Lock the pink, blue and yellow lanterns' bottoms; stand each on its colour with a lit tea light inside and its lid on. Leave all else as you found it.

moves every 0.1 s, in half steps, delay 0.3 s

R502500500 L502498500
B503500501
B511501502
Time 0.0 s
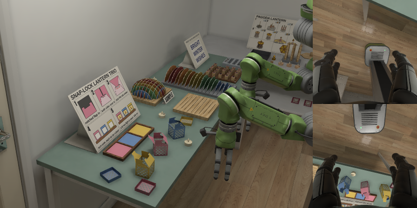C528 R600694579500600500483500401126t518426647i518574647m482574647r482426647e669656603 L567699507500600500517500599126t518574647i518426647m482426647r482574647e641657503

B523503505
B534504507
B544505510
B552506511
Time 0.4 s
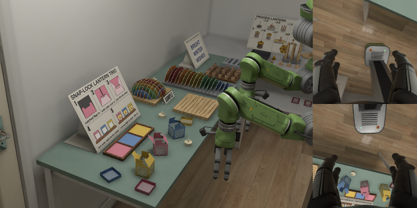C528 R599693579500600500484500401126t518426647i518574647m482574647r482426647e667656603 L565699506500600500516500599126t518574647i518426647m482426647r482574647e639657503

B556506512
B557506512
B557506513
B554506512
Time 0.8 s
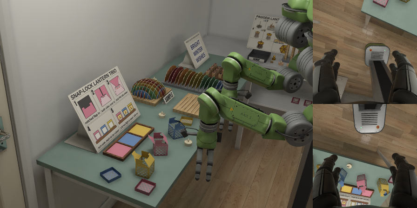C528 R575694578500600500487500401126t518426647i518574647m482574647r482426647e643656604 L544699504500600500513500599126t518574647i518426647m482426647r482574647e618657503

B548506511
R504498500 L504500500 B539505508
B530503506
B518502504
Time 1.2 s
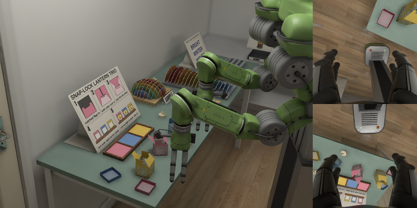C528 R552694575501600500490500400126t518426647i518574647m482574647r482426647e619656604 L523699501500600500510500600126t518574647i518426647m482426647r482574647e597657502

hold
hold
hold
hold
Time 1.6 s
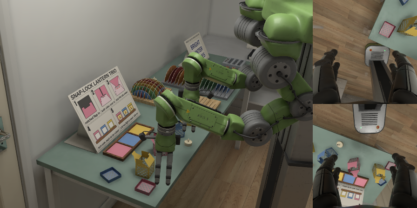C528 R542694574501600500492500400126t518426647i518574647m482574647r482426647e610656604 L514700499501600500508500600126t518574647i518426647m482426647r482574647e590657502

hold
hold
hold
hold
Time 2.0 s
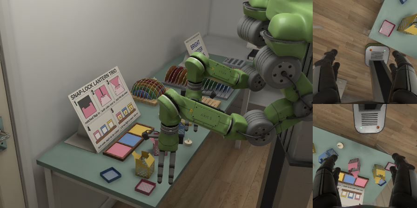C528 R544694574500600500492500400126t518426647i518574647m482574647r482426647e610656603 L517699499500600500508500600126t518574647i518426647m482426647r482574647e590657502

hold
hold
hold
R500504500 L500504500
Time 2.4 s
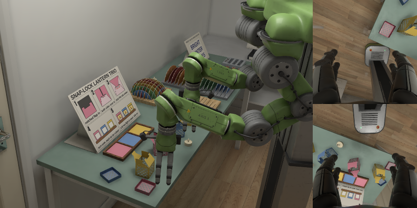C528 R543694574500600500492500400126t518426647i518574647m482574647r482426647e610656603 L515699499500600500508500600126t518574647i518426647m482426647r482574647e589657502

R500516500e500516500 L500518500e500516500
R500532500e500532500 L500532500e500532500
R500546500e500546500 L502546500e500544500
R502552500e500552500 L502552500e500550500
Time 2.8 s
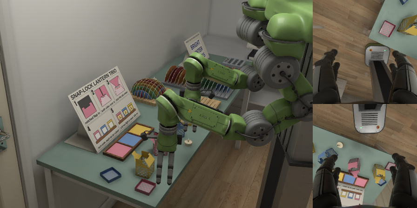C528 R543694574500600500492500400126t518426647i518574647m482574647r482426647e610656603 L516700499500600500508500600126t518574647i518426647m482426647r482574647e589658502

R502552502e500552500 L502552500e500550500
R502550502e502550500 L502548500e500550500
R502548500e500548500 L502546500e500548500
R502546500e500546500 L502546500e500548500
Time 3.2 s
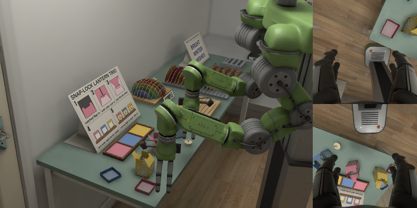C528 R543704574500600500492500400126t518426647i518574647m482574647r482426647e610664603 L515710499500600500509500600126t518574647i518426647m482426647r482574647e590666502

R502544500e500544500 L502544500e500546500
R502542500e500544500 L500542500e500544500
R502544500e500544500 L500542502e500544500
R502538500e500540500 L502538502e498540500
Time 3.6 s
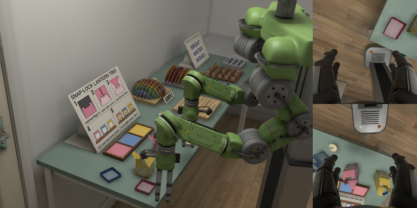C528 R543714574500600500492500400126t518426647i518574647m482574647r482426647e610675603 L516720499500600500508500600126t518574647i518426647m482426647r482574647e590676502

R502524500e498530498 L502524500e498532498
Re498514500
R502502500e498504498 Le498504498
Re500500500 L502500500
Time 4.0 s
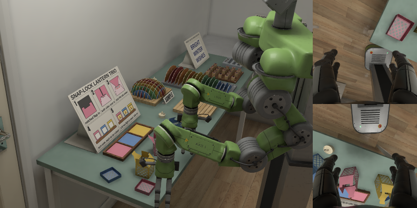C528 R543723574500600500492500400126t518426647i518574647m482574647r482426647e610685603 L516728499500600500508500600126t518574647i518426647m482426647r482574647e589686502

hold
hold
R483498521511496509500t500504500i500496500m500496500r500504500 L500500506502512502500t500496500i500504500m500504500r500496500
R461494545521492519500t500509500i500491500m500491500r500509500 L501498514506524506500t500490500i500510500m500510500r500490500
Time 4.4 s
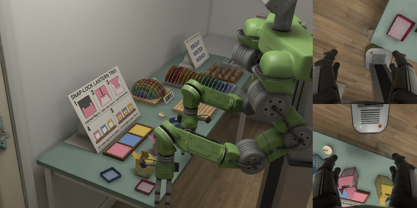C528 R543723574500600500492500400126t518426647i518574647m482574647r482426647e610685603 L515728499500600500509500600126t518574647i518426647m482426647r482574647e589687502

R436484568534488530500t500512500i500489500m500489500r500511500e492518497 L501498522510538507500t500488500i500512500m500512500r500488500e506520500
R417470586545484539500t500510500i500489500m500489500r500511500 L500498526513546509500t500490500i500511500m500511500r500489500
R402448595555478547500t500507500i500489500m500489500r500511500 L498498526515552509500t500493500i500511500m500511500r500489500
R392424595563476552500t500505500i500489500m500489500r500511500 L498496528515554509500t500495500i500510500m500510500r500490500
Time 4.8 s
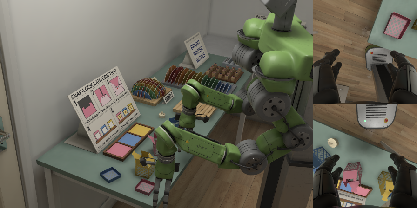C528 R538722580492599509495509401118t518433647i518567647m482567647r482433647e609686603 L515728501498600503519498598117t518567647i518433647m482433647r482567647e590687502

R389404583568474554500t500505500i500489500m500489500r500511500 L500498528515554511500t500495500i500504500m500504500r500496500
R392388567568472554500t500506500i500489500m500489500r500511500 L500498530513554511500t500494500i500503500m500503500r500497500
R395372545569468552500t500507500i500489500m500489500r500511500 L498498528511554513500t500496501i500513500m500513500r500487500
R397362523571468551500t500508500i500489500m500489500r500511500 L498498530509554515500t500502500i500501500m500501500r500499500
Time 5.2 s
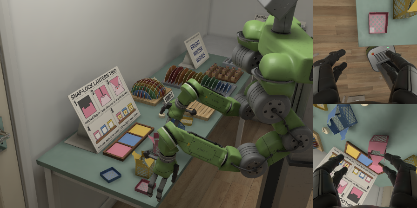C528 R516711600459581541501546411094t518443647i518553647m482553647r482447647e607691602 L515728507495599514554491584094t518557647i518447647m482447647r482553647e591691502

R405356494571466549500t500509500i500489500m500489500r500511500e484512493 L498498530509552519500t500499500i500499500m500499500r500501500e502506500
R412356468573464547500t500509500i500489500m500489500r500511500 L500498530507550522500t500498499
R420360439573460543500t500509500i500495500m500495500r500505500 L500498528504548526500
R428368416575458541500t500510500i500496500m500496500r500504500 L502498530504548528500
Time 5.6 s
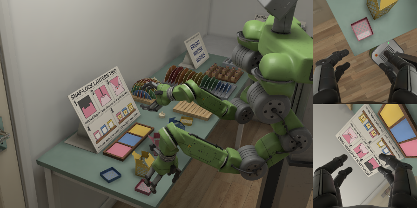C528 R491680608424531557494584447068t518454647i518538647m482538647r482462647e602696600 L514727514491596525585494552087t518554647i518451647m482451647r482549647e591694502

R437382394577458537500t500501499i500497499m500497499r500503499 L500498528502548530500
R444398373578456533500t500509498i500484496m500484496r500516496 L500498528502548530500
R453418355578454529500t500503500i500499500m500499500r500501500 L500498530500548530500
R462438344578454527500t500505501e467484488 L500498530498548530500
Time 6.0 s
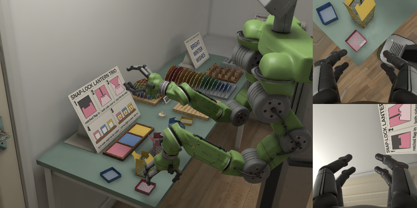C528 R475652592409482537478597491051t518464647i518532647m482532647r482468647e595697597 L513727520483593532597511521086t518551647i518449647m482449647r482551647e595698502

R469466336580452521500 L500496530494546532500
R475490331583452517500t500502500 L500496530492544533500
R483518337583452513500 L500498530488542533500
R490540344583454511500e469412490 L500498530486540533500
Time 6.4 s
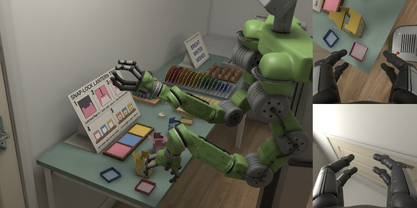C528 R467639564409459499460587528044t518468647i518529647m482529647r482471647e589696594 L512727526475590537595530491086t518551647i518449647m482449647r482551647e598701502

R499568356586454504500e465424488 L500498530482540535500e512534495
R504594371588454498500 L500496530480540535500
R506620399592458492500 L500498532480538535500
R509624427592460490500 L500494532478538535500
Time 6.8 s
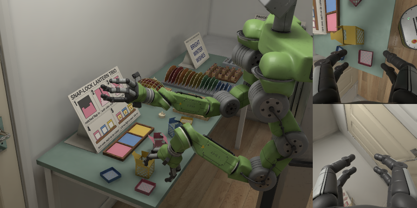C528 R463643530420467450441558556044t518470647i518530647m482530647r482470647e583683592 L512726532466586537579548461086t518551647i518449647m482449647r482551647e602705501

R516638463593462486500 L502498532476538534500
R520640495593466484500 L502498532472538532500
R524638531595468482500 L500498532470538528500
R528632558595472480500 L500498532468536526500
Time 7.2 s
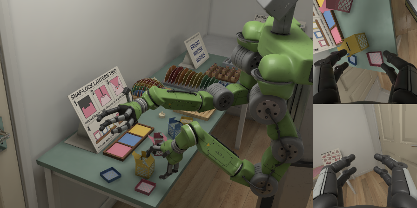C528 R464669510439512422425523562044t518470647i518530647m482530647r482470647e575673588 L511726538455582535551556435086t518551647i518449647m482449647r482551647e605710499

R532614590593474478500 L500496532466534526500
R535600612591478478500 L500496532462532527500
R536574624585480478500 L500496532460532525500
R536554624577484481500 L500498534461532523500
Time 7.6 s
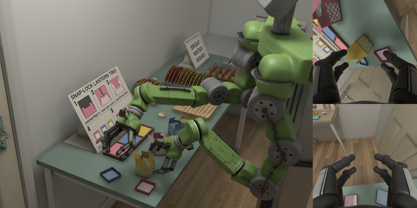C528 R470699517459566437414495550044t518470647i518530647m482530647r482470647e567665586 L510726544447579530520546414086t518551647i518449647m482449647r482551647e606711497

R529530610565488484500 L500498532463530522500
R526518595553492487500 L500498530463528522500
R520506569539494489500 L501498522469522518500
R515504547528496492500 L501498518479516511500
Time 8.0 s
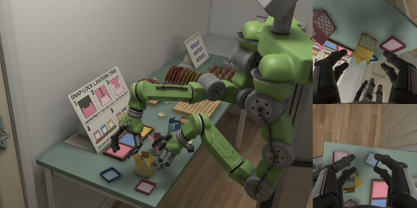C528 R477714543476595479407483532044t518470647i518530647m482530647r482470647e564660585 L510725551440577522493521403086t518551647i518449647m482449647r482551647e603712496

R508502524516498495500 L503498510490510507500
R505500508
hold
hold
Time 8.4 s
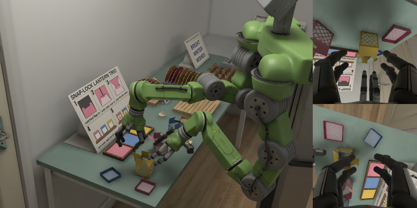C528 R480716557483598503404483524044t518470647i518530647m482530647r482470647e563659584 L509725555434573516477501403086t518551647i518449647m482449647r482551647e600713497

hold
hold
hold
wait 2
Rt500517500i500517500m500517500r500483500
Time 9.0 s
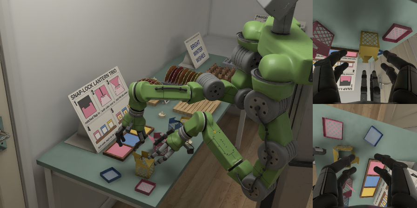C528 R480716558484599504404483523044t518470647i518530647m482530647r482470647e562659584 L509725555434573517476500403086t518551647i518449647m482449647r482551647e600713496

Rt500525495i500520501m500520501r500480501
Rt500530488i500520500m500520500r500482500
Rt500529484i500515499m500515499r500488500
Rt500523486i500512499m500512499r500491500
Ri500509500m500509500r500493501
Ri500507500m500507500r500494500
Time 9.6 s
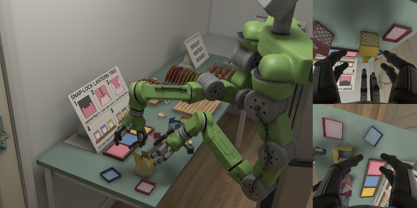C528 R480716557484599504404483523038t518495642i518548648m482548648r482452648e562659584 L509725555434573517476500403086t518551647i518449647m482449647r482551647e600713496

Ri500507500m500507500r500494500
Ri500507500m500507500r500494500
Ri500507499m500507499r500494500
Ri500507499m500507499r500494500
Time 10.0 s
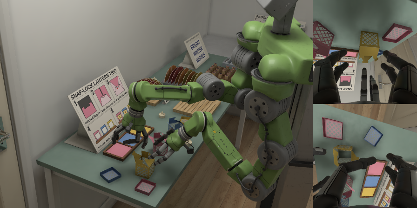C528 R480716557484599504404483523028t518517628i518561647m482561647r482442648e562659584 L509725555434573517476500403086t518551647i518449647m482449647r482551647e600713496

Ri500507499m500507499r500494500
R506502500500502502500i500506499m500506499r500494499 L502500498498502500500e508484495
R518516495500510502500i500506498m500506498r500494499e512510499 L499502490498508500500e515482489
R529532488500516502500i500505499m500505499e518528497 L497506482500516500500e523488488
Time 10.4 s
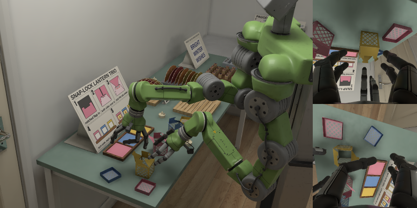C528 R480716558483599504404483523038t518517628i518571646m482571646r482433648e562659584 L509725555434573517476500403086t518551647i518449647m482449647r482551647e600713496

R531546486500520500500e516542497 L489518483500518500500e520502495
R519544489500518500500e508522497 L481524487500516500500e510506503
R504538498e500530498 L474532498500510500500e502502504
R492528505i500499500m500499500 L472532508
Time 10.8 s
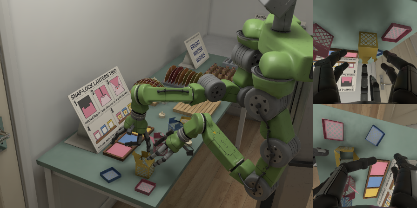C528 R484721556483598506407482531046t518517628i518579645m482579645r482426647e566663584 L509726553435573521469500405086t518551647i518449647m482449647r482551647e604711494

R490522507e492528501 L477528512e492498507
R492518505 L483520509
R498510502 L492510505
hold
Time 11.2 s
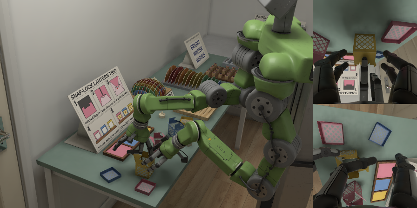C528 R484728555484598507409482537046t518517628i518579645m482579645r482426647e565668583 L503732553437574525463500407086t518551647i518449647m482449647r482551647e603711496

L504500500
hold
hold
hold
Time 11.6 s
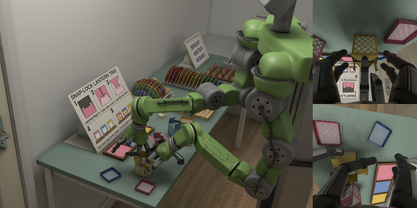C528 R484730556484598507409482536045t518517628i518579645m482579645r482426647e564670583 L501734554437573525463500407086t518551647i518449647m482449647r482551647e602711497

Lt500492500i500506500m500506500r500494500
Lt500490500i500510500m500519500r500481500
hold
Lm500516500r500484500
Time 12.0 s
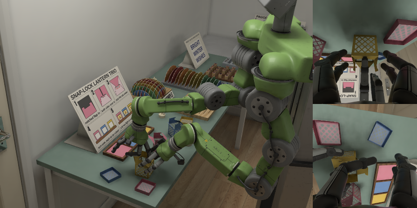C528 R484730556484598507409482536045t518517628i518579645m482579645r482426647e564670583 L501735554437573525463500407085t518551647i518449647m482449647r482551647e602711497

Lm500514500r500486500
hold
hold
hold
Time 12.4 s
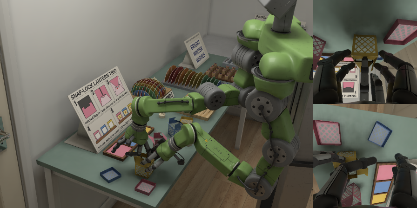C528 R484730556484598507409482536045t518517628i518579645m482579645r482426647e564670583 L501735554437573525463500407066t518541647i518459647m482471647r482529647e602711497

hold
hold
hold
R496474504e494502500 L502510500e500498500
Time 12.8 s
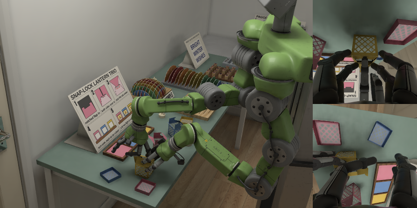C528 R484730556484598507409482536045t518517628i518579645m482579645r482426647e564670583 L501734554437573525463500407066t518541647i518459647m482477647r482523647e602711497

R485452511498502500500e484494501 L502518500e504500498
R453446523 L502516500m500500499r500500499e502500498
R426458533e432476498 Lr500500499e500500500
R410476538e422482499 Lr500501499e500498500
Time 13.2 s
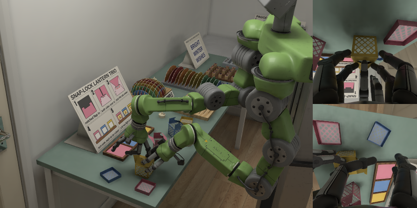C528 R482725557483598506409482537045t518517628i518579645m482579645r482426647e563669583 L501736553437573525464500407066t518541647i518459647m482477647r482523647e603711496

R414496536e428488501 Le500496500
R445520524 Lm500499500r500502500
R485536509 Lm500498501r500504502
R522528495 Lr500505503
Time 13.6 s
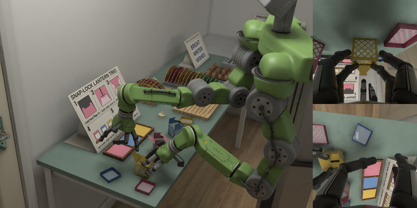C528 R468720563485599506409483537045t518517628i518579645m482579645r482426647e552666583 L501737553437573525464500407066t518541647i518459647m482478646r482522646e603711496

R543506485 Lm500498502
R549492481 Lr500505503
R547494481
R541502483 L500502500498500500500r500504501
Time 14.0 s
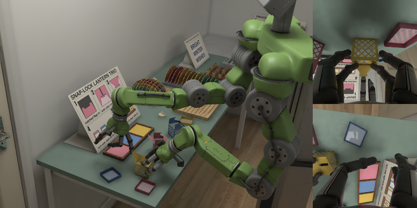C528 R465725564484599506409483537045t518517628i518579645m482579645r482426647e548667583 L501737554437573525463500407066t518541647i518459647m482477647r482523647e603710496

R537514486 Lm500499499r500503499
R529524488 Lr500503498
R520528493 L500502500500500500500
R510528497
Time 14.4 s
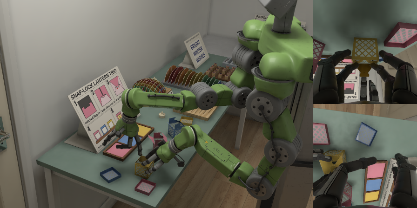C528 R475725560483598506409482537045t518517628i518579645m482579645r482426647e558670583 L502737553436573524463499407066t518541647i518459647m482477647r482524648e603710496

R502526500 L502500500
R496524502
R492518505 Lm500500501r500498501
R494510504 Lr500497502
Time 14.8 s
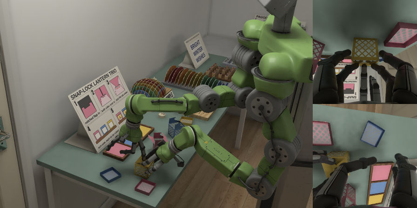C528 R477730559484598506409483537045t518517628i518579645m482579645r482426647e559673583 L501737553436573525463499407066t518541647i518459647m482477646r482524646e603710496

R498502502r500502500 Lr500496502
R506486500r500505501 Lr500498501
R506468500r500506502 L500498502m500500499r500500499
R492452505r500507502 L498492504m500499499r500502499
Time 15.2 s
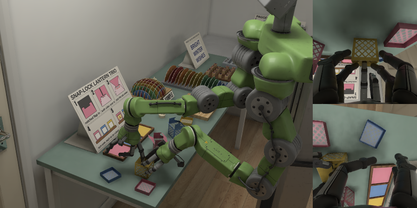C528 R476733559484599506409483537045t518517628i518579645m482579645r482423646e558673583 L502737553436573524463499407066t518541647i518459647m482477647r482523647e603710496

R479446511r500502501 L494488504m500498499r500505499
R473450514r500498500 L492486505500502500500r500504499
R477464512r500496499 L492488505r500501499
R488480507 L496492504m500500501r500499500
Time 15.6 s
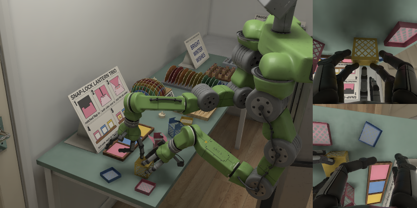C528 R475727559484598506409483537045t518517628i518579645m482579645r482430647e558671583 L501737554436573524463499407066t518541647i518459647m482478646r482522647e603710496

R496490502
hold
Lm500501500
Rt500483511i500480504m500480504r500519502 Lt500497500i500503500m500489500r500511501
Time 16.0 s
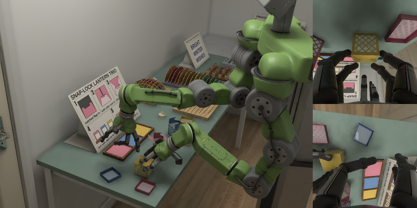C528 R471721561484599506409483537045t518517628i518579645m482579645r482426647e554667583 L499735554437573525462499407066t518541647i518459647m482476646r482524646e601710498

Rt500443520i500469502m500469502r500526500 Lt500495500i500505500m500489500
Rt500438516 Lt500495500r500509500
Rt500456506 Lt500499500i500501500m500498500r500503500
Lt500495500i500508499m500513498r500487498
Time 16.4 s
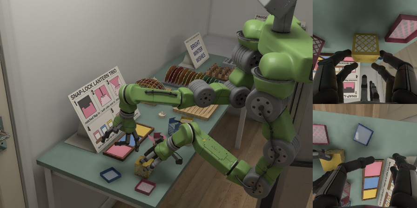C528 R471720561484598506409483537045t518507635i518568648m482568648r482437648e554667583 L500735554437573525463499407063t518540647i518460647m482472647r482528647e601710498

Lt500489498i500517497m500521495r500478495
R504498506500498502500 L502496500t500484496i500525494m500526492r500474492
R506496530497490510500 L500476502504500500500t500488497i500518496m500512496r500488496
R508492560491480523500e523516521 L494456504510500497500t500492499i500512498m500499501r500502501e483504513
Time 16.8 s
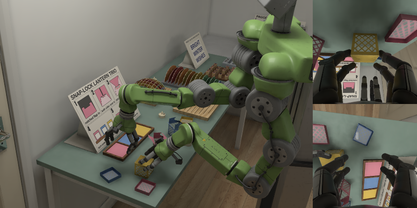C528 R471720561484598506409483537080t518452647i518548647m482548647r482452647e554667583 L500735554437573525463499407058t518537647i518463647m482477645r482522645e601710498

R514486589488470533500e584564563 L481448513525502488500t500495500i500508499m500490504r500510504e485504511
R517480607485464543500 L467454522541502481500t500497500i500506499m500489504r500511504
R519480609483458549500 L458458525549502477500t500497500i500504500m500491503r500509503
R512478599481456551500 L454462525552504475500t500498500i500502500m500493502
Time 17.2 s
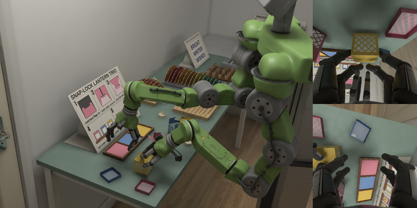C528 R471719569474597501408475529080t518452647i518548647m482548647r482452647e559669587 L498729555438573529462505407058t518537646i518463647m482488642r482513642e600710499

R509482584481456551500 L453466521554504474500i500502500m500495501r500505501
R506482568483456551500 L453466521555502476500t500499499i500501499
R506482558483456551500 L453466523555502476500t500499500i500501500m500497500r500503500
R507480554481456551500 L455466523555504476500
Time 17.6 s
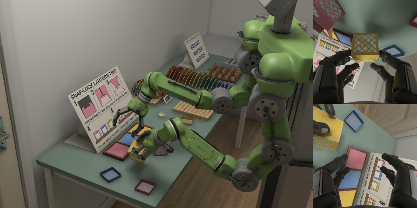C528 R474714589446581477416447508080t518452647i518548647m482548647r482452647e579683600 L490721561451568555465542417060t518538647i518462647m482477646r482523646e590709504

R505482546481456551500 L455466523555504476500t500499500i500501500r500502500
R502482538481454551500 L458468525555502476500i500502500r500501500
R502482526481454551500 L456468527555502476500t500498500i500503500m500501500r500499500
R501480514481456551500 L458468525555502476500t500497499i500505499m500503499r500497499
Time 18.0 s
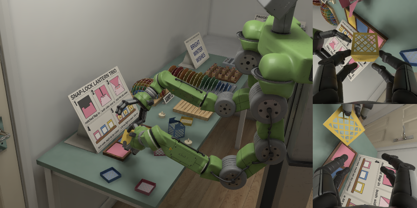C528 R474709601433551446444418492080t518452647i518548647m482548647r482452647e587692607 L479713567464546581475579444061t518538647i518462647m482473646r482526646e575707505

R498480496481456551500 L458468525553502477500t500496499i500506499m500504499r500496499
R497480484481458549500 L461472523549502479500
R497482480484466539500 L469476518541502483500i500504500m500501500r500499500
R499486482490474529500 L481484511529500488500t500497500i500503500m500499501r500501501
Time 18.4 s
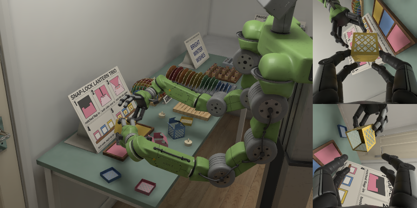C528 R474706604439523424475404491080t518452647i518548647m482548647r482452647e581694612 L471707572470522593488596474059t518538646i518462647m482475646r482525646e567706505

R501490488495486516500 L492490505516500495500t500498500
Li500503500m500498501r500502501
R504498496 Li500502500
hold
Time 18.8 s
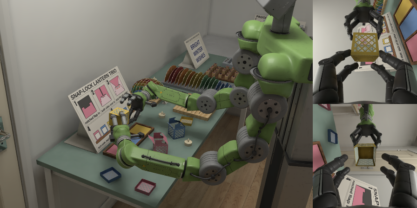C528 R474702600455502411501400497080t518452647i518548647m482548647r482452647e571694618 L465702576472501596499600499059t518538646i518462647m482476646r482524646e560704506

Lt500499500
L500498500r500501500
Li500502500m500499500
R502500496
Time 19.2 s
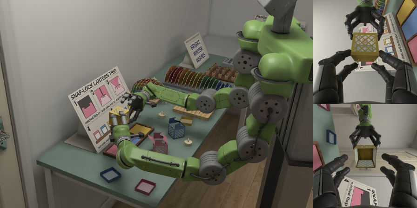C528 R474702600455501411502400498080t518452647i518548647m482548647r482452647e570694619 L465702576472499596499600500060t518538646i518462647m482475646r482525646e559704506

L502498500
hold
hold
L502498498
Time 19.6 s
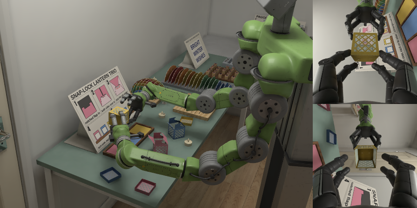C528 R474702599455501411502400498080t518452647i518548647m482548647r482452647e570694619 L465702576472500596499600500060t518538646i518462647m482474646r482526646e559704506

R497496488498502500500
R490494471498506498500
R485494455498506498500
R481496453
R486496465
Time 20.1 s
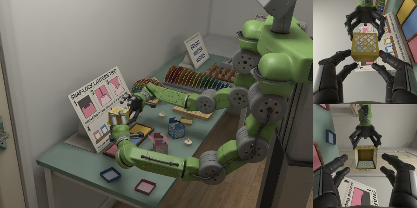C528 R473702597454500411502400499080t518452647i518548647m482548647r482452647e570694617 L465701576472500596499600500060t518538646i518462647m482474646r482526646e559704506

R493498484
hold
hold
hold
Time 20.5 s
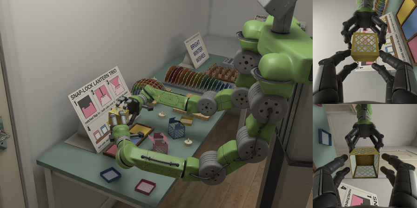C528 R469701590453500412501400499080t518452647i518548647m482548647r482452647e570695615 L465701576472500596499600500060t518538646i518462647m482474646r482526646e559704506

hold
R502498498
R502496498
hold
hold
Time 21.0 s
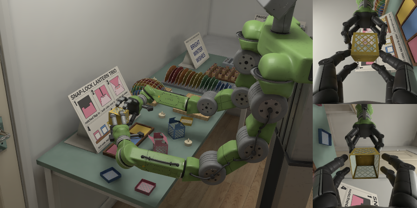C528 R469701590452500412501400499080t518452647i518548647m482548647r482452647e570695615 L465701576472500596499600500060t518538646i518462647m482474646r482526646e559704506

hold
Rt500506500i500495500m500495500r500506500
Rt500511500i500489500m500489500r500511500
Rt500511500i500488500m500488500r500512500
Rt500501500i500498500m500498500r500502500
Rt500505499i500492499m500492499r500508499
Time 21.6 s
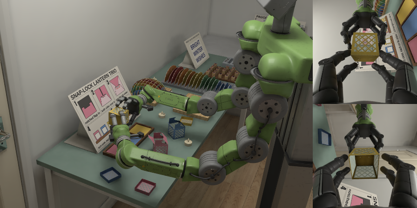C528 R469701590452500412501400499078t518453647i518547647m482547647r482453647e570695615 L465701576472500596499600500060t518538646i518462647m482474646r482526646e559704506

Rt500510498i500485497m500485497r500515497
Rt500516497i500479496m500478496r500522496
Rm500480496r500521496
hold
hold
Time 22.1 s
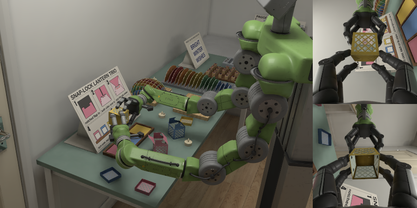C528 R469701590452500412501400499058t518463646i518536646m482537646r482463646e570695615 L465701576472500596499600500060t518538646i518462647m482474646r482526646e559704506

Lt500499500i500501500
L502500496t500501500i500501500
Li500499500m500499500r500501500
L502498496t500502500i500498500m500498500r500502500
L502498496t500503500i500497500m500497500r500503500
R500498504 L502498494t500503500i500497500m500496500r500504500
R491502519508500495500 L501498482t500508500i500492500m500487500r500513500
R484508537517500491500 L500498468t500513500i500487500m500479500r500521500
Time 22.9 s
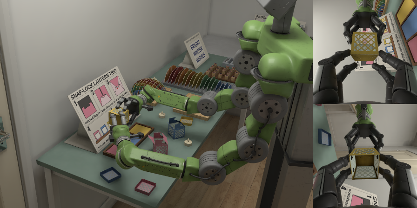C528 R469701590452500412501400499057t518463646i518536646m482537646r482464646e570695615 L465702576472500596499600500063t518539646i518460647m482473647r482527646e559704506

R499518550533500482500 L497498452t500514500i500486500m500478500r500522500
R520524557548500475500 L496498442t500508500i500491500
R534528562556500470500 L499498446t500502500i500498499
R536526562560500468500 L501498460t500499500
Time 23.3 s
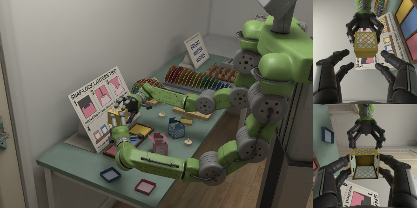C528 R467703595453509412497400491057t518463646i518536646m482537646r482464646e567692618 L465701571472500596499600500085t518551647i518450647m482457647r482543647e559704504

R536530562560500468500 L501498478i500502500
R534530560560498468500 Lt500499500i500501500r500501500
R532532558558498468500
R532532558560498468500
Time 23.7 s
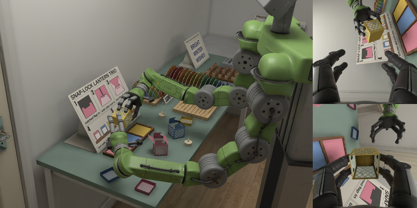C528 R474710608459551424477414455057t518463646i518536646m482537646r482464646e567687620 L464701561472500596499600500093t518555647i518445647m482446647r482553647e558704502

R534532558560498468500
R534530556560498468500
R534532554558500468500
R531532552556500470500
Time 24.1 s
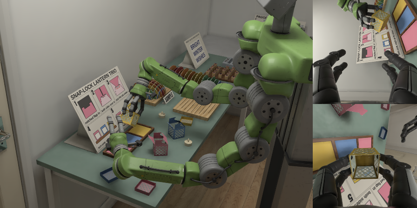C528 R479717620472580447464440428057t518463646i518536646m482537646r482464646e565683619 L463701561472500596499600500092t518554647i518446647m482446647r482554647e558704502

R525526542546498475500
R518518529535498482500
R511510515519500489500
R506504504508500495500
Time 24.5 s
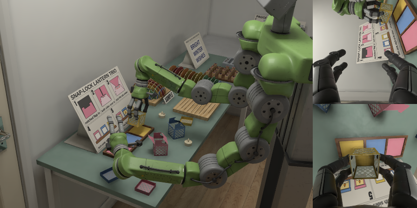C528 R486724633492598484455482413057t518463646i518536646m482537646r482464646e562681616 L464701561472500596499600500092t518554647i518446647m482446647r482554647e558704502

hold
hold
hold
hold
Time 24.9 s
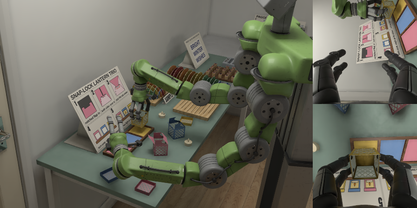C528 R489727637501600499455500411057t518463646i518536646m482537646r482464646e560682614 L464701561472500596499600500092t518554647i518446647m482446647r482554647e558704502

hold
L504500498
hold
hold
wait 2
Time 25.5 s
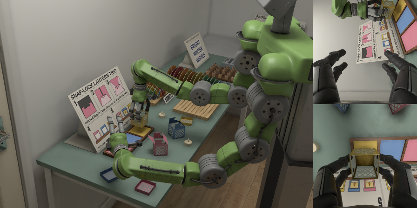C528 R489727637501600500455500411057t518463646i518536646m482537646r482464646e560682614 L464702561472500596499600500092t518554647i518446647m482446647r482554647e559704502

R504516498
R504534496
R504540494500502502500
R504534494
R504528496
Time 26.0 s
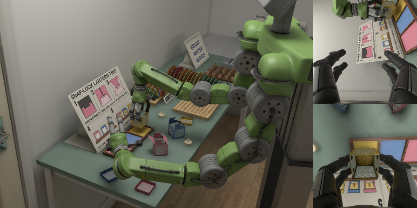C528 R489729637501600500455500411057t518463646i518536646m482537646r482464646e560682614 L464702561472500596499600500092t518554647i518446647m482446647r482554647e559704501

R502518498
R502510500
hold
hold
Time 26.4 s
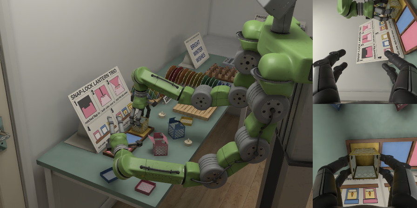C528 R489736636500600500454500411057t518463646i518536646m482537646r482464646e562687614 L464702561472500596499600500092t518554647i518446647m482446647r482554647e559704501

hold
Rt500507499i500490499m500490499r500510499 L497500508490508505500t500494500i500505500m500505500r500495500
Rt500501500i500500501m500499500r500501500 L491502517481516513500t500489500i500511500m500511500r500489500
Rt500499500i500501500m500501500r500499500 L484502527471522522500t500489500i500512500m500512500r500488500
Rt500498500i500501500m500501500r500499500 L482506531463528524500t500493500i500512500m500512500r500488500
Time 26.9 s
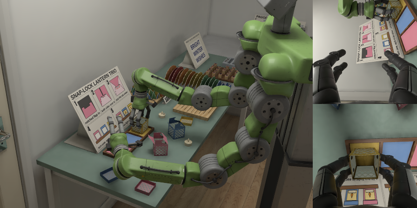C528 R489737636500600500454499411057t518463646i518536646m482537646r482464646e562687614 L464702561473500596499600500092t518554647i518446647m482446647r482554647e557703502

Rt500498500i500501500m500502500r500498500 L486504535460532527500t500496500i500512500m500512500r500488500
R502494498t500497500i500502500m500502500r500497500 L494504536458532529500t500496500i500511500m500511500r500489500
R502472498t500493500i500508500m500508500r500492500 L504506536458532529500t500494500i500505500m500505500r500495500
R504444498m500507500 L510504535458532529500t500490500i500504500m500504500r500496500
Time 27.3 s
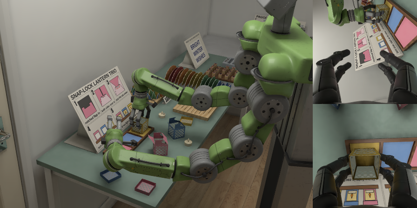C528 R489737636500600500454500411061t518461646i518538646m482539646r482462646e562687614 L461703566486514598485598484068t518542647i518458647m482458647r482542647e548698503

R508418495500498502500 L518504535458532529500t500491499i500513497m500513497r500487497
R513406489500496504500 L526504534458532529500t500499500i500502500m500502500r500498500
R528404474503490512500 L532506534458532529500t500498500i500503500m500502500r500497500
R543408459503486520500 L534504534458532529500t500499500i500495501m500495501r500505501
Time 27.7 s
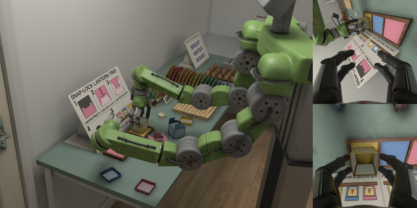C528 R489730636499600500454500411074t518455646i518545647m482545646r482455646e562683613 L462706574504544590457582461049t518533647i518468647m482468647r482532647e535687510

R559416446506482526500 L536506534458532529500
R566428438506480530500 L538504534460534529500
R573454427506476532500 L540506535460534529500
R577476423506474536500 L544506535460532529500
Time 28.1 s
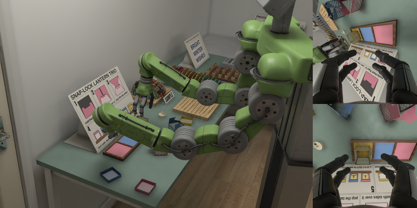C528 R494713632491600501460498409076t518454646i518546647m482546646r482454646e569679610 L467708580510567574435561454043t518531646i518472646m482472646r482528646e534683516

R579498423506472536500 L550508533460530529500
R579514423506472536500 L556508532460532529500
R577536425506474534500 L564508534460532529500
R574554429506476534500 L574508533460532529500
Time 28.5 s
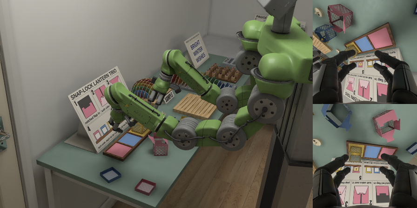C528 R507702618467594503475495403076t518454646i518546646m482546646r482454646e591686603 L475710586509587549415532458045t518530646i518470646m482470646r482530646e537680527

R564570440506478530500 L580510531460530527500
R555576450506482526500 L580508529462530527500
R542568461503486520500 L568506524467524522500
R528552472503490514500 L551506517477518516500
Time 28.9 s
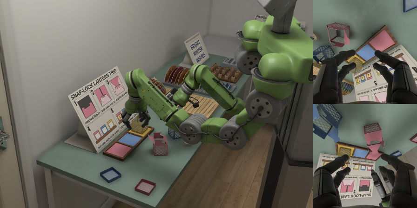C528 R523710602442581500496497400076t518454646i518546646m482546646r482454646e629700600 L489712593496598519403500477045t518530646i518470646m482470646r482530646e549683540

R515530483 L526504506488510507500
R505512492500498502500 L510502501
hold
hold
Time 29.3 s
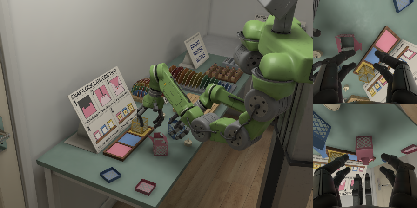C528 R531722595432574496505500400076t518454646i518546646m482546646r482454646e646698606 L502714597483599500402483494045t518530646i518470646m482470646r482530646e558685545

L502498498
Lt500504500i500498500m500501500r500502500
Lt500524501i500481501m500509502r500519501
R502498498 Lt500516502i500481501m500518495r500519501
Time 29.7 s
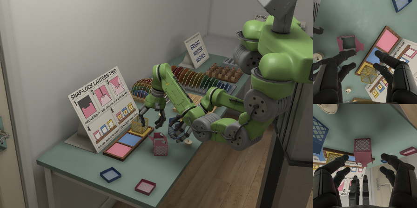C528 R530723594432573496506500400076t518454646i518546646m482546646r482454646e647698606 L502714597483599500402483494045t518530646i518470646m482470646r482530646e558685545

Lt500515501i500484501m500518495r500520500
Lt500511500i500489500m500518493r500515499
Lt500511500i500491500m500517492r500511499
Lt500509500i500492500m500516491r500509500
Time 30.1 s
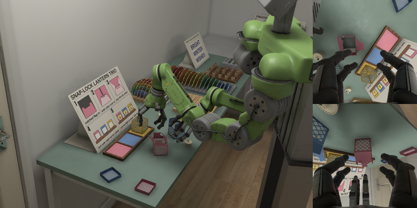C528 R531723595432573496506500400076t518454646i518546646m482546646r482454646e647698606 L502714598483599500402483494076t518548648i518456648m482478647r482544648e558685545

Lt500508500i500494500m500515490r500507500
Lt500508499i500494500m500514489r500506500
Lt500508499i500494500m500511490r500506500
Lt500508498i500495500m500507492r500506499
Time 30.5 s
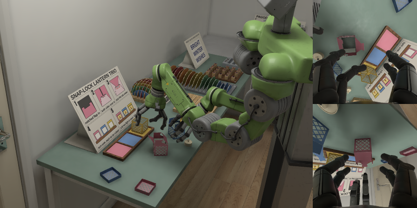C528 R531723595432573496506500400076t518454646i518546646m482546646r482454646e647698606 L502714598483599500402483494103t518561648i518443648m482502635r482561647e558685545

Lt500508499i500495500m500503496r500506499
Lt500507499i500495500r500506499
Lt500507498i500494500r500506499
R494504500500498502500t500495500i500505500m500505500r500495500 L506512500498498500500t500507497i500494499r500505499
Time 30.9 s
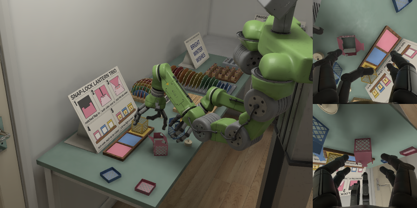C528 R531723595432573496506500400076t518454646i518546646m482546646r482454646e647698606 L502714598483599500402483494118t518570647i518436648m482514624r482568647e558685545

R482512505500494502500 L510534501498494502500i500495499r500506499e512510493
R472522506502492502500 L510552501500492502500r500504499
R466528504502494500500 L506556500500494502500
R466532500500496500500 L498546498500496500500t500499500
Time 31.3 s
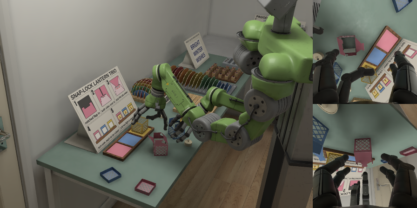C528 R530724595432573495507500400081t518451646i518549647m482549646r482451646e646698603 L502716598483599498402483494126t518581644i518428647m482515623r482576645e559686545

R468530498 L490532499
R474530496 L488522497
R478524495 L492520497
R486516497 L496512498
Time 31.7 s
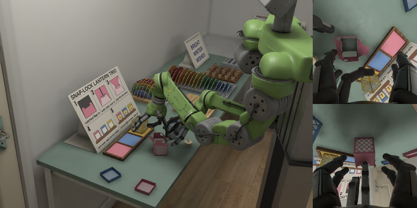C528 R523730596432573493511500401086t518449646i518551647m482551646r482449646e639702601 L502726598483599497402483490126t518582643i518426647m482515623r482579644e560689544

L500506498
hold
hold
hold
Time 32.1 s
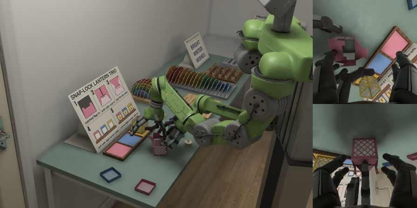C528 R518734595432573493511500401086t518449646i518551647m482551646r482449646e637704601 L501730598483599497402483490126t518581643i518426647m482515623r482579644e559690543

L502498498
Rt500503500i500498500m500498500r500502500
Rt500510500i500490500m500482500r500518500
Rm500483500r500517500
Rm500485500r500516500
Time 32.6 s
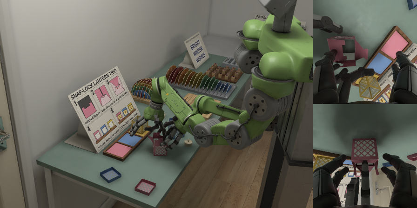C528 R518734595432573493511500401086t518449646i518551647m482551646r482449646e637704601 L501730598483599498402483490126t518581643i518426647m482515623r482579644e559690543

Rm500487500r500514500
Rm500488500r500512500
hold
hold
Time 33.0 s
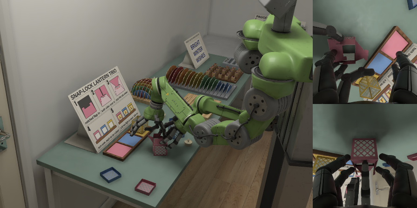C528 R518734595432573493511500401067t518459646i518542647m482534646r482467647e637704601 L501730598483598498402483490126t518581643i518426647m482515623r482579644e559690543

hold
hold
hold
hold
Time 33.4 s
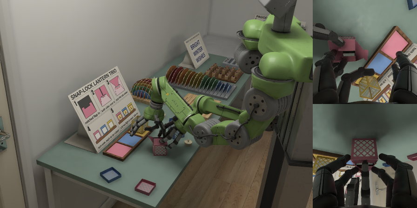C528 R518734595432573493511500401066t518459646i518541647m482524646r482476647e637704601 L501730598483599498402483490126t518581643i518426647m482515623r482579644e559690543

R502504498 L496474498
R502512498 L484450499502502502500
R502514498m500499500 L450444497
R502514498 L419458491
Rm500499501 L403476488
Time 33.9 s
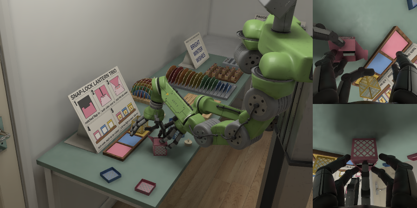C528 R518735595432573493511500401066t518459646i518541647m482524646r482477647e637704601 L500729598483599498402483490126t518581643i518426647m482515623r482579644e559690543

L409496488
L441522492
R502502498m500504501 L480536495500500502500
Rm500506501r500499501 L522526499
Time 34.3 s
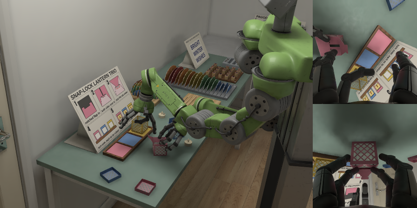C528 R518737595432573493511500401066t518459646i518541647m482521646r482477646e637704601 L484720597483599498402483490126t518581643i518426647m482515623r482579644e547679547

Rm500508501 L546504501
Rm500510501r500498501 L554492503
Rm500511501r500497501 L550494503
L546502503
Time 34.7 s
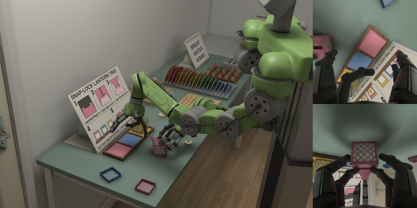C528 R518737595432573493511500401066t518459646i518541647m482521647r482478646e637704601 L480725596483598498402483490126t518581643i518426647m482515623r482579644e546680547

L540512501
L530522502
L520528501
L510530499
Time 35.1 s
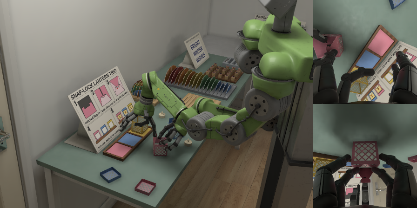C528 R518737595431572493511500401066t518459646i518541647m482525646r482479647e637704601 L491725597482598499402482490126t518581643i518426647m482515623r482579644e554686545

L502528498
L494522496
L490518497
hold
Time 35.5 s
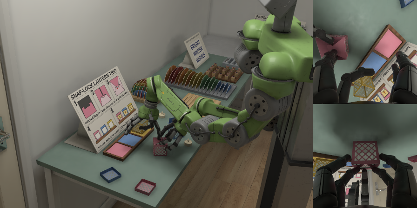C528 R518737595431572493511500401066t518459646i518541647m482526646r482479647e637704601 L494730598482598498402482490126t518581643i518426647m482515623r482579644e556688544

L498502496i500503501
L506486498i500506502
R502502498 L506468498i500509503
R498496498 L492452497i500510503
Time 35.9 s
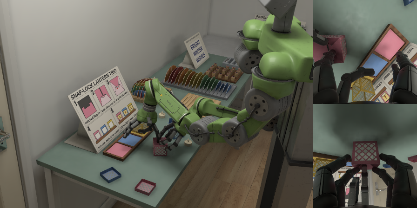C528 R518737595431572493510500401066t518459646i518541647m482526646r482479647e637704601 L493733598483598498402483490126t518581643i518423645m482515623r482579644e555688544

R496492498502500498500m500495500r500497500 L476446496i500501501
R492488499m500491500r500496500 L470452494i500496499
R494486498500502500500m500488499r500498499 L474464496
R496490498500502500500m500497500r500500499 L488480497i500497499
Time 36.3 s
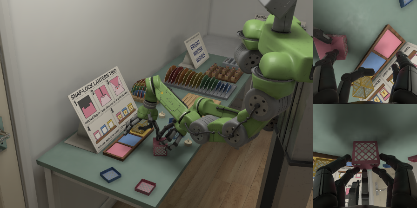C528 R518737595432573493511500401066t518459646i518541647m482528647r482478647e636704601 L492726598482598498402482490126t518581643i518432648m482515623r482579644e553685545

R502494498m500502500r500502500 L498488498i500498499
Rm500504500
Rm500503500 L502498498
Rt500503500i500497500m500513500r500489500 Lt500490503i500502500m500479515r500492502
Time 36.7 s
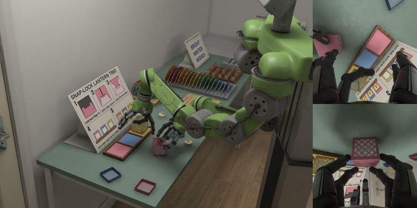C528 R517735595432573493510500400066t518459646i518541647m482519646r482476646e635704601 L487720597482598498402482490126t518581643i518427647m482515623r482579644e551681546

Rt500505500i500495500 Lt500479503i500508500m500437524r500486502
Rt500505500i500495500 Lt500477503i500512500r500485502
Rt500504500i500495500 Lt500481500i500511499r500487500
Rt500504499i500493499m500490498r500510498 Lt500486500i500511500r500489500
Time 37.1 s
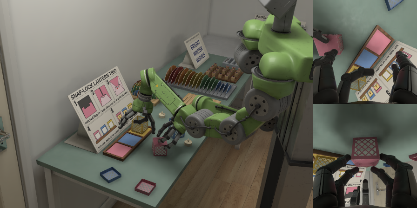C528 R517735595432573494510500400063t518461646i518540647m482527647r482472647e635704601 L487720597482598498402482490126t518575645i518428647m482505632r482575646e551681546

Rt500510498i500484497m500481496r500519496 Lt500494500i500511500m500495499r500489500
Rt500517497i500475495m500474493r500526493 Lt500498500i500511500r500489500
Rt500514498i500480496m500485496r500515496 Li500504500r500495500
Rt500509499i500486498m500499500r500501500 Li500503500r500496500
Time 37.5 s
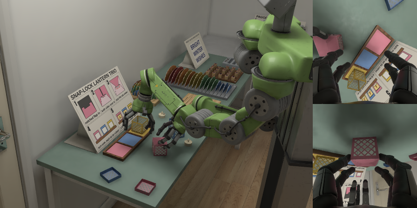C528 R517735595432573494510500400059t518463646i518538646m482528646r482471646e635704601 L487720597482598498402482490092t518550647i518443647m482453647r482557647e551681546

Rt500506499i500490499m500509503r500491503 Lt500498500i500502500
Rt500504500i500493500m500511504r500488504 Li500507500m500506500r500493500
Rt500503500i500495500m500510503r500490503 Lt500499500i500501500m500499500r500499500
R500494498t500502500i500496500m500507502r500493502 L502494496502500500500m500499500
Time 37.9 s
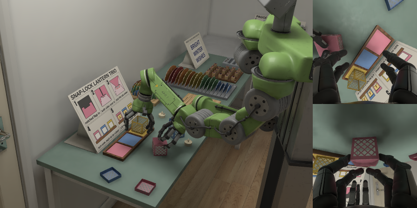C528 R517735595432573494510500400057t518464646i518537646m482511641r482489641e635704601 L487720597482598498402482490084t518550647i518450647m482452647r482550647e551681546

R492474499496500498500i500498500m500506501r500495501 L503472490510500501500m500497500e503510488
R476452500488498497500t500501500r500496501 L505446482522500503500e500518472
R442448502472498494500i500499500m500503501 L504418472536500504500
R412458506455496491500m500502500r500497500 L506404466546500505500
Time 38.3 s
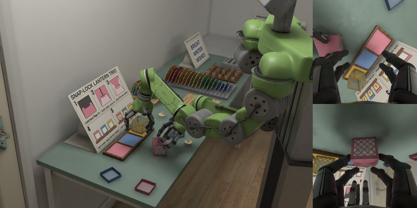C528 R517734596432573494510500400059t518463647i518538647m482523645r482477645e635704601 L487720597482598499402482490080t518549647i518453647m482453647r482547647e551681546

R398460509443494490500m500502500 L505410458557500506500
R404460510437492488500t500501500 L507426455563500506500
R422458507433492486500t500502500i500496500m500499500r500501500 L509450453567502506500
R440458506433492486500t500505499i500493499m500496499r500505499 L511474455567502506500
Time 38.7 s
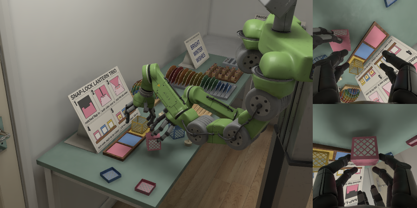C528 R503725596436573475511476404060t518462647i518539647m482527646r482472646e610707599 L488703592478594526403482485081t518549647i518452647m482452647r482548647e553687534

R454460505433494486500t500506499i500492499m500494499r500506499 L511492455567502508500
R462460502431494488500t500506499r500505499 L511504455567500508500
R472460500431494488500t500504499i500494499m500498500r500501500 L509514455569500508500
R486464499433494488500i500495499m500501500 L507524455569500508500
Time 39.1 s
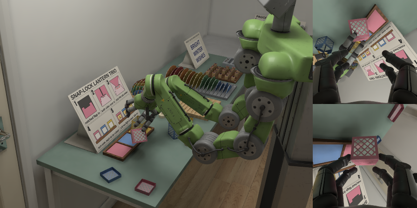C528 R489718597444561444511439422059t518463647i518538647m482526646r482473646e592705605 L489694585475576560403485479080t518549647i518452647m482452647r482548647e558696521

R502466498433494488500t500503500i500496500m500503501r500497501 L507532457569500510500
R514468497435494488500t500502500i500497500 L507538459565500508500
R522472495447494489500m500503501r500497501 L506536466555498506500
R522480495461496492500 L502530474540498505500
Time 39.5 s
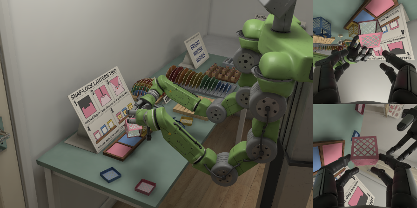C528 R483708596452528417506406465059t518463646i518538647m482523645r482477645e580702613 L491696577472534590404492473081t518549647i518452647m482452647r482548647e578710505

R514488495480498497500i500497499 L501518486522498503500
R506496498r500499500
Rm500501500
Rt500501500i500498500
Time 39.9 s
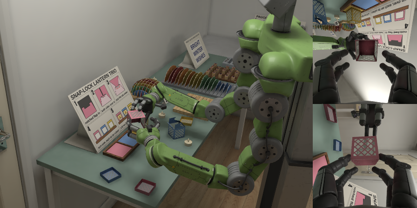C528 R487703596456502410500400498059t518463647i518538647m482526646r482474646e581703613 L492702571471502596404497471081t518549647i518452647m482452647r482548647e586713503

L502500502
L499500520500496502500
L495500540502490502500
L489500549
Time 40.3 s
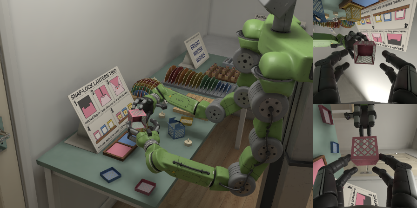C528 R487702596456500410500400499060t518463647i518539646m482527646r482473646e581703613 L491702571471500596404498471081t518549647i518452647m482452647r482548647e586713503

L489500543
L492498525
Rr500499500 L499500508
hold
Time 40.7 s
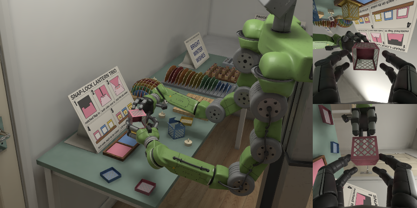C528 R487702596456501410500400499060t518462647i518539647m482527646r482473646e581703613 L489702580467499594406497467081t518549647i518452647m482452647r482548647e585713504

hold
Rt500502500i500497500
Ri500496500m500499500r500501500 Lt500497500i500503500m500503500r500498500
Rt500503500 Lt500491500i500508500m500509500r500492500
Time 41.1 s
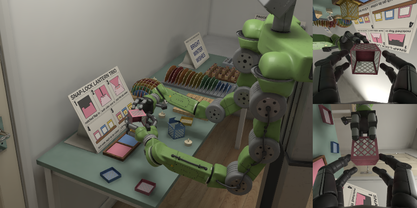C528 R487702595456501410500400499060t518462647i518539647m482527646r482472646e581703613 L489702581466499594406497466081t518549647i518452647m482452647r482548647e584713504

Ri500497500 Lt500488500i500512500m500512500r500488500
Lt500490500i500511500m500511500r500489500
Rt500502500m500501500 Lt500496500i500505500m500505500r500495500
Li500503500m500503500r500497500
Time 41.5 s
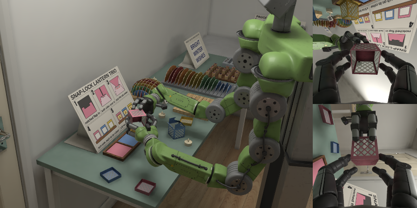C528 R487702596456501410500400499059t518463647i518538647m482526646r482473646e581703613 L489702581466499594406497466066t518541647i518459647m482459647r482541647e584713504

Lt500493498i500511498m500511498r500489498
Ri500498500r500499500 Lt500487497i500519496m500519496r500481496
Lt500485497i500521495m500521495r500479495
Lm500521496
Li500520496
hold
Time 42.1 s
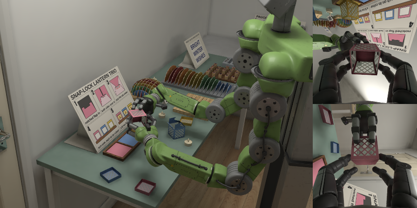C528 R487702595456501410500400499060t518463647i518539647m482527646r482473646e581703613 L489702581466499594406497466057t518537646i518464646m482464646r482537646e584713504

Lm500520496
Rt500501500
Ri500499500
Rt500499500i500501500 L500498498
Ri500502500m500502500r500498500
Rt500498500i500502500m500503500r500497500 L498498496
Rt500497500i500503500m500504500r500496500
R502498502t500494500i500506500m500508500r500492500 L498498496
R505498516t500490500i500511500m500517500r500484500 L487498491
R506500534t500486499i500515499m500521500r500480500 L475498488
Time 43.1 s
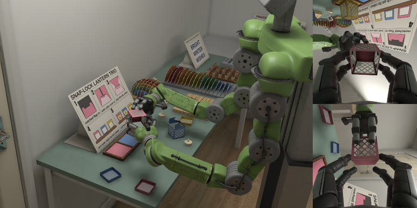C528 R487702596456501410500400499063t518462647i518540647m482528646r482471646e581703613 L488702581466499594406497466057t518537646i518464646m482464646r482537646e584713504

R505500552m500518500r500483500 L479500489
R506498560t500495500i500505500
R507498552i500499500
R506498538
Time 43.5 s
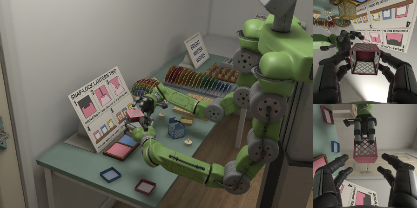C528 R487703600456500410500400499089t518448647i518553647m482547647r482453647e579702616 L485702579467499594406497466057t518537646i518464646m482464646r482537646e580713505

R503498520
hold
hold
hold
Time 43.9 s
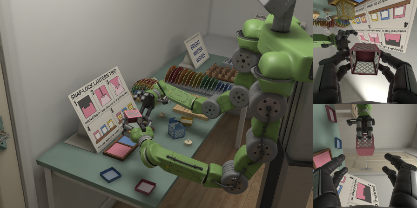C528 R488703610456500410500400500093t518445647i518555647m482554647r482447647e577701620 L484702579466499594406497466057t518537646i518464646m482464646r482537646e580713505

hold
hold
hold
B501500493
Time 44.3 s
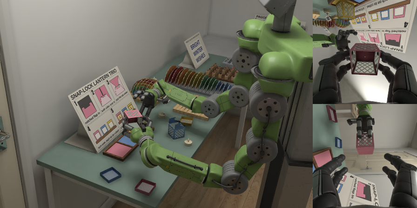C528 R488703610456501410500400499093t518445647i518554647m482554647r482446647e577701620 L484702579466499594406497466057t518537646i518464646m482464646r482537646e580713505

B503499479
B506499461
B509498446
B510497435
B511497430
B510497430
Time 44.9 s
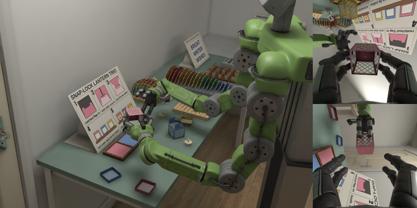C528 R491702617451501413500400499093t518446647i518554647m482554647r482446647e580701623 L485702586472499596404497472057t518537646i518464646m482464646r482537646e577713507

B510497435
B508497446
B506499461
B503500478
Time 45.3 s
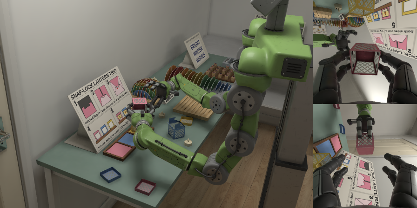C528 R501703643435501424500400500093t518446647i518554647m482554647r482446647e590701630 L490702613490499600400497490057t518537646i518464646m482464646r482537646e565713518

hold
hold
hold
hold
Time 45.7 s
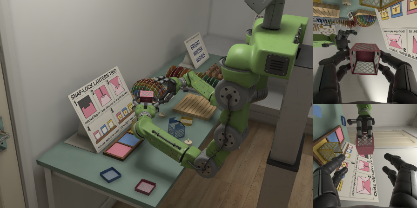C528 R511703657427500432500400500093t518446647i518554647m482554647r482446647e598701634 L496702629503499600400497503057t518537646i518464646m482464646r482537646e560713525

hold
hold
L494504487488492492500
L486510475475484485500
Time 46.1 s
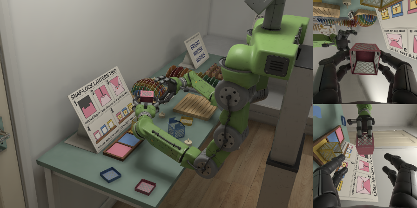C528 R511702657427501432500400499093t518446647i518554647m482554647r482446647e598701634 L496702628502499600400497502057t518537646i518464646m482464646r482537646e560713525

L476516463464478479500
L472522458457472474500
L467524456451468470500
L465524457451468470500
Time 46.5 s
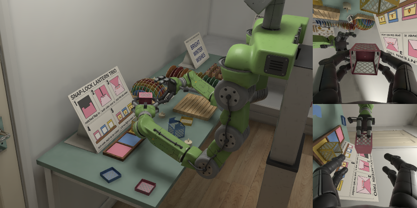C528 R511703657427500432500400499093t518446647i518554647m482554647r482446647e598701634 L494704626496511599400504495057t518537646i518464646m482464646r482537646e562712524

L465522457451468470500
L465524457449468471500
L465524457448468469500
L465524457448468469500
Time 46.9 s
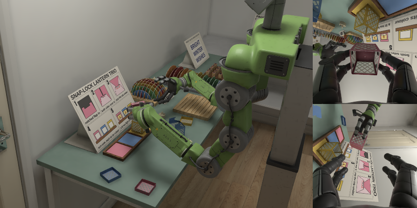C528 R511703657427500432500400499093t518446647i518554647m482554647r482446647e598701634 L488710618483540590405518474057t518537646i518464646m482464646r482537646e561710524

L466526459448468469500
L464526459448470469500
L464526459448470469500
L464526459449470471500
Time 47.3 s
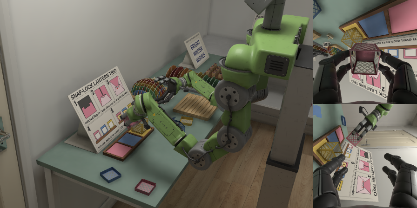C528 R511703657427501432500400499093t518446647i518554647m482554647r482446647e598701634 L479717607478576562421523443057t518537646i518464646m482464646r482537646e549703532

L464524459449470471500
L465524463454470471500
L472518469461476478500
L480514476473482484500
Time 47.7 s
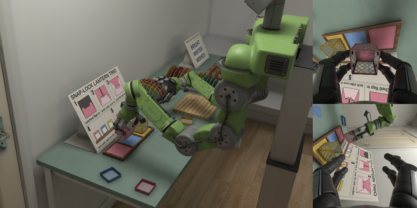C528 R511703657427501432500400499093t518446647i518554647m482554647r482446647e598701634 L472723598487595527440514421057t518537646i518464646m482464646r482537646e536693542

L491506486485490491500
hold
hold
hold
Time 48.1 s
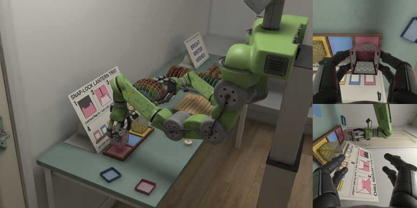C528 R511703657427501432500400499093t518446647i518554647m482554647r482446647e598701634 L466727592500600502455501411057t518537646i518464646m482464646r482537646e528684548

L501516497503502501500
L501532497505502502500
L501538497
L501530497
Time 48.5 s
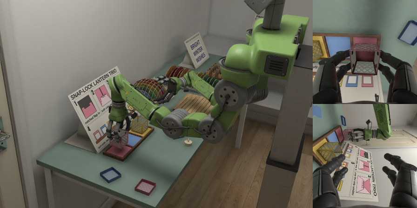C528 R511703657427500432500400499093t518446647i518554647m482554647r482446647e598701634 L467727592500600501455501411057t518537646i518464646m482464646r482537646e528684548

L501524497503500501500
L501518497
L501510497
hold
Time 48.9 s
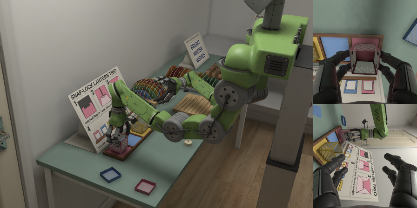C528 R511703657427501432500400499093t518446647i518554647m482554647r482446647e598701634 L466735592500600503454502411057t518537646i518464646m482464646r482537646e529688547

hold
hold
hold
hold
L504500498t500492499i500512498m500512498r500488498
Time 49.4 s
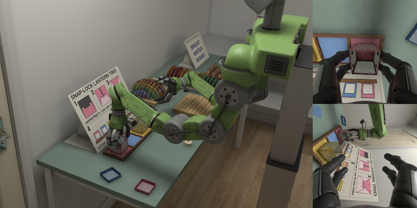C528 R511703657427501432500400499093t518446647i518554647m482554647r482446647e598701634 L466736591499600504454503411057t518537646i518464646m482464646r482537646e529689546

L504498498t500499500i500502500m500502500r500498500
Lt500501500i500499500m500499500r500501500
L501498497t500501500i500499500m500499500r500501500
L501496497t500502500i500498500m500498500r500502500
L501492497t500502500i500498500m500498500r500502500
L502482499t500507500i500493500m500493500r500507500
L502468499t500507500i500493500m500493500r500507500
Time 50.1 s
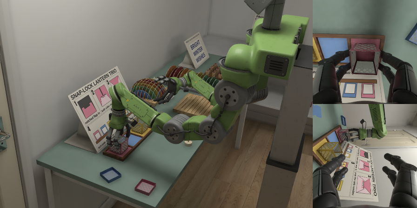C528 R511703657427501432500400499093t518446647i518554647m482554647r482446647e598701634 L466736591499600504454503411062t518539646i518461646m482461646r482539646e530689546

L501450497i500494500
L501440497
L501444497
L502458499
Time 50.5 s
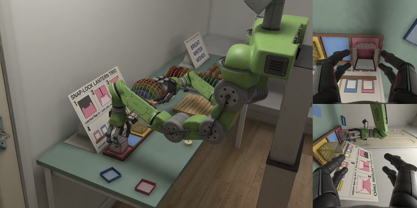C528 R511703657427501432500400499093t518446647i518554647m482554647r482446647e598701634 L467732592499600504454503411074t518546646i518455646m482455646r482545646e529687547

L502478499
hold
L501498497
hold
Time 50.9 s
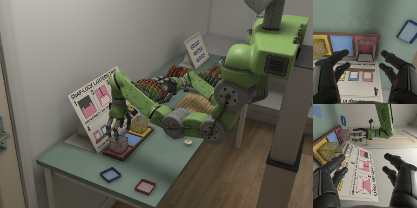C528 R511703657427500432500400499093t518446647i518554647m482554647r482446647e598701634 L467722592499600504455503411077t518546646i518454646m482454646r482546646e528682547

hold
B500494500
B500484499
B499471499
B499460499
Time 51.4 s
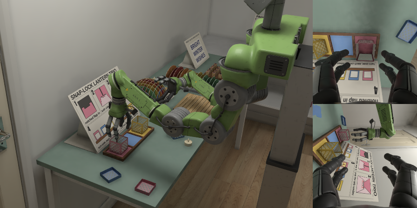C528 R511703657427501432500400499093t518446647i518554647m482554647r482446647e598701634 L466722591499600504454503411077t518546646i518454646m482454646r482546646e528681547

B499450499
B499444499
B499440499
B499440499
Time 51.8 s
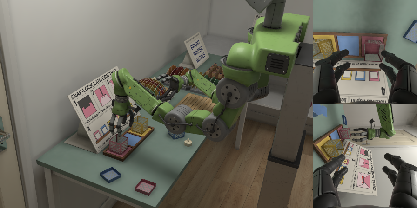C528 R517702668427501432500400499093t518446647i518554647m482554647r482446647e605701648 L472722602499600504454503411077t518546646i518454646m482454646r482546646e535681562

B499442499
B499446499
B499452499
B499462499
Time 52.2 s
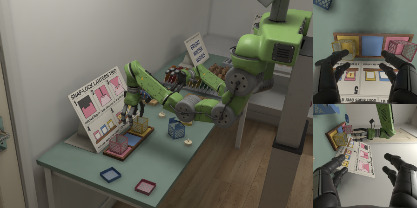C528 R527703688426500432500400500093t518446647i518554647m482554647r482446647e614701664 L482722623499600504454503411077t518546646i518454646m482454646r482546646e543681578

B500473499
B500485500
hold
hold
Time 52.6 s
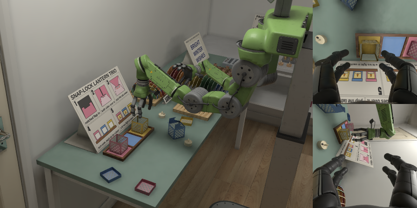C528 R538703708426500432500400500093t518446647i518554647m482554647r482446647e624701684 L492721643499600503454502411077t518546646i518454646m482454646r482546646e554681598

hold
hold
hold
hold
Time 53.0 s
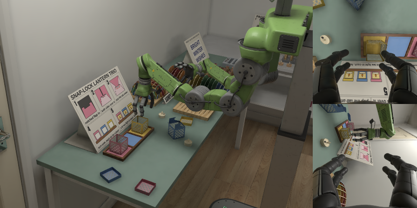C528 R538703708426501432500400499093t518446647i518554647m482554647r482446647e625701685 L493722643499600504454503411077t518546646i518454646m482454646r482546646e554682599

hold
hold
hold
hold
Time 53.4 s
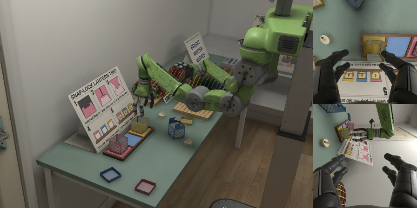C528 R538703709426500432500400500093t518446647i518554647m482554647r482446647e625701685 L493722644499600504454503411077t518546646i518454646m482454646r482546646e554681599

hold
hold
R506504475514496502500t500503500i500499500m500499500r500501500 L513496500503486501500t500498500i500501500m500502500r500499500
R509510449531492505500t500504500i500497500m500497500r500503500 L526494499503470501500t500493500i500507500m500507500r500493500
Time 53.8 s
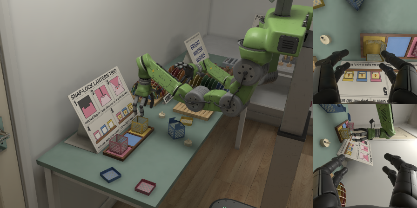C528 R538703709426501432500400499093t518446647i518554647m482554647r482446647e625701685 L493722644499600504454503411077t518546646i518454646m482454646r482546646e554681599

R514516423546488509500t500510500i500488501m500488501r500512501 L539492497504456500500t500488500i500512500m500513500r500488500
R517520408556484511500t500501500i500497500m500497500r500503500 L546490498506446499500t500488500i500512500m500512500r500488500
R519522398561484511500t500507500i500488500m500489500r500512500 L550488499507440501500t500497500i500505500m500505500r500495500
R519522398562484510500t500496499i500504499m500504499r500495499 L551488500507438501500t500486497i500521496m500521496r500479496
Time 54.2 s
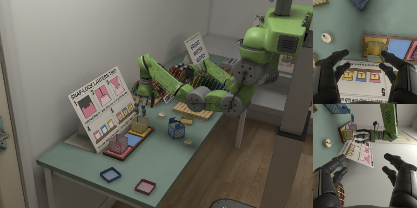C528 R539704705428506431501401490089t518448647i518553646m482553647r482447647e626701682 L495721644498600505463504407073t518544646i518455646m482456646r482545646e557682598

R519524398562482510500i500505500 L551490500506438499500t500496500i500504500m500503500r500496500
R517524399562482510500t500495500 L550490503506438499500t500490498i500513497m500513497r500487497
R517526399561482511500r500497500 L550490503506440499500t500504502i500494502m500493502r500506502
R518524397561482511500 L550490503506440499500
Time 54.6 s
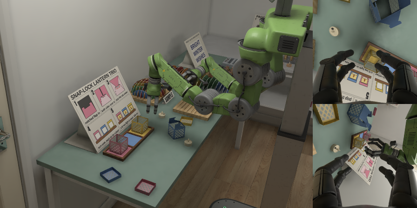C528 R543710683434533432513417446078t518452647i518546647m482546647r482454647e634705666 L506719645494599508508509401039t518528645i518474645m482475645r482526645e568682594

R520524396562482510500m500501500 L551490500506438499500
R519524398562484510500 L552490502507438501500
R519526400561484511500 L549490501507440501500m500499500
R519524405556484511500e543498502 L546490503506444499500e529502486
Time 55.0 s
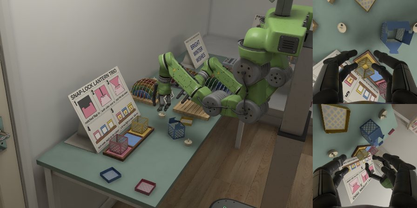C528 R546715665438554442525444421086t518449647i518551647m482550646r482449646e643706657 L515717645491599509544512411041t518529647i518472646m482472646r482528646e574682591

R514520423546486509500e543500526 L537492503506454499500
R511514444535492508500e526498527 L528494502504468498500
R506506471518496505500e515498517 L513496500502482499500
R504502489e503500505 L506500499
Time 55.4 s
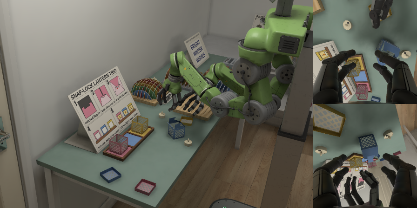C528 R550721643439571464540488409086t518449647i518551647m482551646r482449647e659707656 L526715646486599509579517442045t518531647i518470647m482470647r482530647e582682587

hold
R502500499500500500500
hold
hold
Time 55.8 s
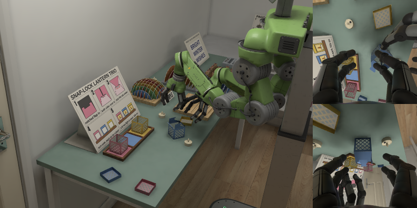C528 R551723638438573471542500409086t518449647i518551647m482551646r482449647e660707658 L528714646485598509586518451045t518531647i518470647m482470647r482530647e584681586

hold
hold
hold
R502500499
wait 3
Lt500481500i500482500m500482500r500518500
Lt500472493i500480501m500480501r500520501
Lt500469487i500480500m500480500r500518500
Lt500471483i500485499m500485499r500512500
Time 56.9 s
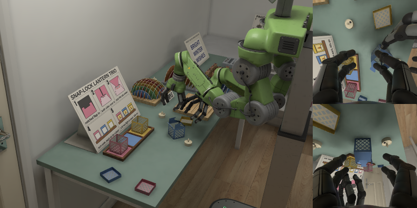C528 R551723638438573471542500409086t518449647i518551647m482551646r482449647e661707658 L528714646485598509585517451045t518531647i518470647m482470647r482530647e584681586

Lt500479487i500488499m500488499r500509500
Li500491500m500491500r500507501
Li500493500m500493500r500506500
Li500493500m500494500r500506500
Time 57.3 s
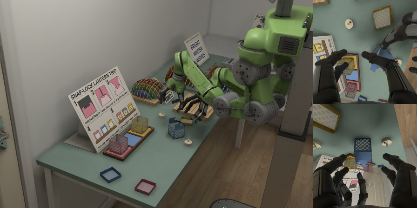C528 R551723638438573471542500409086t518449647i518551647m482551646r482449647e661707658 L528714646485598509585517451032t518495635i518447647m482447647r482551648e583681586

Li500493500m500494500r500506500
Li500493499m500494500r500506500
Li500493499m500494499r500506500
Li500493499m500494499r500506500
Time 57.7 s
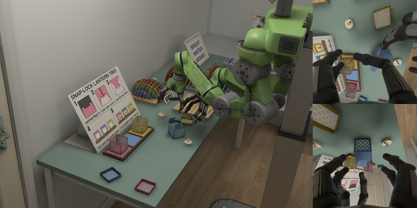C528 R551723638438573471542500409086t518449647i518551647m482551646r482449647e661707658 L528714646485598509585517451031t518483628i518436647m482437647r482560648e584681586

Li500494499m500493499r500506499
R500500500 L502502499i500494498m500494499r500506499
R488508499 L506520504m500495499r500504499
R477518498 L509542509m500497499
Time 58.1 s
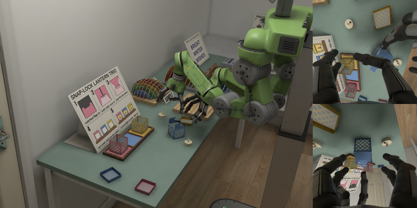C528 R551723638438573471542500409086t518449647i518551647m482551646r482449647e661707658 L528714646485598509585517451042t518483628i518425646m482427646r482569648e584681586

R469526495e487502500 L506554508e504534500
R467530491500498500500 L501552506
R470532488 L494540501
R474532486 L489528494
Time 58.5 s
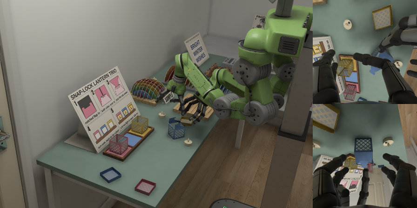C528 R549725638438573471542500409086t518449647i518551647m482551646r482449647e658708658 L529719647485598509585517451046t518483628i518421644m482421645r482574647e584683586

R476526487 L490522493
R481520487 L496518495
R489510492 L499510498
R495502494
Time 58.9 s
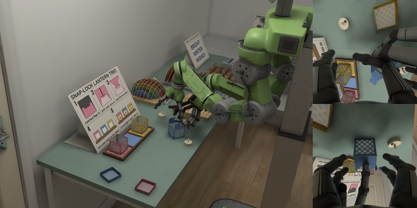C528 R541732635438573471543500410086t518449647i518551647m482551646r482448646e653709658 L527728647485599509585517451045t518482627i518421644m482421645r482574647e584688586

Rr500503501 L505500502
hold
Rr500504501
Rt500505500i500495500m500495501r500506501
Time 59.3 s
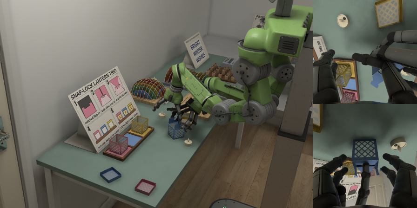C528 R540735635438573471542500409086t518449647i518551647m482551646r482447646e653709658 L526730647485599509585517451044t518481627i518421644m482421645r482574647e584689585

Rt500510500i500490500m500482500r500519500
hold
Rm500484500r500517501
Rm500486500r500514501
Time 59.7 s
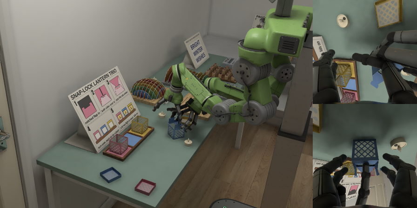C528 R540735635438573471542500409085t518450647i518550647m482550647r482447646e653709658 L526730647485599509585517451044t518481627i518421644m482421645r482574647e584689585

Rm500489500r500514501
Rr500514500
Rr500514500
Rr500514500
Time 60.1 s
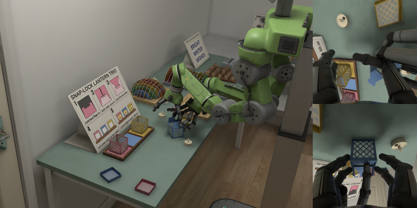C528 R540735635438573471542499409067t518458647i518542647m482528647r482460647e653709658 L526730646485599509585517450045t518482627i518421644m482421645r482574647e584689585

hold
hold
Rr500509499
Rr500505499
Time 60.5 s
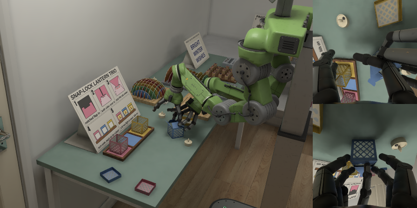C528 R540735635438573471542499409067t518459647i518542647m482524647r482467647e653709658 L526730646485599509585517450046t518483628i518421644m482421645r482574647e584689585

Rr500508499
hold
hold
hold
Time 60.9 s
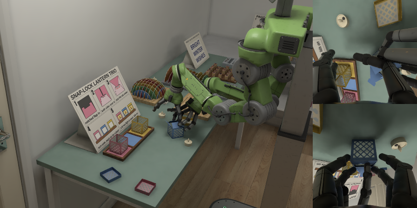C528 R540735635438573470542499409067t518459647i518542647m482523647r482469647e653709658 L526730646486599509585517450046t518483628i518421644m482421645r482574647e584689585

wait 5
R499502494 L502474510499504503500
R499508494 L493452512499512503500
R500514496r500508500 L461444496498510501500
R502514499m500499500r500508500 L426456475
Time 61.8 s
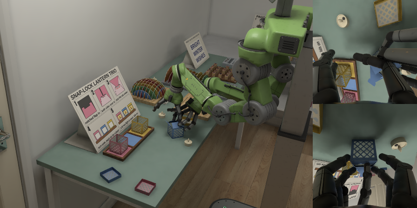C528 R539735635438572470542499409067t518459647i518542647m482523647r482470647e653709658 L526729647486598509584517449046t518483628i518421644m482421645r482574647e584689585

R502510499r500505500 L410472465
Rr500501500 L415494465
Rm500502501r500496500 L445520477
Rm500504502r500493500 L481538489
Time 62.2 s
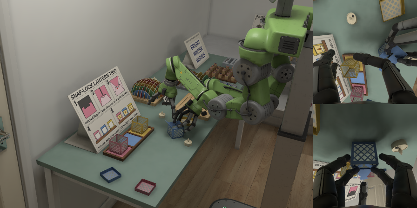C528 R539737634438573470543500410067t518459647i518542647m482521646r482480647e652709658 L514720644486599510582517445046t518483628i518421644m482421645r482574647e576684589

Rm500507502r500491500 L520528504
Rm500509502r500490500 L542506514
Rm500511502r500491501 L551492518
Rm500512502r500493502 L548494517
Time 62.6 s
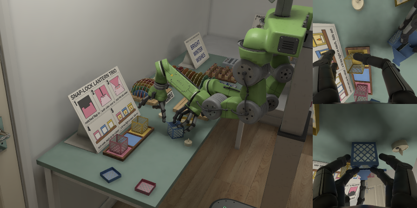C528 R539737634438573470543500410067t518459647i518542647m482521646r482477646e653709658 L508725642486599509582517445046t518483628i518421644m482421645r482574647e574686589

Re500498500 L543502515e519510498
L537512513
L529522511
L520528506
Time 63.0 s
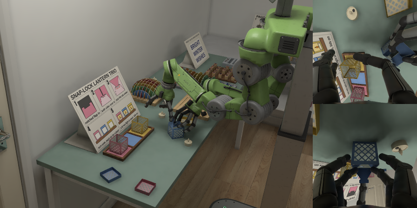C528 R539737634438573470543500410067t518459647i518542647m482522647r482475646e652709658 L516724645485598509582517445046t518483628i518421644m482421645r482574647e578686588

L509530500
L501528497
L494522496
L491516495
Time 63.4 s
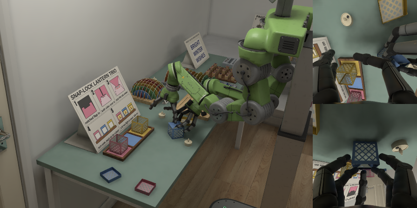C528 R539737634438573470543500410067t518459647i518542647m482523647r482475646e653709658 L521730647486599509582517445046t518483628i518421644m482421645r482574647e581689587

L494508496
hold
L504486498r500497501
R502504499 L504468498r500495502
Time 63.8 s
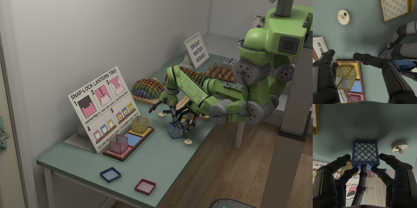C528 R539737634438573470543500410067t518459647i518542647m482523647r482475646e653709658 L520733647486599509582517445046t518483628i518421644m482421645r482575646e581690587

R498498501501506497500 L491452495r500494502
R496492500502510499500 L477446489r500499500
R494488501500510500500 L472452487r500502499
R492488502500508500500m500493499r500506500 L475462490
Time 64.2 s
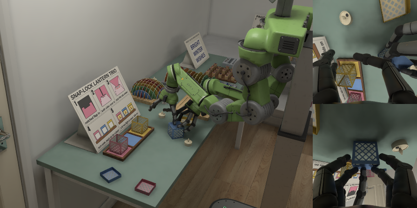C528 R539737634438573471543500410067t518459647i518542647m482524647r482475646e652709658 L520729646486599509582517445046t518483628i518421644m482421645r482573647e580689587

R494490501500506500500i500499500m500488497r500509499 L486480493
Rm500491498r500507499
Rm500498500r500502500 L504498498r500501500
Rr500499500
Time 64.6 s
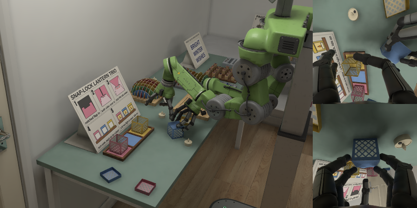C528 R537735635437573475537500407067t518459647i518542647m482527648r482474647e651709659 L515721644486599509582517445046t518483628i518421644m482421645r482573647e577685589

Rm500502500
Rm500501500
Rt500502500i500498500m500512500r500489500 Lt500513509i500516504m500516504r500485502
Rt500505500i500495500r500489500 Lt500552519i500531502m500529502r500474500
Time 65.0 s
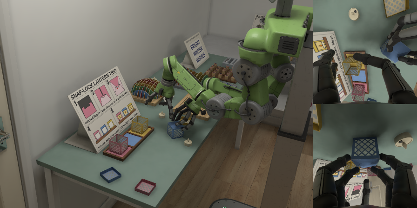C528 R537735635436573475536500407066t518459647i518541647m482522647r482477647e651709659 L515720644486599509582517445046t518483628i518421644m482421645r482574647e577684589

Rt500505500 Lt500559517m500528501
Rt500505500i500495500
Rt500504499i500493499m500490498r500510498 Lt500522500
Rt500510498i500484497m500481496r500519496
R502496499t500515497i500477495m500476493r500524493 L500498500501502502500
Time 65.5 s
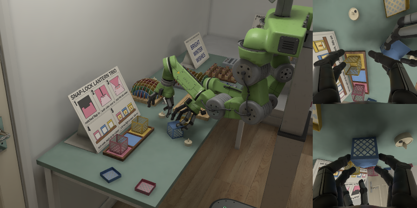C528 R537735635436573475536500407060t518462647i518538647m482533647r482467647e651709659 L515720644486599509582517445063t518526646i518447647m482447647r482551647e577684589

R500478504497500499500t500511498i500483497m500488497r500512497 L494494496510506506500t500501500
R499458516493502499500t500507499i500489498m500501501r500499501 L487490491520514510500
R493452545476506496500t500505499i500492499m500509503r500491503 L479484483532522516500
R487458575460510495500t500503499i500495499m500510503r500490503 L471480480541528521500
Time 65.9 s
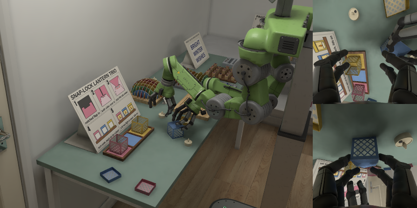C528 R537734635436573475536500407057t518463647i518537647m482514642r482487642e651709658 L514720644485598510581518444081t518548646i518452646m482452647r482548647e577685588

R476464591448512493500t500502500i500496500m500508502r500492502 L466480480546532523500
R469468590443512491500t500502500i500498500m500506502r500494502 L465480481546532523500
R459466577440512490500t500501500m500504501r500496501 L465480481547532524500
R448464560440514490500i500499500m500503501r500497501 L465480481547532524500
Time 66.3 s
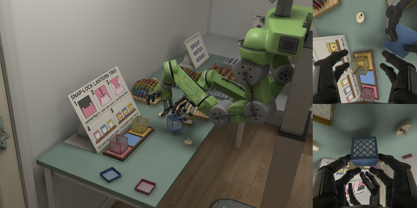C528 R536726643437570466533484407058t518462646i518537647m482520644r482481644e647708657 L510717642478592532571537440081t518548647i518452646m482452647r482548647e581690581

R443466542440514490500t500501500m500503500r500497500 L465480481547532524500
R441466534441514492500t500501500 L465480481547532524500
R437466525441516492500i500499500 L465482481547532524500
R433468518439516493500t500503500i500496500m500498500r500502500 L463482482547532524500
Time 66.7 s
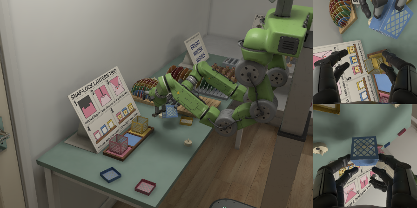C528 R527719659437556445522446419060t518462647i518538647m482526646r482475646e633706661 L502713640476573564548566443081t518548647i518452646m482452647r482548647e584697574

R426468508439514493500t500506499i500492499m500494499r500506499 L464482484545532525500
R420468495441514492500t500506499m500493498r500507498 L464480484545532525500
R417470479443514491500t500506499i500492499m500495499r500505499 L465480486546532523500
R418472468446514492500t500505500i500494499m500499500r500501500 L465482486543530522500
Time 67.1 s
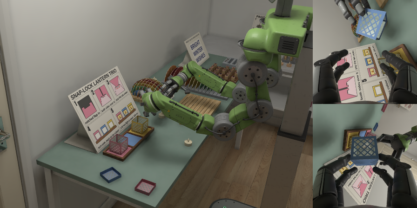C528 R514712664434533433511415448060t518462647i518538647m482527646r482473646e621704669 L495708637484543589524589461081t518548647i518452646m482452647r482548647e579700571

R434478467457512494500t500504500i500495499m500502501r500498501 L472484487535524519500
R451484472469510495500t500503500i500496499m500503501r500497501 L481486491526518514500
R476492482484506499500i500496500m500503501r500497501 L492490497514510507500
R494496492494502501500t500502500i500497500r500497501
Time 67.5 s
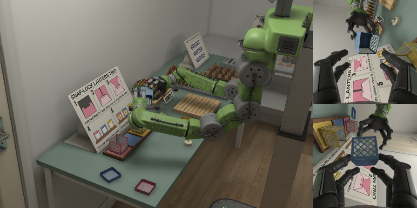C528 R497705661429509430502401485058t518463646i518537647m482521645r482479645e611702672 L487704634500512599503599488081t518548647i518452646m482452647r482548647e564699570

Rm500502501
Rm500502500
Rr500499500
Rt500502500i500497500
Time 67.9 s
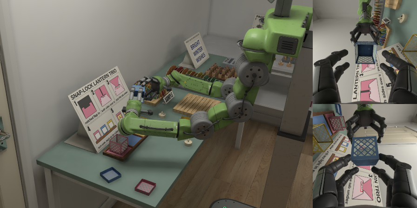C528 R489703658426500432500400500060t518463647i518538647m482524646r482476646e607701671 L485702633508500600496600501081t518548647i518452646m482452647r482548647e557697569

hold
L504498503
hold
hold
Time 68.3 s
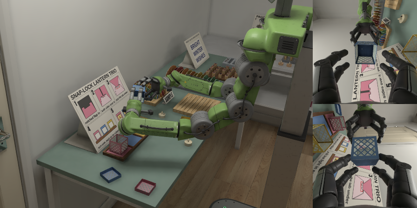C528 R489703658426500432500400500060t518462647i518538647m482526646r482474646e607701671 L485702633508500600496600500081t518548647i518452646m482452647r482548647e557697570

Rr500499500
hold
L504500509501498502500
Re498510501 L508502527501492502500e504500503
L511504543499490503500
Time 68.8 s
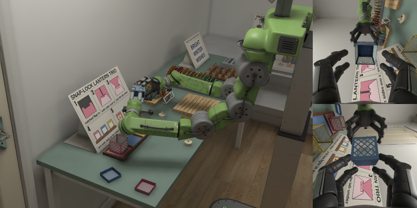C528 R489703658426500432500400500060t518462647i518538647m482526646r482474646e608701671 L485702633508500600496600500081t518548647i518452646m482452647r482548647e557697570

L510502549
L507498539
L503498521
hold
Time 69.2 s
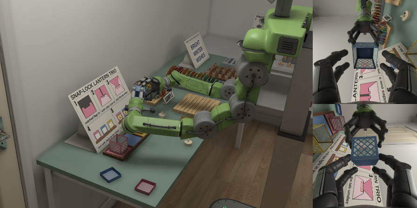C528 R489703658426500432500400500060t518462647i518538647m482526646r482474646e608703671 L486703639504500600495600500081t518548647i518452646m482452647r482548647e560698571

hold
hold
hold
hold
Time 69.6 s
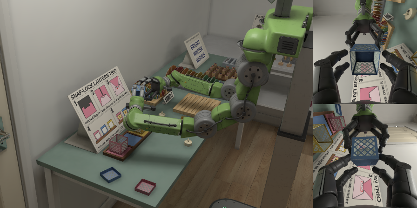C528 R489703658426500432500400500060t518462647i518538647m482526646r482474646e608703671 L486702643504501600494600500081t518548647i518452646m482452647r482548647e561698573

L504498498
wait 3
L503498501t500495500i500506500m500505500r500495500
Lt500489500i500511500m500510500r500489500
Lt500489500i500513500m500512500r500488500
Lt500495500i500505500m500505500r500495500
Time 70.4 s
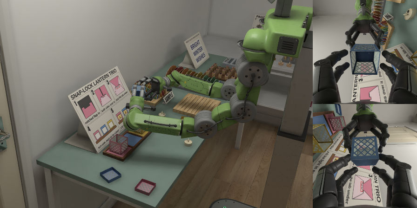C528 R489703658426500432500400500060t518462647i518538647m482526646r482474646e608703671 L486702643503500600494600500081t518548647i518452646m482452647r482548647e561698573

Lt500496500i500505500m500505500r500495500
Lt500496499i500506499m500506499r500493499
Lt500490499i500515498m500514498r500485498
Lt500485497i500522495m500521495r500478495
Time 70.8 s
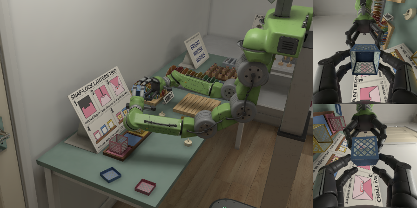C528 R489703658426500432500400500060t518462647i518538647m482526646r482474646e608703671 L486702643503500600494600500060t518538647i518462646m482462647r482538647e561698573

Li500521496
hold
Li500521496m500520496
Lr500480496
hold
Rt500501500i500499500
Rt500501500i500499500 L502498499
Rt500499500i500501500m500501500r500499500 L499498498
Rt500498500i500502500m500502500r500498500
Rt500497500i500503500m500503500r500497500 L499498498
Rt500497500i500503500m500504500r500496500
R506498508t500493500i500508500m500513500r500487500 L492498497496500502500
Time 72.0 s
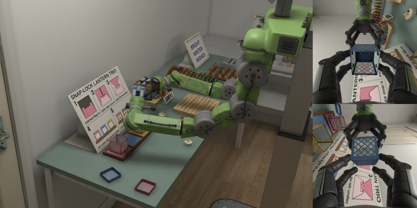C528 R489703658426500432500400500062t518461647i518540647m482527646r482473646e608703671 L486702643504500600494600500057t518536646i518463646m482464646r482537646e560698573

R515498522t500488499i500512499m500520500r500480500 L478496491488502503500
R522498538t500485499i500515499m500522500r500478500 L472494482472506506500
R527498549t500491500i500510500 L480492472452510511500
R527498553t500498500i500504500m500508500 L492492464438512514500
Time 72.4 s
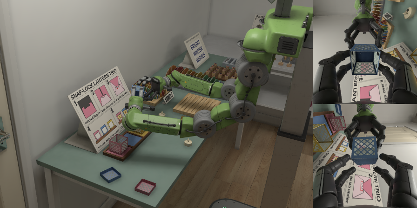C528 R491703660426500432500400500078t518453647i518547647m482539647r482461647e608703672 L483702642504504600494600497057t518536646i518463646m482464646r482537646e558697573

R525498544i500498500 L499490461434512515500
R518498529e500496509 L499492461434512515500e466464512
Ri500498500e498496505 L499492461433512516500
L498496463432512514500
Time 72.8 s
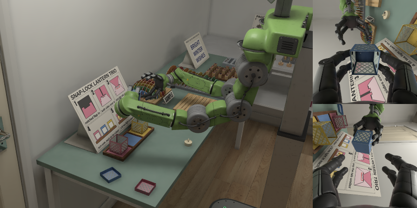C528 R495703670426500433500400500094t518446647i518556647m482554647r482446647e610703675 L480702635509541591484591461057t518536646i518464646m482464646r482537646e551689572

L498502463432514514500
L501518464432514514500
R503498501 L501538464433514516500
L503562468434514515500e504494542
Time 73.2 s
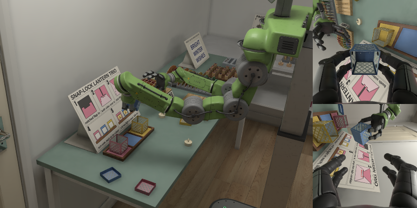C528 R496703671426500432500400500092t518446646i518554646m482554647r482446647e610702675 L480703627510574566473566430057t518536646i518464646m482464646r482537646e547683575

L502584471438512514500e514508540
L503590474446510512500
L503580479460508508500
L503552488474506506500
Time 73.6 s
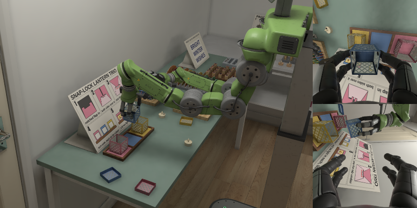C528 R496703671426500432500400500092t518446646i518554647m482554647r482446647e610702675 L479713619505596526460526412057t518536646i518464646m482464646r482537646e546678582

L502524495
hold
hold
hold
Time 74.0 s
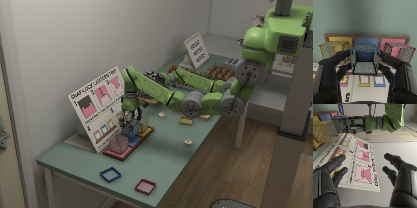C528 R496703671426500432500400500092t518446646i518554647m482554647r482446647e610702675 L479727615501600500455501411057t518536646i518464646m482464646r482537646e549683588

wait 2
L502500499
hold
L502500499
hold
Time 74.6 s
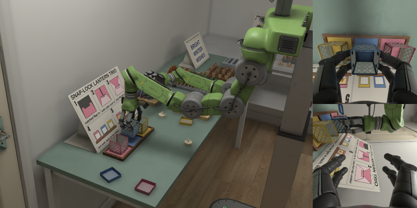C528 R496703671426500432500400500092t518446646i518554647m482554647r482446647e610702675 L479727615500600500455501411057t518536646i518464646m482464646r482537646e549684588

hold
L501520497499502503500
L500542496
R502498499 L500546496
L501532497
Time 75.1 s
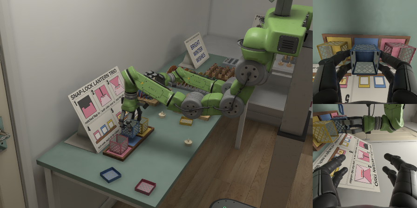C528 R496703671426500432500400500092t518446646i518554647m482554647r482446647e610702675 L478729614500600500455500411057t518536646i518464646m482464646r482537646e549684588

L502516499
hold
hold
hold
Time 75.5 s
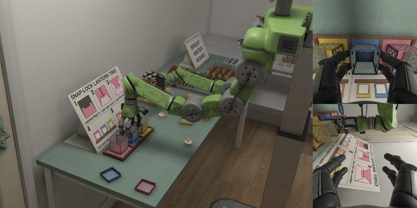C528 R496703671426500432500400500092t518446646i518554647m482554647r482446647e610702675 L478736614500600500454500411057t518536646i518464646m482464646r482537646e549688587

R508504498495510489500t500502500i500497500m500497500r500503500 Lt500490498i500516497m500515497r500485497
R517510499492520477500t500508500i500491500m500492500r500508500e541520474 Lt500497500i500505500m500505500r500495500
R527516496487532468500t500511500i500488500m500488500r500512500e561526460 Lt500501500i500499500m500499500r500501500
R529518495487538462500t500509500i500488500m500488500r500512500 Lt500501500i500499500m500499500r500501500
R531522494484542457500t500506500i500488500m500488500r500512500 Lt500501500i500498500m500498500r500501500
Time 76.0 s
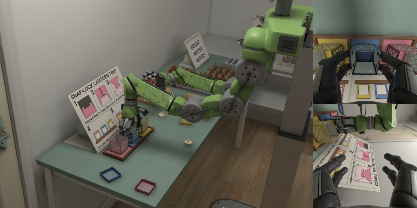C528 R496703671425501434497400501091t518447646i518554646m482553647r482447647e611702675 L478736614499600500454500411057t518536646i518463646m482464646r482537646e550688587

R531522496483542455500t500504500i500488500m500488500r500512500 L502496499t500502500i500498500m500498500r500502500
R530520497483544455500t500505500i500490500m500490500r500510500 L502482499t500506500i500495500m500494500r500505500
R528520498484544457500t500508500i500495500m500495500r500505500 L502462499t500508500i500493500m500492500r500508500
R530520497484544457500t500502500 L502446499t500506500m500494500r500506500
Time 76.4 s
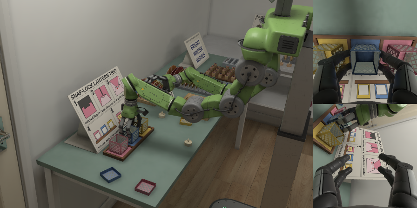C528 R501708671413518454473405514066t518458647i518540646m482540647r482460647e624706666 L478736614499600500454500411061t518539647i518461646m482462647r482539647e550688587

R530522497483542455500t500507499i500490498m500489498r500511498 L502438499
R528522498483542455500t500504500i500498500m500498500r500502500 L500444500
R527520501483544455500t500505500 L500458500
R527520501483544455500r500496501 L502478499
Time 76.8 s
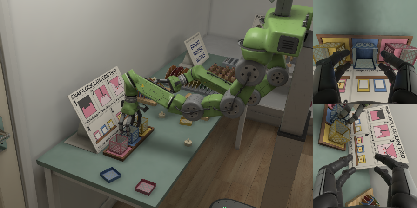C528 R507713671412541477453420536050t518465647i518531647m482531647r482469647e634704660 L478730614499600500454500411075t518546647i518455646m482455647r482545647e549685587

R527522501483544455500
R526522499483544455500i500501500m500501500
R526520499483544455500
R526520499483542455500
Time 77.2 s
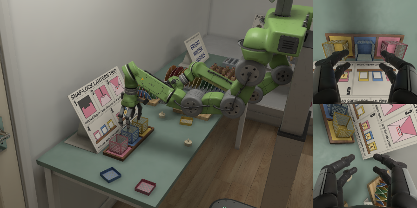C528 R514719672427569497445445563043t518470646i518529646m482529647r482471647e631697659 L478721614499600500454500411077t518547647i518454646m482454647r482546647e548680588

R524522500482542453500
R524522500482542453500
R525522502483544455500
R525522502484542457500
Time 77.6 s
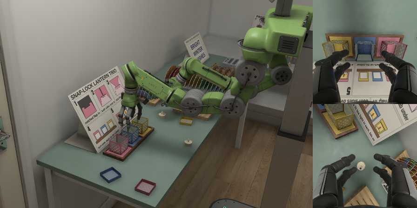C528 R519723672449586506453466581043t518470646i518529646m482529647r482471647e624692660 L478721614499600500454500411077t518547647i518454646m482454647r482546647e548680588

R523522502485540458500 L503498501
R519516502487532467500
R516510501491524476500
R511506499493512486500
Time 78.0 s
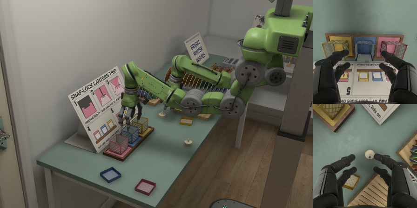C528 R524729672480598505473489596043t518470646i518529646m482529647r482470647e612684661 L478721614499600500454500411077t518547647i518454646m482454647r482546647e548680588

R504502500497504495500
hold
hold
R501520502501492502500
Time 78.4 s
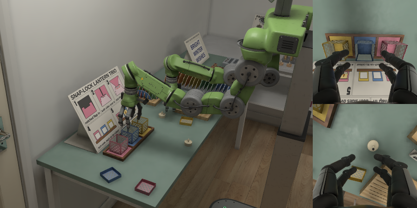C528 R527732672500600500489500599043t518470646i518529646m482529647r482470647e604677662 L478721614499600500454500411077t518547647i518454646m482454647r482546647e548680588

R499542503501486502500
R501552502500488500500e498534501 Le498498501
R501544502
R503532501500498500500
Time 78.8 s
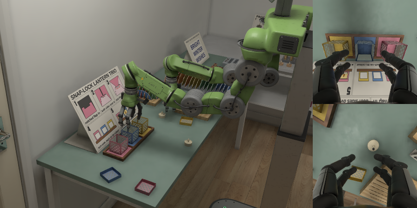C528 R527733672500600500487500599043t518470646i518529646m482529647r482471647e604678662 L478721614499600500454500411077t518547647i518454646m482454647r482546647e548680588

R503516501
R502508499
R502506499
R502504499
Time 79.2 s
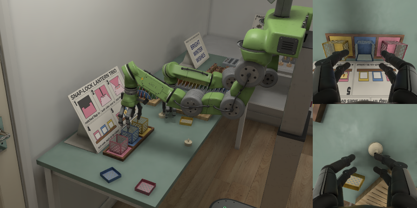C528 R527743673500600500482500598043t518470646i518529646m482529647r482470647e604684663 L478721614499600500454500411077t518547647i518454646m482454647r482546647e548680588

R503504501
hold
hold
hold
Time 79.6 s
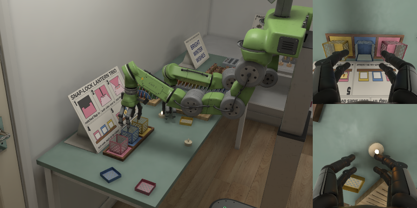C528 R527744673500600500482500598043t518470646i518529646m482529647r482471647e604684663 L478721614499600500454500411077t518547647i518454646m482454647r482546647e548680588

Ri500501501
hold
R503500501
R502492510i500502501
R499486521
R484490527
R475500523i500500499
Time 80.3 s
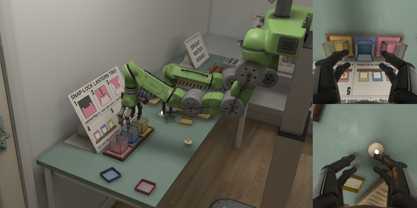C528 R527744673500600500482500598043t518470646i518529647m482529647r482470647e604684663 L478721614499600500454500411077t518547647i518454646m482454647r482546647e548680588

R482502513
R494500505501500502500 L502498499
hold
hold
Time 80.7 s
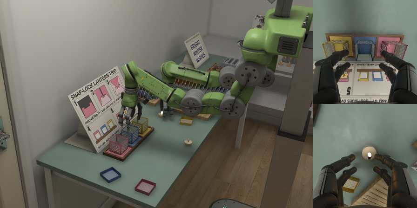C528 R523743678500600500482500598044t518470646i518530647m482529647r482471647e600683664 L478721614499600500454500411077t518547647i518454646m482454647r482546647e548680588

hold
hold
Ri500499500
Rt500504502i500497501
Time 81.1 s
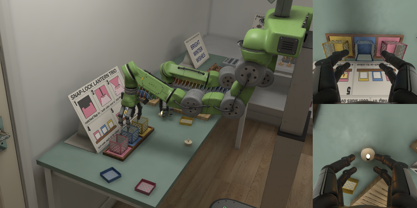C528 R523743678500600500482500598044t518470646i518530646m482529647r482470647e600683665 L478721614499600500454500411077t518547647i518454646m482454647r482546647e548680588

Rt500505502
Rt500506501i500497501
Rt500508500i500496501
Rt500509499i500496500
Rt500509499i500495500
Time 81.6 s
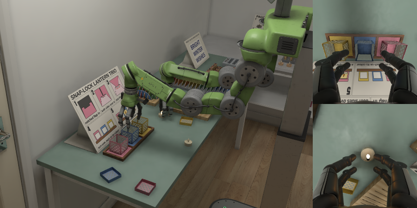C528 R523743678500600500482500598039t518473648i518528647m482529647r482470647e600683665 L478721614499600500454500411077t518547647i518454646m482454647r482546647e548680588

Rt500509499i500495500
Rt500509499i500495500
Rt500509498i500495499
Ri500494499
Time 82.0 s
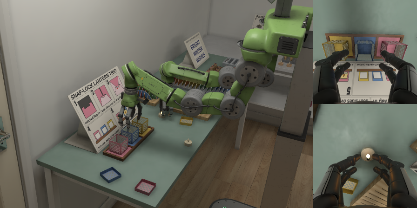C528 R523743678500600500482500598024t518483647i518524647m482529647r482470647e600683665 L478721614499600500454500411077t518547647i518454646m482454647r482546647e548680588

Ri500494499
Ri500495499
Rt500501499i500495499
R503494501t500502499i500495499
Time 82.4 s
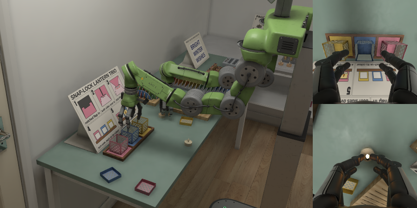C528 R523743678500600500482500598006t518495645i518517647m482529647r482470647e600683665 L478721614499600500454500411077t518547647i518454646m482454647r482546647e548680588

R503478501i500495499
R502456499t500503500
R502434499
R502418499t500504500
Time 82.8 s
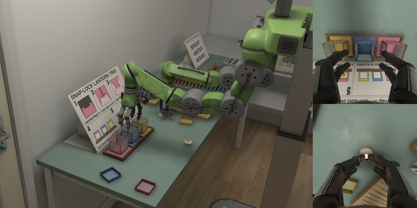C528 R523743678500600500482500598004t518494645i518514647m482529647r482470647e600682665 L478721614499600500454500411077t518547647i518454646m482454647r482546647e548680588

R503412501
R503414501
R503432501
R502450499
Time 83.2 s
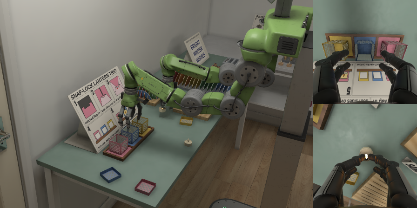C528 R523728678499600500482499598003t518495646i518514647m482529647r482471647e599675665 L478721614499600500454500411077t518547647i518454646m482454647r482546647e548680588

R502474499
R502488499
hold
hold
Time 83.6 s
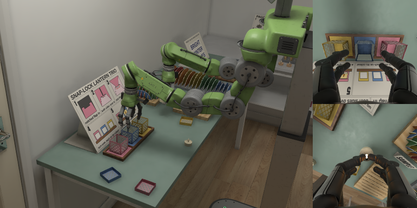C528 R523716678499600500482500598003t518495647i518514647m482529647r482470647e598668665 L478721614499600500454500411077t518547647i518454646m482454647r482546647e548680588

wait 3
B502499504
B506498516
R503500501 B513497532
B519496549
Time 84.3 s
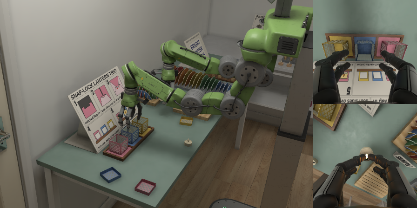C528 R523715678500600500482500598003t518495647i518514647m482529647r482470647e598668665 L478721614499600500454500411077t518547647i518454646m482454647r482546647e548680588

B524495561
B527494569
B528494571
B527494569
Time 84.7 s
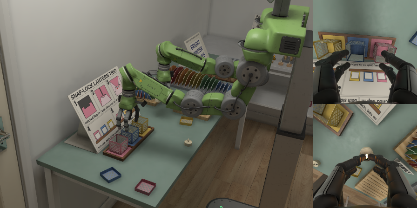C528 R514715672499600500474500597003t518495647i518514647m482529647r482471647e590668665 L475721604499600500461500408077t518547647i518454646m482454647r482546647e546680584

B524494561
B519495549
B513497534
B506499516
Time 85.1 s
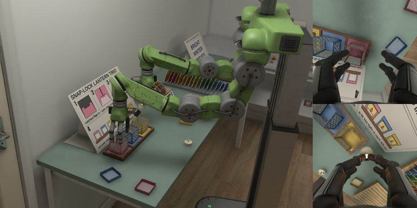C528 R493716653500600500455500590003t518495647i518514647m482529647r482470647e570668661 L468721579500600500480500402077t518547647i518454646m482454647r482546647e543680573

hold
hold
hold
hold
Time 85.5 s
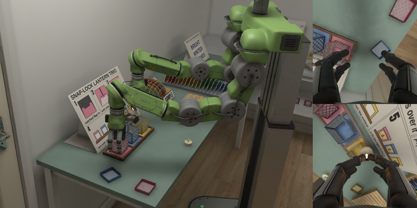C528 R485716641500600500446500584003t518495647i518514647m482529647r482470647e560668657 L467721565500600500491500400077t518547647i518454646m482454647r482546647e542680567

hold
hold
hold
hold
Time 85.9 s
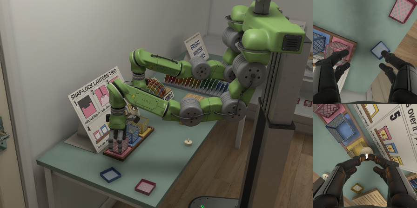C528 R485716641500600500446500584003t518495647i518514647m482529647r482470647e560668657 L468721565499600500490500400077t518547647i518454646m482454647r482546647e542680567

hold
R522508491500514500500
R537518482500530500500
R545522479500534500500e534516498
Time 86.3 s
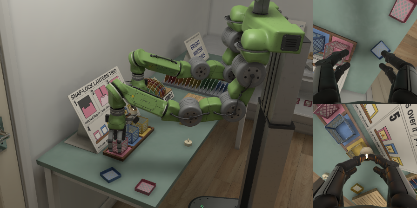C528 R485716641500600500447500584003t518495647i518514647m482529647r482470647e560668657 L467721565500600500490500400077t518547647i518454646m482454647r482546647e542680567

R541516482500530500500e528522498 Le496498500
R525510491500518500500
R510502495
R502500500
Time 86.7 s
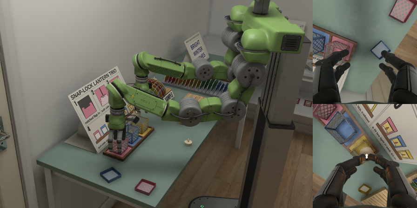C528 R492719638499600500463500593003t518495647i518514647m482529647r482470647e567671657 L467721565500600500490500400077t518547647i518454646m482454647r482546647e542680567

R502500500500500498500
hold
hold
hold
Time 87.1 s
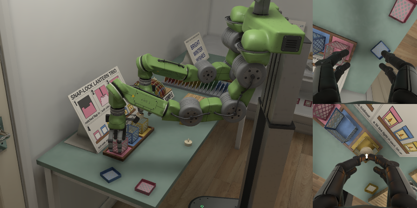C528 R494720637499600500468499595003t518495647i518514647m482529647r482470647e567672657 L467721565499600500490500400077t518547647i518454646m482454647r482546647e542680567

hold
hold
R502518502
R502540500498500500500
R502556500
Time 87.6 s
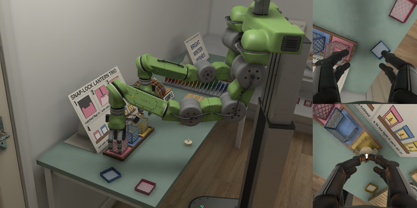C528 R494720637500600500468500595003t518495647i518514647m482529647r482470647e567672657 L467721565499600500490500400077t518547647i518454646m482454647r482546647e542680567

R502558500
R502552502
R502540500
R502530500
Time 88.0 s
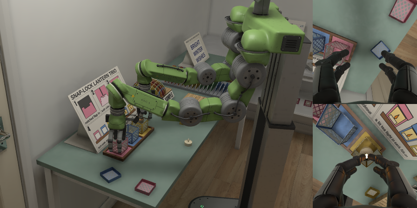C528 R494728637501600500468501595003t518495647i518514647m482529647r482471647e567675657 L467721565499600500490500400077t518547647i518454646m482454647r482546647e542680567

R502522500
R502512502
hold
hold
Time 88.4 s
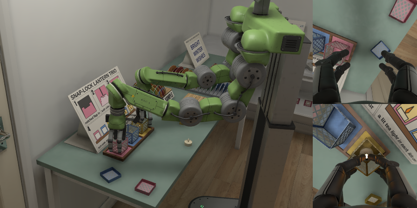C528 R494737637500600500468501595003t518495647i518514647m482529647r482471647e568680657 L467721565499600500490500400077t518547647i518454646m482454647r482546647e542680567

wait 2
Rt500494500i500503500
Rt500495499i500504500
Ri500504500
Rt500497500
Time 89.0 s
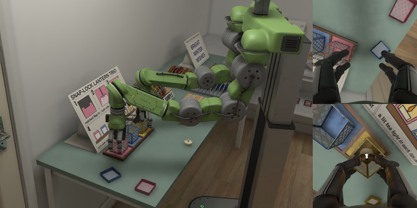C528 R494738637500600499468501595003t518495647i518514647m482529647r482470647e568680657 L467721565499600500490500400077t518547647i518454646m482454647r482546647e542680567

Rt500496502i500505501
Rt500498503
Rt500501502i500505502
Rt500502502
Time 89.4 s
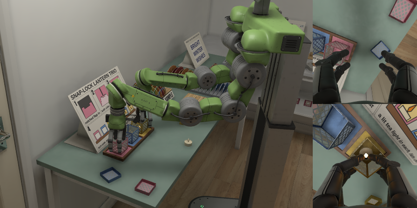C528 R494738637500600499468501595008t518491646i518515647m482529647r482470647e568680657 L467721565499600500490500400077t518547647i518454646m482454647r482546647e542680567

hold
hold
hold
Rt500496499i500496498
Ri500494498
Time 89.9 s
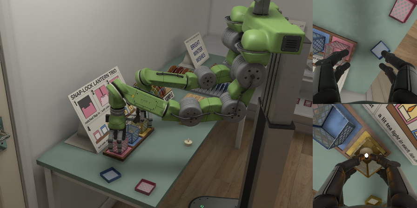C528 R494738637500600499468501595009t518493648i518519648m482529647r482470647e568680657 L467721565499600500490500400077t518547647i518454646m482454647r482546647e542680567

R502496500t500496499i500494498
R502474500t500496499i500496499
R504446500t500499499i500499500
R508424500500496500500i500503501
R522424495500488500500t500501500i500505501e506474498
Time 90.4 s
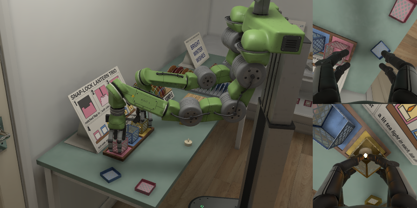C528 R494736637500600500468501595007t518489647i518512646m482529647r482470647e568679657 L467721565499600500490500400077t518547647i518454646m482454647r482546647e542680567

R553454485500468500500
R585494475502448500500i500503500
R604518468502436498500t500499500
R610524468502432498500i500501500
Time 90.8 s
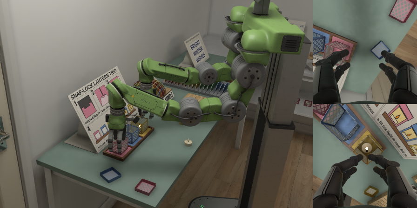C528 R496723636499600499463500593010t518489646i518515647m482529647r482471647e569675657 L467721565500600500490500400077t518547647i518454646m482454647r482546647e542680567

R608524468500432498500
R606524468500432498500
R604524468500434498500
R600522470500438498500
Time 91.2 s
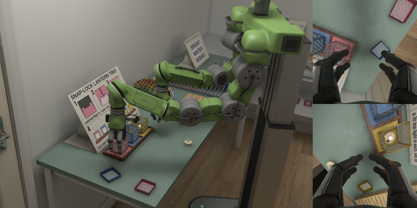C528 R517726630499600500427499568013t518489646i518517647m482529647r482470647e585679659 L468721565500600500490500400077t518547647i518454646m482454647r482546647e542680567

R585518475500448496500
R563514482500462496500
R534508492500480498500
hold
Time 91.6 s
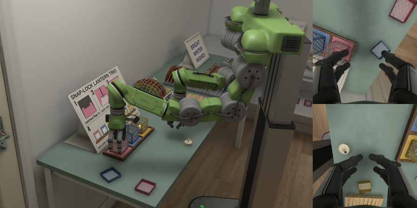C528 R537731623498600500404498529013t518488646i518517647m482529647r482470647e599683664 L467721565500600500490500400077t518547647i518454646m482454647r482546647e542680567

R502500500
hold
hold
R502500500t500490500i500504500m500492500r500508500
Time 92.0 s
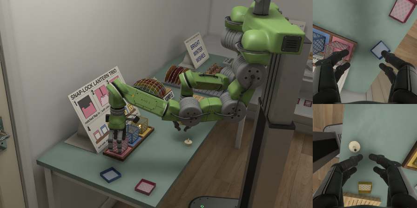C528 R543732622499600500401499517013t518488646i518517647m482529647r482470647e604684667 L467721565499600500490500400077t518547647i518454646m482454647r482546647e542680567

R502502498500496500500t500484500i500510500m500498500r500502500e496508496
R498512494500482500500t500484500i500512500m500502500r500498500
R495522490500468500500r500496500
R495536490500464498500m500503500
R496546492500470498500
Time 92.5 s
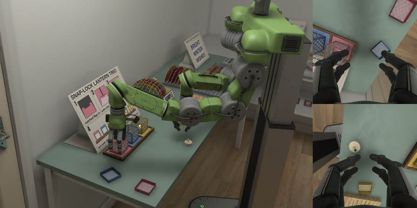C528 R543733621500600500401500515031t518476646i518523647m482526647r482474647e603685667 L468721565499600500491500400077t518547647i518454646m482454647r482546647e542680567

R498540496500482500500
R502528498
R502516500
R502512502
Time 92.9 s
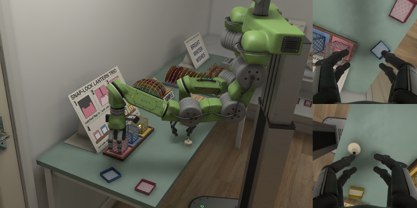C528 R541739619501600500400501494043t518470646i518530647m482530647r482471647e601689665 L467721565499600500491500400077t518547647i518454646m482454647r482546647e542680567

R502508502
R502506500
hold
hold
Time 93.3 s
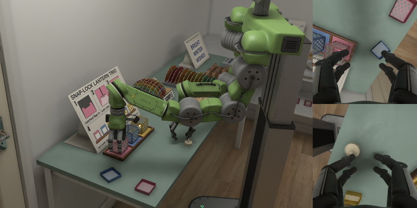C528 R541744619501600500400501491044t518470646i518530647m482530647r482471647e602691666 L467721565499600500490500400077t518547647i518454646m482454647r482546647e542680567

hold
R508492504t500500501
R516486505
R530488502
R540496496
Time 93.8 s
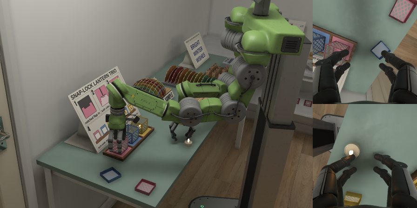C528 R541744619501600500400501491043t518470646i518530647m482530647r482471647e601691665 L467721565499600500490500400077t518547647i518454646m482454647r482546647e542680567

R541502490
R535504484
R521502489
hold
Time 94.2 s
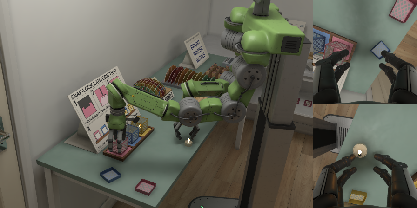C528 R548743618500600500400500491044t518470647i518530647m482530647r482471647e605690669 L468721565499600500490500400077t518547647i518454646m482454647r482546647e542680567

hold
hold
Rt500505502i500497501
Rt500506501i500496501
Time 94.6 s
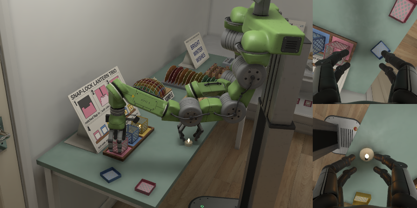C528 R551743617500600500400500491044t518470647i518530647m482530647r482471647e606690670 L467721565500600500490500400077t518547647i518454646m482454647r482546647e542680567

Rt500507500
Rt500509499i500495500
Rt500509499i500494500
Rt500509499i500494500
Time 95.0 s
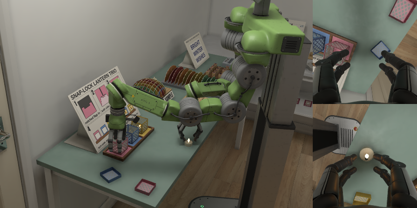C528 R551743617500600500400500491036t518475648i518527648m482530647r482471647e606689670 L467721565499600500490500400077t518547647i518454646m482454647r482546647e542680567

Rt500509499i500494500
Rt500509498i500494499
Rt500508498i500494499
Ri500494499
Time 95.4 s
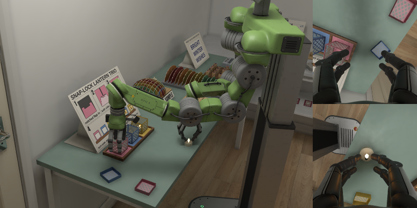C528 R551743617500600500400500491017t518488647i518520648m482530647r482471647e606689670 L467721565499600500490500400077t518547647i518454646m482454647r482546647e542680567

Ri500494499
Rt500502499i500494498
Ri500493498
R502496500t500503499i500494498
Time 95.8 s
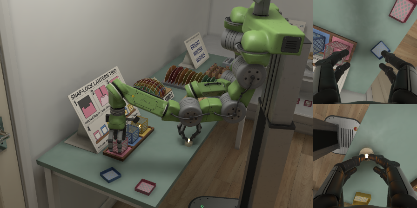C528 R551743617500600500400500491005t518494645i518515647m482530647r482471647e606689670 L467721565499600500490500400077t518547647i518454646m482454647r482546647e542680567

R498474500500502500500e496500494 Le498498500
R490448501500506500500t500504499e487496489
R468430500500518500500e472492474
R444424499500532500500e456484460
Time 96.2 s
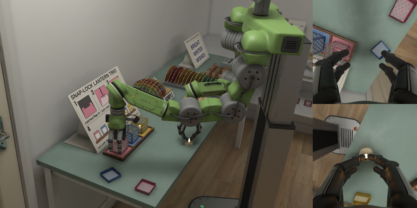C528 R551741617500600500400500492003t518494645i518514647m482530647r482471647e606689669 L467721565499600500490500400077t518547647i518454646m482454647r482546647e542680567

R424428498500544500500e441476453
R412436497500552500500e433464454 Le500500500
R402454498500556500500
R396472498500560502500
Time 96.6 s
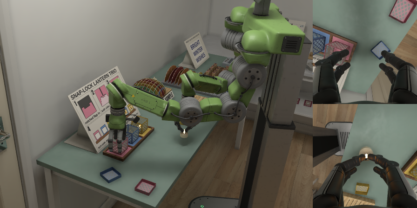C528 R540727617501600500401501512003t518495646i518514647m482530647r482471647e598686663 L467721565499600500490500400077t518547647i518454646m482454647r482546647e542680567

R394486498500562502500
R392494496500564502500e414484465
R390498496500564502500
R390500496500564504500
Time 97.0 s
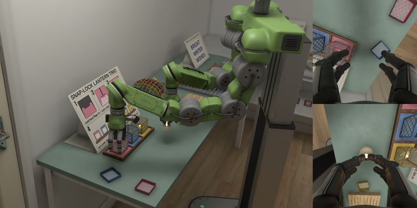C528 R519720616501600500414501551003t518495646i518514647m482530647r482471647e582679654 L467721565499600500490500400077t518547647i518454646m482454647r482546647e542680567

R392498498500562504500
R398498498500558504500
R416498499498548504500
R440500499498536506500e451488489
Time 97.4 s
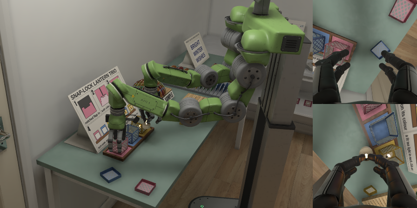C528 R499720615502600500441501580003t518495646i518514647m482530647r482471647e568675649 L467721565499600500491500400077t518547647i518454646m482454647r482546647e542680567

R470500500500520504500e476500493
R492500500500506504500
hold
hold
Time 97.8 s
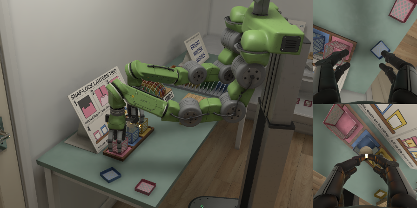C528 R482720615501600500469500595003t518495646i518514647m482530647r482471647e552669645 L467721565499600500490500400077t518547647i518454646m482454647r482546647e542681567

hold
hold
hold
hold
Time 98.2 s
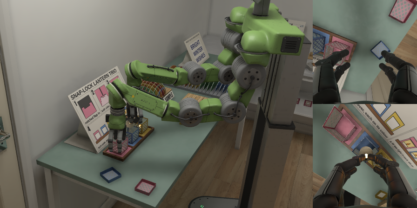C528 R482720615500600500469500595003t518495646i518514647m482530647r482471647e553670645 L467721565499600500490500400077t518547647i518454646m482454647r482546647e542681567

R504500502
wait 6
R500518498500504500500
R500538496500506500500
R500554498500506500500
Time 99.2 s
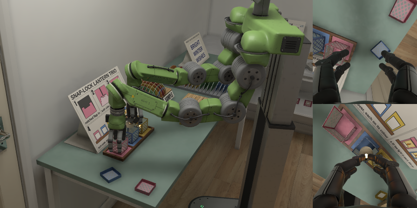C528 R483720615500600500469500595003t518495646i518514647m482530647r482471647e553670645 L467721565499600500490500400077t518547647i518454646m482454647r482546647e542681567

R502554500
R502550502
R504540502
R502530502
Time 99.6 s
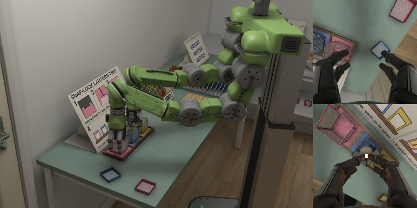C528 R482727614500600500472500596003t518495646i518514647m482530647r482471647e553673645 L467721565499600500490500400077t518547647i518454646m482454647r482546647e542681567

R504522502
R502510502
hold
hold
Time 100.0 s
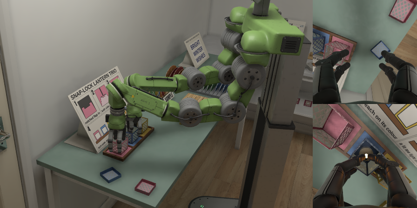C528 R482737614500600500472500596003t518495646i518514647m482530647r482471647e553678645 L467721565499600500490500400077t518547647i518454646m482454647r482546647e542681567

hold
hold
hold
hold
R502496502
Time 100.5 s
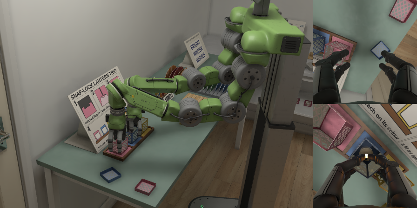C528 R482738614500600500472500596003t518495646i518514647m482530647r482471647e553678645 L467721565499600500490500400077t518547647i518454646m482454647r482546647e542681567

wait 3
Rt500494501i500504500
Rt500492502
Rt500492501i500503499
Rt500497501i500504500
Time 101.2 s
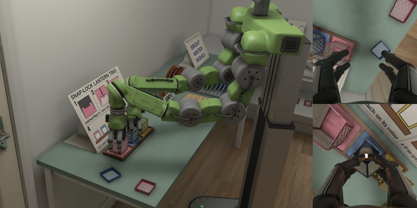C528 R482737614500600500472500596003t518495646i518514647m482530647r482471647e553678645 L467721565499600500490500400077t518547647i518454646m482454647r482546647e542681567

Rt500499501i500506501
Rt500502501i500508502
Rt500504500
Rt500505499i500506502
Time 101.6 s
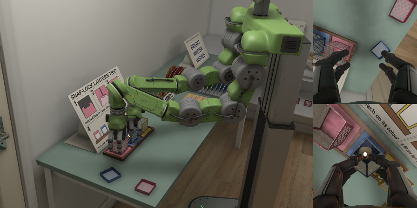C528 R482737614500600500472500596009t518489647i518515646m482530647r482471647e553678645 L467721565499600500490500400077t518547647i518454646m482454647r482546647e542681567

Ri500503502
hold
Rt500496500i500495499
Rt500494500i500493498
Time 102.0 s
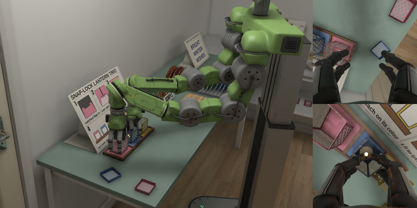C528 R482737614500600500472500596010t518494646i518520648m482530647r482471647e553678645 L467721565499600500490500400077t518547647i518454646m482454647r482546647e542681567

R502494500i500493498
R502472500t500494500i500495498
R502446502t500498501i500499499
R504422508500498500500t500501501i500503500
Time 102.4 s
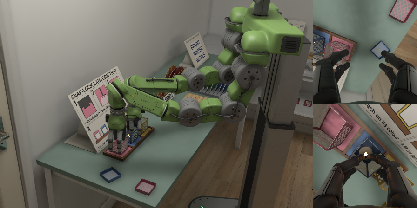C528 R482737614500600500472500596008t518491646i518516647m482530647r482471647e553678645 L467721565499600500490500400077t518547647i518454646m482454647r482546647e542681567

R505416520500494500500i500504501
R509436554502486500500t500502500i500504501
R513462589506478498500
R516480611506472498500e519510543
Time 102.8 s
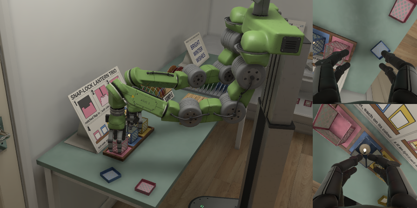C528 R482724616500600500470500595010t518489647i518515646m482530647r482471647e554671646 L467721565499600500490500400077t518547647i518454646m482454647r482546647e542681567

R515482615506470498500e521512545
R517484615506470498500e519512543
R515482613508470500500
R517484613508470500500
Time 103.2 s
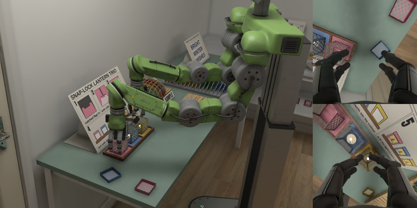C528 R485718636500600503454497589011t518490647i518517647m482530647r482471647e558672654 L467721565500600500490500400077t518547647i518454646m482454647r482546647e542681567

R517482613508470498500
R517484613508468498500
R517484613508468498500
R517488613508466498500
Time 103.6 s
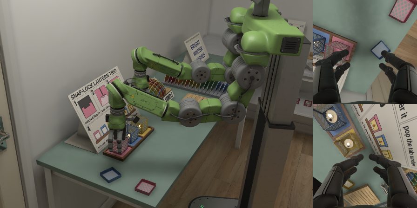C528 R488714658499600507436494577011t518490647i518518647m482530647r482471647e562674662 L467721565499600500490500400077t518547647i518454646m482454647r482546647e542681567

R517490613508466500500
R519494613508464500500e512512533
R518496611508462500500e512508533
R518498611510460499500
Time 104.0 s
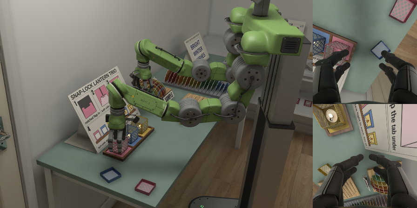C528 R490712679498599510422492562011t518490647i518518647m482530647r482471647e564675668 L467721565499600500490500400077t518547647i518454646m482454647r482546647e542681567

R518500611510458499500e508512534
R518498611510458499500e502514536 Le498496500
R519498613510458499500
R518500611508458500500
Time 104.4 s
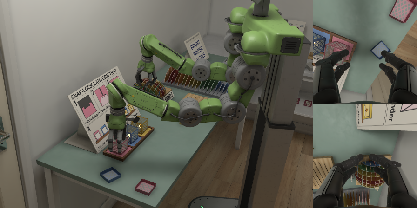C528 R493712702494599515408489538011t518490647i518518647m482530647r482471647e567677675 L467721565499600500490500400077t518547647i518454646m482454647r482546647e542681567

R518498611508460500500
R518498611510460499500
R518498611510458499500
R518498611510458499500
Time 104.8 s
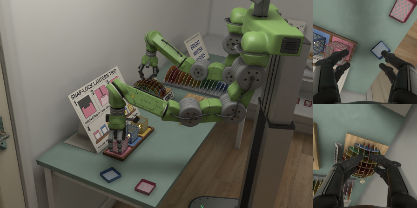C528 R497712725490598517401489509011t518490647i518518647m482530647r482471647e567681683 L467721565499600500491500400077t518547647i518454646m482454647r482546647e542680567

R518498611510458501500
R518502611510458501500
R518510609510456501500
R518520607510452499500
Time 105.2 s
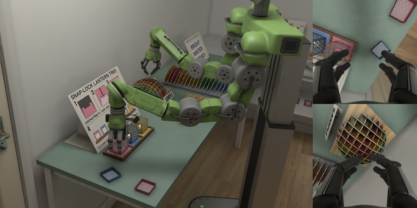C528 R500712748486597519403490479011t518490647i518518647m482530647r482471647e566683693 L467721565499600500490500400077t518547647i518454646m482454647r482546647e542680567

R520530603512450501500
R520542599512450501500
R520552595512448501500
R517558589512448501500
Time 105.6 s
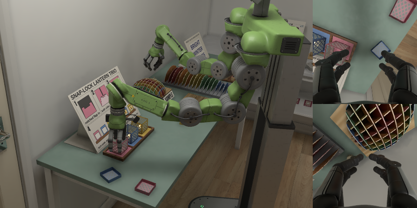C528 R503715771479596519415492448011t518490647i518518647m482530647r482471647e565683705 L467721565499600500490500400077t518547647i518454646m482454647r482546647e542680567

R517558583512450501500
R514548567510458501500
R511534547508470500500
R505518522506484500500
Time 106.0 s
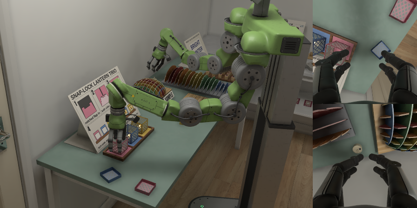C528 R507728793472595516442497418011t518490647i518518647m482530647r482471647e567682720 L467721566499600500490500400077t518547647i518454646m482454647r482546647e542680567

R500504504
hold
hold
hold
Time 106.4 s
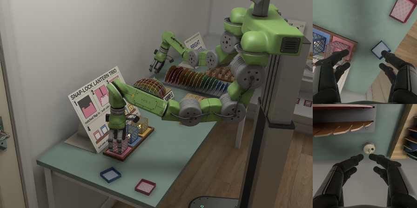C528 R508732800470594515455500411011t518490647i518518647m482530647r482471647e568680724 L467721566499600500490500400077t518547647i518454646m482454647r482546647e542680567

hold
R500498496
hold
R500496494
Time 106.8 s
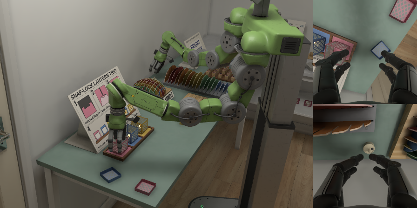C528 R508732800470594515454500411011t518490647i518518647m482530647r482471647e568680724 L467721565499600500490500400077t518547647i518454646m482454647r482546647e542680567

hold
hold
hold
hold
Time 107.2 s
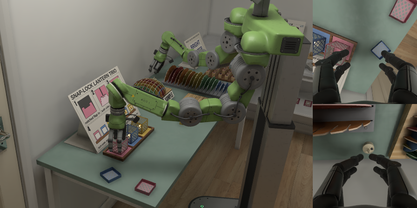C528 R508732799470594515454500411011t518490647i518518647m482530647r482471647e568680724 L467721566499600500490500400077t518547647i518454646m482454647r482546647e542680567

R502498498t500487500i500505500m500493500r500507500
R502500498t500481500i500511500m500499500r500501500
Rt500483500i500511500m500501500r500498500
R500500498r500496500
R500500498
R500504496
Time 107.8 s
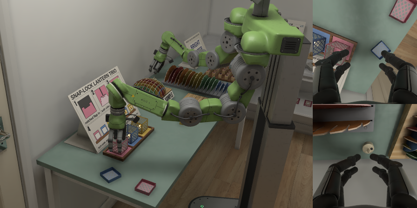C528 R508733799470594515454500411027t518479647i518522647m482526647r482474647e568680724 L467721566499600500490500400077t518547647i518454646m482454647r482546647e542680567

R496516494500498502500
R490532495
R488538497
R490534499
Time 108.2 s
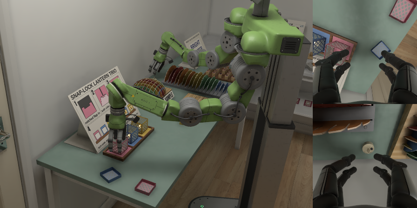C528 R507734799470594515454500411043t518470647i518529647m482529647r482470647e567680724 L467721566499600500490500400077t518547647i518454646m482454647r482546647e542680567

R494518500
hold
R502496498
hold
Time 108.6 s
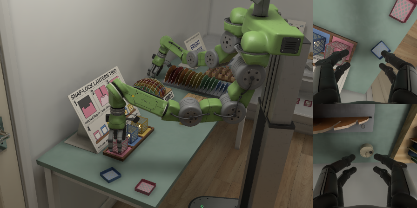C528 R505741799469594515455499411043t518470647i518529647m482529647r482470647e566680724 L467721566499600500490500400077t518547647i518454646m482454647r482546647e542680567

hold
hold
hold
hold
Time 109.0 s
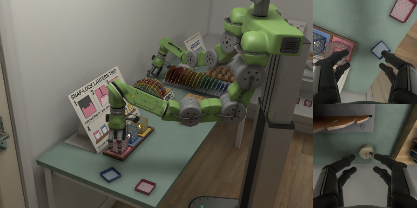C528 R505742799469594515455500411043t518470647i518529647m482529647r482470647e566680724 L467721565499600500490500400077t518547647i518454646m482454647r482546647e542680567

hold
Rt500505502i500497501
Rt500506501i500496501
Rt500507501
Rt500509499i500495500
Rt500509499i500494500
Rt500509499i500494500
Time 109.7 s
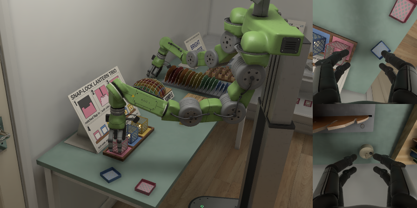C528 R505742799469594515455500411036t518475648i518527648m482529647r482470647e566680724 L467721565499600500490500400077t518547647i518454646m482454647r482546647e542680567

Rt500509498i500494499
Rt500509498i500494499
Rt500508498i500494499
Ri500494499
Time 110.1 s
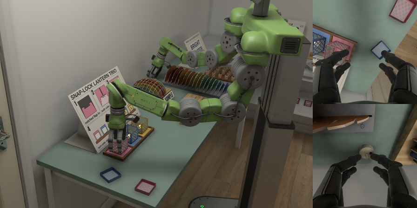C528 R505742799469594515455500411018t518486647i518521648m482529647r482470647e566680724 L467721566499600500490500400077t518547647i518454646m482454647r482546647e542680567

Ri500494499
Rt500502500i500494499
R502492498t500503499i500494498e498482498
R504470494e500484498
R503444488t500504498
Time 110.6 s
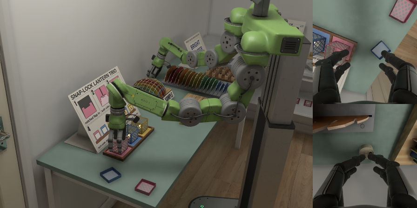C528 R505742799469594515455500411004t518494645i518514647m482529647r482470647e566680724 L467721565499600500490500400077t518547647i518454646m482454647r482546647e542680567

R504426466500498500500
R503414444500496500500t500504498
R506412428500496500500
R505412422500496500500
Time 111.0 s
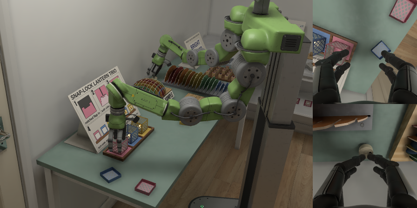C528 R505736798469594515455500411003t518495646i518514647m482529647r482470647e566679723 L467721566500600500490500400077t518547647i518454646m482454647r482546647e542680567

R505414420498496500500
R505416418498494498500
R505424414
R505434406498494498500
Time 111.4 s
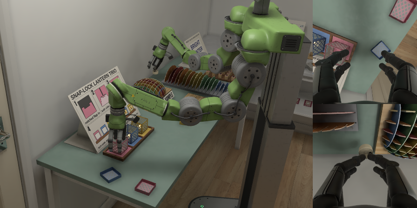C528 R506717783468593516457501410003t518495645i518514647m482529647r482470647e569682713 L467721565500600500490500400077t518547647i518454646m482454647r482546647e542680567

R506450395496494500500
R508464389496494500500
R507478385498494498500
R505490384498492498500
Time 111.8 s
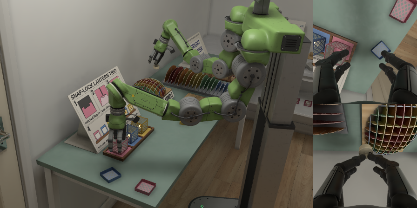C528 R506704768468594515460501409003t518495645i518514647m482529647r482470647e570681706 L467721566500600500490500400077t518547647i518454646m482454647r482546647e542680567

R505498384
R507500383496494500500e529514440
R507500383498492498500e529512442
R507502383498492498500e535502444 Le498502500
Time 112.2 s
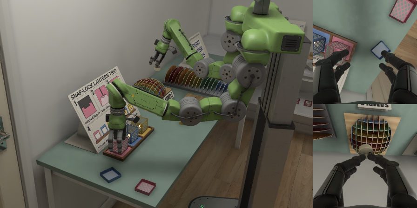C528 R508699746468594514463501407003t518495645i518514647m482529647r482470647e575683693 L467721565500600500490500400077t518547647i518454646m482454647r482546647e542680567

R505508385498494498500
R507516385496494500500
R508532389498494500500
R508548395498494500500
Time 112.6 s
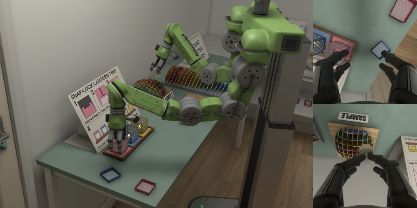C528 R509699719467594512468501405003t518495645i518514647m482529647r482470647e584686678 L467721565499600500491500400077t518547647i518454646m482454647r482546647e542680567

R507566405498494498500
R505574414498494498500
R505582422498494500500
R506586424
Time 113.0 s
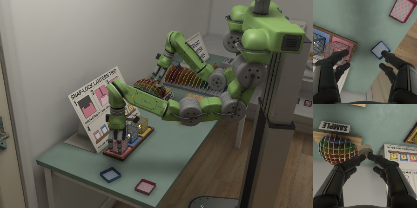C528 R510705700466594511471501404003t518495645i518514647m482529647r482470647e591690671 L467721565500600500490500400077t518547647i518454646m482454647r482546647e542680567

R506584428498496500500
R506578432498496500500
R505564444
R506548458
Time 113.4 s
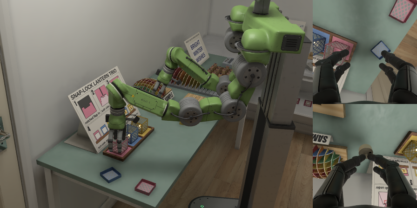C528 R510721683467594510474501403003t518495645i518514647m482529647r482470647e600697667 L467721565499600500490500400077t518547647i518454646m482454647r482546647e542680567

R503524478498498500500e508512500
R504508492e502508500
Re500504500
hold
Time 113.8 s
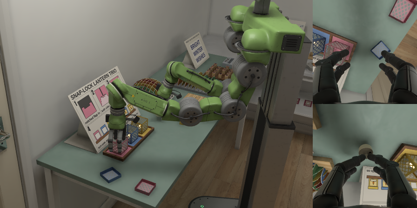C528 R511735671467594509475500403003t518495645i518514647m482529647r482470647e605701667 L467721565499600500490500400077t518547647i518454646m482454647r482546647e542680567

hold
hold
R500500502
hold
R502500502
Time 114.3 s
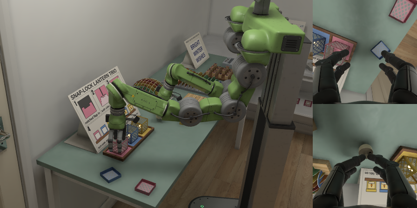C528 R511736670467594508476500403003t518495645i518514647m482529647r482470647e605702667 L467721565499600500490500400077t518547647i518454646m482454647r482546647e542680567

hold
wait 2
R502512498e506492500
R500524498502500502500
R502526498
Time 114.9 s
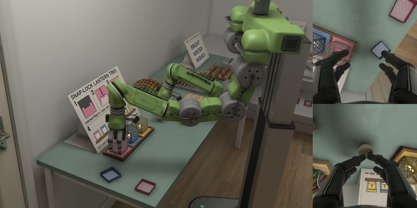C528 R511737671467594508476500403003t518495645i518514647m482529647r482470647e605702667 L467721565499600500490500400077t518547647i518454646m482454647r482546647e542680567

R502520498
hold
hold
hold
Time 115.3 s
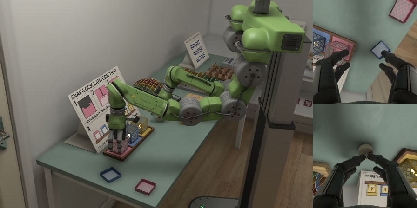C528 R511740670466594509476500403003t518495645i518514647m482529647r482470647e607702667 L467721565499600500490500400077t518547647i518454646m482454647r482546647e542680567

Rt500501500i500496499 L515498525500488500500t500497500i500503500m500503500r500497500
Rt500501500i500499500 L531498552500474500500t500491500i500509500m500508500r500492500
R502500502t500499500i500501500 L549500579500462500500t500488500i500512500m500512500r500488500
Ri500501500m500502500r500498500 L556498595500456500500t500488500i500512500m500512500r500488500
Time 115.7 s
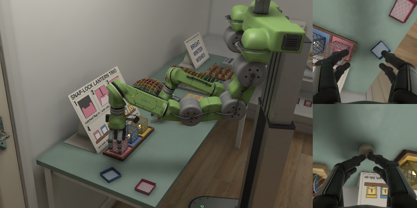C528 R511741670466594509476500403002t518495645i518514647m482529647r482470647e607702667 L468721565499600500491500400077t518547647i518454646m482454647r482546647e543680568

Rt500498500i500502500m500503500r500497500 L560498603500452500500t500498500i500503500m500503500r500497500
R502496500t500497500i500502500m500504500r500496500 L560498605502450498500t500494499i500510499m500510499r500490499
R510478497t500492500i500507500m500506500r500494500 L560500605502450498500t500496500i500504500m500504500r500496500
R514458501t500481501i500513500m500510500r500490500 L560500605502450498500t500495499i500505499m500506499r500494499
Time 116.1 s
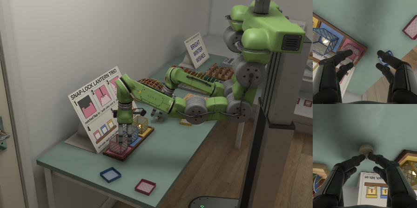C528 R511742670466594508476500403005t518494646i518515647m482530647r482470647e607702667 L476721579499600499514499401054t518535647i518465646m482465647r482536647e550680573

R506452528t500481501i500512500m500508500r500492500 L562500605502450500500t500490498i500512497m500513497r500487497
R491460559m500504500r500497500 L562500605502450500500t500500501i500499500m500499500r500501500e532490528
R477472583m500499500r500501500 L560500605502450498500t500503501i500496501m500496501r500504501e524492529
R469482592t500498500m500497500r500503500e448500507 L558500603502450498500
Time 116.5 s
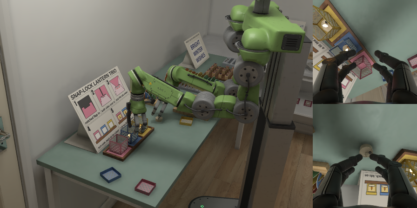C528 R513736671466594508476500403028t518480646i518524647m482538647r482461647e607700667 L489721603499600499551500414041t518529646i518472646m482472646r482528646e561677581

R467486596m500496500r500504500e443504515 L558506603502450498500i500497501
R467486594500500500500m500495500r500505500 L560512603502452500500
R469486592m500495500r500505500 L560516601502452500500
R473488584m500495500r500505500 L560524599502452500500
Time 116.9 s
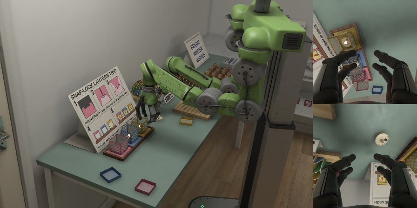C528 R509731685466594508476500403042t518471647i518529647m482539647r482461647e601699667 L500721622499600499575500434042t518529647i518471646m482471646r482529646e565676585

R480488567m500495500r500505500 L558530597504452500500
R485490549r500504500 L553534591504456500500
R493494524 L542530572502464500500
L531522550502474500500
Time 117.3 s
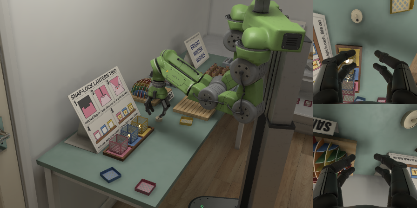C528 R502729704466594507477499403043t518471647i518529647m482534647r482466647e589698672 L511725643500600499593500464044t518530646i518470646m482471646r482530646e568674593

L518512527502486500500
L508504508
hold
L502498496502500500500
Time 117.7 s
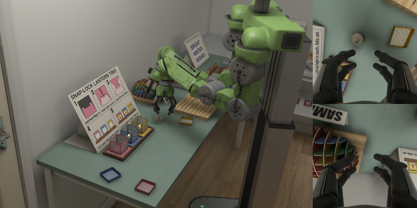C528 R500728711466594508477499403043t518471647i518529647m482531647r482470647e586698675 L521731660500600499600500491044t518530646i518470646m482471646r482530646e569674600

L500498498
hold
hold
L502498496
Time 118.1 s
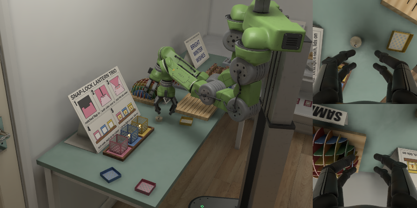C528 R500728711466594508476500403043t518471647i518529647m482530647r482470647e586698675 L521732660500600500600500492044t518530646i518470646m482471646r482530646e569674600

R502498496
L500498496
hold
hold
hold
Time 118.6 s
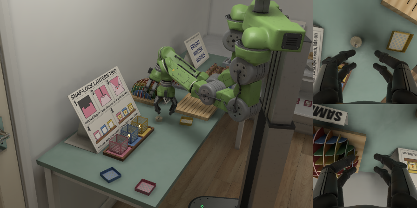C528 R500728711466594508476500403043t518471647i518529647m482530647r482470647e586698675 L521732660500600500600500492044t518530646i518470646m482471646r482530646e569674600

L500518498500514502500
L496538496500524502500
L496550496500522500500
L496546498500512500500
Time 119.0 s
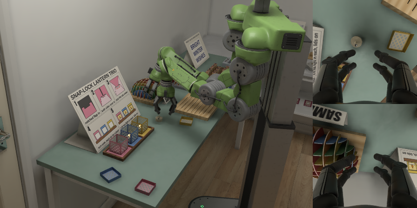C528 R500728711466594508476500403043t518471647i518529647m482530647r482470647e586698675 L521732660500600500600500491044t518530646i518470646m482471646r482530646e569674600

L500534498
L502520498
L504508498
L504506498
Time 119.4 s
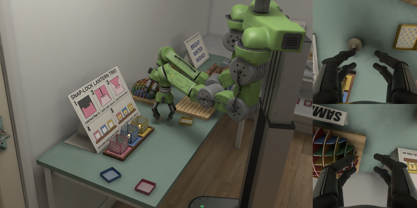C528 R500728711466594508476500403043t518471647i518529647m482530647r482470647e586698675 L519742660500600499598500478044t518530646i518470646m482470646r482530646e569679600

L502506498
L502506498
hold
L502502498
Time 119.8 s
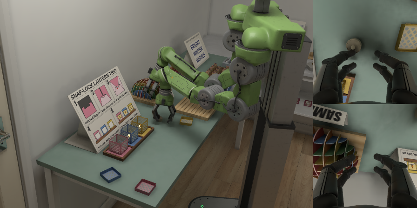C528 R500728711466594508476500403043t518471647i518529647m482530647r482470647e586698675 L520744660500600500598500478044t518530646i518470646m482470646r482530646e569679600

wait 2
L490494499500502500500
L480488503
L475490515i500499501
L477498525
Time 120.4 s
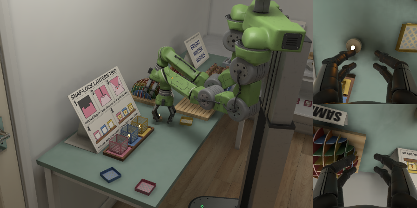C528 R500728710466594508476500403043t518471647i518529647m482530647r482470647e586698675 L519744660500600500597500478043t518530646i518471646m482470646r482530646e569680600

L487502519
L496500506502500500500
hold
hold
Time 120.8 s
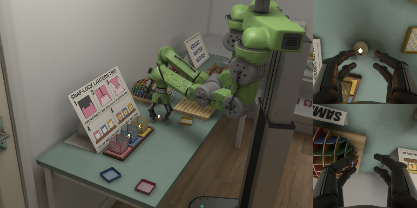C528 R500728711466594508476500403043t518471647i518529647m482530647r482470647e586698675 L514743664500600500597500477044t518530646i518470647m482470646r482530646e564677605

hold
hold
hold
Lt500496502i500503501
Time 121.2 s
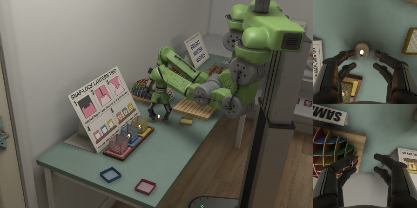C528 R500728710466594508476500403043t518471647i518529647m482530647r482470647e586698675 L514743664500600500597500477044t518530646i518470647m482470646r482530646e564677605

Lt500495501i500504500
Lt500494501i500505500
Lt500492500i500505500
Lt500492500i500505500
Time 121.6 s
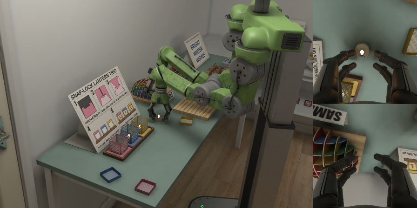C528 R500728711466594508476500403043t518471647i518529647m482530647r482470647e586698675 L514743664500600500597500477039t518527648i518472648m482470646r482530646e564677605

Lt500492499i500505500
Lt500491498i500505499
Lt500491498i500505499
Lt500492498i500505499
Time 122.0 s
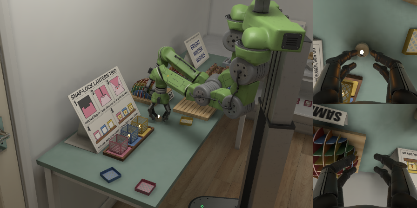C528 R500728711466594508476500403043t518471647i518529647m482530647r482470647e586698675 L514743664500600500597500477026t518519648i518477647m482470646r482530646e564677605

Lt500493498i500505499
Lt500495499i500505500
Li500505500
Li500505500
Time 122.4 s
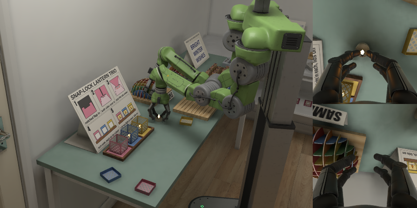C528 R500728711466594508476500403043t518471647i518529647m482530647r482470647e586698675 L514743664500600500597500477010t518508645i518482647m482470646r482530646e564677605

L502496498t500498500i500506499
L500474496500502500500
L495450488500504500500t500497500e496488496
L480432469500512500500
L465432446500520500500t500496498
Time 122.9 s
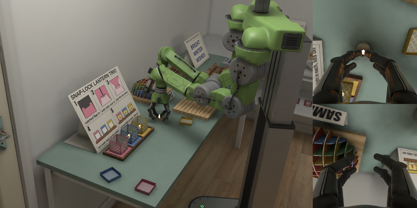C528 R500728711466594508476500403043t518471647i518529647m482530647r482470647e586698675 L514743664500600500597500477004t518506646i518486647m482470646r482530646e564677604

L454434431500526500500
L449440423498530500500
L445452417498534500500
L441462413498534500500
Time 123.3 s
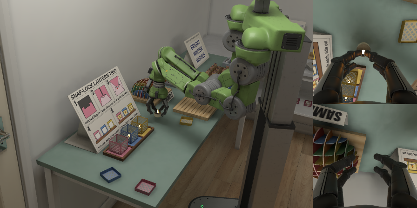C528 R500728711466594508476500403043t518471647i518529647m482530647r482470647e586698675 L509730656500600501595500467003t518505646i518486647m482470646r482530646e563673600

L441478411498534500500
L439488409498536500500
L439496407498536500500
Re498498500 L439496407498536500500e464512472
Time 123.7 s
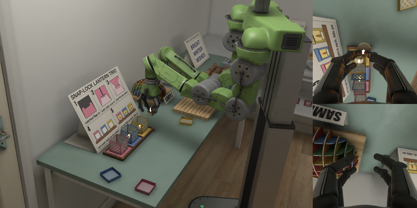C528 R500728710466594508476500403043t518471647i518529647m482530647r482470647e586698675 L499722642500600501586500449003t518505646i518486647m482470646r482530646e560671595

L441498409500536500500
L439498409500536502500
L439498409498536502500
L441498409498536502500
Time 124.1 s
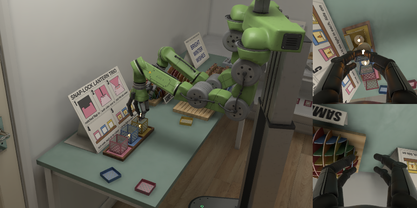C528 R500728711466594508476500403043t518471647i518529647m482530647r482470647e586698675 L486720624500600500570500429003t518505646i518486647m482470646r482530646e554672589

L441498411500536500500
L443498415500534502500
L456498430498526502500
L469498450498518502500
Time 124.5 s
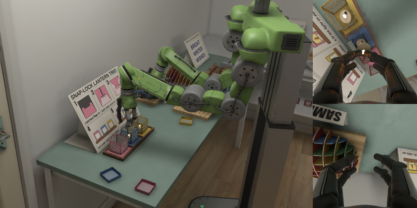C528 R500728710466594508476500403043t518471647i518529647m482530647r482470647e586698675 L472720603500600500547500412003t518505646i518486647m482470646r482530646e543673582

L485498475500510502500
L497498490500504502500
hold
hold
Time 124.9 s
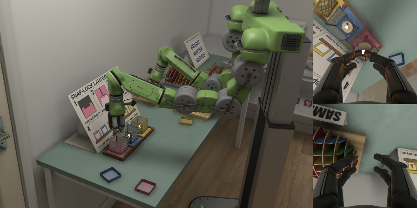C528 R500728710466594508476500403043t518471647i518529647m482530647r482470647e586698675 L463720591500600500532500405003t518505646i518486647m482470646r482530646e538672578

hold
hold
L502498502
hold
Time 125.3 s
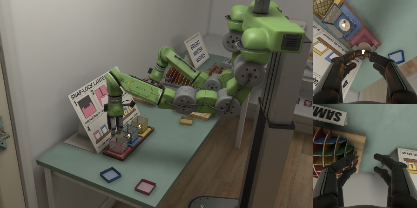C528 R500728710466594508476500403043t518471647i518529647m482530647r482470647e586698675 L463720590500600500530500405003t518505646i518486647m482470646r482530646e538672577

hold
hold
L502518494
L500538492500498500500
L502554492
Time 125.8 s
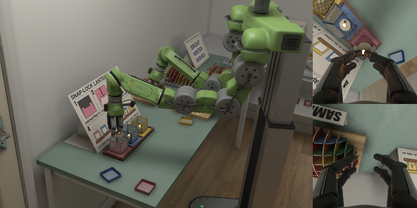C528 R500728710466594508476500403043t518471647i518529647m482530647r482470647e586698675 L463720590500600500530500405003t518505646i518486647m482470646r482530646e538672578

L502556496
L502552498500500500500
L502540500
L502528500
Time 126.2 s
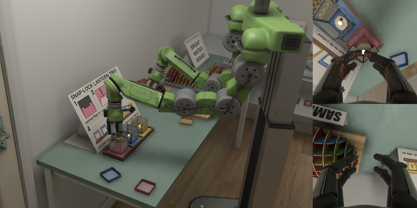C528 R500728710466594508476500403043t518471647i518529647m482530647r482470647e586698675 L462728589500600500531500405003t518505646i518486647m482470646r482530646e538675577

L504524498
hold
L502504498
L502498500
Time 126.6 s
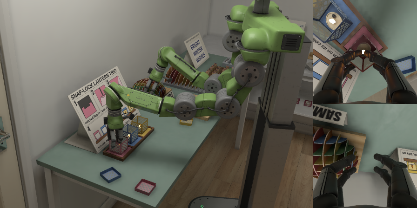C528 R500728710466594508476500403043t518471647i518529647m482530647r482470647e586698675 L462736589500600500531500405003t518505646i518486647m482470646r482530646e538679577

hold
Lt500504501i500498500
Lt500507501i500496500
Lt500508502i500496500
hold
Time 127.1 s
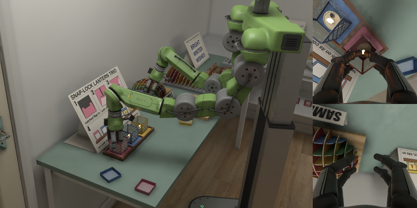C528 R500728710466594508476500403043t518471647i518529647m482530647r482470647e586698675 L463738589500600500531500405003t518505646i518486647m482470646r482530646e539680577

Lt500503501i500495501
Lt500501501i500493502
Lt500499500
Lt500498500i500493502
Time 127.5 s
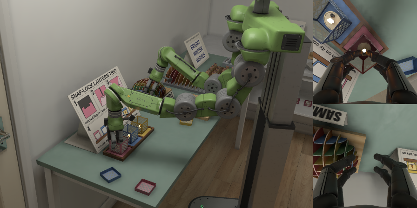C528 R500728710466594508476500403043t518471647i518529647m482530647r482470647e586698675 L463738589500600500531500405008t518510647i518486647m482470646r482530646e539680577

Lt500497500
hold
hold
Lt500504500i500506498
Lt500505499i500508498
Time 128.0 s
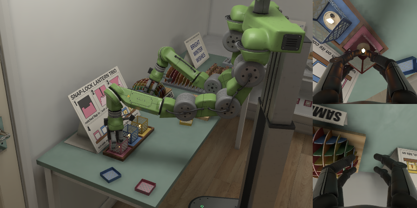C528 R500728710466594508476500403043t518471647i518529647m482530647r482470647e586698675 L463737589500600500531500405009t518506646i518481648m482470646r482530646e539680577

L502496498i500508498
L502480498t500504499i500505498
L502460498t500501501i500500499
L502442500t500499501i500496501e492480502
L502434500i500494501e492474502
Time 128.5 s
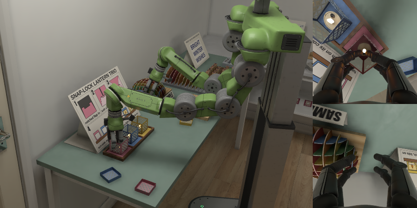C528 R500728710466594508476500403043t518471647i518529647m482530647r482470647e586698675 L463737589500600500531500405006t518510645i518488647m482470646r482530646e539680577

L502440500i500495501e490474503
L502454500
L502476500i500498500
L502490498
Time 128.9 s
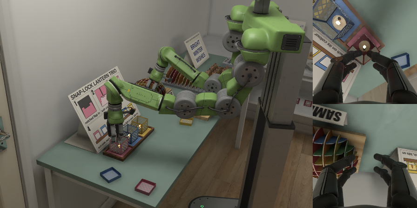C528 R500728710466594508476500403043t518471647i518529647m482530647r482470647e586697675 L463727589500600500531500405008t518510646i518486647m482470646r482530646e538677577

L502498498
hold
B500501500
B498508497
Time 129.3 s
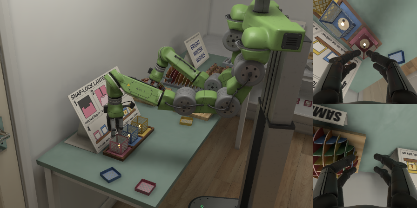C528 R500728710466594508476500403043t518471647i518529647m482530647r482470647e586697675 L463721589500600500531500405011t518510646i518483647m482470646r482530646e538674577

B495521491
B492537485
B490549481
B489556478
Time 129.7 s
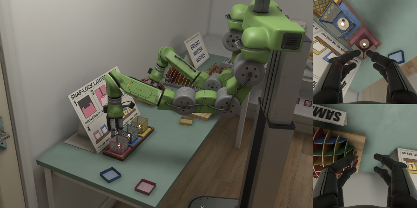C528 R500728710466594508476499403043t518471647i518529647m482530647r482470647e586697674 L462721589500600500531500405012t518510646i518482647m482470646r482530646e537673576

B488558477
B489555478
B490546481
B493534486
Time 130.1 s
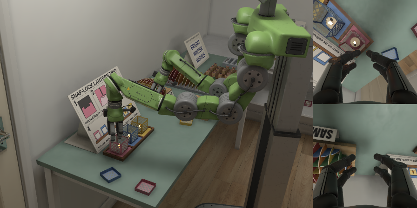C528 R507728697467594510471500404043t518471647i518529647m482530647r482470647e592697657 L464721578500600500526500403012t518510646i518482647m482470646r482530646e538674562

B496518493
hold
hold
hold
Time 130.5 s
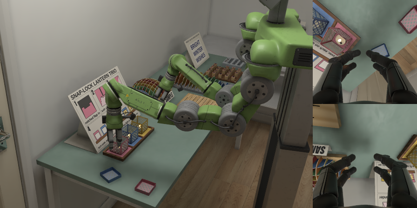C528 R514728683467594512466500406043t518471647i518529647m482530647r482470647e596697639 L464722566500600500521500402012t518510646i518482647m482470646r482530646e537673547

hold
hold
hold
hold
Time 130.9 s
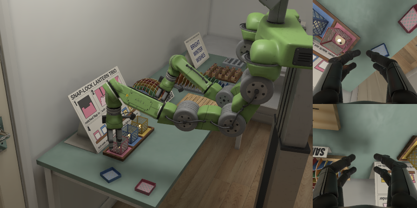C528 R514729683467594511466499406043t518471647i518529647m482530647r482470647e596697638 L464721567500600500520500402012t518510646i518482647m482470646r482530646e537673546

hold
hold
R511496527 L522502523500494500500t500512500i500496500m500508500r500492500
R520490556 L542504544500486500500t500517500i500491500m500502500r500498500
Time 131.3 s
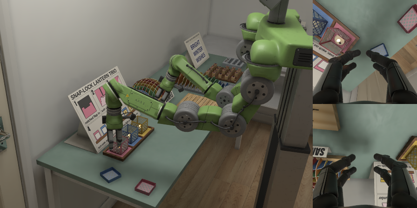C528 R514728682467594512466500406043t518471647i518529647m482530647r482470647e596697637 L464721565500600500521500402012t518510646i518482647m482470646r482530646e537673546

R531486584 L562506567500478500500t500520500i500486500m500495500r500504500
R535486600 L572508579500474500500t500519500i500483500m500487500r500513500
R539486609 L580510586500472500500t500518500i500482500m500484500r500516500
R537484611 L580510588500472500500t500516500i500483500m500484500r500517500
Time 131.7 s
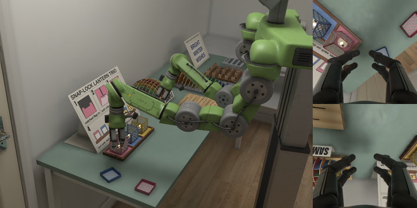C528 R516727688467594512466500406043t518471647i518529647m482530647r482470647e596696639 L468722570500600500525500403025t518520646i518479647m482474646r482526646e540674547

R537484609 L580510588502472498500
R536482607 L579512586502472498500r500506500
R536482605 L579512586502472498500
R535484601 L579510586502472500500e533502529
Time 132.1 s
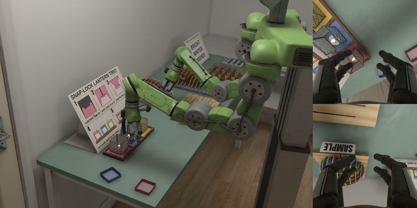C528 R524725713467594511466499406043t518471647i518529647m482530647r482470647e592692653 L485724590499600499545500411073t518545647i518456647m482456647r482544647e553676554

R530486584 L579510586502472500500m500499500e528502532
R522490559 L579510586500472500500e526498534
R511492529 L579510586500474498500e522492537
L579510584502474498500e520492537
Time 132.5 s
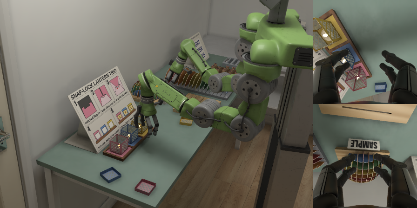C528 R531722734467594511466499406043t518471647i518529647m482530647r482470647e590687666 L501727608499600500562500422079t518548647i518453647m482453647r482548647e561677560

R502496498 L579510584502472500500e521494539
L577508584502472500500
L579510586502472500500
L579510586502472500500
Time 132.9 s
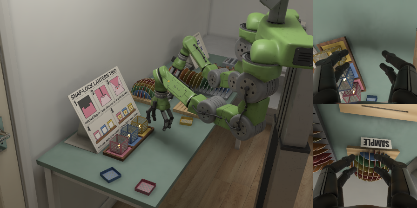C528 R533721740467594511466499406043t518471647i518529647m482530647r482470647e589686669 L515729624500600499574499433079t518548647i518453647m482452647r482548647e565676565

L579510586502472500500
L578508586502472500500
L578508586502474500500
L575508581504474499500
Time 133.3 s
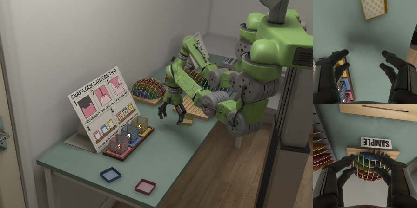C528 R533721740467594512466500406043t518471647i518529647m482530647r482470647e589686669 L533732644500600499588500452079t518548647i518452647m482452647r482548647e570672578

L562506565504478501500
Re498498502 L545504547502484502500e515496538
L524500524
hold
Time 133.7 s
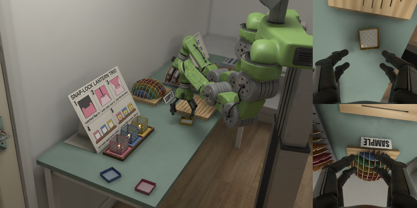C528 R533721740467594512466500406043t518471647i518529647m482530647r482470647e589686669 L546733659500600499595499467079t518548647i518452647m482452647r482548647e573668587

L502496498
hold
hold
L502500498
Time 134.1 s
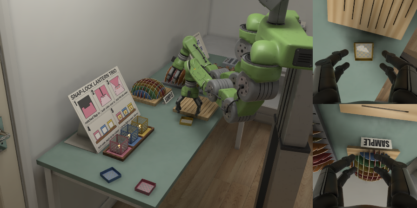C528 R533721740467594512466500406043t518471647i518529647m482530647r482470647e589686669 L552734666499600499597500474079t518548647i518452647m482452647r482548647e575667592

hold
L501500496
hold
hold
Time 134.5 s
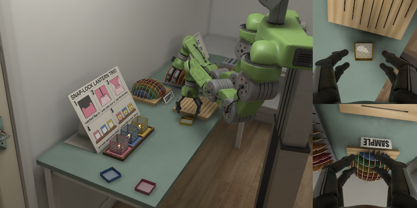C528 R533721740467594512466500406043t518471647i518529647m482530647r482470647e589686669 L552734666500600500597500474079t518548647i518452647m482452647r482548647e575667592

hold
L500528498502498498500
L495558497502496498500
L495568495
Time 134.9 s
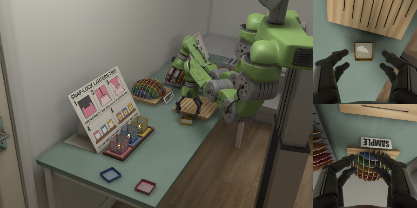C528 R533721740467594512466500406043t518471647i518529647m482530647r482470647e589686669 L552734666500600500597500474079t518548647i518452647m482452647r482548647e575667592

L497556496
L500532498
hold
L502498498
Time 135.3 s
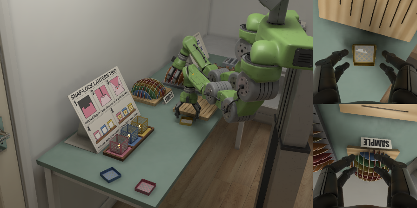C528 R533721740467594512466500406043t518471647i518529647m482530647r482470647e589686669 L552744666501600500597499476079t518548647i518452647m482452647r482548647e574671593

hold
hold
hold
hold
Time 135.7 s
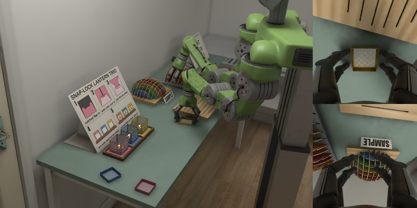C528 R533721740467594512466500406043t518471647i518529647m482530647r482470647e589686669 L551748666501600500597499476079t518548647i518452647m482452647r482548647e574672593

hold
R502498498 L501496496
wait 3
Rt500495500i500506500m500504500r500495500 Lt500494500i500505500m500506500r500494500
Rt500489500i500511500m500510500r500490500 Lt500489500i500510500m500511500r500489500
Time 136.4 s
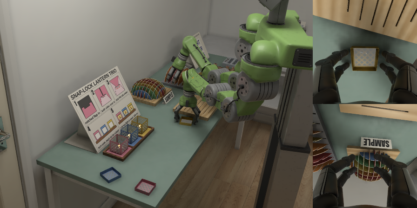C528 R533721740467594512466500406043t518471647i518529647m482530647r482470647e589686669 L551748666501600500597499476079t518548647i518452647m482452647r482548647e574672593

Rt500484500i500516500m500515500r500485500 Lt500498500i500503500m500504500r500496500
Rt500486500i500514500m500514500r500486500 Lt500494499i500510499m500510499r500490499
Rt500492500 Lt500496500i500504500m500504500r500496500
Rr500496499 Li500500499m500500501r500500501
Lt500497500i500505500m500506500r500494500
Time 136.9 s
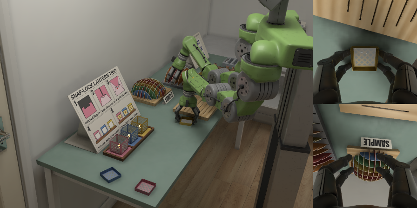C528 R533721740467594512466500406063t518460647i518539647m482539647r482461647e589686669 L551748666501600500597499476066t518540647i518459647m482459647r482541647e574672593

Lt500493499i500514498m500514498r500487498
Lt500489498i500521497m500521496r500481496
hold
R492496487496498501500 L502490498t500489498i500518497m500518497
R475492470486496502500 L499474496502498500500
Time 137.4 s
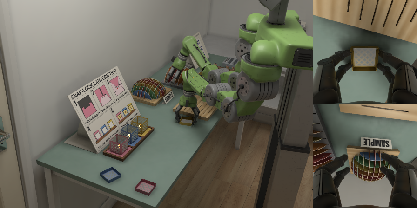C528 R533721740467594512466500406079t518452647i518548647m482548647r482452646e589686669 L551748666501600500597499476063t518539647i518460647m482461647r482539647e574672593

R457486450476494502500 L492456489508498499500
R440482435466492502500 L480446477520500497500
R434480422460490503500 L467446463531500493500
R435480414458488505500 L457452452541498491500e493546402
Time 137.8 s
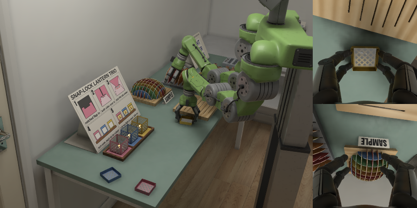C528 R530720737466594505467493406080t518452647i518548647m482548647r482452646e587683670 L551744666501600501597500476061t518539646i518461647m482461646r482539647e574672590

R442480410456488505500e470462513 L451456448545498488500e495550397
R450480407454488504500e472468513 L450460446547500490500e496548403
R457482404454488504500 L451462448549500490500
R465482400452488504500 L451462448549498490500
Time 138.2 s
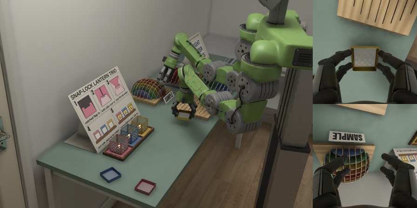C528 R518717723465592481474471408080t518452647i518548647m482548647r482452646e582676672 L545735660504598521597500477061t518539646i518461647m482461646r482539647e574678576

R470480398452488506500 L449460448549498488500
R474480395450488506500 L449460448549498488500
R476482395450488504500e483494493 L449460448549500490500
R478484394450488504500e482512489 L451462448549500490500e499516472
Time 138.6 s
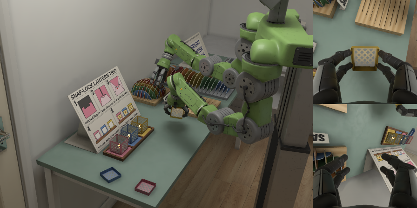C528 R508713703466580451481443420080t518452647i518548647m482548647r482452646e577670673 L535727651511585552598501478061t518539646i518461647m482461646r482539647e574686557

R482484394452488504500e485522484 L449462450549498490500e498518464
R490482392452488504500e490524477 L449460452551498489500e497508480
R500484391452488504500e497530470 L451464450551498489500
R510484391452488506500e504534463 L449462450549498490500e490506488
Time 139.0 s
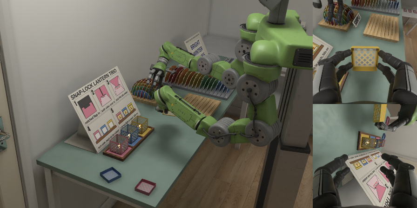C528 R503709681469558424489419443080t518452647i518548647m482548647r482452646e574669671 L525718641516562577598501479061t518539646i518461647m482461646r482539647e575691546

R518486391454488506500e511538458 L451466451547498490500
R525486394454488506500e508520474 L454466455545498490500e472518491
R527488408460490503500e517526459 L463472462539498491500e483514497
R522490427470492503500e512518476 L471478470530498495500e477510498
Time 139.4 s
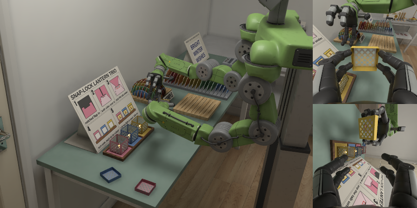C528 R502705659475529408495404471080t518452647i518548647m482548647r482452646e574674664 L514709632518531593598501480061t518539646i518461647m482461646r482539647e573693540

R516494453480496501500 L483486483518500497500
R508496478490498502500 L493492493508500499500
R505500493
hold
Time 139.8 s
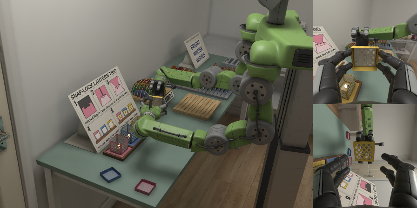C528 R507702639481502402499400498080t518452647i518548647m482548647r482452646e577679655 L505702624518502598598500482061t518539646i518461647m482461646r482539647e567696539

hold
hold
hold
L504500497
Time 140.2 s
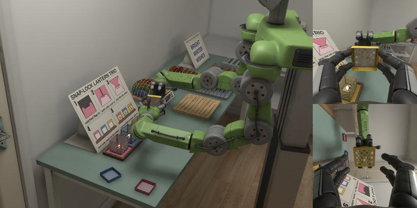C528 R507702638482499402500400501080t518452647i518548647m482548647r482452646e578679654 L505702624518501598598500482061t518539646i518461647m482461646r482539647e567696539

hold
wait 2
R500500478498500500500
R499502456496498501500
R497502448
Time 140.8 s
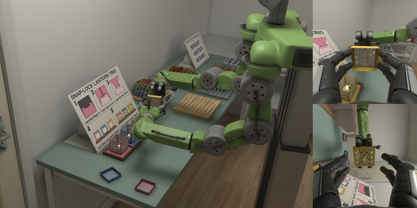C528 R507702638482499402500400501080t518452647i518548647m482548647r482452646e578679654 L505702624518501598598500482061t518539646i518461647m482461646r482539647e567696539

R496498454
R497498472
R500498488
hold
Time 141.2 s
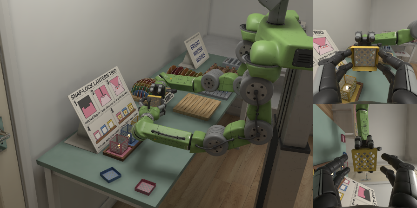C528 R507702631483498402500400502080t518452647i518548647m482548647r482452646e579682651 L505702624518501598598500482061t518539646i518461647m482461646r482539647e567696539

hold
Rt500503500i500498500m500498500r500503500
Rt500509500i500493500m500492500r500509500
Rt500511500i500489500m500489500r500511501
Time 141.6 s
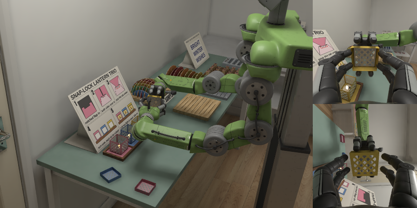C528 R506702627483498402500400502080t518452647i518548647m482548647r482452646e580683649 L505702624518501598598500482061t518539646i518461647m482461646r482539647e567696539

Rt500501500i500498500m500498500r500503500
Rt500504499i500493499m500493499r500508499
Rt500509499i500488498m500487498r500514498
Rt500511498i500484497m500483497r500517497
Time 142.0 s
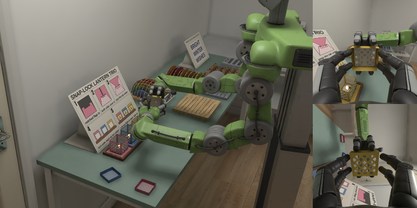C528 R506702627482498402500400502066t518460647i518542647m482541647r482459647e580683649 L505702624518501598598500482061t518539646i518461647m482461646r482539647e567696539

Ri500485498
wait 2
Rr500516498 Lt500494499i500509499m500509499r500491499
L503498495t500499500i500501500m500501500r500499500
Lt500501500i500499500m500499500r500501500
L501498492t500502500i500499500m500499500r500502500
L499500470t500502500i500499500m500499500r500502500
R500500500502500500500 L497500446t500503500i500498500m500498500r500503500
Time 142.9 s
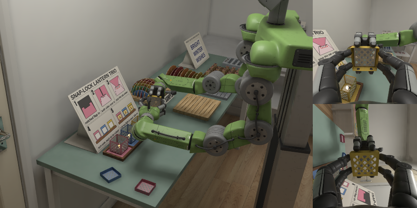C528 R506702627482498402500400502061t518461646i518539646m482539646r482462646e580683649 L505702623518501598598500482064t518539646i518460647m482460647r482539647e568696539

R496506503516504497500 L506498438t500508500i500492500m500492500r500508500
R493512505533508492500 L515498445t500508500i500492500m500492500r500508500
R487518508549512490500 L514498465
R484524511558514486500 L508498486m500497500
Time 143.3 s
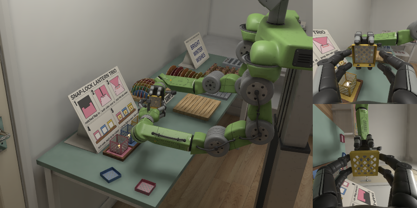C528 R506702628482499402499400501061t518461646i518539646m482539646r482462646e580683649 L505702616518501598598500482069t518542646i518458647m482458647r482542647e569696536

R480528512564516485500
R478528512566518485500
R478528512568518484500
R479528510568518484500
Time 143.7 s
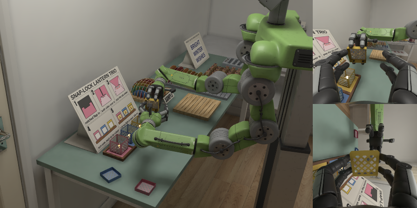C528 R503707629477529407492404472061t518461646i518539646m482539646r482462646e583682646 L507702611518501598598500482082t518549646i518451647m482451647r482549647e571697535

R479528510566518485500 L504498497
R479528510566518485500
R477530510566516485500
R479530508564516485500
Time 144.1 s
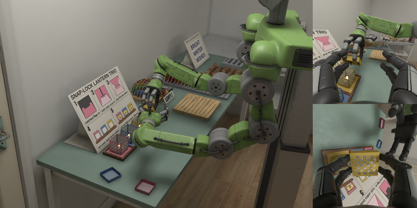C528 R497715633473574438474433431061t518461646i518539646m482539646r482462646e584682640 L507702611518501598598500482082t518549646i518451647m482451647r482549647e571697535

R483524505553514487500
R489518504539510491500
R496510503522506496500
R500504500510502498500
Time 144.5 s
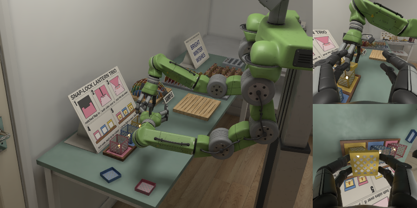C528 R493721636476594475462467414061t518461646i518539646m482539646r482462646e581682635 L507702611518501598598500482083t518549646i518451647m482451647r482549647e571697535

hold
R502498500
hold
hold
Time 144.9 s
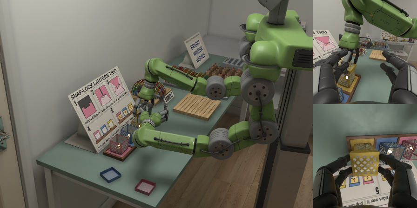C528 R491724637479598494456485411061t518461646i518539646m482539646r482462646e579682632 L507702611518501598598500482083t518549646i518451647m482451647r482549647e571697535

R502508500
R504518501498500498500
R504520501
R502514500
R495508497
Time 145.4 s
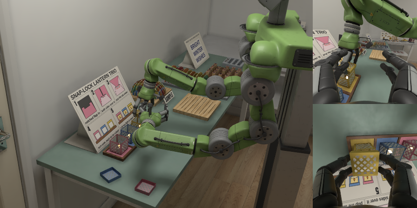C528 R491725637480598494457485411061t518461646i518539646m482539646r482462646e578682632 L507702611518501598598500482083t518549646i518451647m482451647r482549647e571697535

R491502495
R489500496502500498500
R489500496503500495500
R491502495505500491500
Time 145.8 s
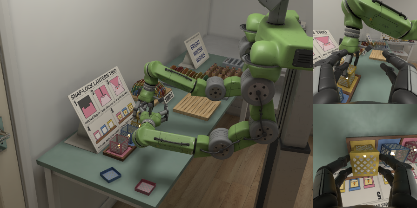C528 R491728637480598493456485411061t518461646i518539646m482539646r482462646e578684632 L507702611518501598598500482083t518549646i518451647m482451647r482549647e571697535

R493504497506500487500
R493504497505500483500
R493504497505500483500
R495504497506500485500
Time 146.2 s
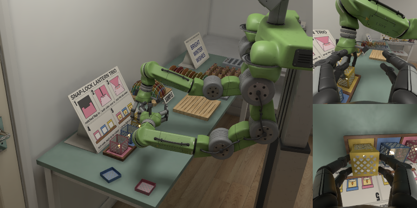C528 R489729636485599495456489411061t518461646i518539646m482539646r482462646e572681632 L507702611518501598598500482083t518549646i518451647m482451647r482549647e571697535

R498506498506500485500
R506504501
R515502504
R515500504
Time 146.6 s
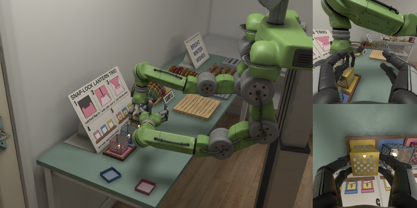C528 R487730636497600499455498411061t518461646i518539646m482539646r482462646e565677631 L507702611518501598598500482083t518549646i518451647m482451647r482549647e571697535

hold
hold
hold
hold
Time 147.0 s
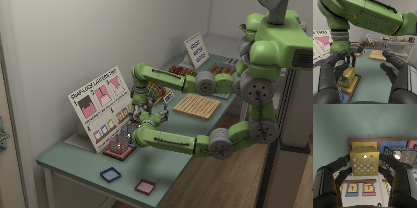C528 R489731636500600500455500411061t518461646i518539646m482539646r482462646e566677631 L507702611518501598598500482083t518549646i518451647m482451647r482549647e571697535

hold
R504506499t500507499i500490499m500489499r500513498
R504514499t500505500i500492500m500491500r500510499
R502518500t500504500i500494500m500493500r500508499
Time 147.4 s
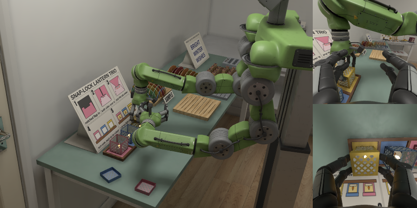C528 R489731636500600500455500411061t518461646i518539646m482539646r482462646e566677631 L507702611518501598598500482083t518549646i518451647m482451647r482549647e571697535

R500514500502500500500t500503500i500495500m500494500r500507499
R500508500t500502500i500496500m500495500r500506500
Rr500505500
Rt500502500i500497500m500496500
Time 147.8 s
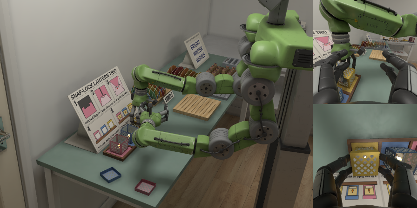C528 R489733636500600500455500411062t518461646i518540647m482540647r482462646e566678631 L507702611518501598598500482083t518549646i518451647m482451647r482549647e571697535

Rt500501500r500504500
Ri500498500m500497500
R504494499
R504484499
hold
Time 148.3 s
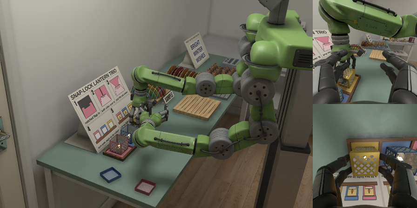C528 R489734636500600501455501411064t518460647i518540647m482540647r482461647e566678631 L507702611518501598598500482083t518549646i518451647m482451647r482549647e571697535

R502492500
hold
hold
hold
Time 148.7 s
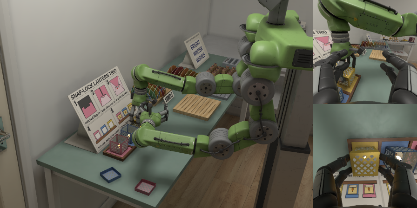C528 R489732636500600501455501411064t518460647i518540647m482540647r482461647e566677631 L507702611518501598598500482083t518549646i518451647m482451647r482549647e571697535

R502508500
R502516500
hold
R502504500
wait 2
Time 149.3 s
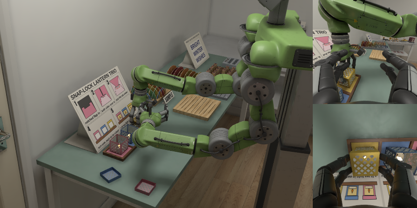C528 R489734636500600501455501411064t518460647i518540647m482540647r482461647e566678631 L507702611518501598598500482083t518549646i518451647m482451647r482549647e571697535

Rt500501500i500498500m500498500r500503500 L483506481489502504500t500498500r500499500
Ri500499500m500499500r500501500 L463514460477504508500t500499500i500501500m500501500
Rt500499500i500501500m500501500r500499500 L445522438464506512500
Rt500498500m500501500r500498500 L441530425454506514500
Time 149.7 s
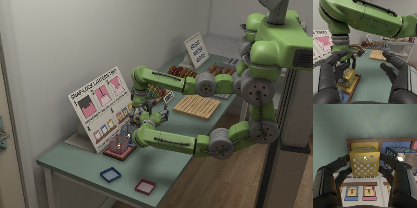C528 R489734636500600501455501411064t518460647i518540647m482540647r482461647e566678631 L506703609519503598598501481082t518549646i518451647m482451647r482549647e570696535

Rt500498500i500502500m500502500r500498500 L443532412446506517500
R502494500t500497500i500503500m500503500r500497500 L452534407444508520500
R504472499t500494500i500506500m500506500r500494500 L465532402443508520500
R504452499t500493500i500508500m500507500r500492500 L477534398441508520500
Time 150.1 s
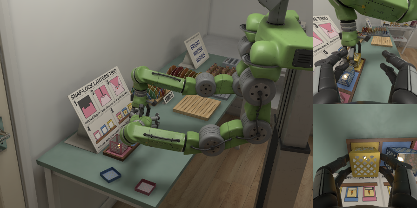C528 R489735636500600501455501411066t518459647i518541647m482541647r482459647e566678631 L495708597521528594597503477081t518548646i518452647m482451647r482548647e561692533

R502442502 L487536397441508520500
R502450502 L493538398440508518500
R500468502 L501538398440508518500
R502488500 L509536399442508518500e522496500
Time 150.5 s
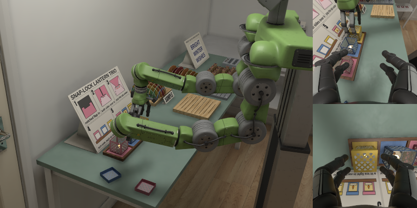C528 R489728636500600501455500411079t518452647i518548647m482548647r482453647e566676631 L488717576519565574595506470081t518548646i518452647m482451647r482548647e553685531

L519536399444508518500e537498502
L530534402446510517500e549508504
L543536406448510517500e561522504
L548534413452508516500e567532503
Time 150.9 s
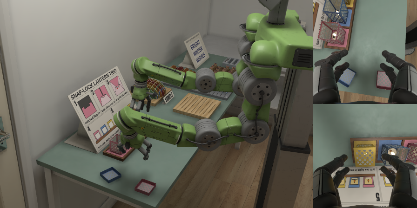C528 R489723636500600501455501411083t518451647i518550647m482549647r482451647e565672631 L488725554512590542593505463081t518548646i518452647m482451647r482548647e555684530

Re496500501 L543526430462506513500e557534502
L534518450473504509500
L520510472485502505500
hold
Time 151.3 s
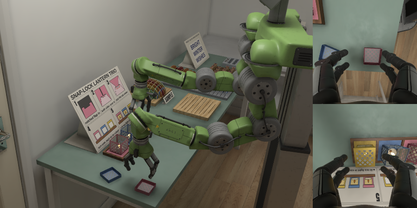C528 R489723636500600501455501411083t518451647i518550647m482549647r482451647e565672631 L495732534503600509590502457081t518548646i518452647m482451647r482548647e567687530

hold
hold
hold
hold
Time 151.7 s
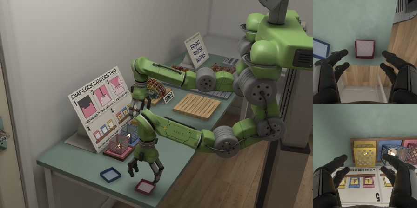C528 R489723636500600501455501411083t518451647i518550647m482549647r482451647e565672631 L498734529500600500590500455081t518548646i518452647m482451647r482548647e573691530

L502498502
R502498502 L503500504
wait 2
L502498500
hold
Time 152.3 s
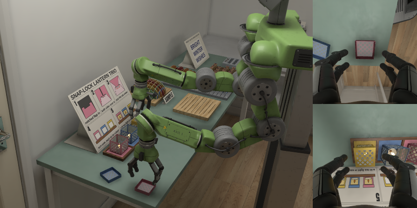C528 R489723636500600501455501411083t518451647i518550647m482549647r482451647e565672631 L498734529500600500590500455081t518548646i518452647m482451647r482548647e573691530

L502514502
L505542503
L505560505
L505562505
L505544503500500500500
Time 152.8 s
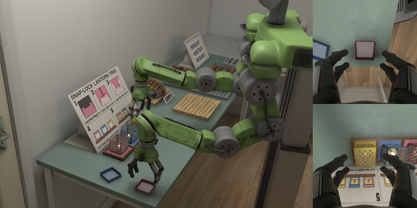C528 R489723636500600501455501411083t518451647i518550647m482549647r482451647e565672631 L499737530500600500590500455081t518548646i518452647m482451647r482548647e573692530

L504522501
hold
hold
hold
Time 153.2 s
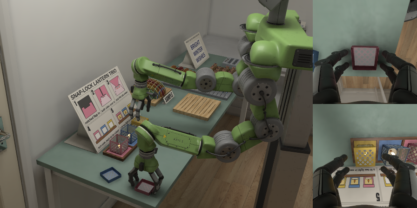C528 R489723636500600501455501411083t518451647i518550647m482549647r482451647e565672631 L499748530501600500590499455081t518548646i518452647m482451647r482548647e575697531

Rt500501500i500498500m500499500r500501500 Lt500495500i500505500m500505500r500495500
Lt500490500i500511500m500511500r500489500
Lt500490500i500511500m500512500r500489500
Lt500496500i500505500m500505500r500495500
Li500501500
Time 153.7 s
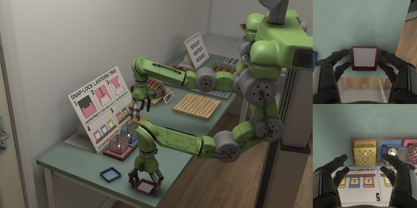C528 R489723636500600501455501411082t518451647i518549647m482549647r482451647e565672631 L499748530500600500590500455076t518546646i518454647m482454647r482546647e575697531

Lt500495499i500507499m500507499r500492499
Lt500490499i500514498m500514498r500485498
Lt500488498i500519497m500519497r500482497
R503498491492498503500 L500484502502500500500m500518497
R502494475479496508500 L499458504506498499500
R499488458464496512500 L492440515519496495500i500517497
R499482443450494517500 L483438531540494487500
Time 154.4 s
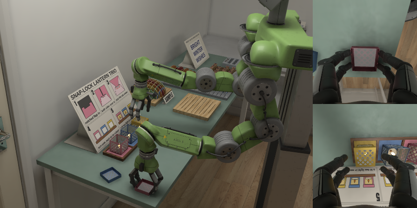C528 R489723636500600501455501411080t518452647i518548647m482548647r482451647e565672631 L499748530500600500590500455062t518539646i518461646m482461646r482539647e575697531

R497480434441492520500 L475444543556492480500
R496482430439490521500 L472450547563492477500
R494484428437490521500 L474454549565492477500
R495484426437490521500 L474456549567490478500
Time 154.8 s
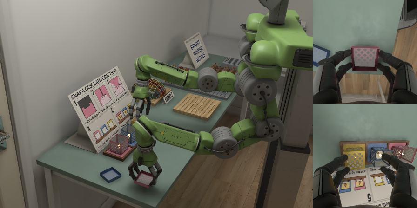C528 R489721628493597478459477412080t518452647i518548647m482548647r482452647e569673633 L498738534504599514591502458061t518539646i518461646m482461646r482539646e571690529

R496484428437492521500 L474456549567490478500e442470471
R496484426437492521500 L474456551567490478500e445478473
R496484426437490521500e503520504 L474456551565490479500e448488478
R496484426437490521500e498504500 L474456551565488479500e455504483
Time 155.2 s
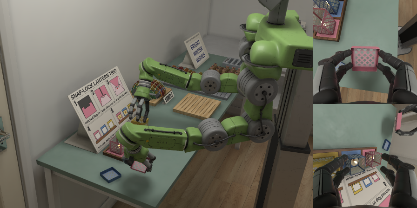C528 R487717612483578440471437428080t518452647i518548647m482548647r482452647e573677635 L492728545517582555593504465061t518539646i518462646m482461646r482539646e558679524

R496486428439492521500e494496499 L475458553566488481500e460524489
R494488428439492521500 L476462553565490479500
R495488436446492519500 L480464548558492482500
R496490452458494513500 L484472537544492486500
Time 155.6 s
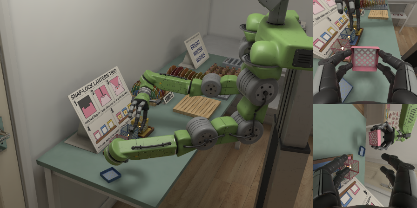C528 R485713594479537410487407465080t518452647i518548647m482548647r482452647e574681635 L486717558522540589597504475061t518539646i518462646m482461646r482539646e545678519

R499492470473498509500 L492484524529494491500
R502496487487500504500 L500490510
hold
L504498501
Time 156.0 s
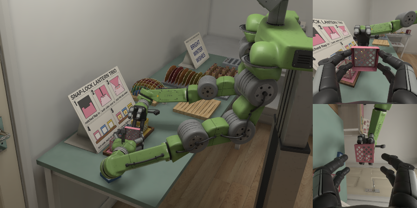C528 R484710583481506402498400495080t518452647i518548647m482548647r482452647e569684634 L482711566520506598598501480061t518539646i518462646m482461646r482539646e540679520

hold
R500500488498498500500
R497502468494496503500e484512489 Le496498501
R494500454494496503500
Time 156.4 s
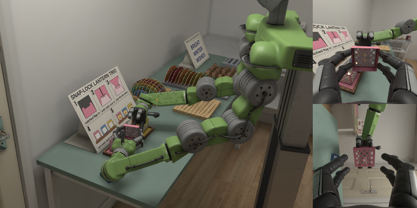C528 R484709581481500402500400500080t518452647i518548647m482548647r482452647e569685633 L481709567519500598598500481061t518539646i518462646m482461646r482539646e540679520

R494498452
R496496464
hold
R502498498
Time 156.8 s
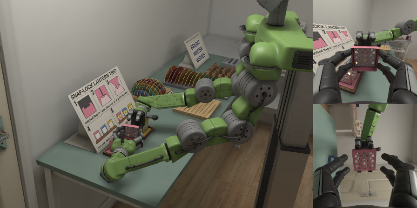C528 R483710576483497401501400503080t518452647i518548647m482548647r482452647e566687632 L481710567519500598598500481061t518539646i518462646m482461646r482539646e540679520

hold
hold
Rt500505500i500495500m500495500r500505500
Rt500510500i500490500m500490500r500511500
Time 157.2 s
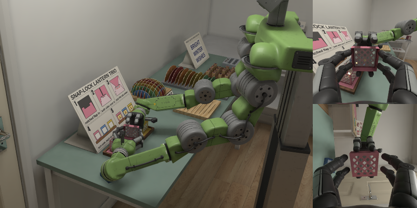C528 R482710571484497401501400503080t518452647i518548647m482548647r482452647e566687630 L481710567519500598598500481061t518539646i518462646m482461646r482539646e540679520

Rt500510500i500489500m500489500r500511500
Rt500504500i500495500m500496500r500505500
Rt500500499i500499500r500501500
Rt500505499i500493499m500493499r500508499
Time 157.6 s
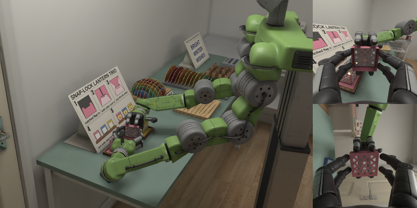C528 R482710571483497401501400503064t518460647i518540647m482540647r482459647e566687630 L481709567519500598598500481061t518539646i518462646m482461646r482539646e540679520

Rt500510499i500486498m500486498r500515498
Rt500513499i500482497m500482497r500519497
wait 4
R503496504498500500500
hold
hold
hold
Lt500494499i500509499m500509499r500491499
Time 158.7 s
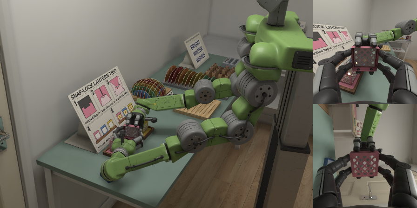C528 R482710571484496401501400504061t518461647i518538647m482538647r482461647e566687630 L481709567519500598598500481061t518539646i518462646m482461646r482539646e540679520

L504500497t500501500i500501500m500501500r500500501
Li500499500m500499500r500501500
L503500491t500501500i500499500m500499500r500501500
L499498472t500502500i500498500m500498500r500502500
R502500502502500500500 L500498449t500503500i500498500m500498500r500503500
R499504506514504498500 L506498440t500508500i500492500m500492500r500508500
R494506513527506493500 L515498447t500508500i500492500m500492500r500508500
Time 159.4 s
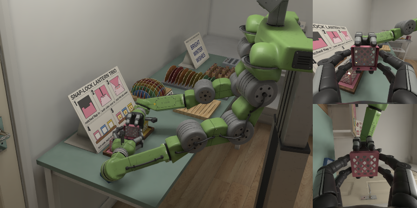C528 R482709571484496401501400504061t518461647i518538647m482538647r482461647e566687630 L481710566519500598598500481065t518540646i518459647m482459647r482540647e539679519

R492508522541510489500 L515498469
R488510526551514487500
R487512529557516486500 L504498501
R485514529558514486500
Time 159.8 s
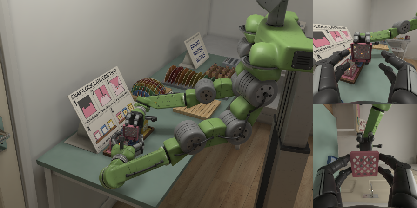C528 R481711573481509402498400491061t518461647i518538647m482538647r482461647e568685630 L482710555518500598598500482080t518549646i518452647m482452647r482548647e538677514

R482514527558514486500 L502498502
R484514527560516486500
R484512527560516486500
R484514527558516486500
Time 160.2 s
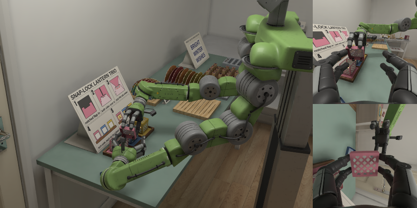C528 R477715579474547416486412455061t518461647i518538647m482538647r482461647e571679629 L483710554519500598598500481083t518550646i518451647m482451647r482549647e538677514

R484514525558516486500
R484516525560516486500
R484516523558514486500
R486516523555514487500
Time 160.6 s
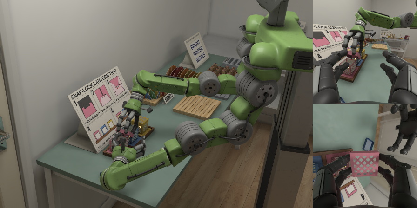C528 R474719584473576441474435429061t518461647i518538647m482538647r482461647e568674625 L483710554519500598598500481083t518550646i518451647m482451647r482549647e538677514

R489512518545512488500
R494508513533508492500
R499504508518504497500
R503502504
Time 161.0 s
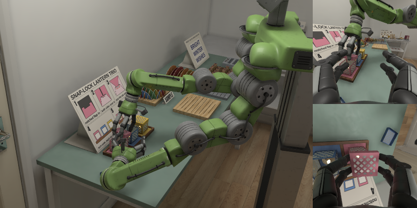C528 R470723591478596482459474413061t518461647i518538647m482538647r482461647e559666616 L482710554519500598598500481083t518550646i518451647m482451647r482549647e538677514

hold
hold
hold
hold
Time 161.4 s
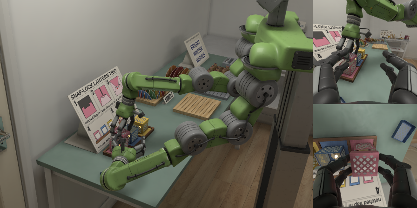C528 R469724592480598493456485411061t518461647i518538647m482538647r482461647e557665614 L482710554519500598598500481083t518550646i518451647m482451647r482549647e538677514

R502500502
R502502502 L504496501
hold
hold
R504498501
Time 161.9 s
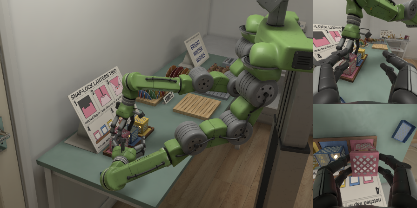C528 R469724592480598493456485411061t518461647i518538647m482538647r482461647e557665614 L482710554519500598598500481083t518550646i518451647m482451647r482549647e538677514

hold
R504504499
R504512499500498498500
R504516499
R502514502500500498500
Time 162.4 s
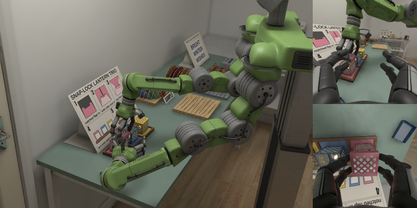C528 R469725592480598493456485411061t518461647i518538647m482538647r482461647e557665614 L483709554519500598598500481083t518550646i518451647m482451647r482549647e538677514

R500510500
R494504499
R491500497
R489498498499500496500
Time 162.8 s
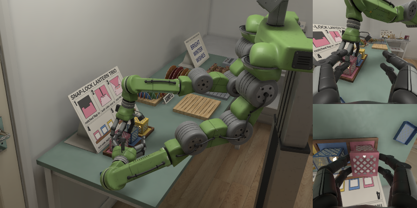C528 R469728592481598493456485411061t518461647i518538647m482538647r482461647e557666614 L483709554519500598598500481083t518550646i518451647m482451647r482549647e538677514

R491502497503500491500
R492502499504500487500
R496504499506500485500
R496504499506500485500
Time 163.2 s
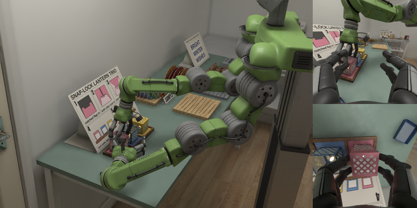C528 R467728591483598493456486411061t518461647i518538647m482538647r482461647e554664614 L483709554519500598598500481083t518550646i518451647m482451647r482549647e538677514

R496506499506500485500
R496504499504500485500
R502502502502500489500
R514502508
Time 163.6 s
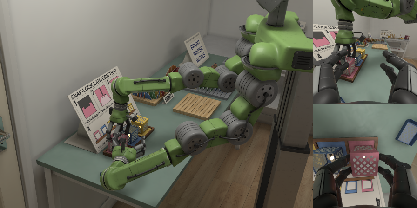C528 R465730590494600497455495411061t518461647i518538647m482538647r482461647e545658611 L483709554519500598598500481083t518550646i518451647m482451647r482549647e539677514

R518502509
R513500506500500500500 L504496501
hold
hold
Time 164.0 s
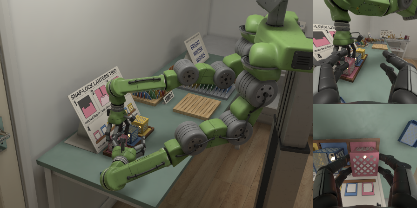C528 R466731591501600499455499411061t518461647i518538647m482538647r482461647e540654610 L482710554519500598598500481083t518550646i518451647m482451647r482549647e539677514

hold
hold
hold
R507494503
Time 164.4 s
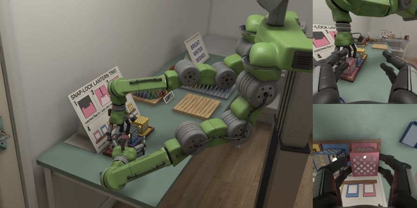C528 R467731591501600499455499411061t518461647i518538647m482538647r482461647e541655610 L483709554519500598598500481083t518550646i518451647m482451647r482549647e538677514

hold
hold
hold
hold
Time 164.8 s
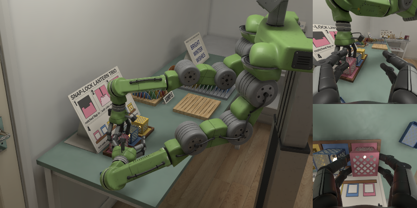C528 R467731591501600499455499411061t518461647i518538647m482538647r482461647e541655610 L483709554519500598598500481083t518550646i518451647m482451647r482549647e538677514

R502506502t500509499i500487498m500488498r500514498
R503512504t500507499i500490499m500490499r500511499
R505516503t500506499i500491499m500492499r500510499
R504512501t500505499i500493499m500493499r500508499
R504508501t500504499m500494499r500507499
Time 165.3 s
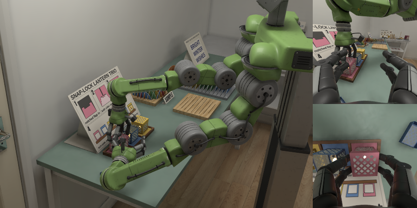C528 R467732591501600499455499411062t518461647i518538647m482538647r482461647e541656610 L482709554519500598598500481083t518550646i518451647m482451647r482549647e538677514

Ri500494499m500495499
Rt500503500m500495500r500506500
Ri500495500
Rm500495500r500505500
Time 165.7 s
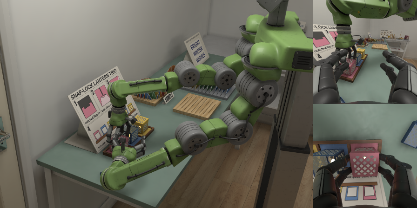C528 R467734591501600499455499411062t518460646i518539646m482539646r482461646e541656610 L483709554519500598598500481083t518550646i518451647m482451647r482549647e538677514

R505492503m500496500
R505482503
R504482501
hold
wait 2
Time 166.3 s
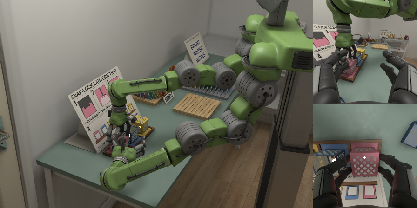C528 R467732592501600499455499411063t518460646i518539647m482540647r482460647e541655610 L482709554519500598598500481083t518550646i518451647m482451647r482549647e538677514

hold
R502508502
R502516502
R505512503
hold
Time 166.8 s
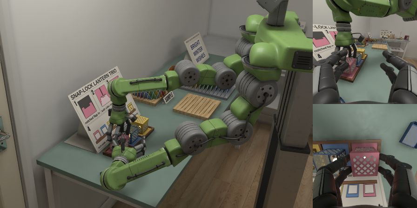C528 R467731591501600499455499411063t518460646i518539647m482540647r482460647e541655610 L483709554519500598598500481083t518550646i518451647m482451647r482549647e538677514

R504500501
hold
hold
Rt500502500i500496500m500497500r500504500e496498499 L496504499487504508500t500498500i500501500m500501500r500499500e494512501
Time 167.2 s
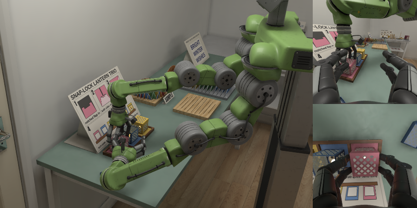C528 R467734591501600499455499411063t518460646i518539647m482540647r482460647e541656610 L483709554519500598598500481083t518550646i518451647m482451647r482549647e538677514

Rt500501500i500499500m500499500r500501500e496496499 L487512498472510515500e489518504
Rt500499500i500501500m500501500r500499500e496498499 L477518496457516523500t500499500e479508506
Rt500499500r500499500e496498499 L473522494450518529500e471494511
Rt500498500i500502500m500502500r500498500 L471524495445520532500e472482517
R503494504t500497500i500503500m500503500r500497500 L473526496443520532500e478480524
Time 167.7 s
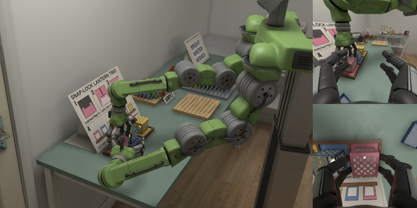C528 R467734591501600499455499411064t518460647i518540647m482540647r482460647e541656610 L481712554523514596597504476081t518548646i518451647m482451647r482549647e536679514

R505474503t500494500i500506500m500506500r500494500 L473526496443520532500e483484529
R504452501t500493500i500508500m500508500r500492500 L473524496443520532500e488486535
R504442499r500494500 L473524496443520532500e495492539
R504450501 L475526496443520532500e501508542
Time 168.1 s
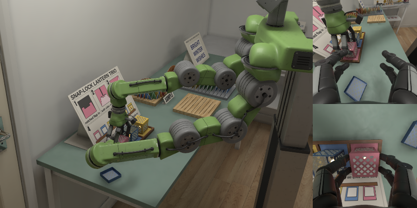C528 R467734591501600499455499411068t518458647i518542647m482542647r482458647e541656610 L475718552528549583592512462081t518548646i518452647m482451647r482549647e533676517

R504468501 L475530496443520534500
L473530498443520534500
L474530500445520532500
Re496536501 L478530500446518529500e505522532
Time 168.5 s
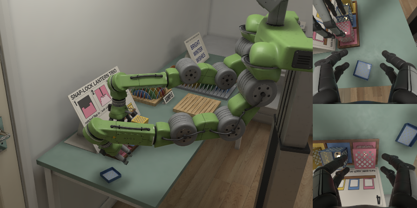C528 R467724591500600499455499411082t518451647i518549647m482549647r482451647e542653610 L469724550524582553582512444081t518548646i518452647m482451647r482549647e531675525

L484524499456514526500
R505500503 L490518500467510520500
L498510500482506511500
hold
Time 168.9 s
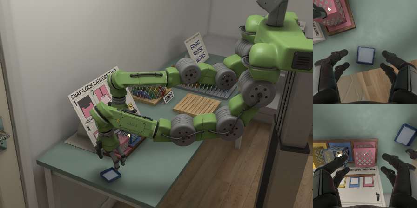C528 R467722591501600499455499411082t518451647i518549647m482549647r482451647e542655610 L462731548509598515571505429081t518548646i518452647m482451647r482549647e534681534

hold
hold
hold
L502500502
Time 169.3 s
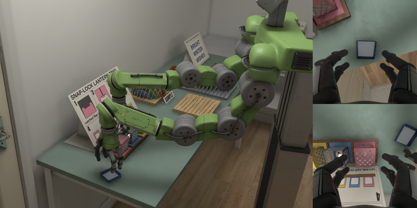C528 R467723591501600499455499411082t518451647i518549647m482549647r482451647e542657611 L460734548500600500567500426081t518548646i518452647m482451647r482549647e536684538

L505500503
L504500501
hold
hold
L502498502
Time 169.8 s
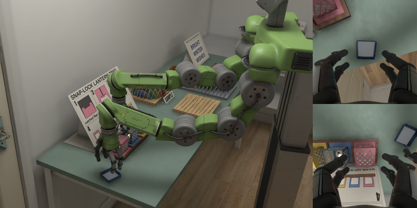C528 R467723591501600499455499411082t518451647i518549647m482549647r482451647e542657611 L460734548500600500567500426081t518548646i518452647m482451647r482549647e536685538

L504514501e502494502
L508542501
L510562500500502500500
L508564501
L504544501
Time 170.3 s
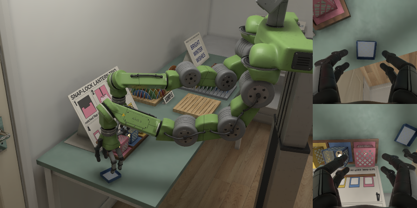C528 R467723591501600499455499411082t518451647i518549647m482549647r482451647e542657611 L460735548500600500567500426081t518548646i518452647m482451647r482549647e536684538

L504520501
hold
hold
hold
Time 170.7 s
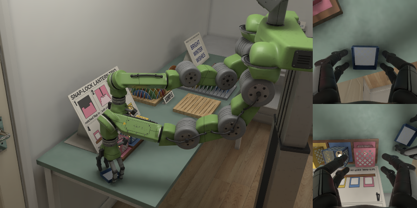C528 R467723591501600499455499411082t518451647i518549647m482549647r482451647e542657611 L462748548501600500566500425081t518548646i518452647m482451647r482549647e538688538

hold
L500496502
hold
hold
hold
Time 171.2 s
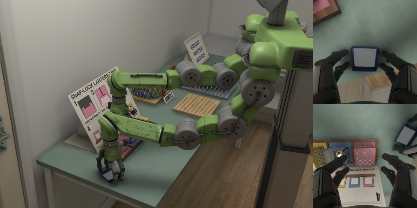C528 R467723591501600499455499411082t518451647i518549647m482549647r482451647e542657611 L462748548500600500566500425081t518548646i518452647m482451647r482549647e539689538

Rt500501500i500499500m500499500r500501500 Lt500495500i500505500m500506500r500495500
Lt500490500i500511500m500511500r500490500
Lt500490500i500511500m500511500r500489500
Lt500496500i500505500m500505500r500495500
Lt500501500i500501500m500501500r500500499
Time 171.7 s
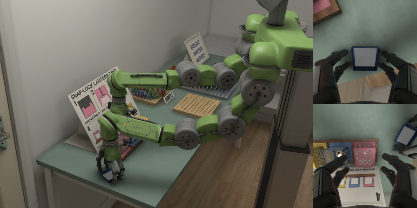C528 R467723591501600499455499411082t518451647i518549647m482549647r482451647e542657611 L461748548500600500566500425079t518547646i518453647m482453647r482548647e538688538

Lt500496500i500507499m500507499r500493499
Lt500490499i500514498m500514498r500486498
Lt500487498i500518497m500518497r500481497
R506496501494500503500 L504484501
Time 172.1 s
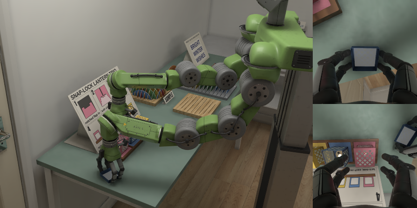C528 R467723591501600499455499411081t518452647i518549647m482549647r482451647e542657611 L461748548500600500566500425065t518541646i518460647m482460647r482541647e538688538

R511494502483498505500e520532521 L505460503504498497500
R519490505469496509500e537552536 L510442510515494491500e490480500
R526486508458494515500 L518440521532488482500
R528486507450492517500 L523448531544484474500
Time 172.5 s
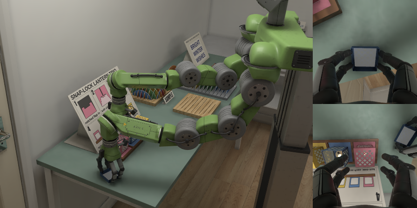C528 R467722591500600498455498411081t518452647i518549647m482549647r482451647e543657611 L462747548500600500566500425061t518539646i518461646m482462646r482539646e538688538

R528484507446492517500 L526452534552482469500
R525486506446492517500 L528460534554482469500
R527486506446492517500 L528460534555480468500
R527486504444492518500 L530462535555480468500
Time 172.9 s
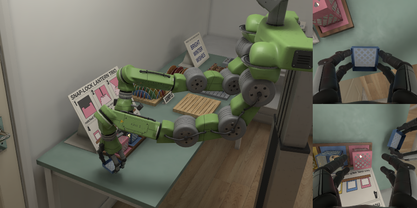C528 R471720591491595471460470413081t518452647i518548647m482548647r482451647e553668620 L464736552509598519572507431061t518539646i518461646m482462646r482539646e535683535

R527486504444492518500 L530462535554480469500
R525488504444492520500 L530464535554480469500
R525488506444492520500 L532464535555480468500
R525490504444492518500e513520516 L533464537555480468500e511516484
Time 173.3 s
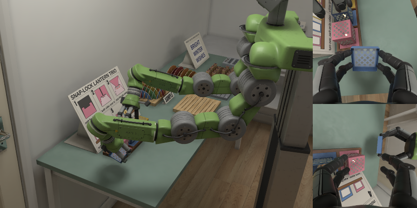C528 R476717591483577438471436429080t518452647i518548647m482548647r482451647e563678629 L470727560524580555582513445061t518539646i518461646m482462646r482539646e533675528

R525488504444492518500 L533464537554480469500e518530489
R525488502446492519500e504510513 L531466537554482471500e526542496
R525490502448492519500 L533466537554482471500e533544501
R521492503454494516500e497540509 L530470531548484474500e520524501
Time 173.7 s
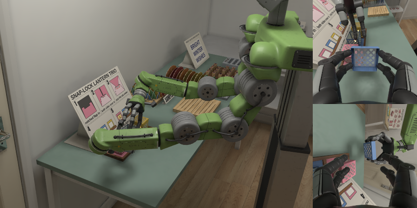C528 R480713591479546413484411457080t518452647i518548647m482548647r482451647e570684634 L476719568528549583592512462061t518539646i518461646m482462646r482539646e534675524

R517494503465496510500 L522476525537486480500
R511494502477496506500 L515486518524492486500
R506496499489498504500 L510492509
hold
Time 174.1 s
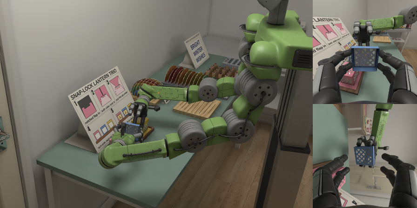C528 R485710591480510403497401490080t518452647i518548647m482548647r482451647e572689636 L481711576522512597597504477061t518539646i518461646m482462646r482539646e541682524

L502498500502500500500
R502498500
hold
hold
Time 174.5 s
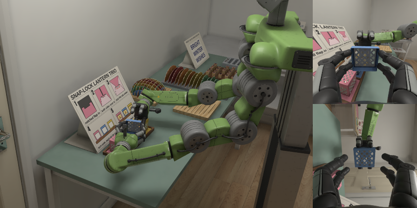C528 R486709591481500402501400500080t518452647i518548647m482548647r482451647e571692637 L483709578519501598598500481061t518539646i518461646m482462646r482539646e543683525

hold
R502500500 L502500502
R502500498
hold
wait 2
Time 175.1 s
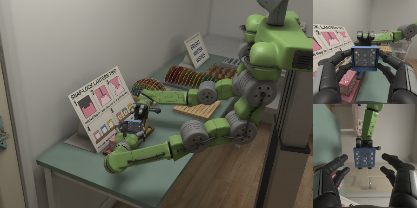C528 R486709591481500402500400500080t518452647i518548647m482548647r482451647e571692637 L483709578519500598598500481061t518539646i518461646m482462646r482539646e543683525

R499500482496500499500e489486496 Le496488499
R494502463492500499500e484486489
R492500455e485492484
R493500461e491502485 L504502499
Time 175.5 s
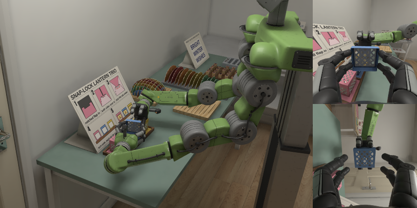C528 R486709591481499402500400500080t518452647i518548647m482548647r482451647e571692637 L483709578519500598598500481061t518539646i518461646m482462646r482539646e543683525

R498496476500500500500e494500491
Re495500497
hold
R502498502
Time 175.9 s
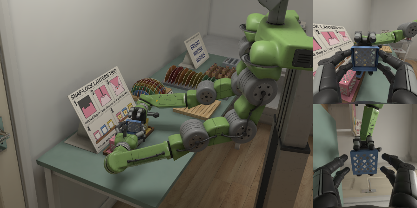C528 R484710582482496402500400504080t518452647i518548647m482548647r482451647e569690634 L483710578519500598598500481061t518539646i518461646m482462646r482539646e543682525

Rt500502500i500497500m500497500r500502500
Rt500507500i500492500m500492500r500508500
Rt500511500i500488500m500488500r500511500 L502498500
Rt500509500i500495500m500495500r500510500
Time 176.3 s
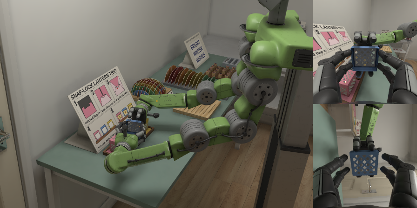C528 R484710582482496402500400504080t518452647i518548647m482548647r482451647e569690634 L483710578519500598598500481061t518539646i518461646m482462646r482539646e543682525

Rt500504500i500495500m500495500r500505500
Rt500502500i500496500m500496500
Rt500506499i500488499m500488499r500509499
Rt500511498i500482497m500482497r500516497
Rt500512498i500482497m500482497r500518497
Rt500512498
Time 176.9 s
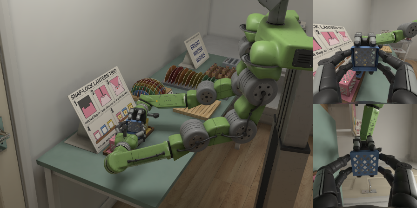C528 R484710582482496402500400504063t518460647i518539647m482539647r482460647e569690634 L483710578519500598598500481061t518539646i518461646m482462646r482539646e543682525

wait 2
Lt500494499i500509499m500509499r500491499
L502498498t500501500i500501500m500501500r500499500
Li500499500m500499500r500501500
L503498491t500501500i500498500m500498500r500501500
L499498472t500502500i500498500m500498500r500502500
R503500504502500500500 L498498450t500503500i500498500m500498500r500503500
R500502512515504495500 L506498440t500508500i500492500m500492500r500508500
R500506524533508490500 L515500447t500508500i500492500m500491500r500508500
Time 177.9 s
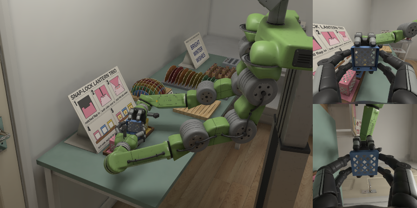C528 R484710582482496402500400504061t518461646i518538647m482538647r482461647e569690634 L483710577519500598598500481065t518540646i518459647m482460646r482541646e543682524

R500508538549510488500 L515498467
R500512547558512484500 Lt500502500m500497500e514532498
R497514551564514481500 Le513532502
R495516552566516481500 Le513534504
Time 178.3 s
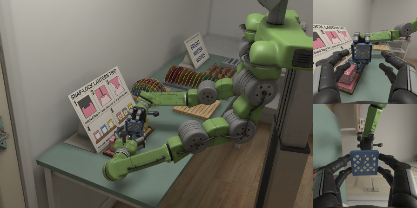C528 R483711584479508402496400493061t518461646i518538647m482538647r482461647e571689634 L483710566519500598598500481079t518548646i518453647m482453647r482547647e542680520

R494516550568516480500 L502498502
R494516548568516480500
R496516547568514480500
R496516547568514480500
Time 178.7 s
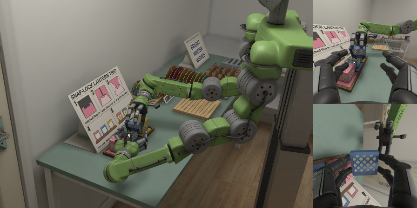C528 R483715595474550417482413454061t518461646i518538647m482538647r482461647e575684634 L484710565519500598598500481083t518550646i518451647m482450647r482550646e542679519

R496518545566514481500
R493516544564514481500
R496514535554512483500
R498510525539510489500
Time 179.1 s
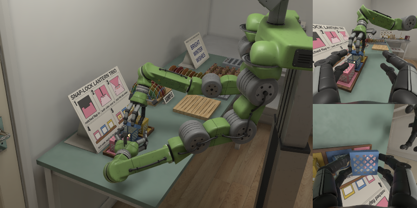C528 R481720607477587457464451421061t518461646i518538647m482538647r482461647e571677629 L484709565519500598598500481083t518550646i518451647m482450647r482550646e542679519

R502506514521504494500
hold
R502498500502500500500
R502500500
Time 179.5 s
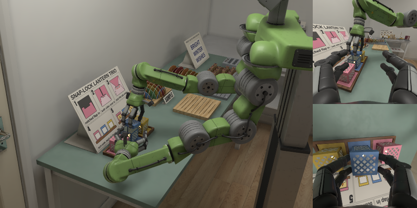C528 R480723614484598488454482413061t518461646i518538647m482538647r482461647e566674625 L484710565519500598598500481083t518550646i518451647m482450647r482550646e542679519

hold
hold
hold
R502506500501500504500
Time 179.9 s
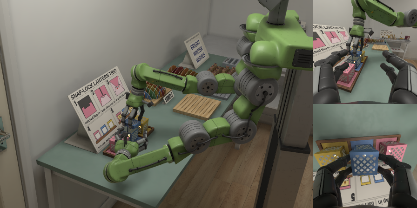C528 R480724615485598492453485413061t518461646i518538647m482538647r482461647e566674625 L484709565519500598598500481083t518550646i518451647m482450647r482550646e542679519

R504512499503502506500
R504516501
R502514502
R496508501
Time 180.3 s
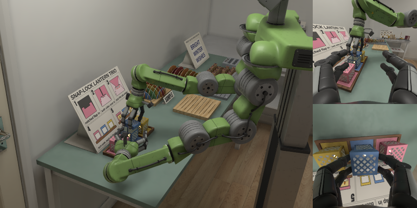C528 R480725615483598492453485413061t518461646i518538647m482538647r482461647e566674625 L484710565519500598598500481083t518550646i518451647m482450647r482550646e542679519

R491502497
R489500496
R489500498501500496500
R492502499502500489500
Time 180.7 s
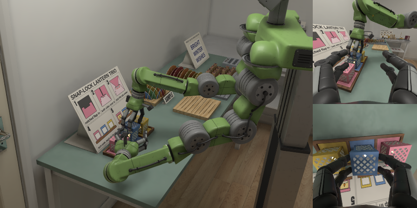C528 R479727615483598493453486413061t518461646i518538647m482538647r482461647e567676624 L484710565519500598598500481083t518550646i518451647m482450647r482550646e542679519

R492502499504500485500
R494506499505500483500
R493506497506500485500
R496506499506500485500
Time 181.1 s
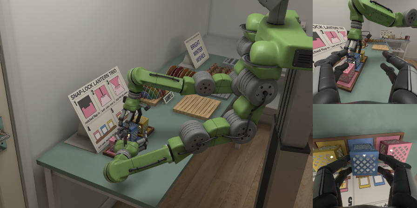C528 R477728614488599494452489413061t518461646i518538647m482538647r482461647e562674624 L484709565519500598598500481083t518550646i518451647m482450647r482550646e542679519

R498504498504500485500
R507502503e481496497
R517502505e504516501
Re509518503 Le498502500
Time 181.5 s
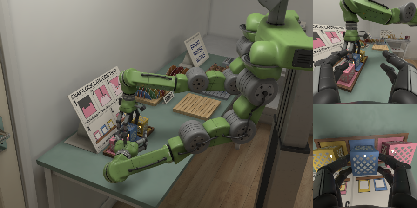C528 R475730614499600498451498413061t518461646i518538647m482538647r482461647e554668622 L484710565519500598598500481083t518550646i518451647m482450647r482550646e542679519

hold
hold
R502498502
hold
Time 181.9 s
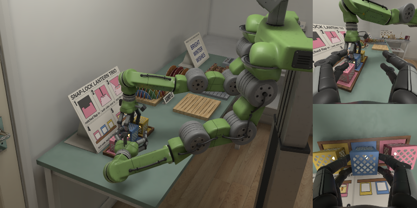C528 R477730614502600498451499413061t518461646i518538647m482538647r482461647e553669622 L484709565519500598598500481083t518550646i518451647m482450647r482550646e542680519

hold
R502506502t500510499i500485498m500485498r500516498 Le496490499
R502512502t500508499i500488498m500488498r500513498
R502516502t500506500i500490499m500490499r500510499
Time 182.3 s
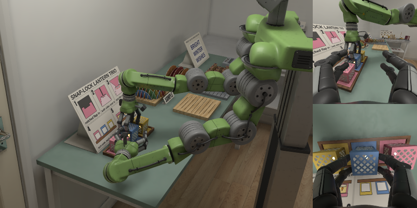C528 R477730614502600498451499413061t518461646i518538647m482538647r482461647e553669622 L484710565519500598598500481083t518550646i518451647m482450647r482550646e542680519

R502516502500502500500t500505500i500492499m500492499r500509499
R502510502i500493499m500493499r500507499
Rt500504499i500494499m500494499
Ri500494499m500494499r500506499
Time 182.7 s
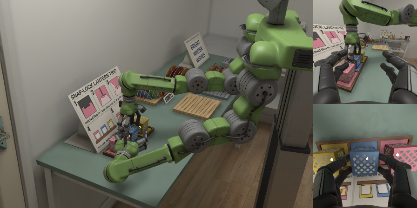C528 R477733614502600498451499413062t518460647i518538647m482538647r482460647e553670622 L484710565519500598598500481083t518550646i518451647m482450647r482550646e542679519

Ri500495500m500495500
R505502503r500505500
R505492503t500503500
R504484501
hold
R502492502
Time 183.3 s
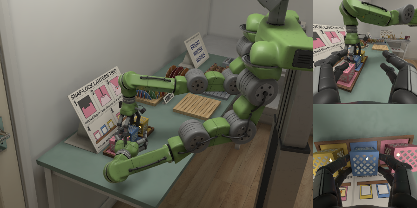C528 R477733614502600498451499413063t518460646i518539647m482539646r482460646e553670622 L484710565519500598598500481083t518550646i518451647m482450647r482550646e541679519

Ri500496500m500496500
hold
hold
R504508499
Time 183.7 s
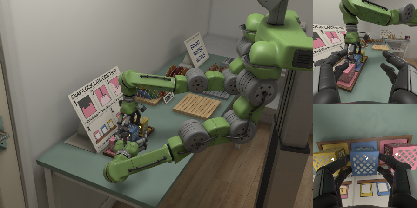C528 R477731614502600499451500413063t518460647i518539647m482539647r482460647e553669622 L484710565519500598598500481083t518550646i518451647m482450647r482550646e542679519

R504516499500498500500
hold
hold
R502502502
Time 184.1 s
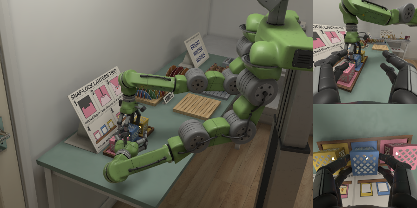C528 R477732614502600499451500413063t518460647i518539647m482539647r482460647e553670622 L484710565519500598598500481083t518550646i518451647m482450647r482550646e542679519

hold
Rt500502500i500496499m500496499r500503500
R502500502t500501500i500499500m500499500r500501500
Rt500499500i500501500m500501500r500499500
R504498501t500499500i500502500m500502500r500499500
R504496501t500498500i500502500m500502500r500498500
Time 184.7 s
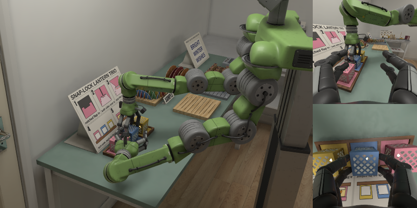C528 R477733614502600499452500413064t518459647i518539647m482540647r482459647e553670622 L484710565519500598598500481083t518550646i518451647m482450647r482550646e542679519

Rt500497500i500503500m500503500r500497500
R502490502t500494500i500506500m500506500r500494500
R502472502t500493500i500508500m500508500r500493500
R507450503
R527434516
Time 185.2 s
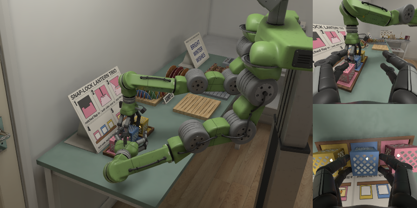C528 R477733614502600499452500413069t518457647i518542647m482542647r482457647e553670622 L484710565519500598598500481083t518550646i518451647m482450647r482550646e542679519

R554430531
R576434544r500499500
R583444549
R572458541
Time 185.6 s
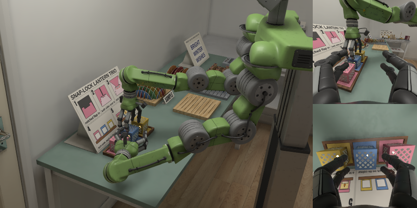C528 R480723616501600499452500413082t518451647i518549647m482549647r482451647e558666624 L484710565519500598598500481083t518550646i518451647m482450647r482550646e542679519

R554470531
R529484517
hold
hold
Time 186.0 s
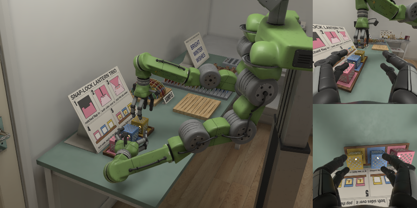C528 R494713623500600499452499413083t518450647i518549647m482549647r482451647e569665626 L485709565519500598598500481083t518550646i518451647m482450647r482550646e541679519

hold
hold
hold
R504500501
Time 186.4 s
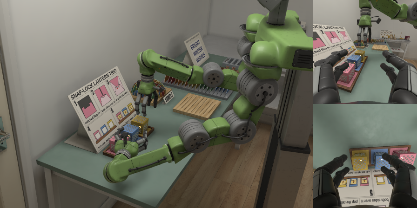C528 R497711626502600499452500413083t518450647i518549647m482549647r482451647e572664627 L484710565519500598598500481083t518550646i518451647m482450647r482550646e541679519

R504500501
hold
hold
hold
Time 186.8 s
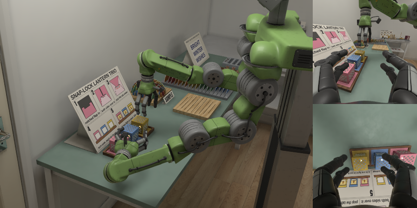C528 R497711626502600499452500413083t518450647i518549647m482549647r482451647e572664627 L484709565519500598598500481083t518550646i518451647m482450647r482550646e542679519

hold
hold
hold
R502500502
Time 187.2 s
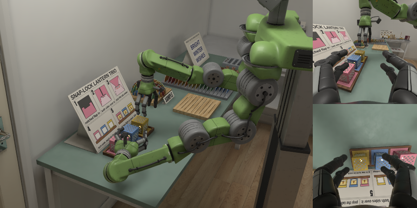C528 R497711626502600499452500413083t518450647i518549647m482549647r482451647e572664627 L484710565519500598598500481083t518550646i518451647m482450647r482550646e541679519

hold
hold
hold
hold
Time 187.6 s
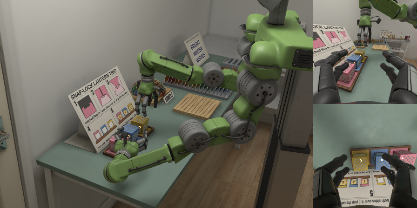C528 R497711626502600499452500413083t518450647i518549647m482549647r482451647e572664627 L484710565519500598598500481083t518550646i518451647m482450647r482550646e541679519

done
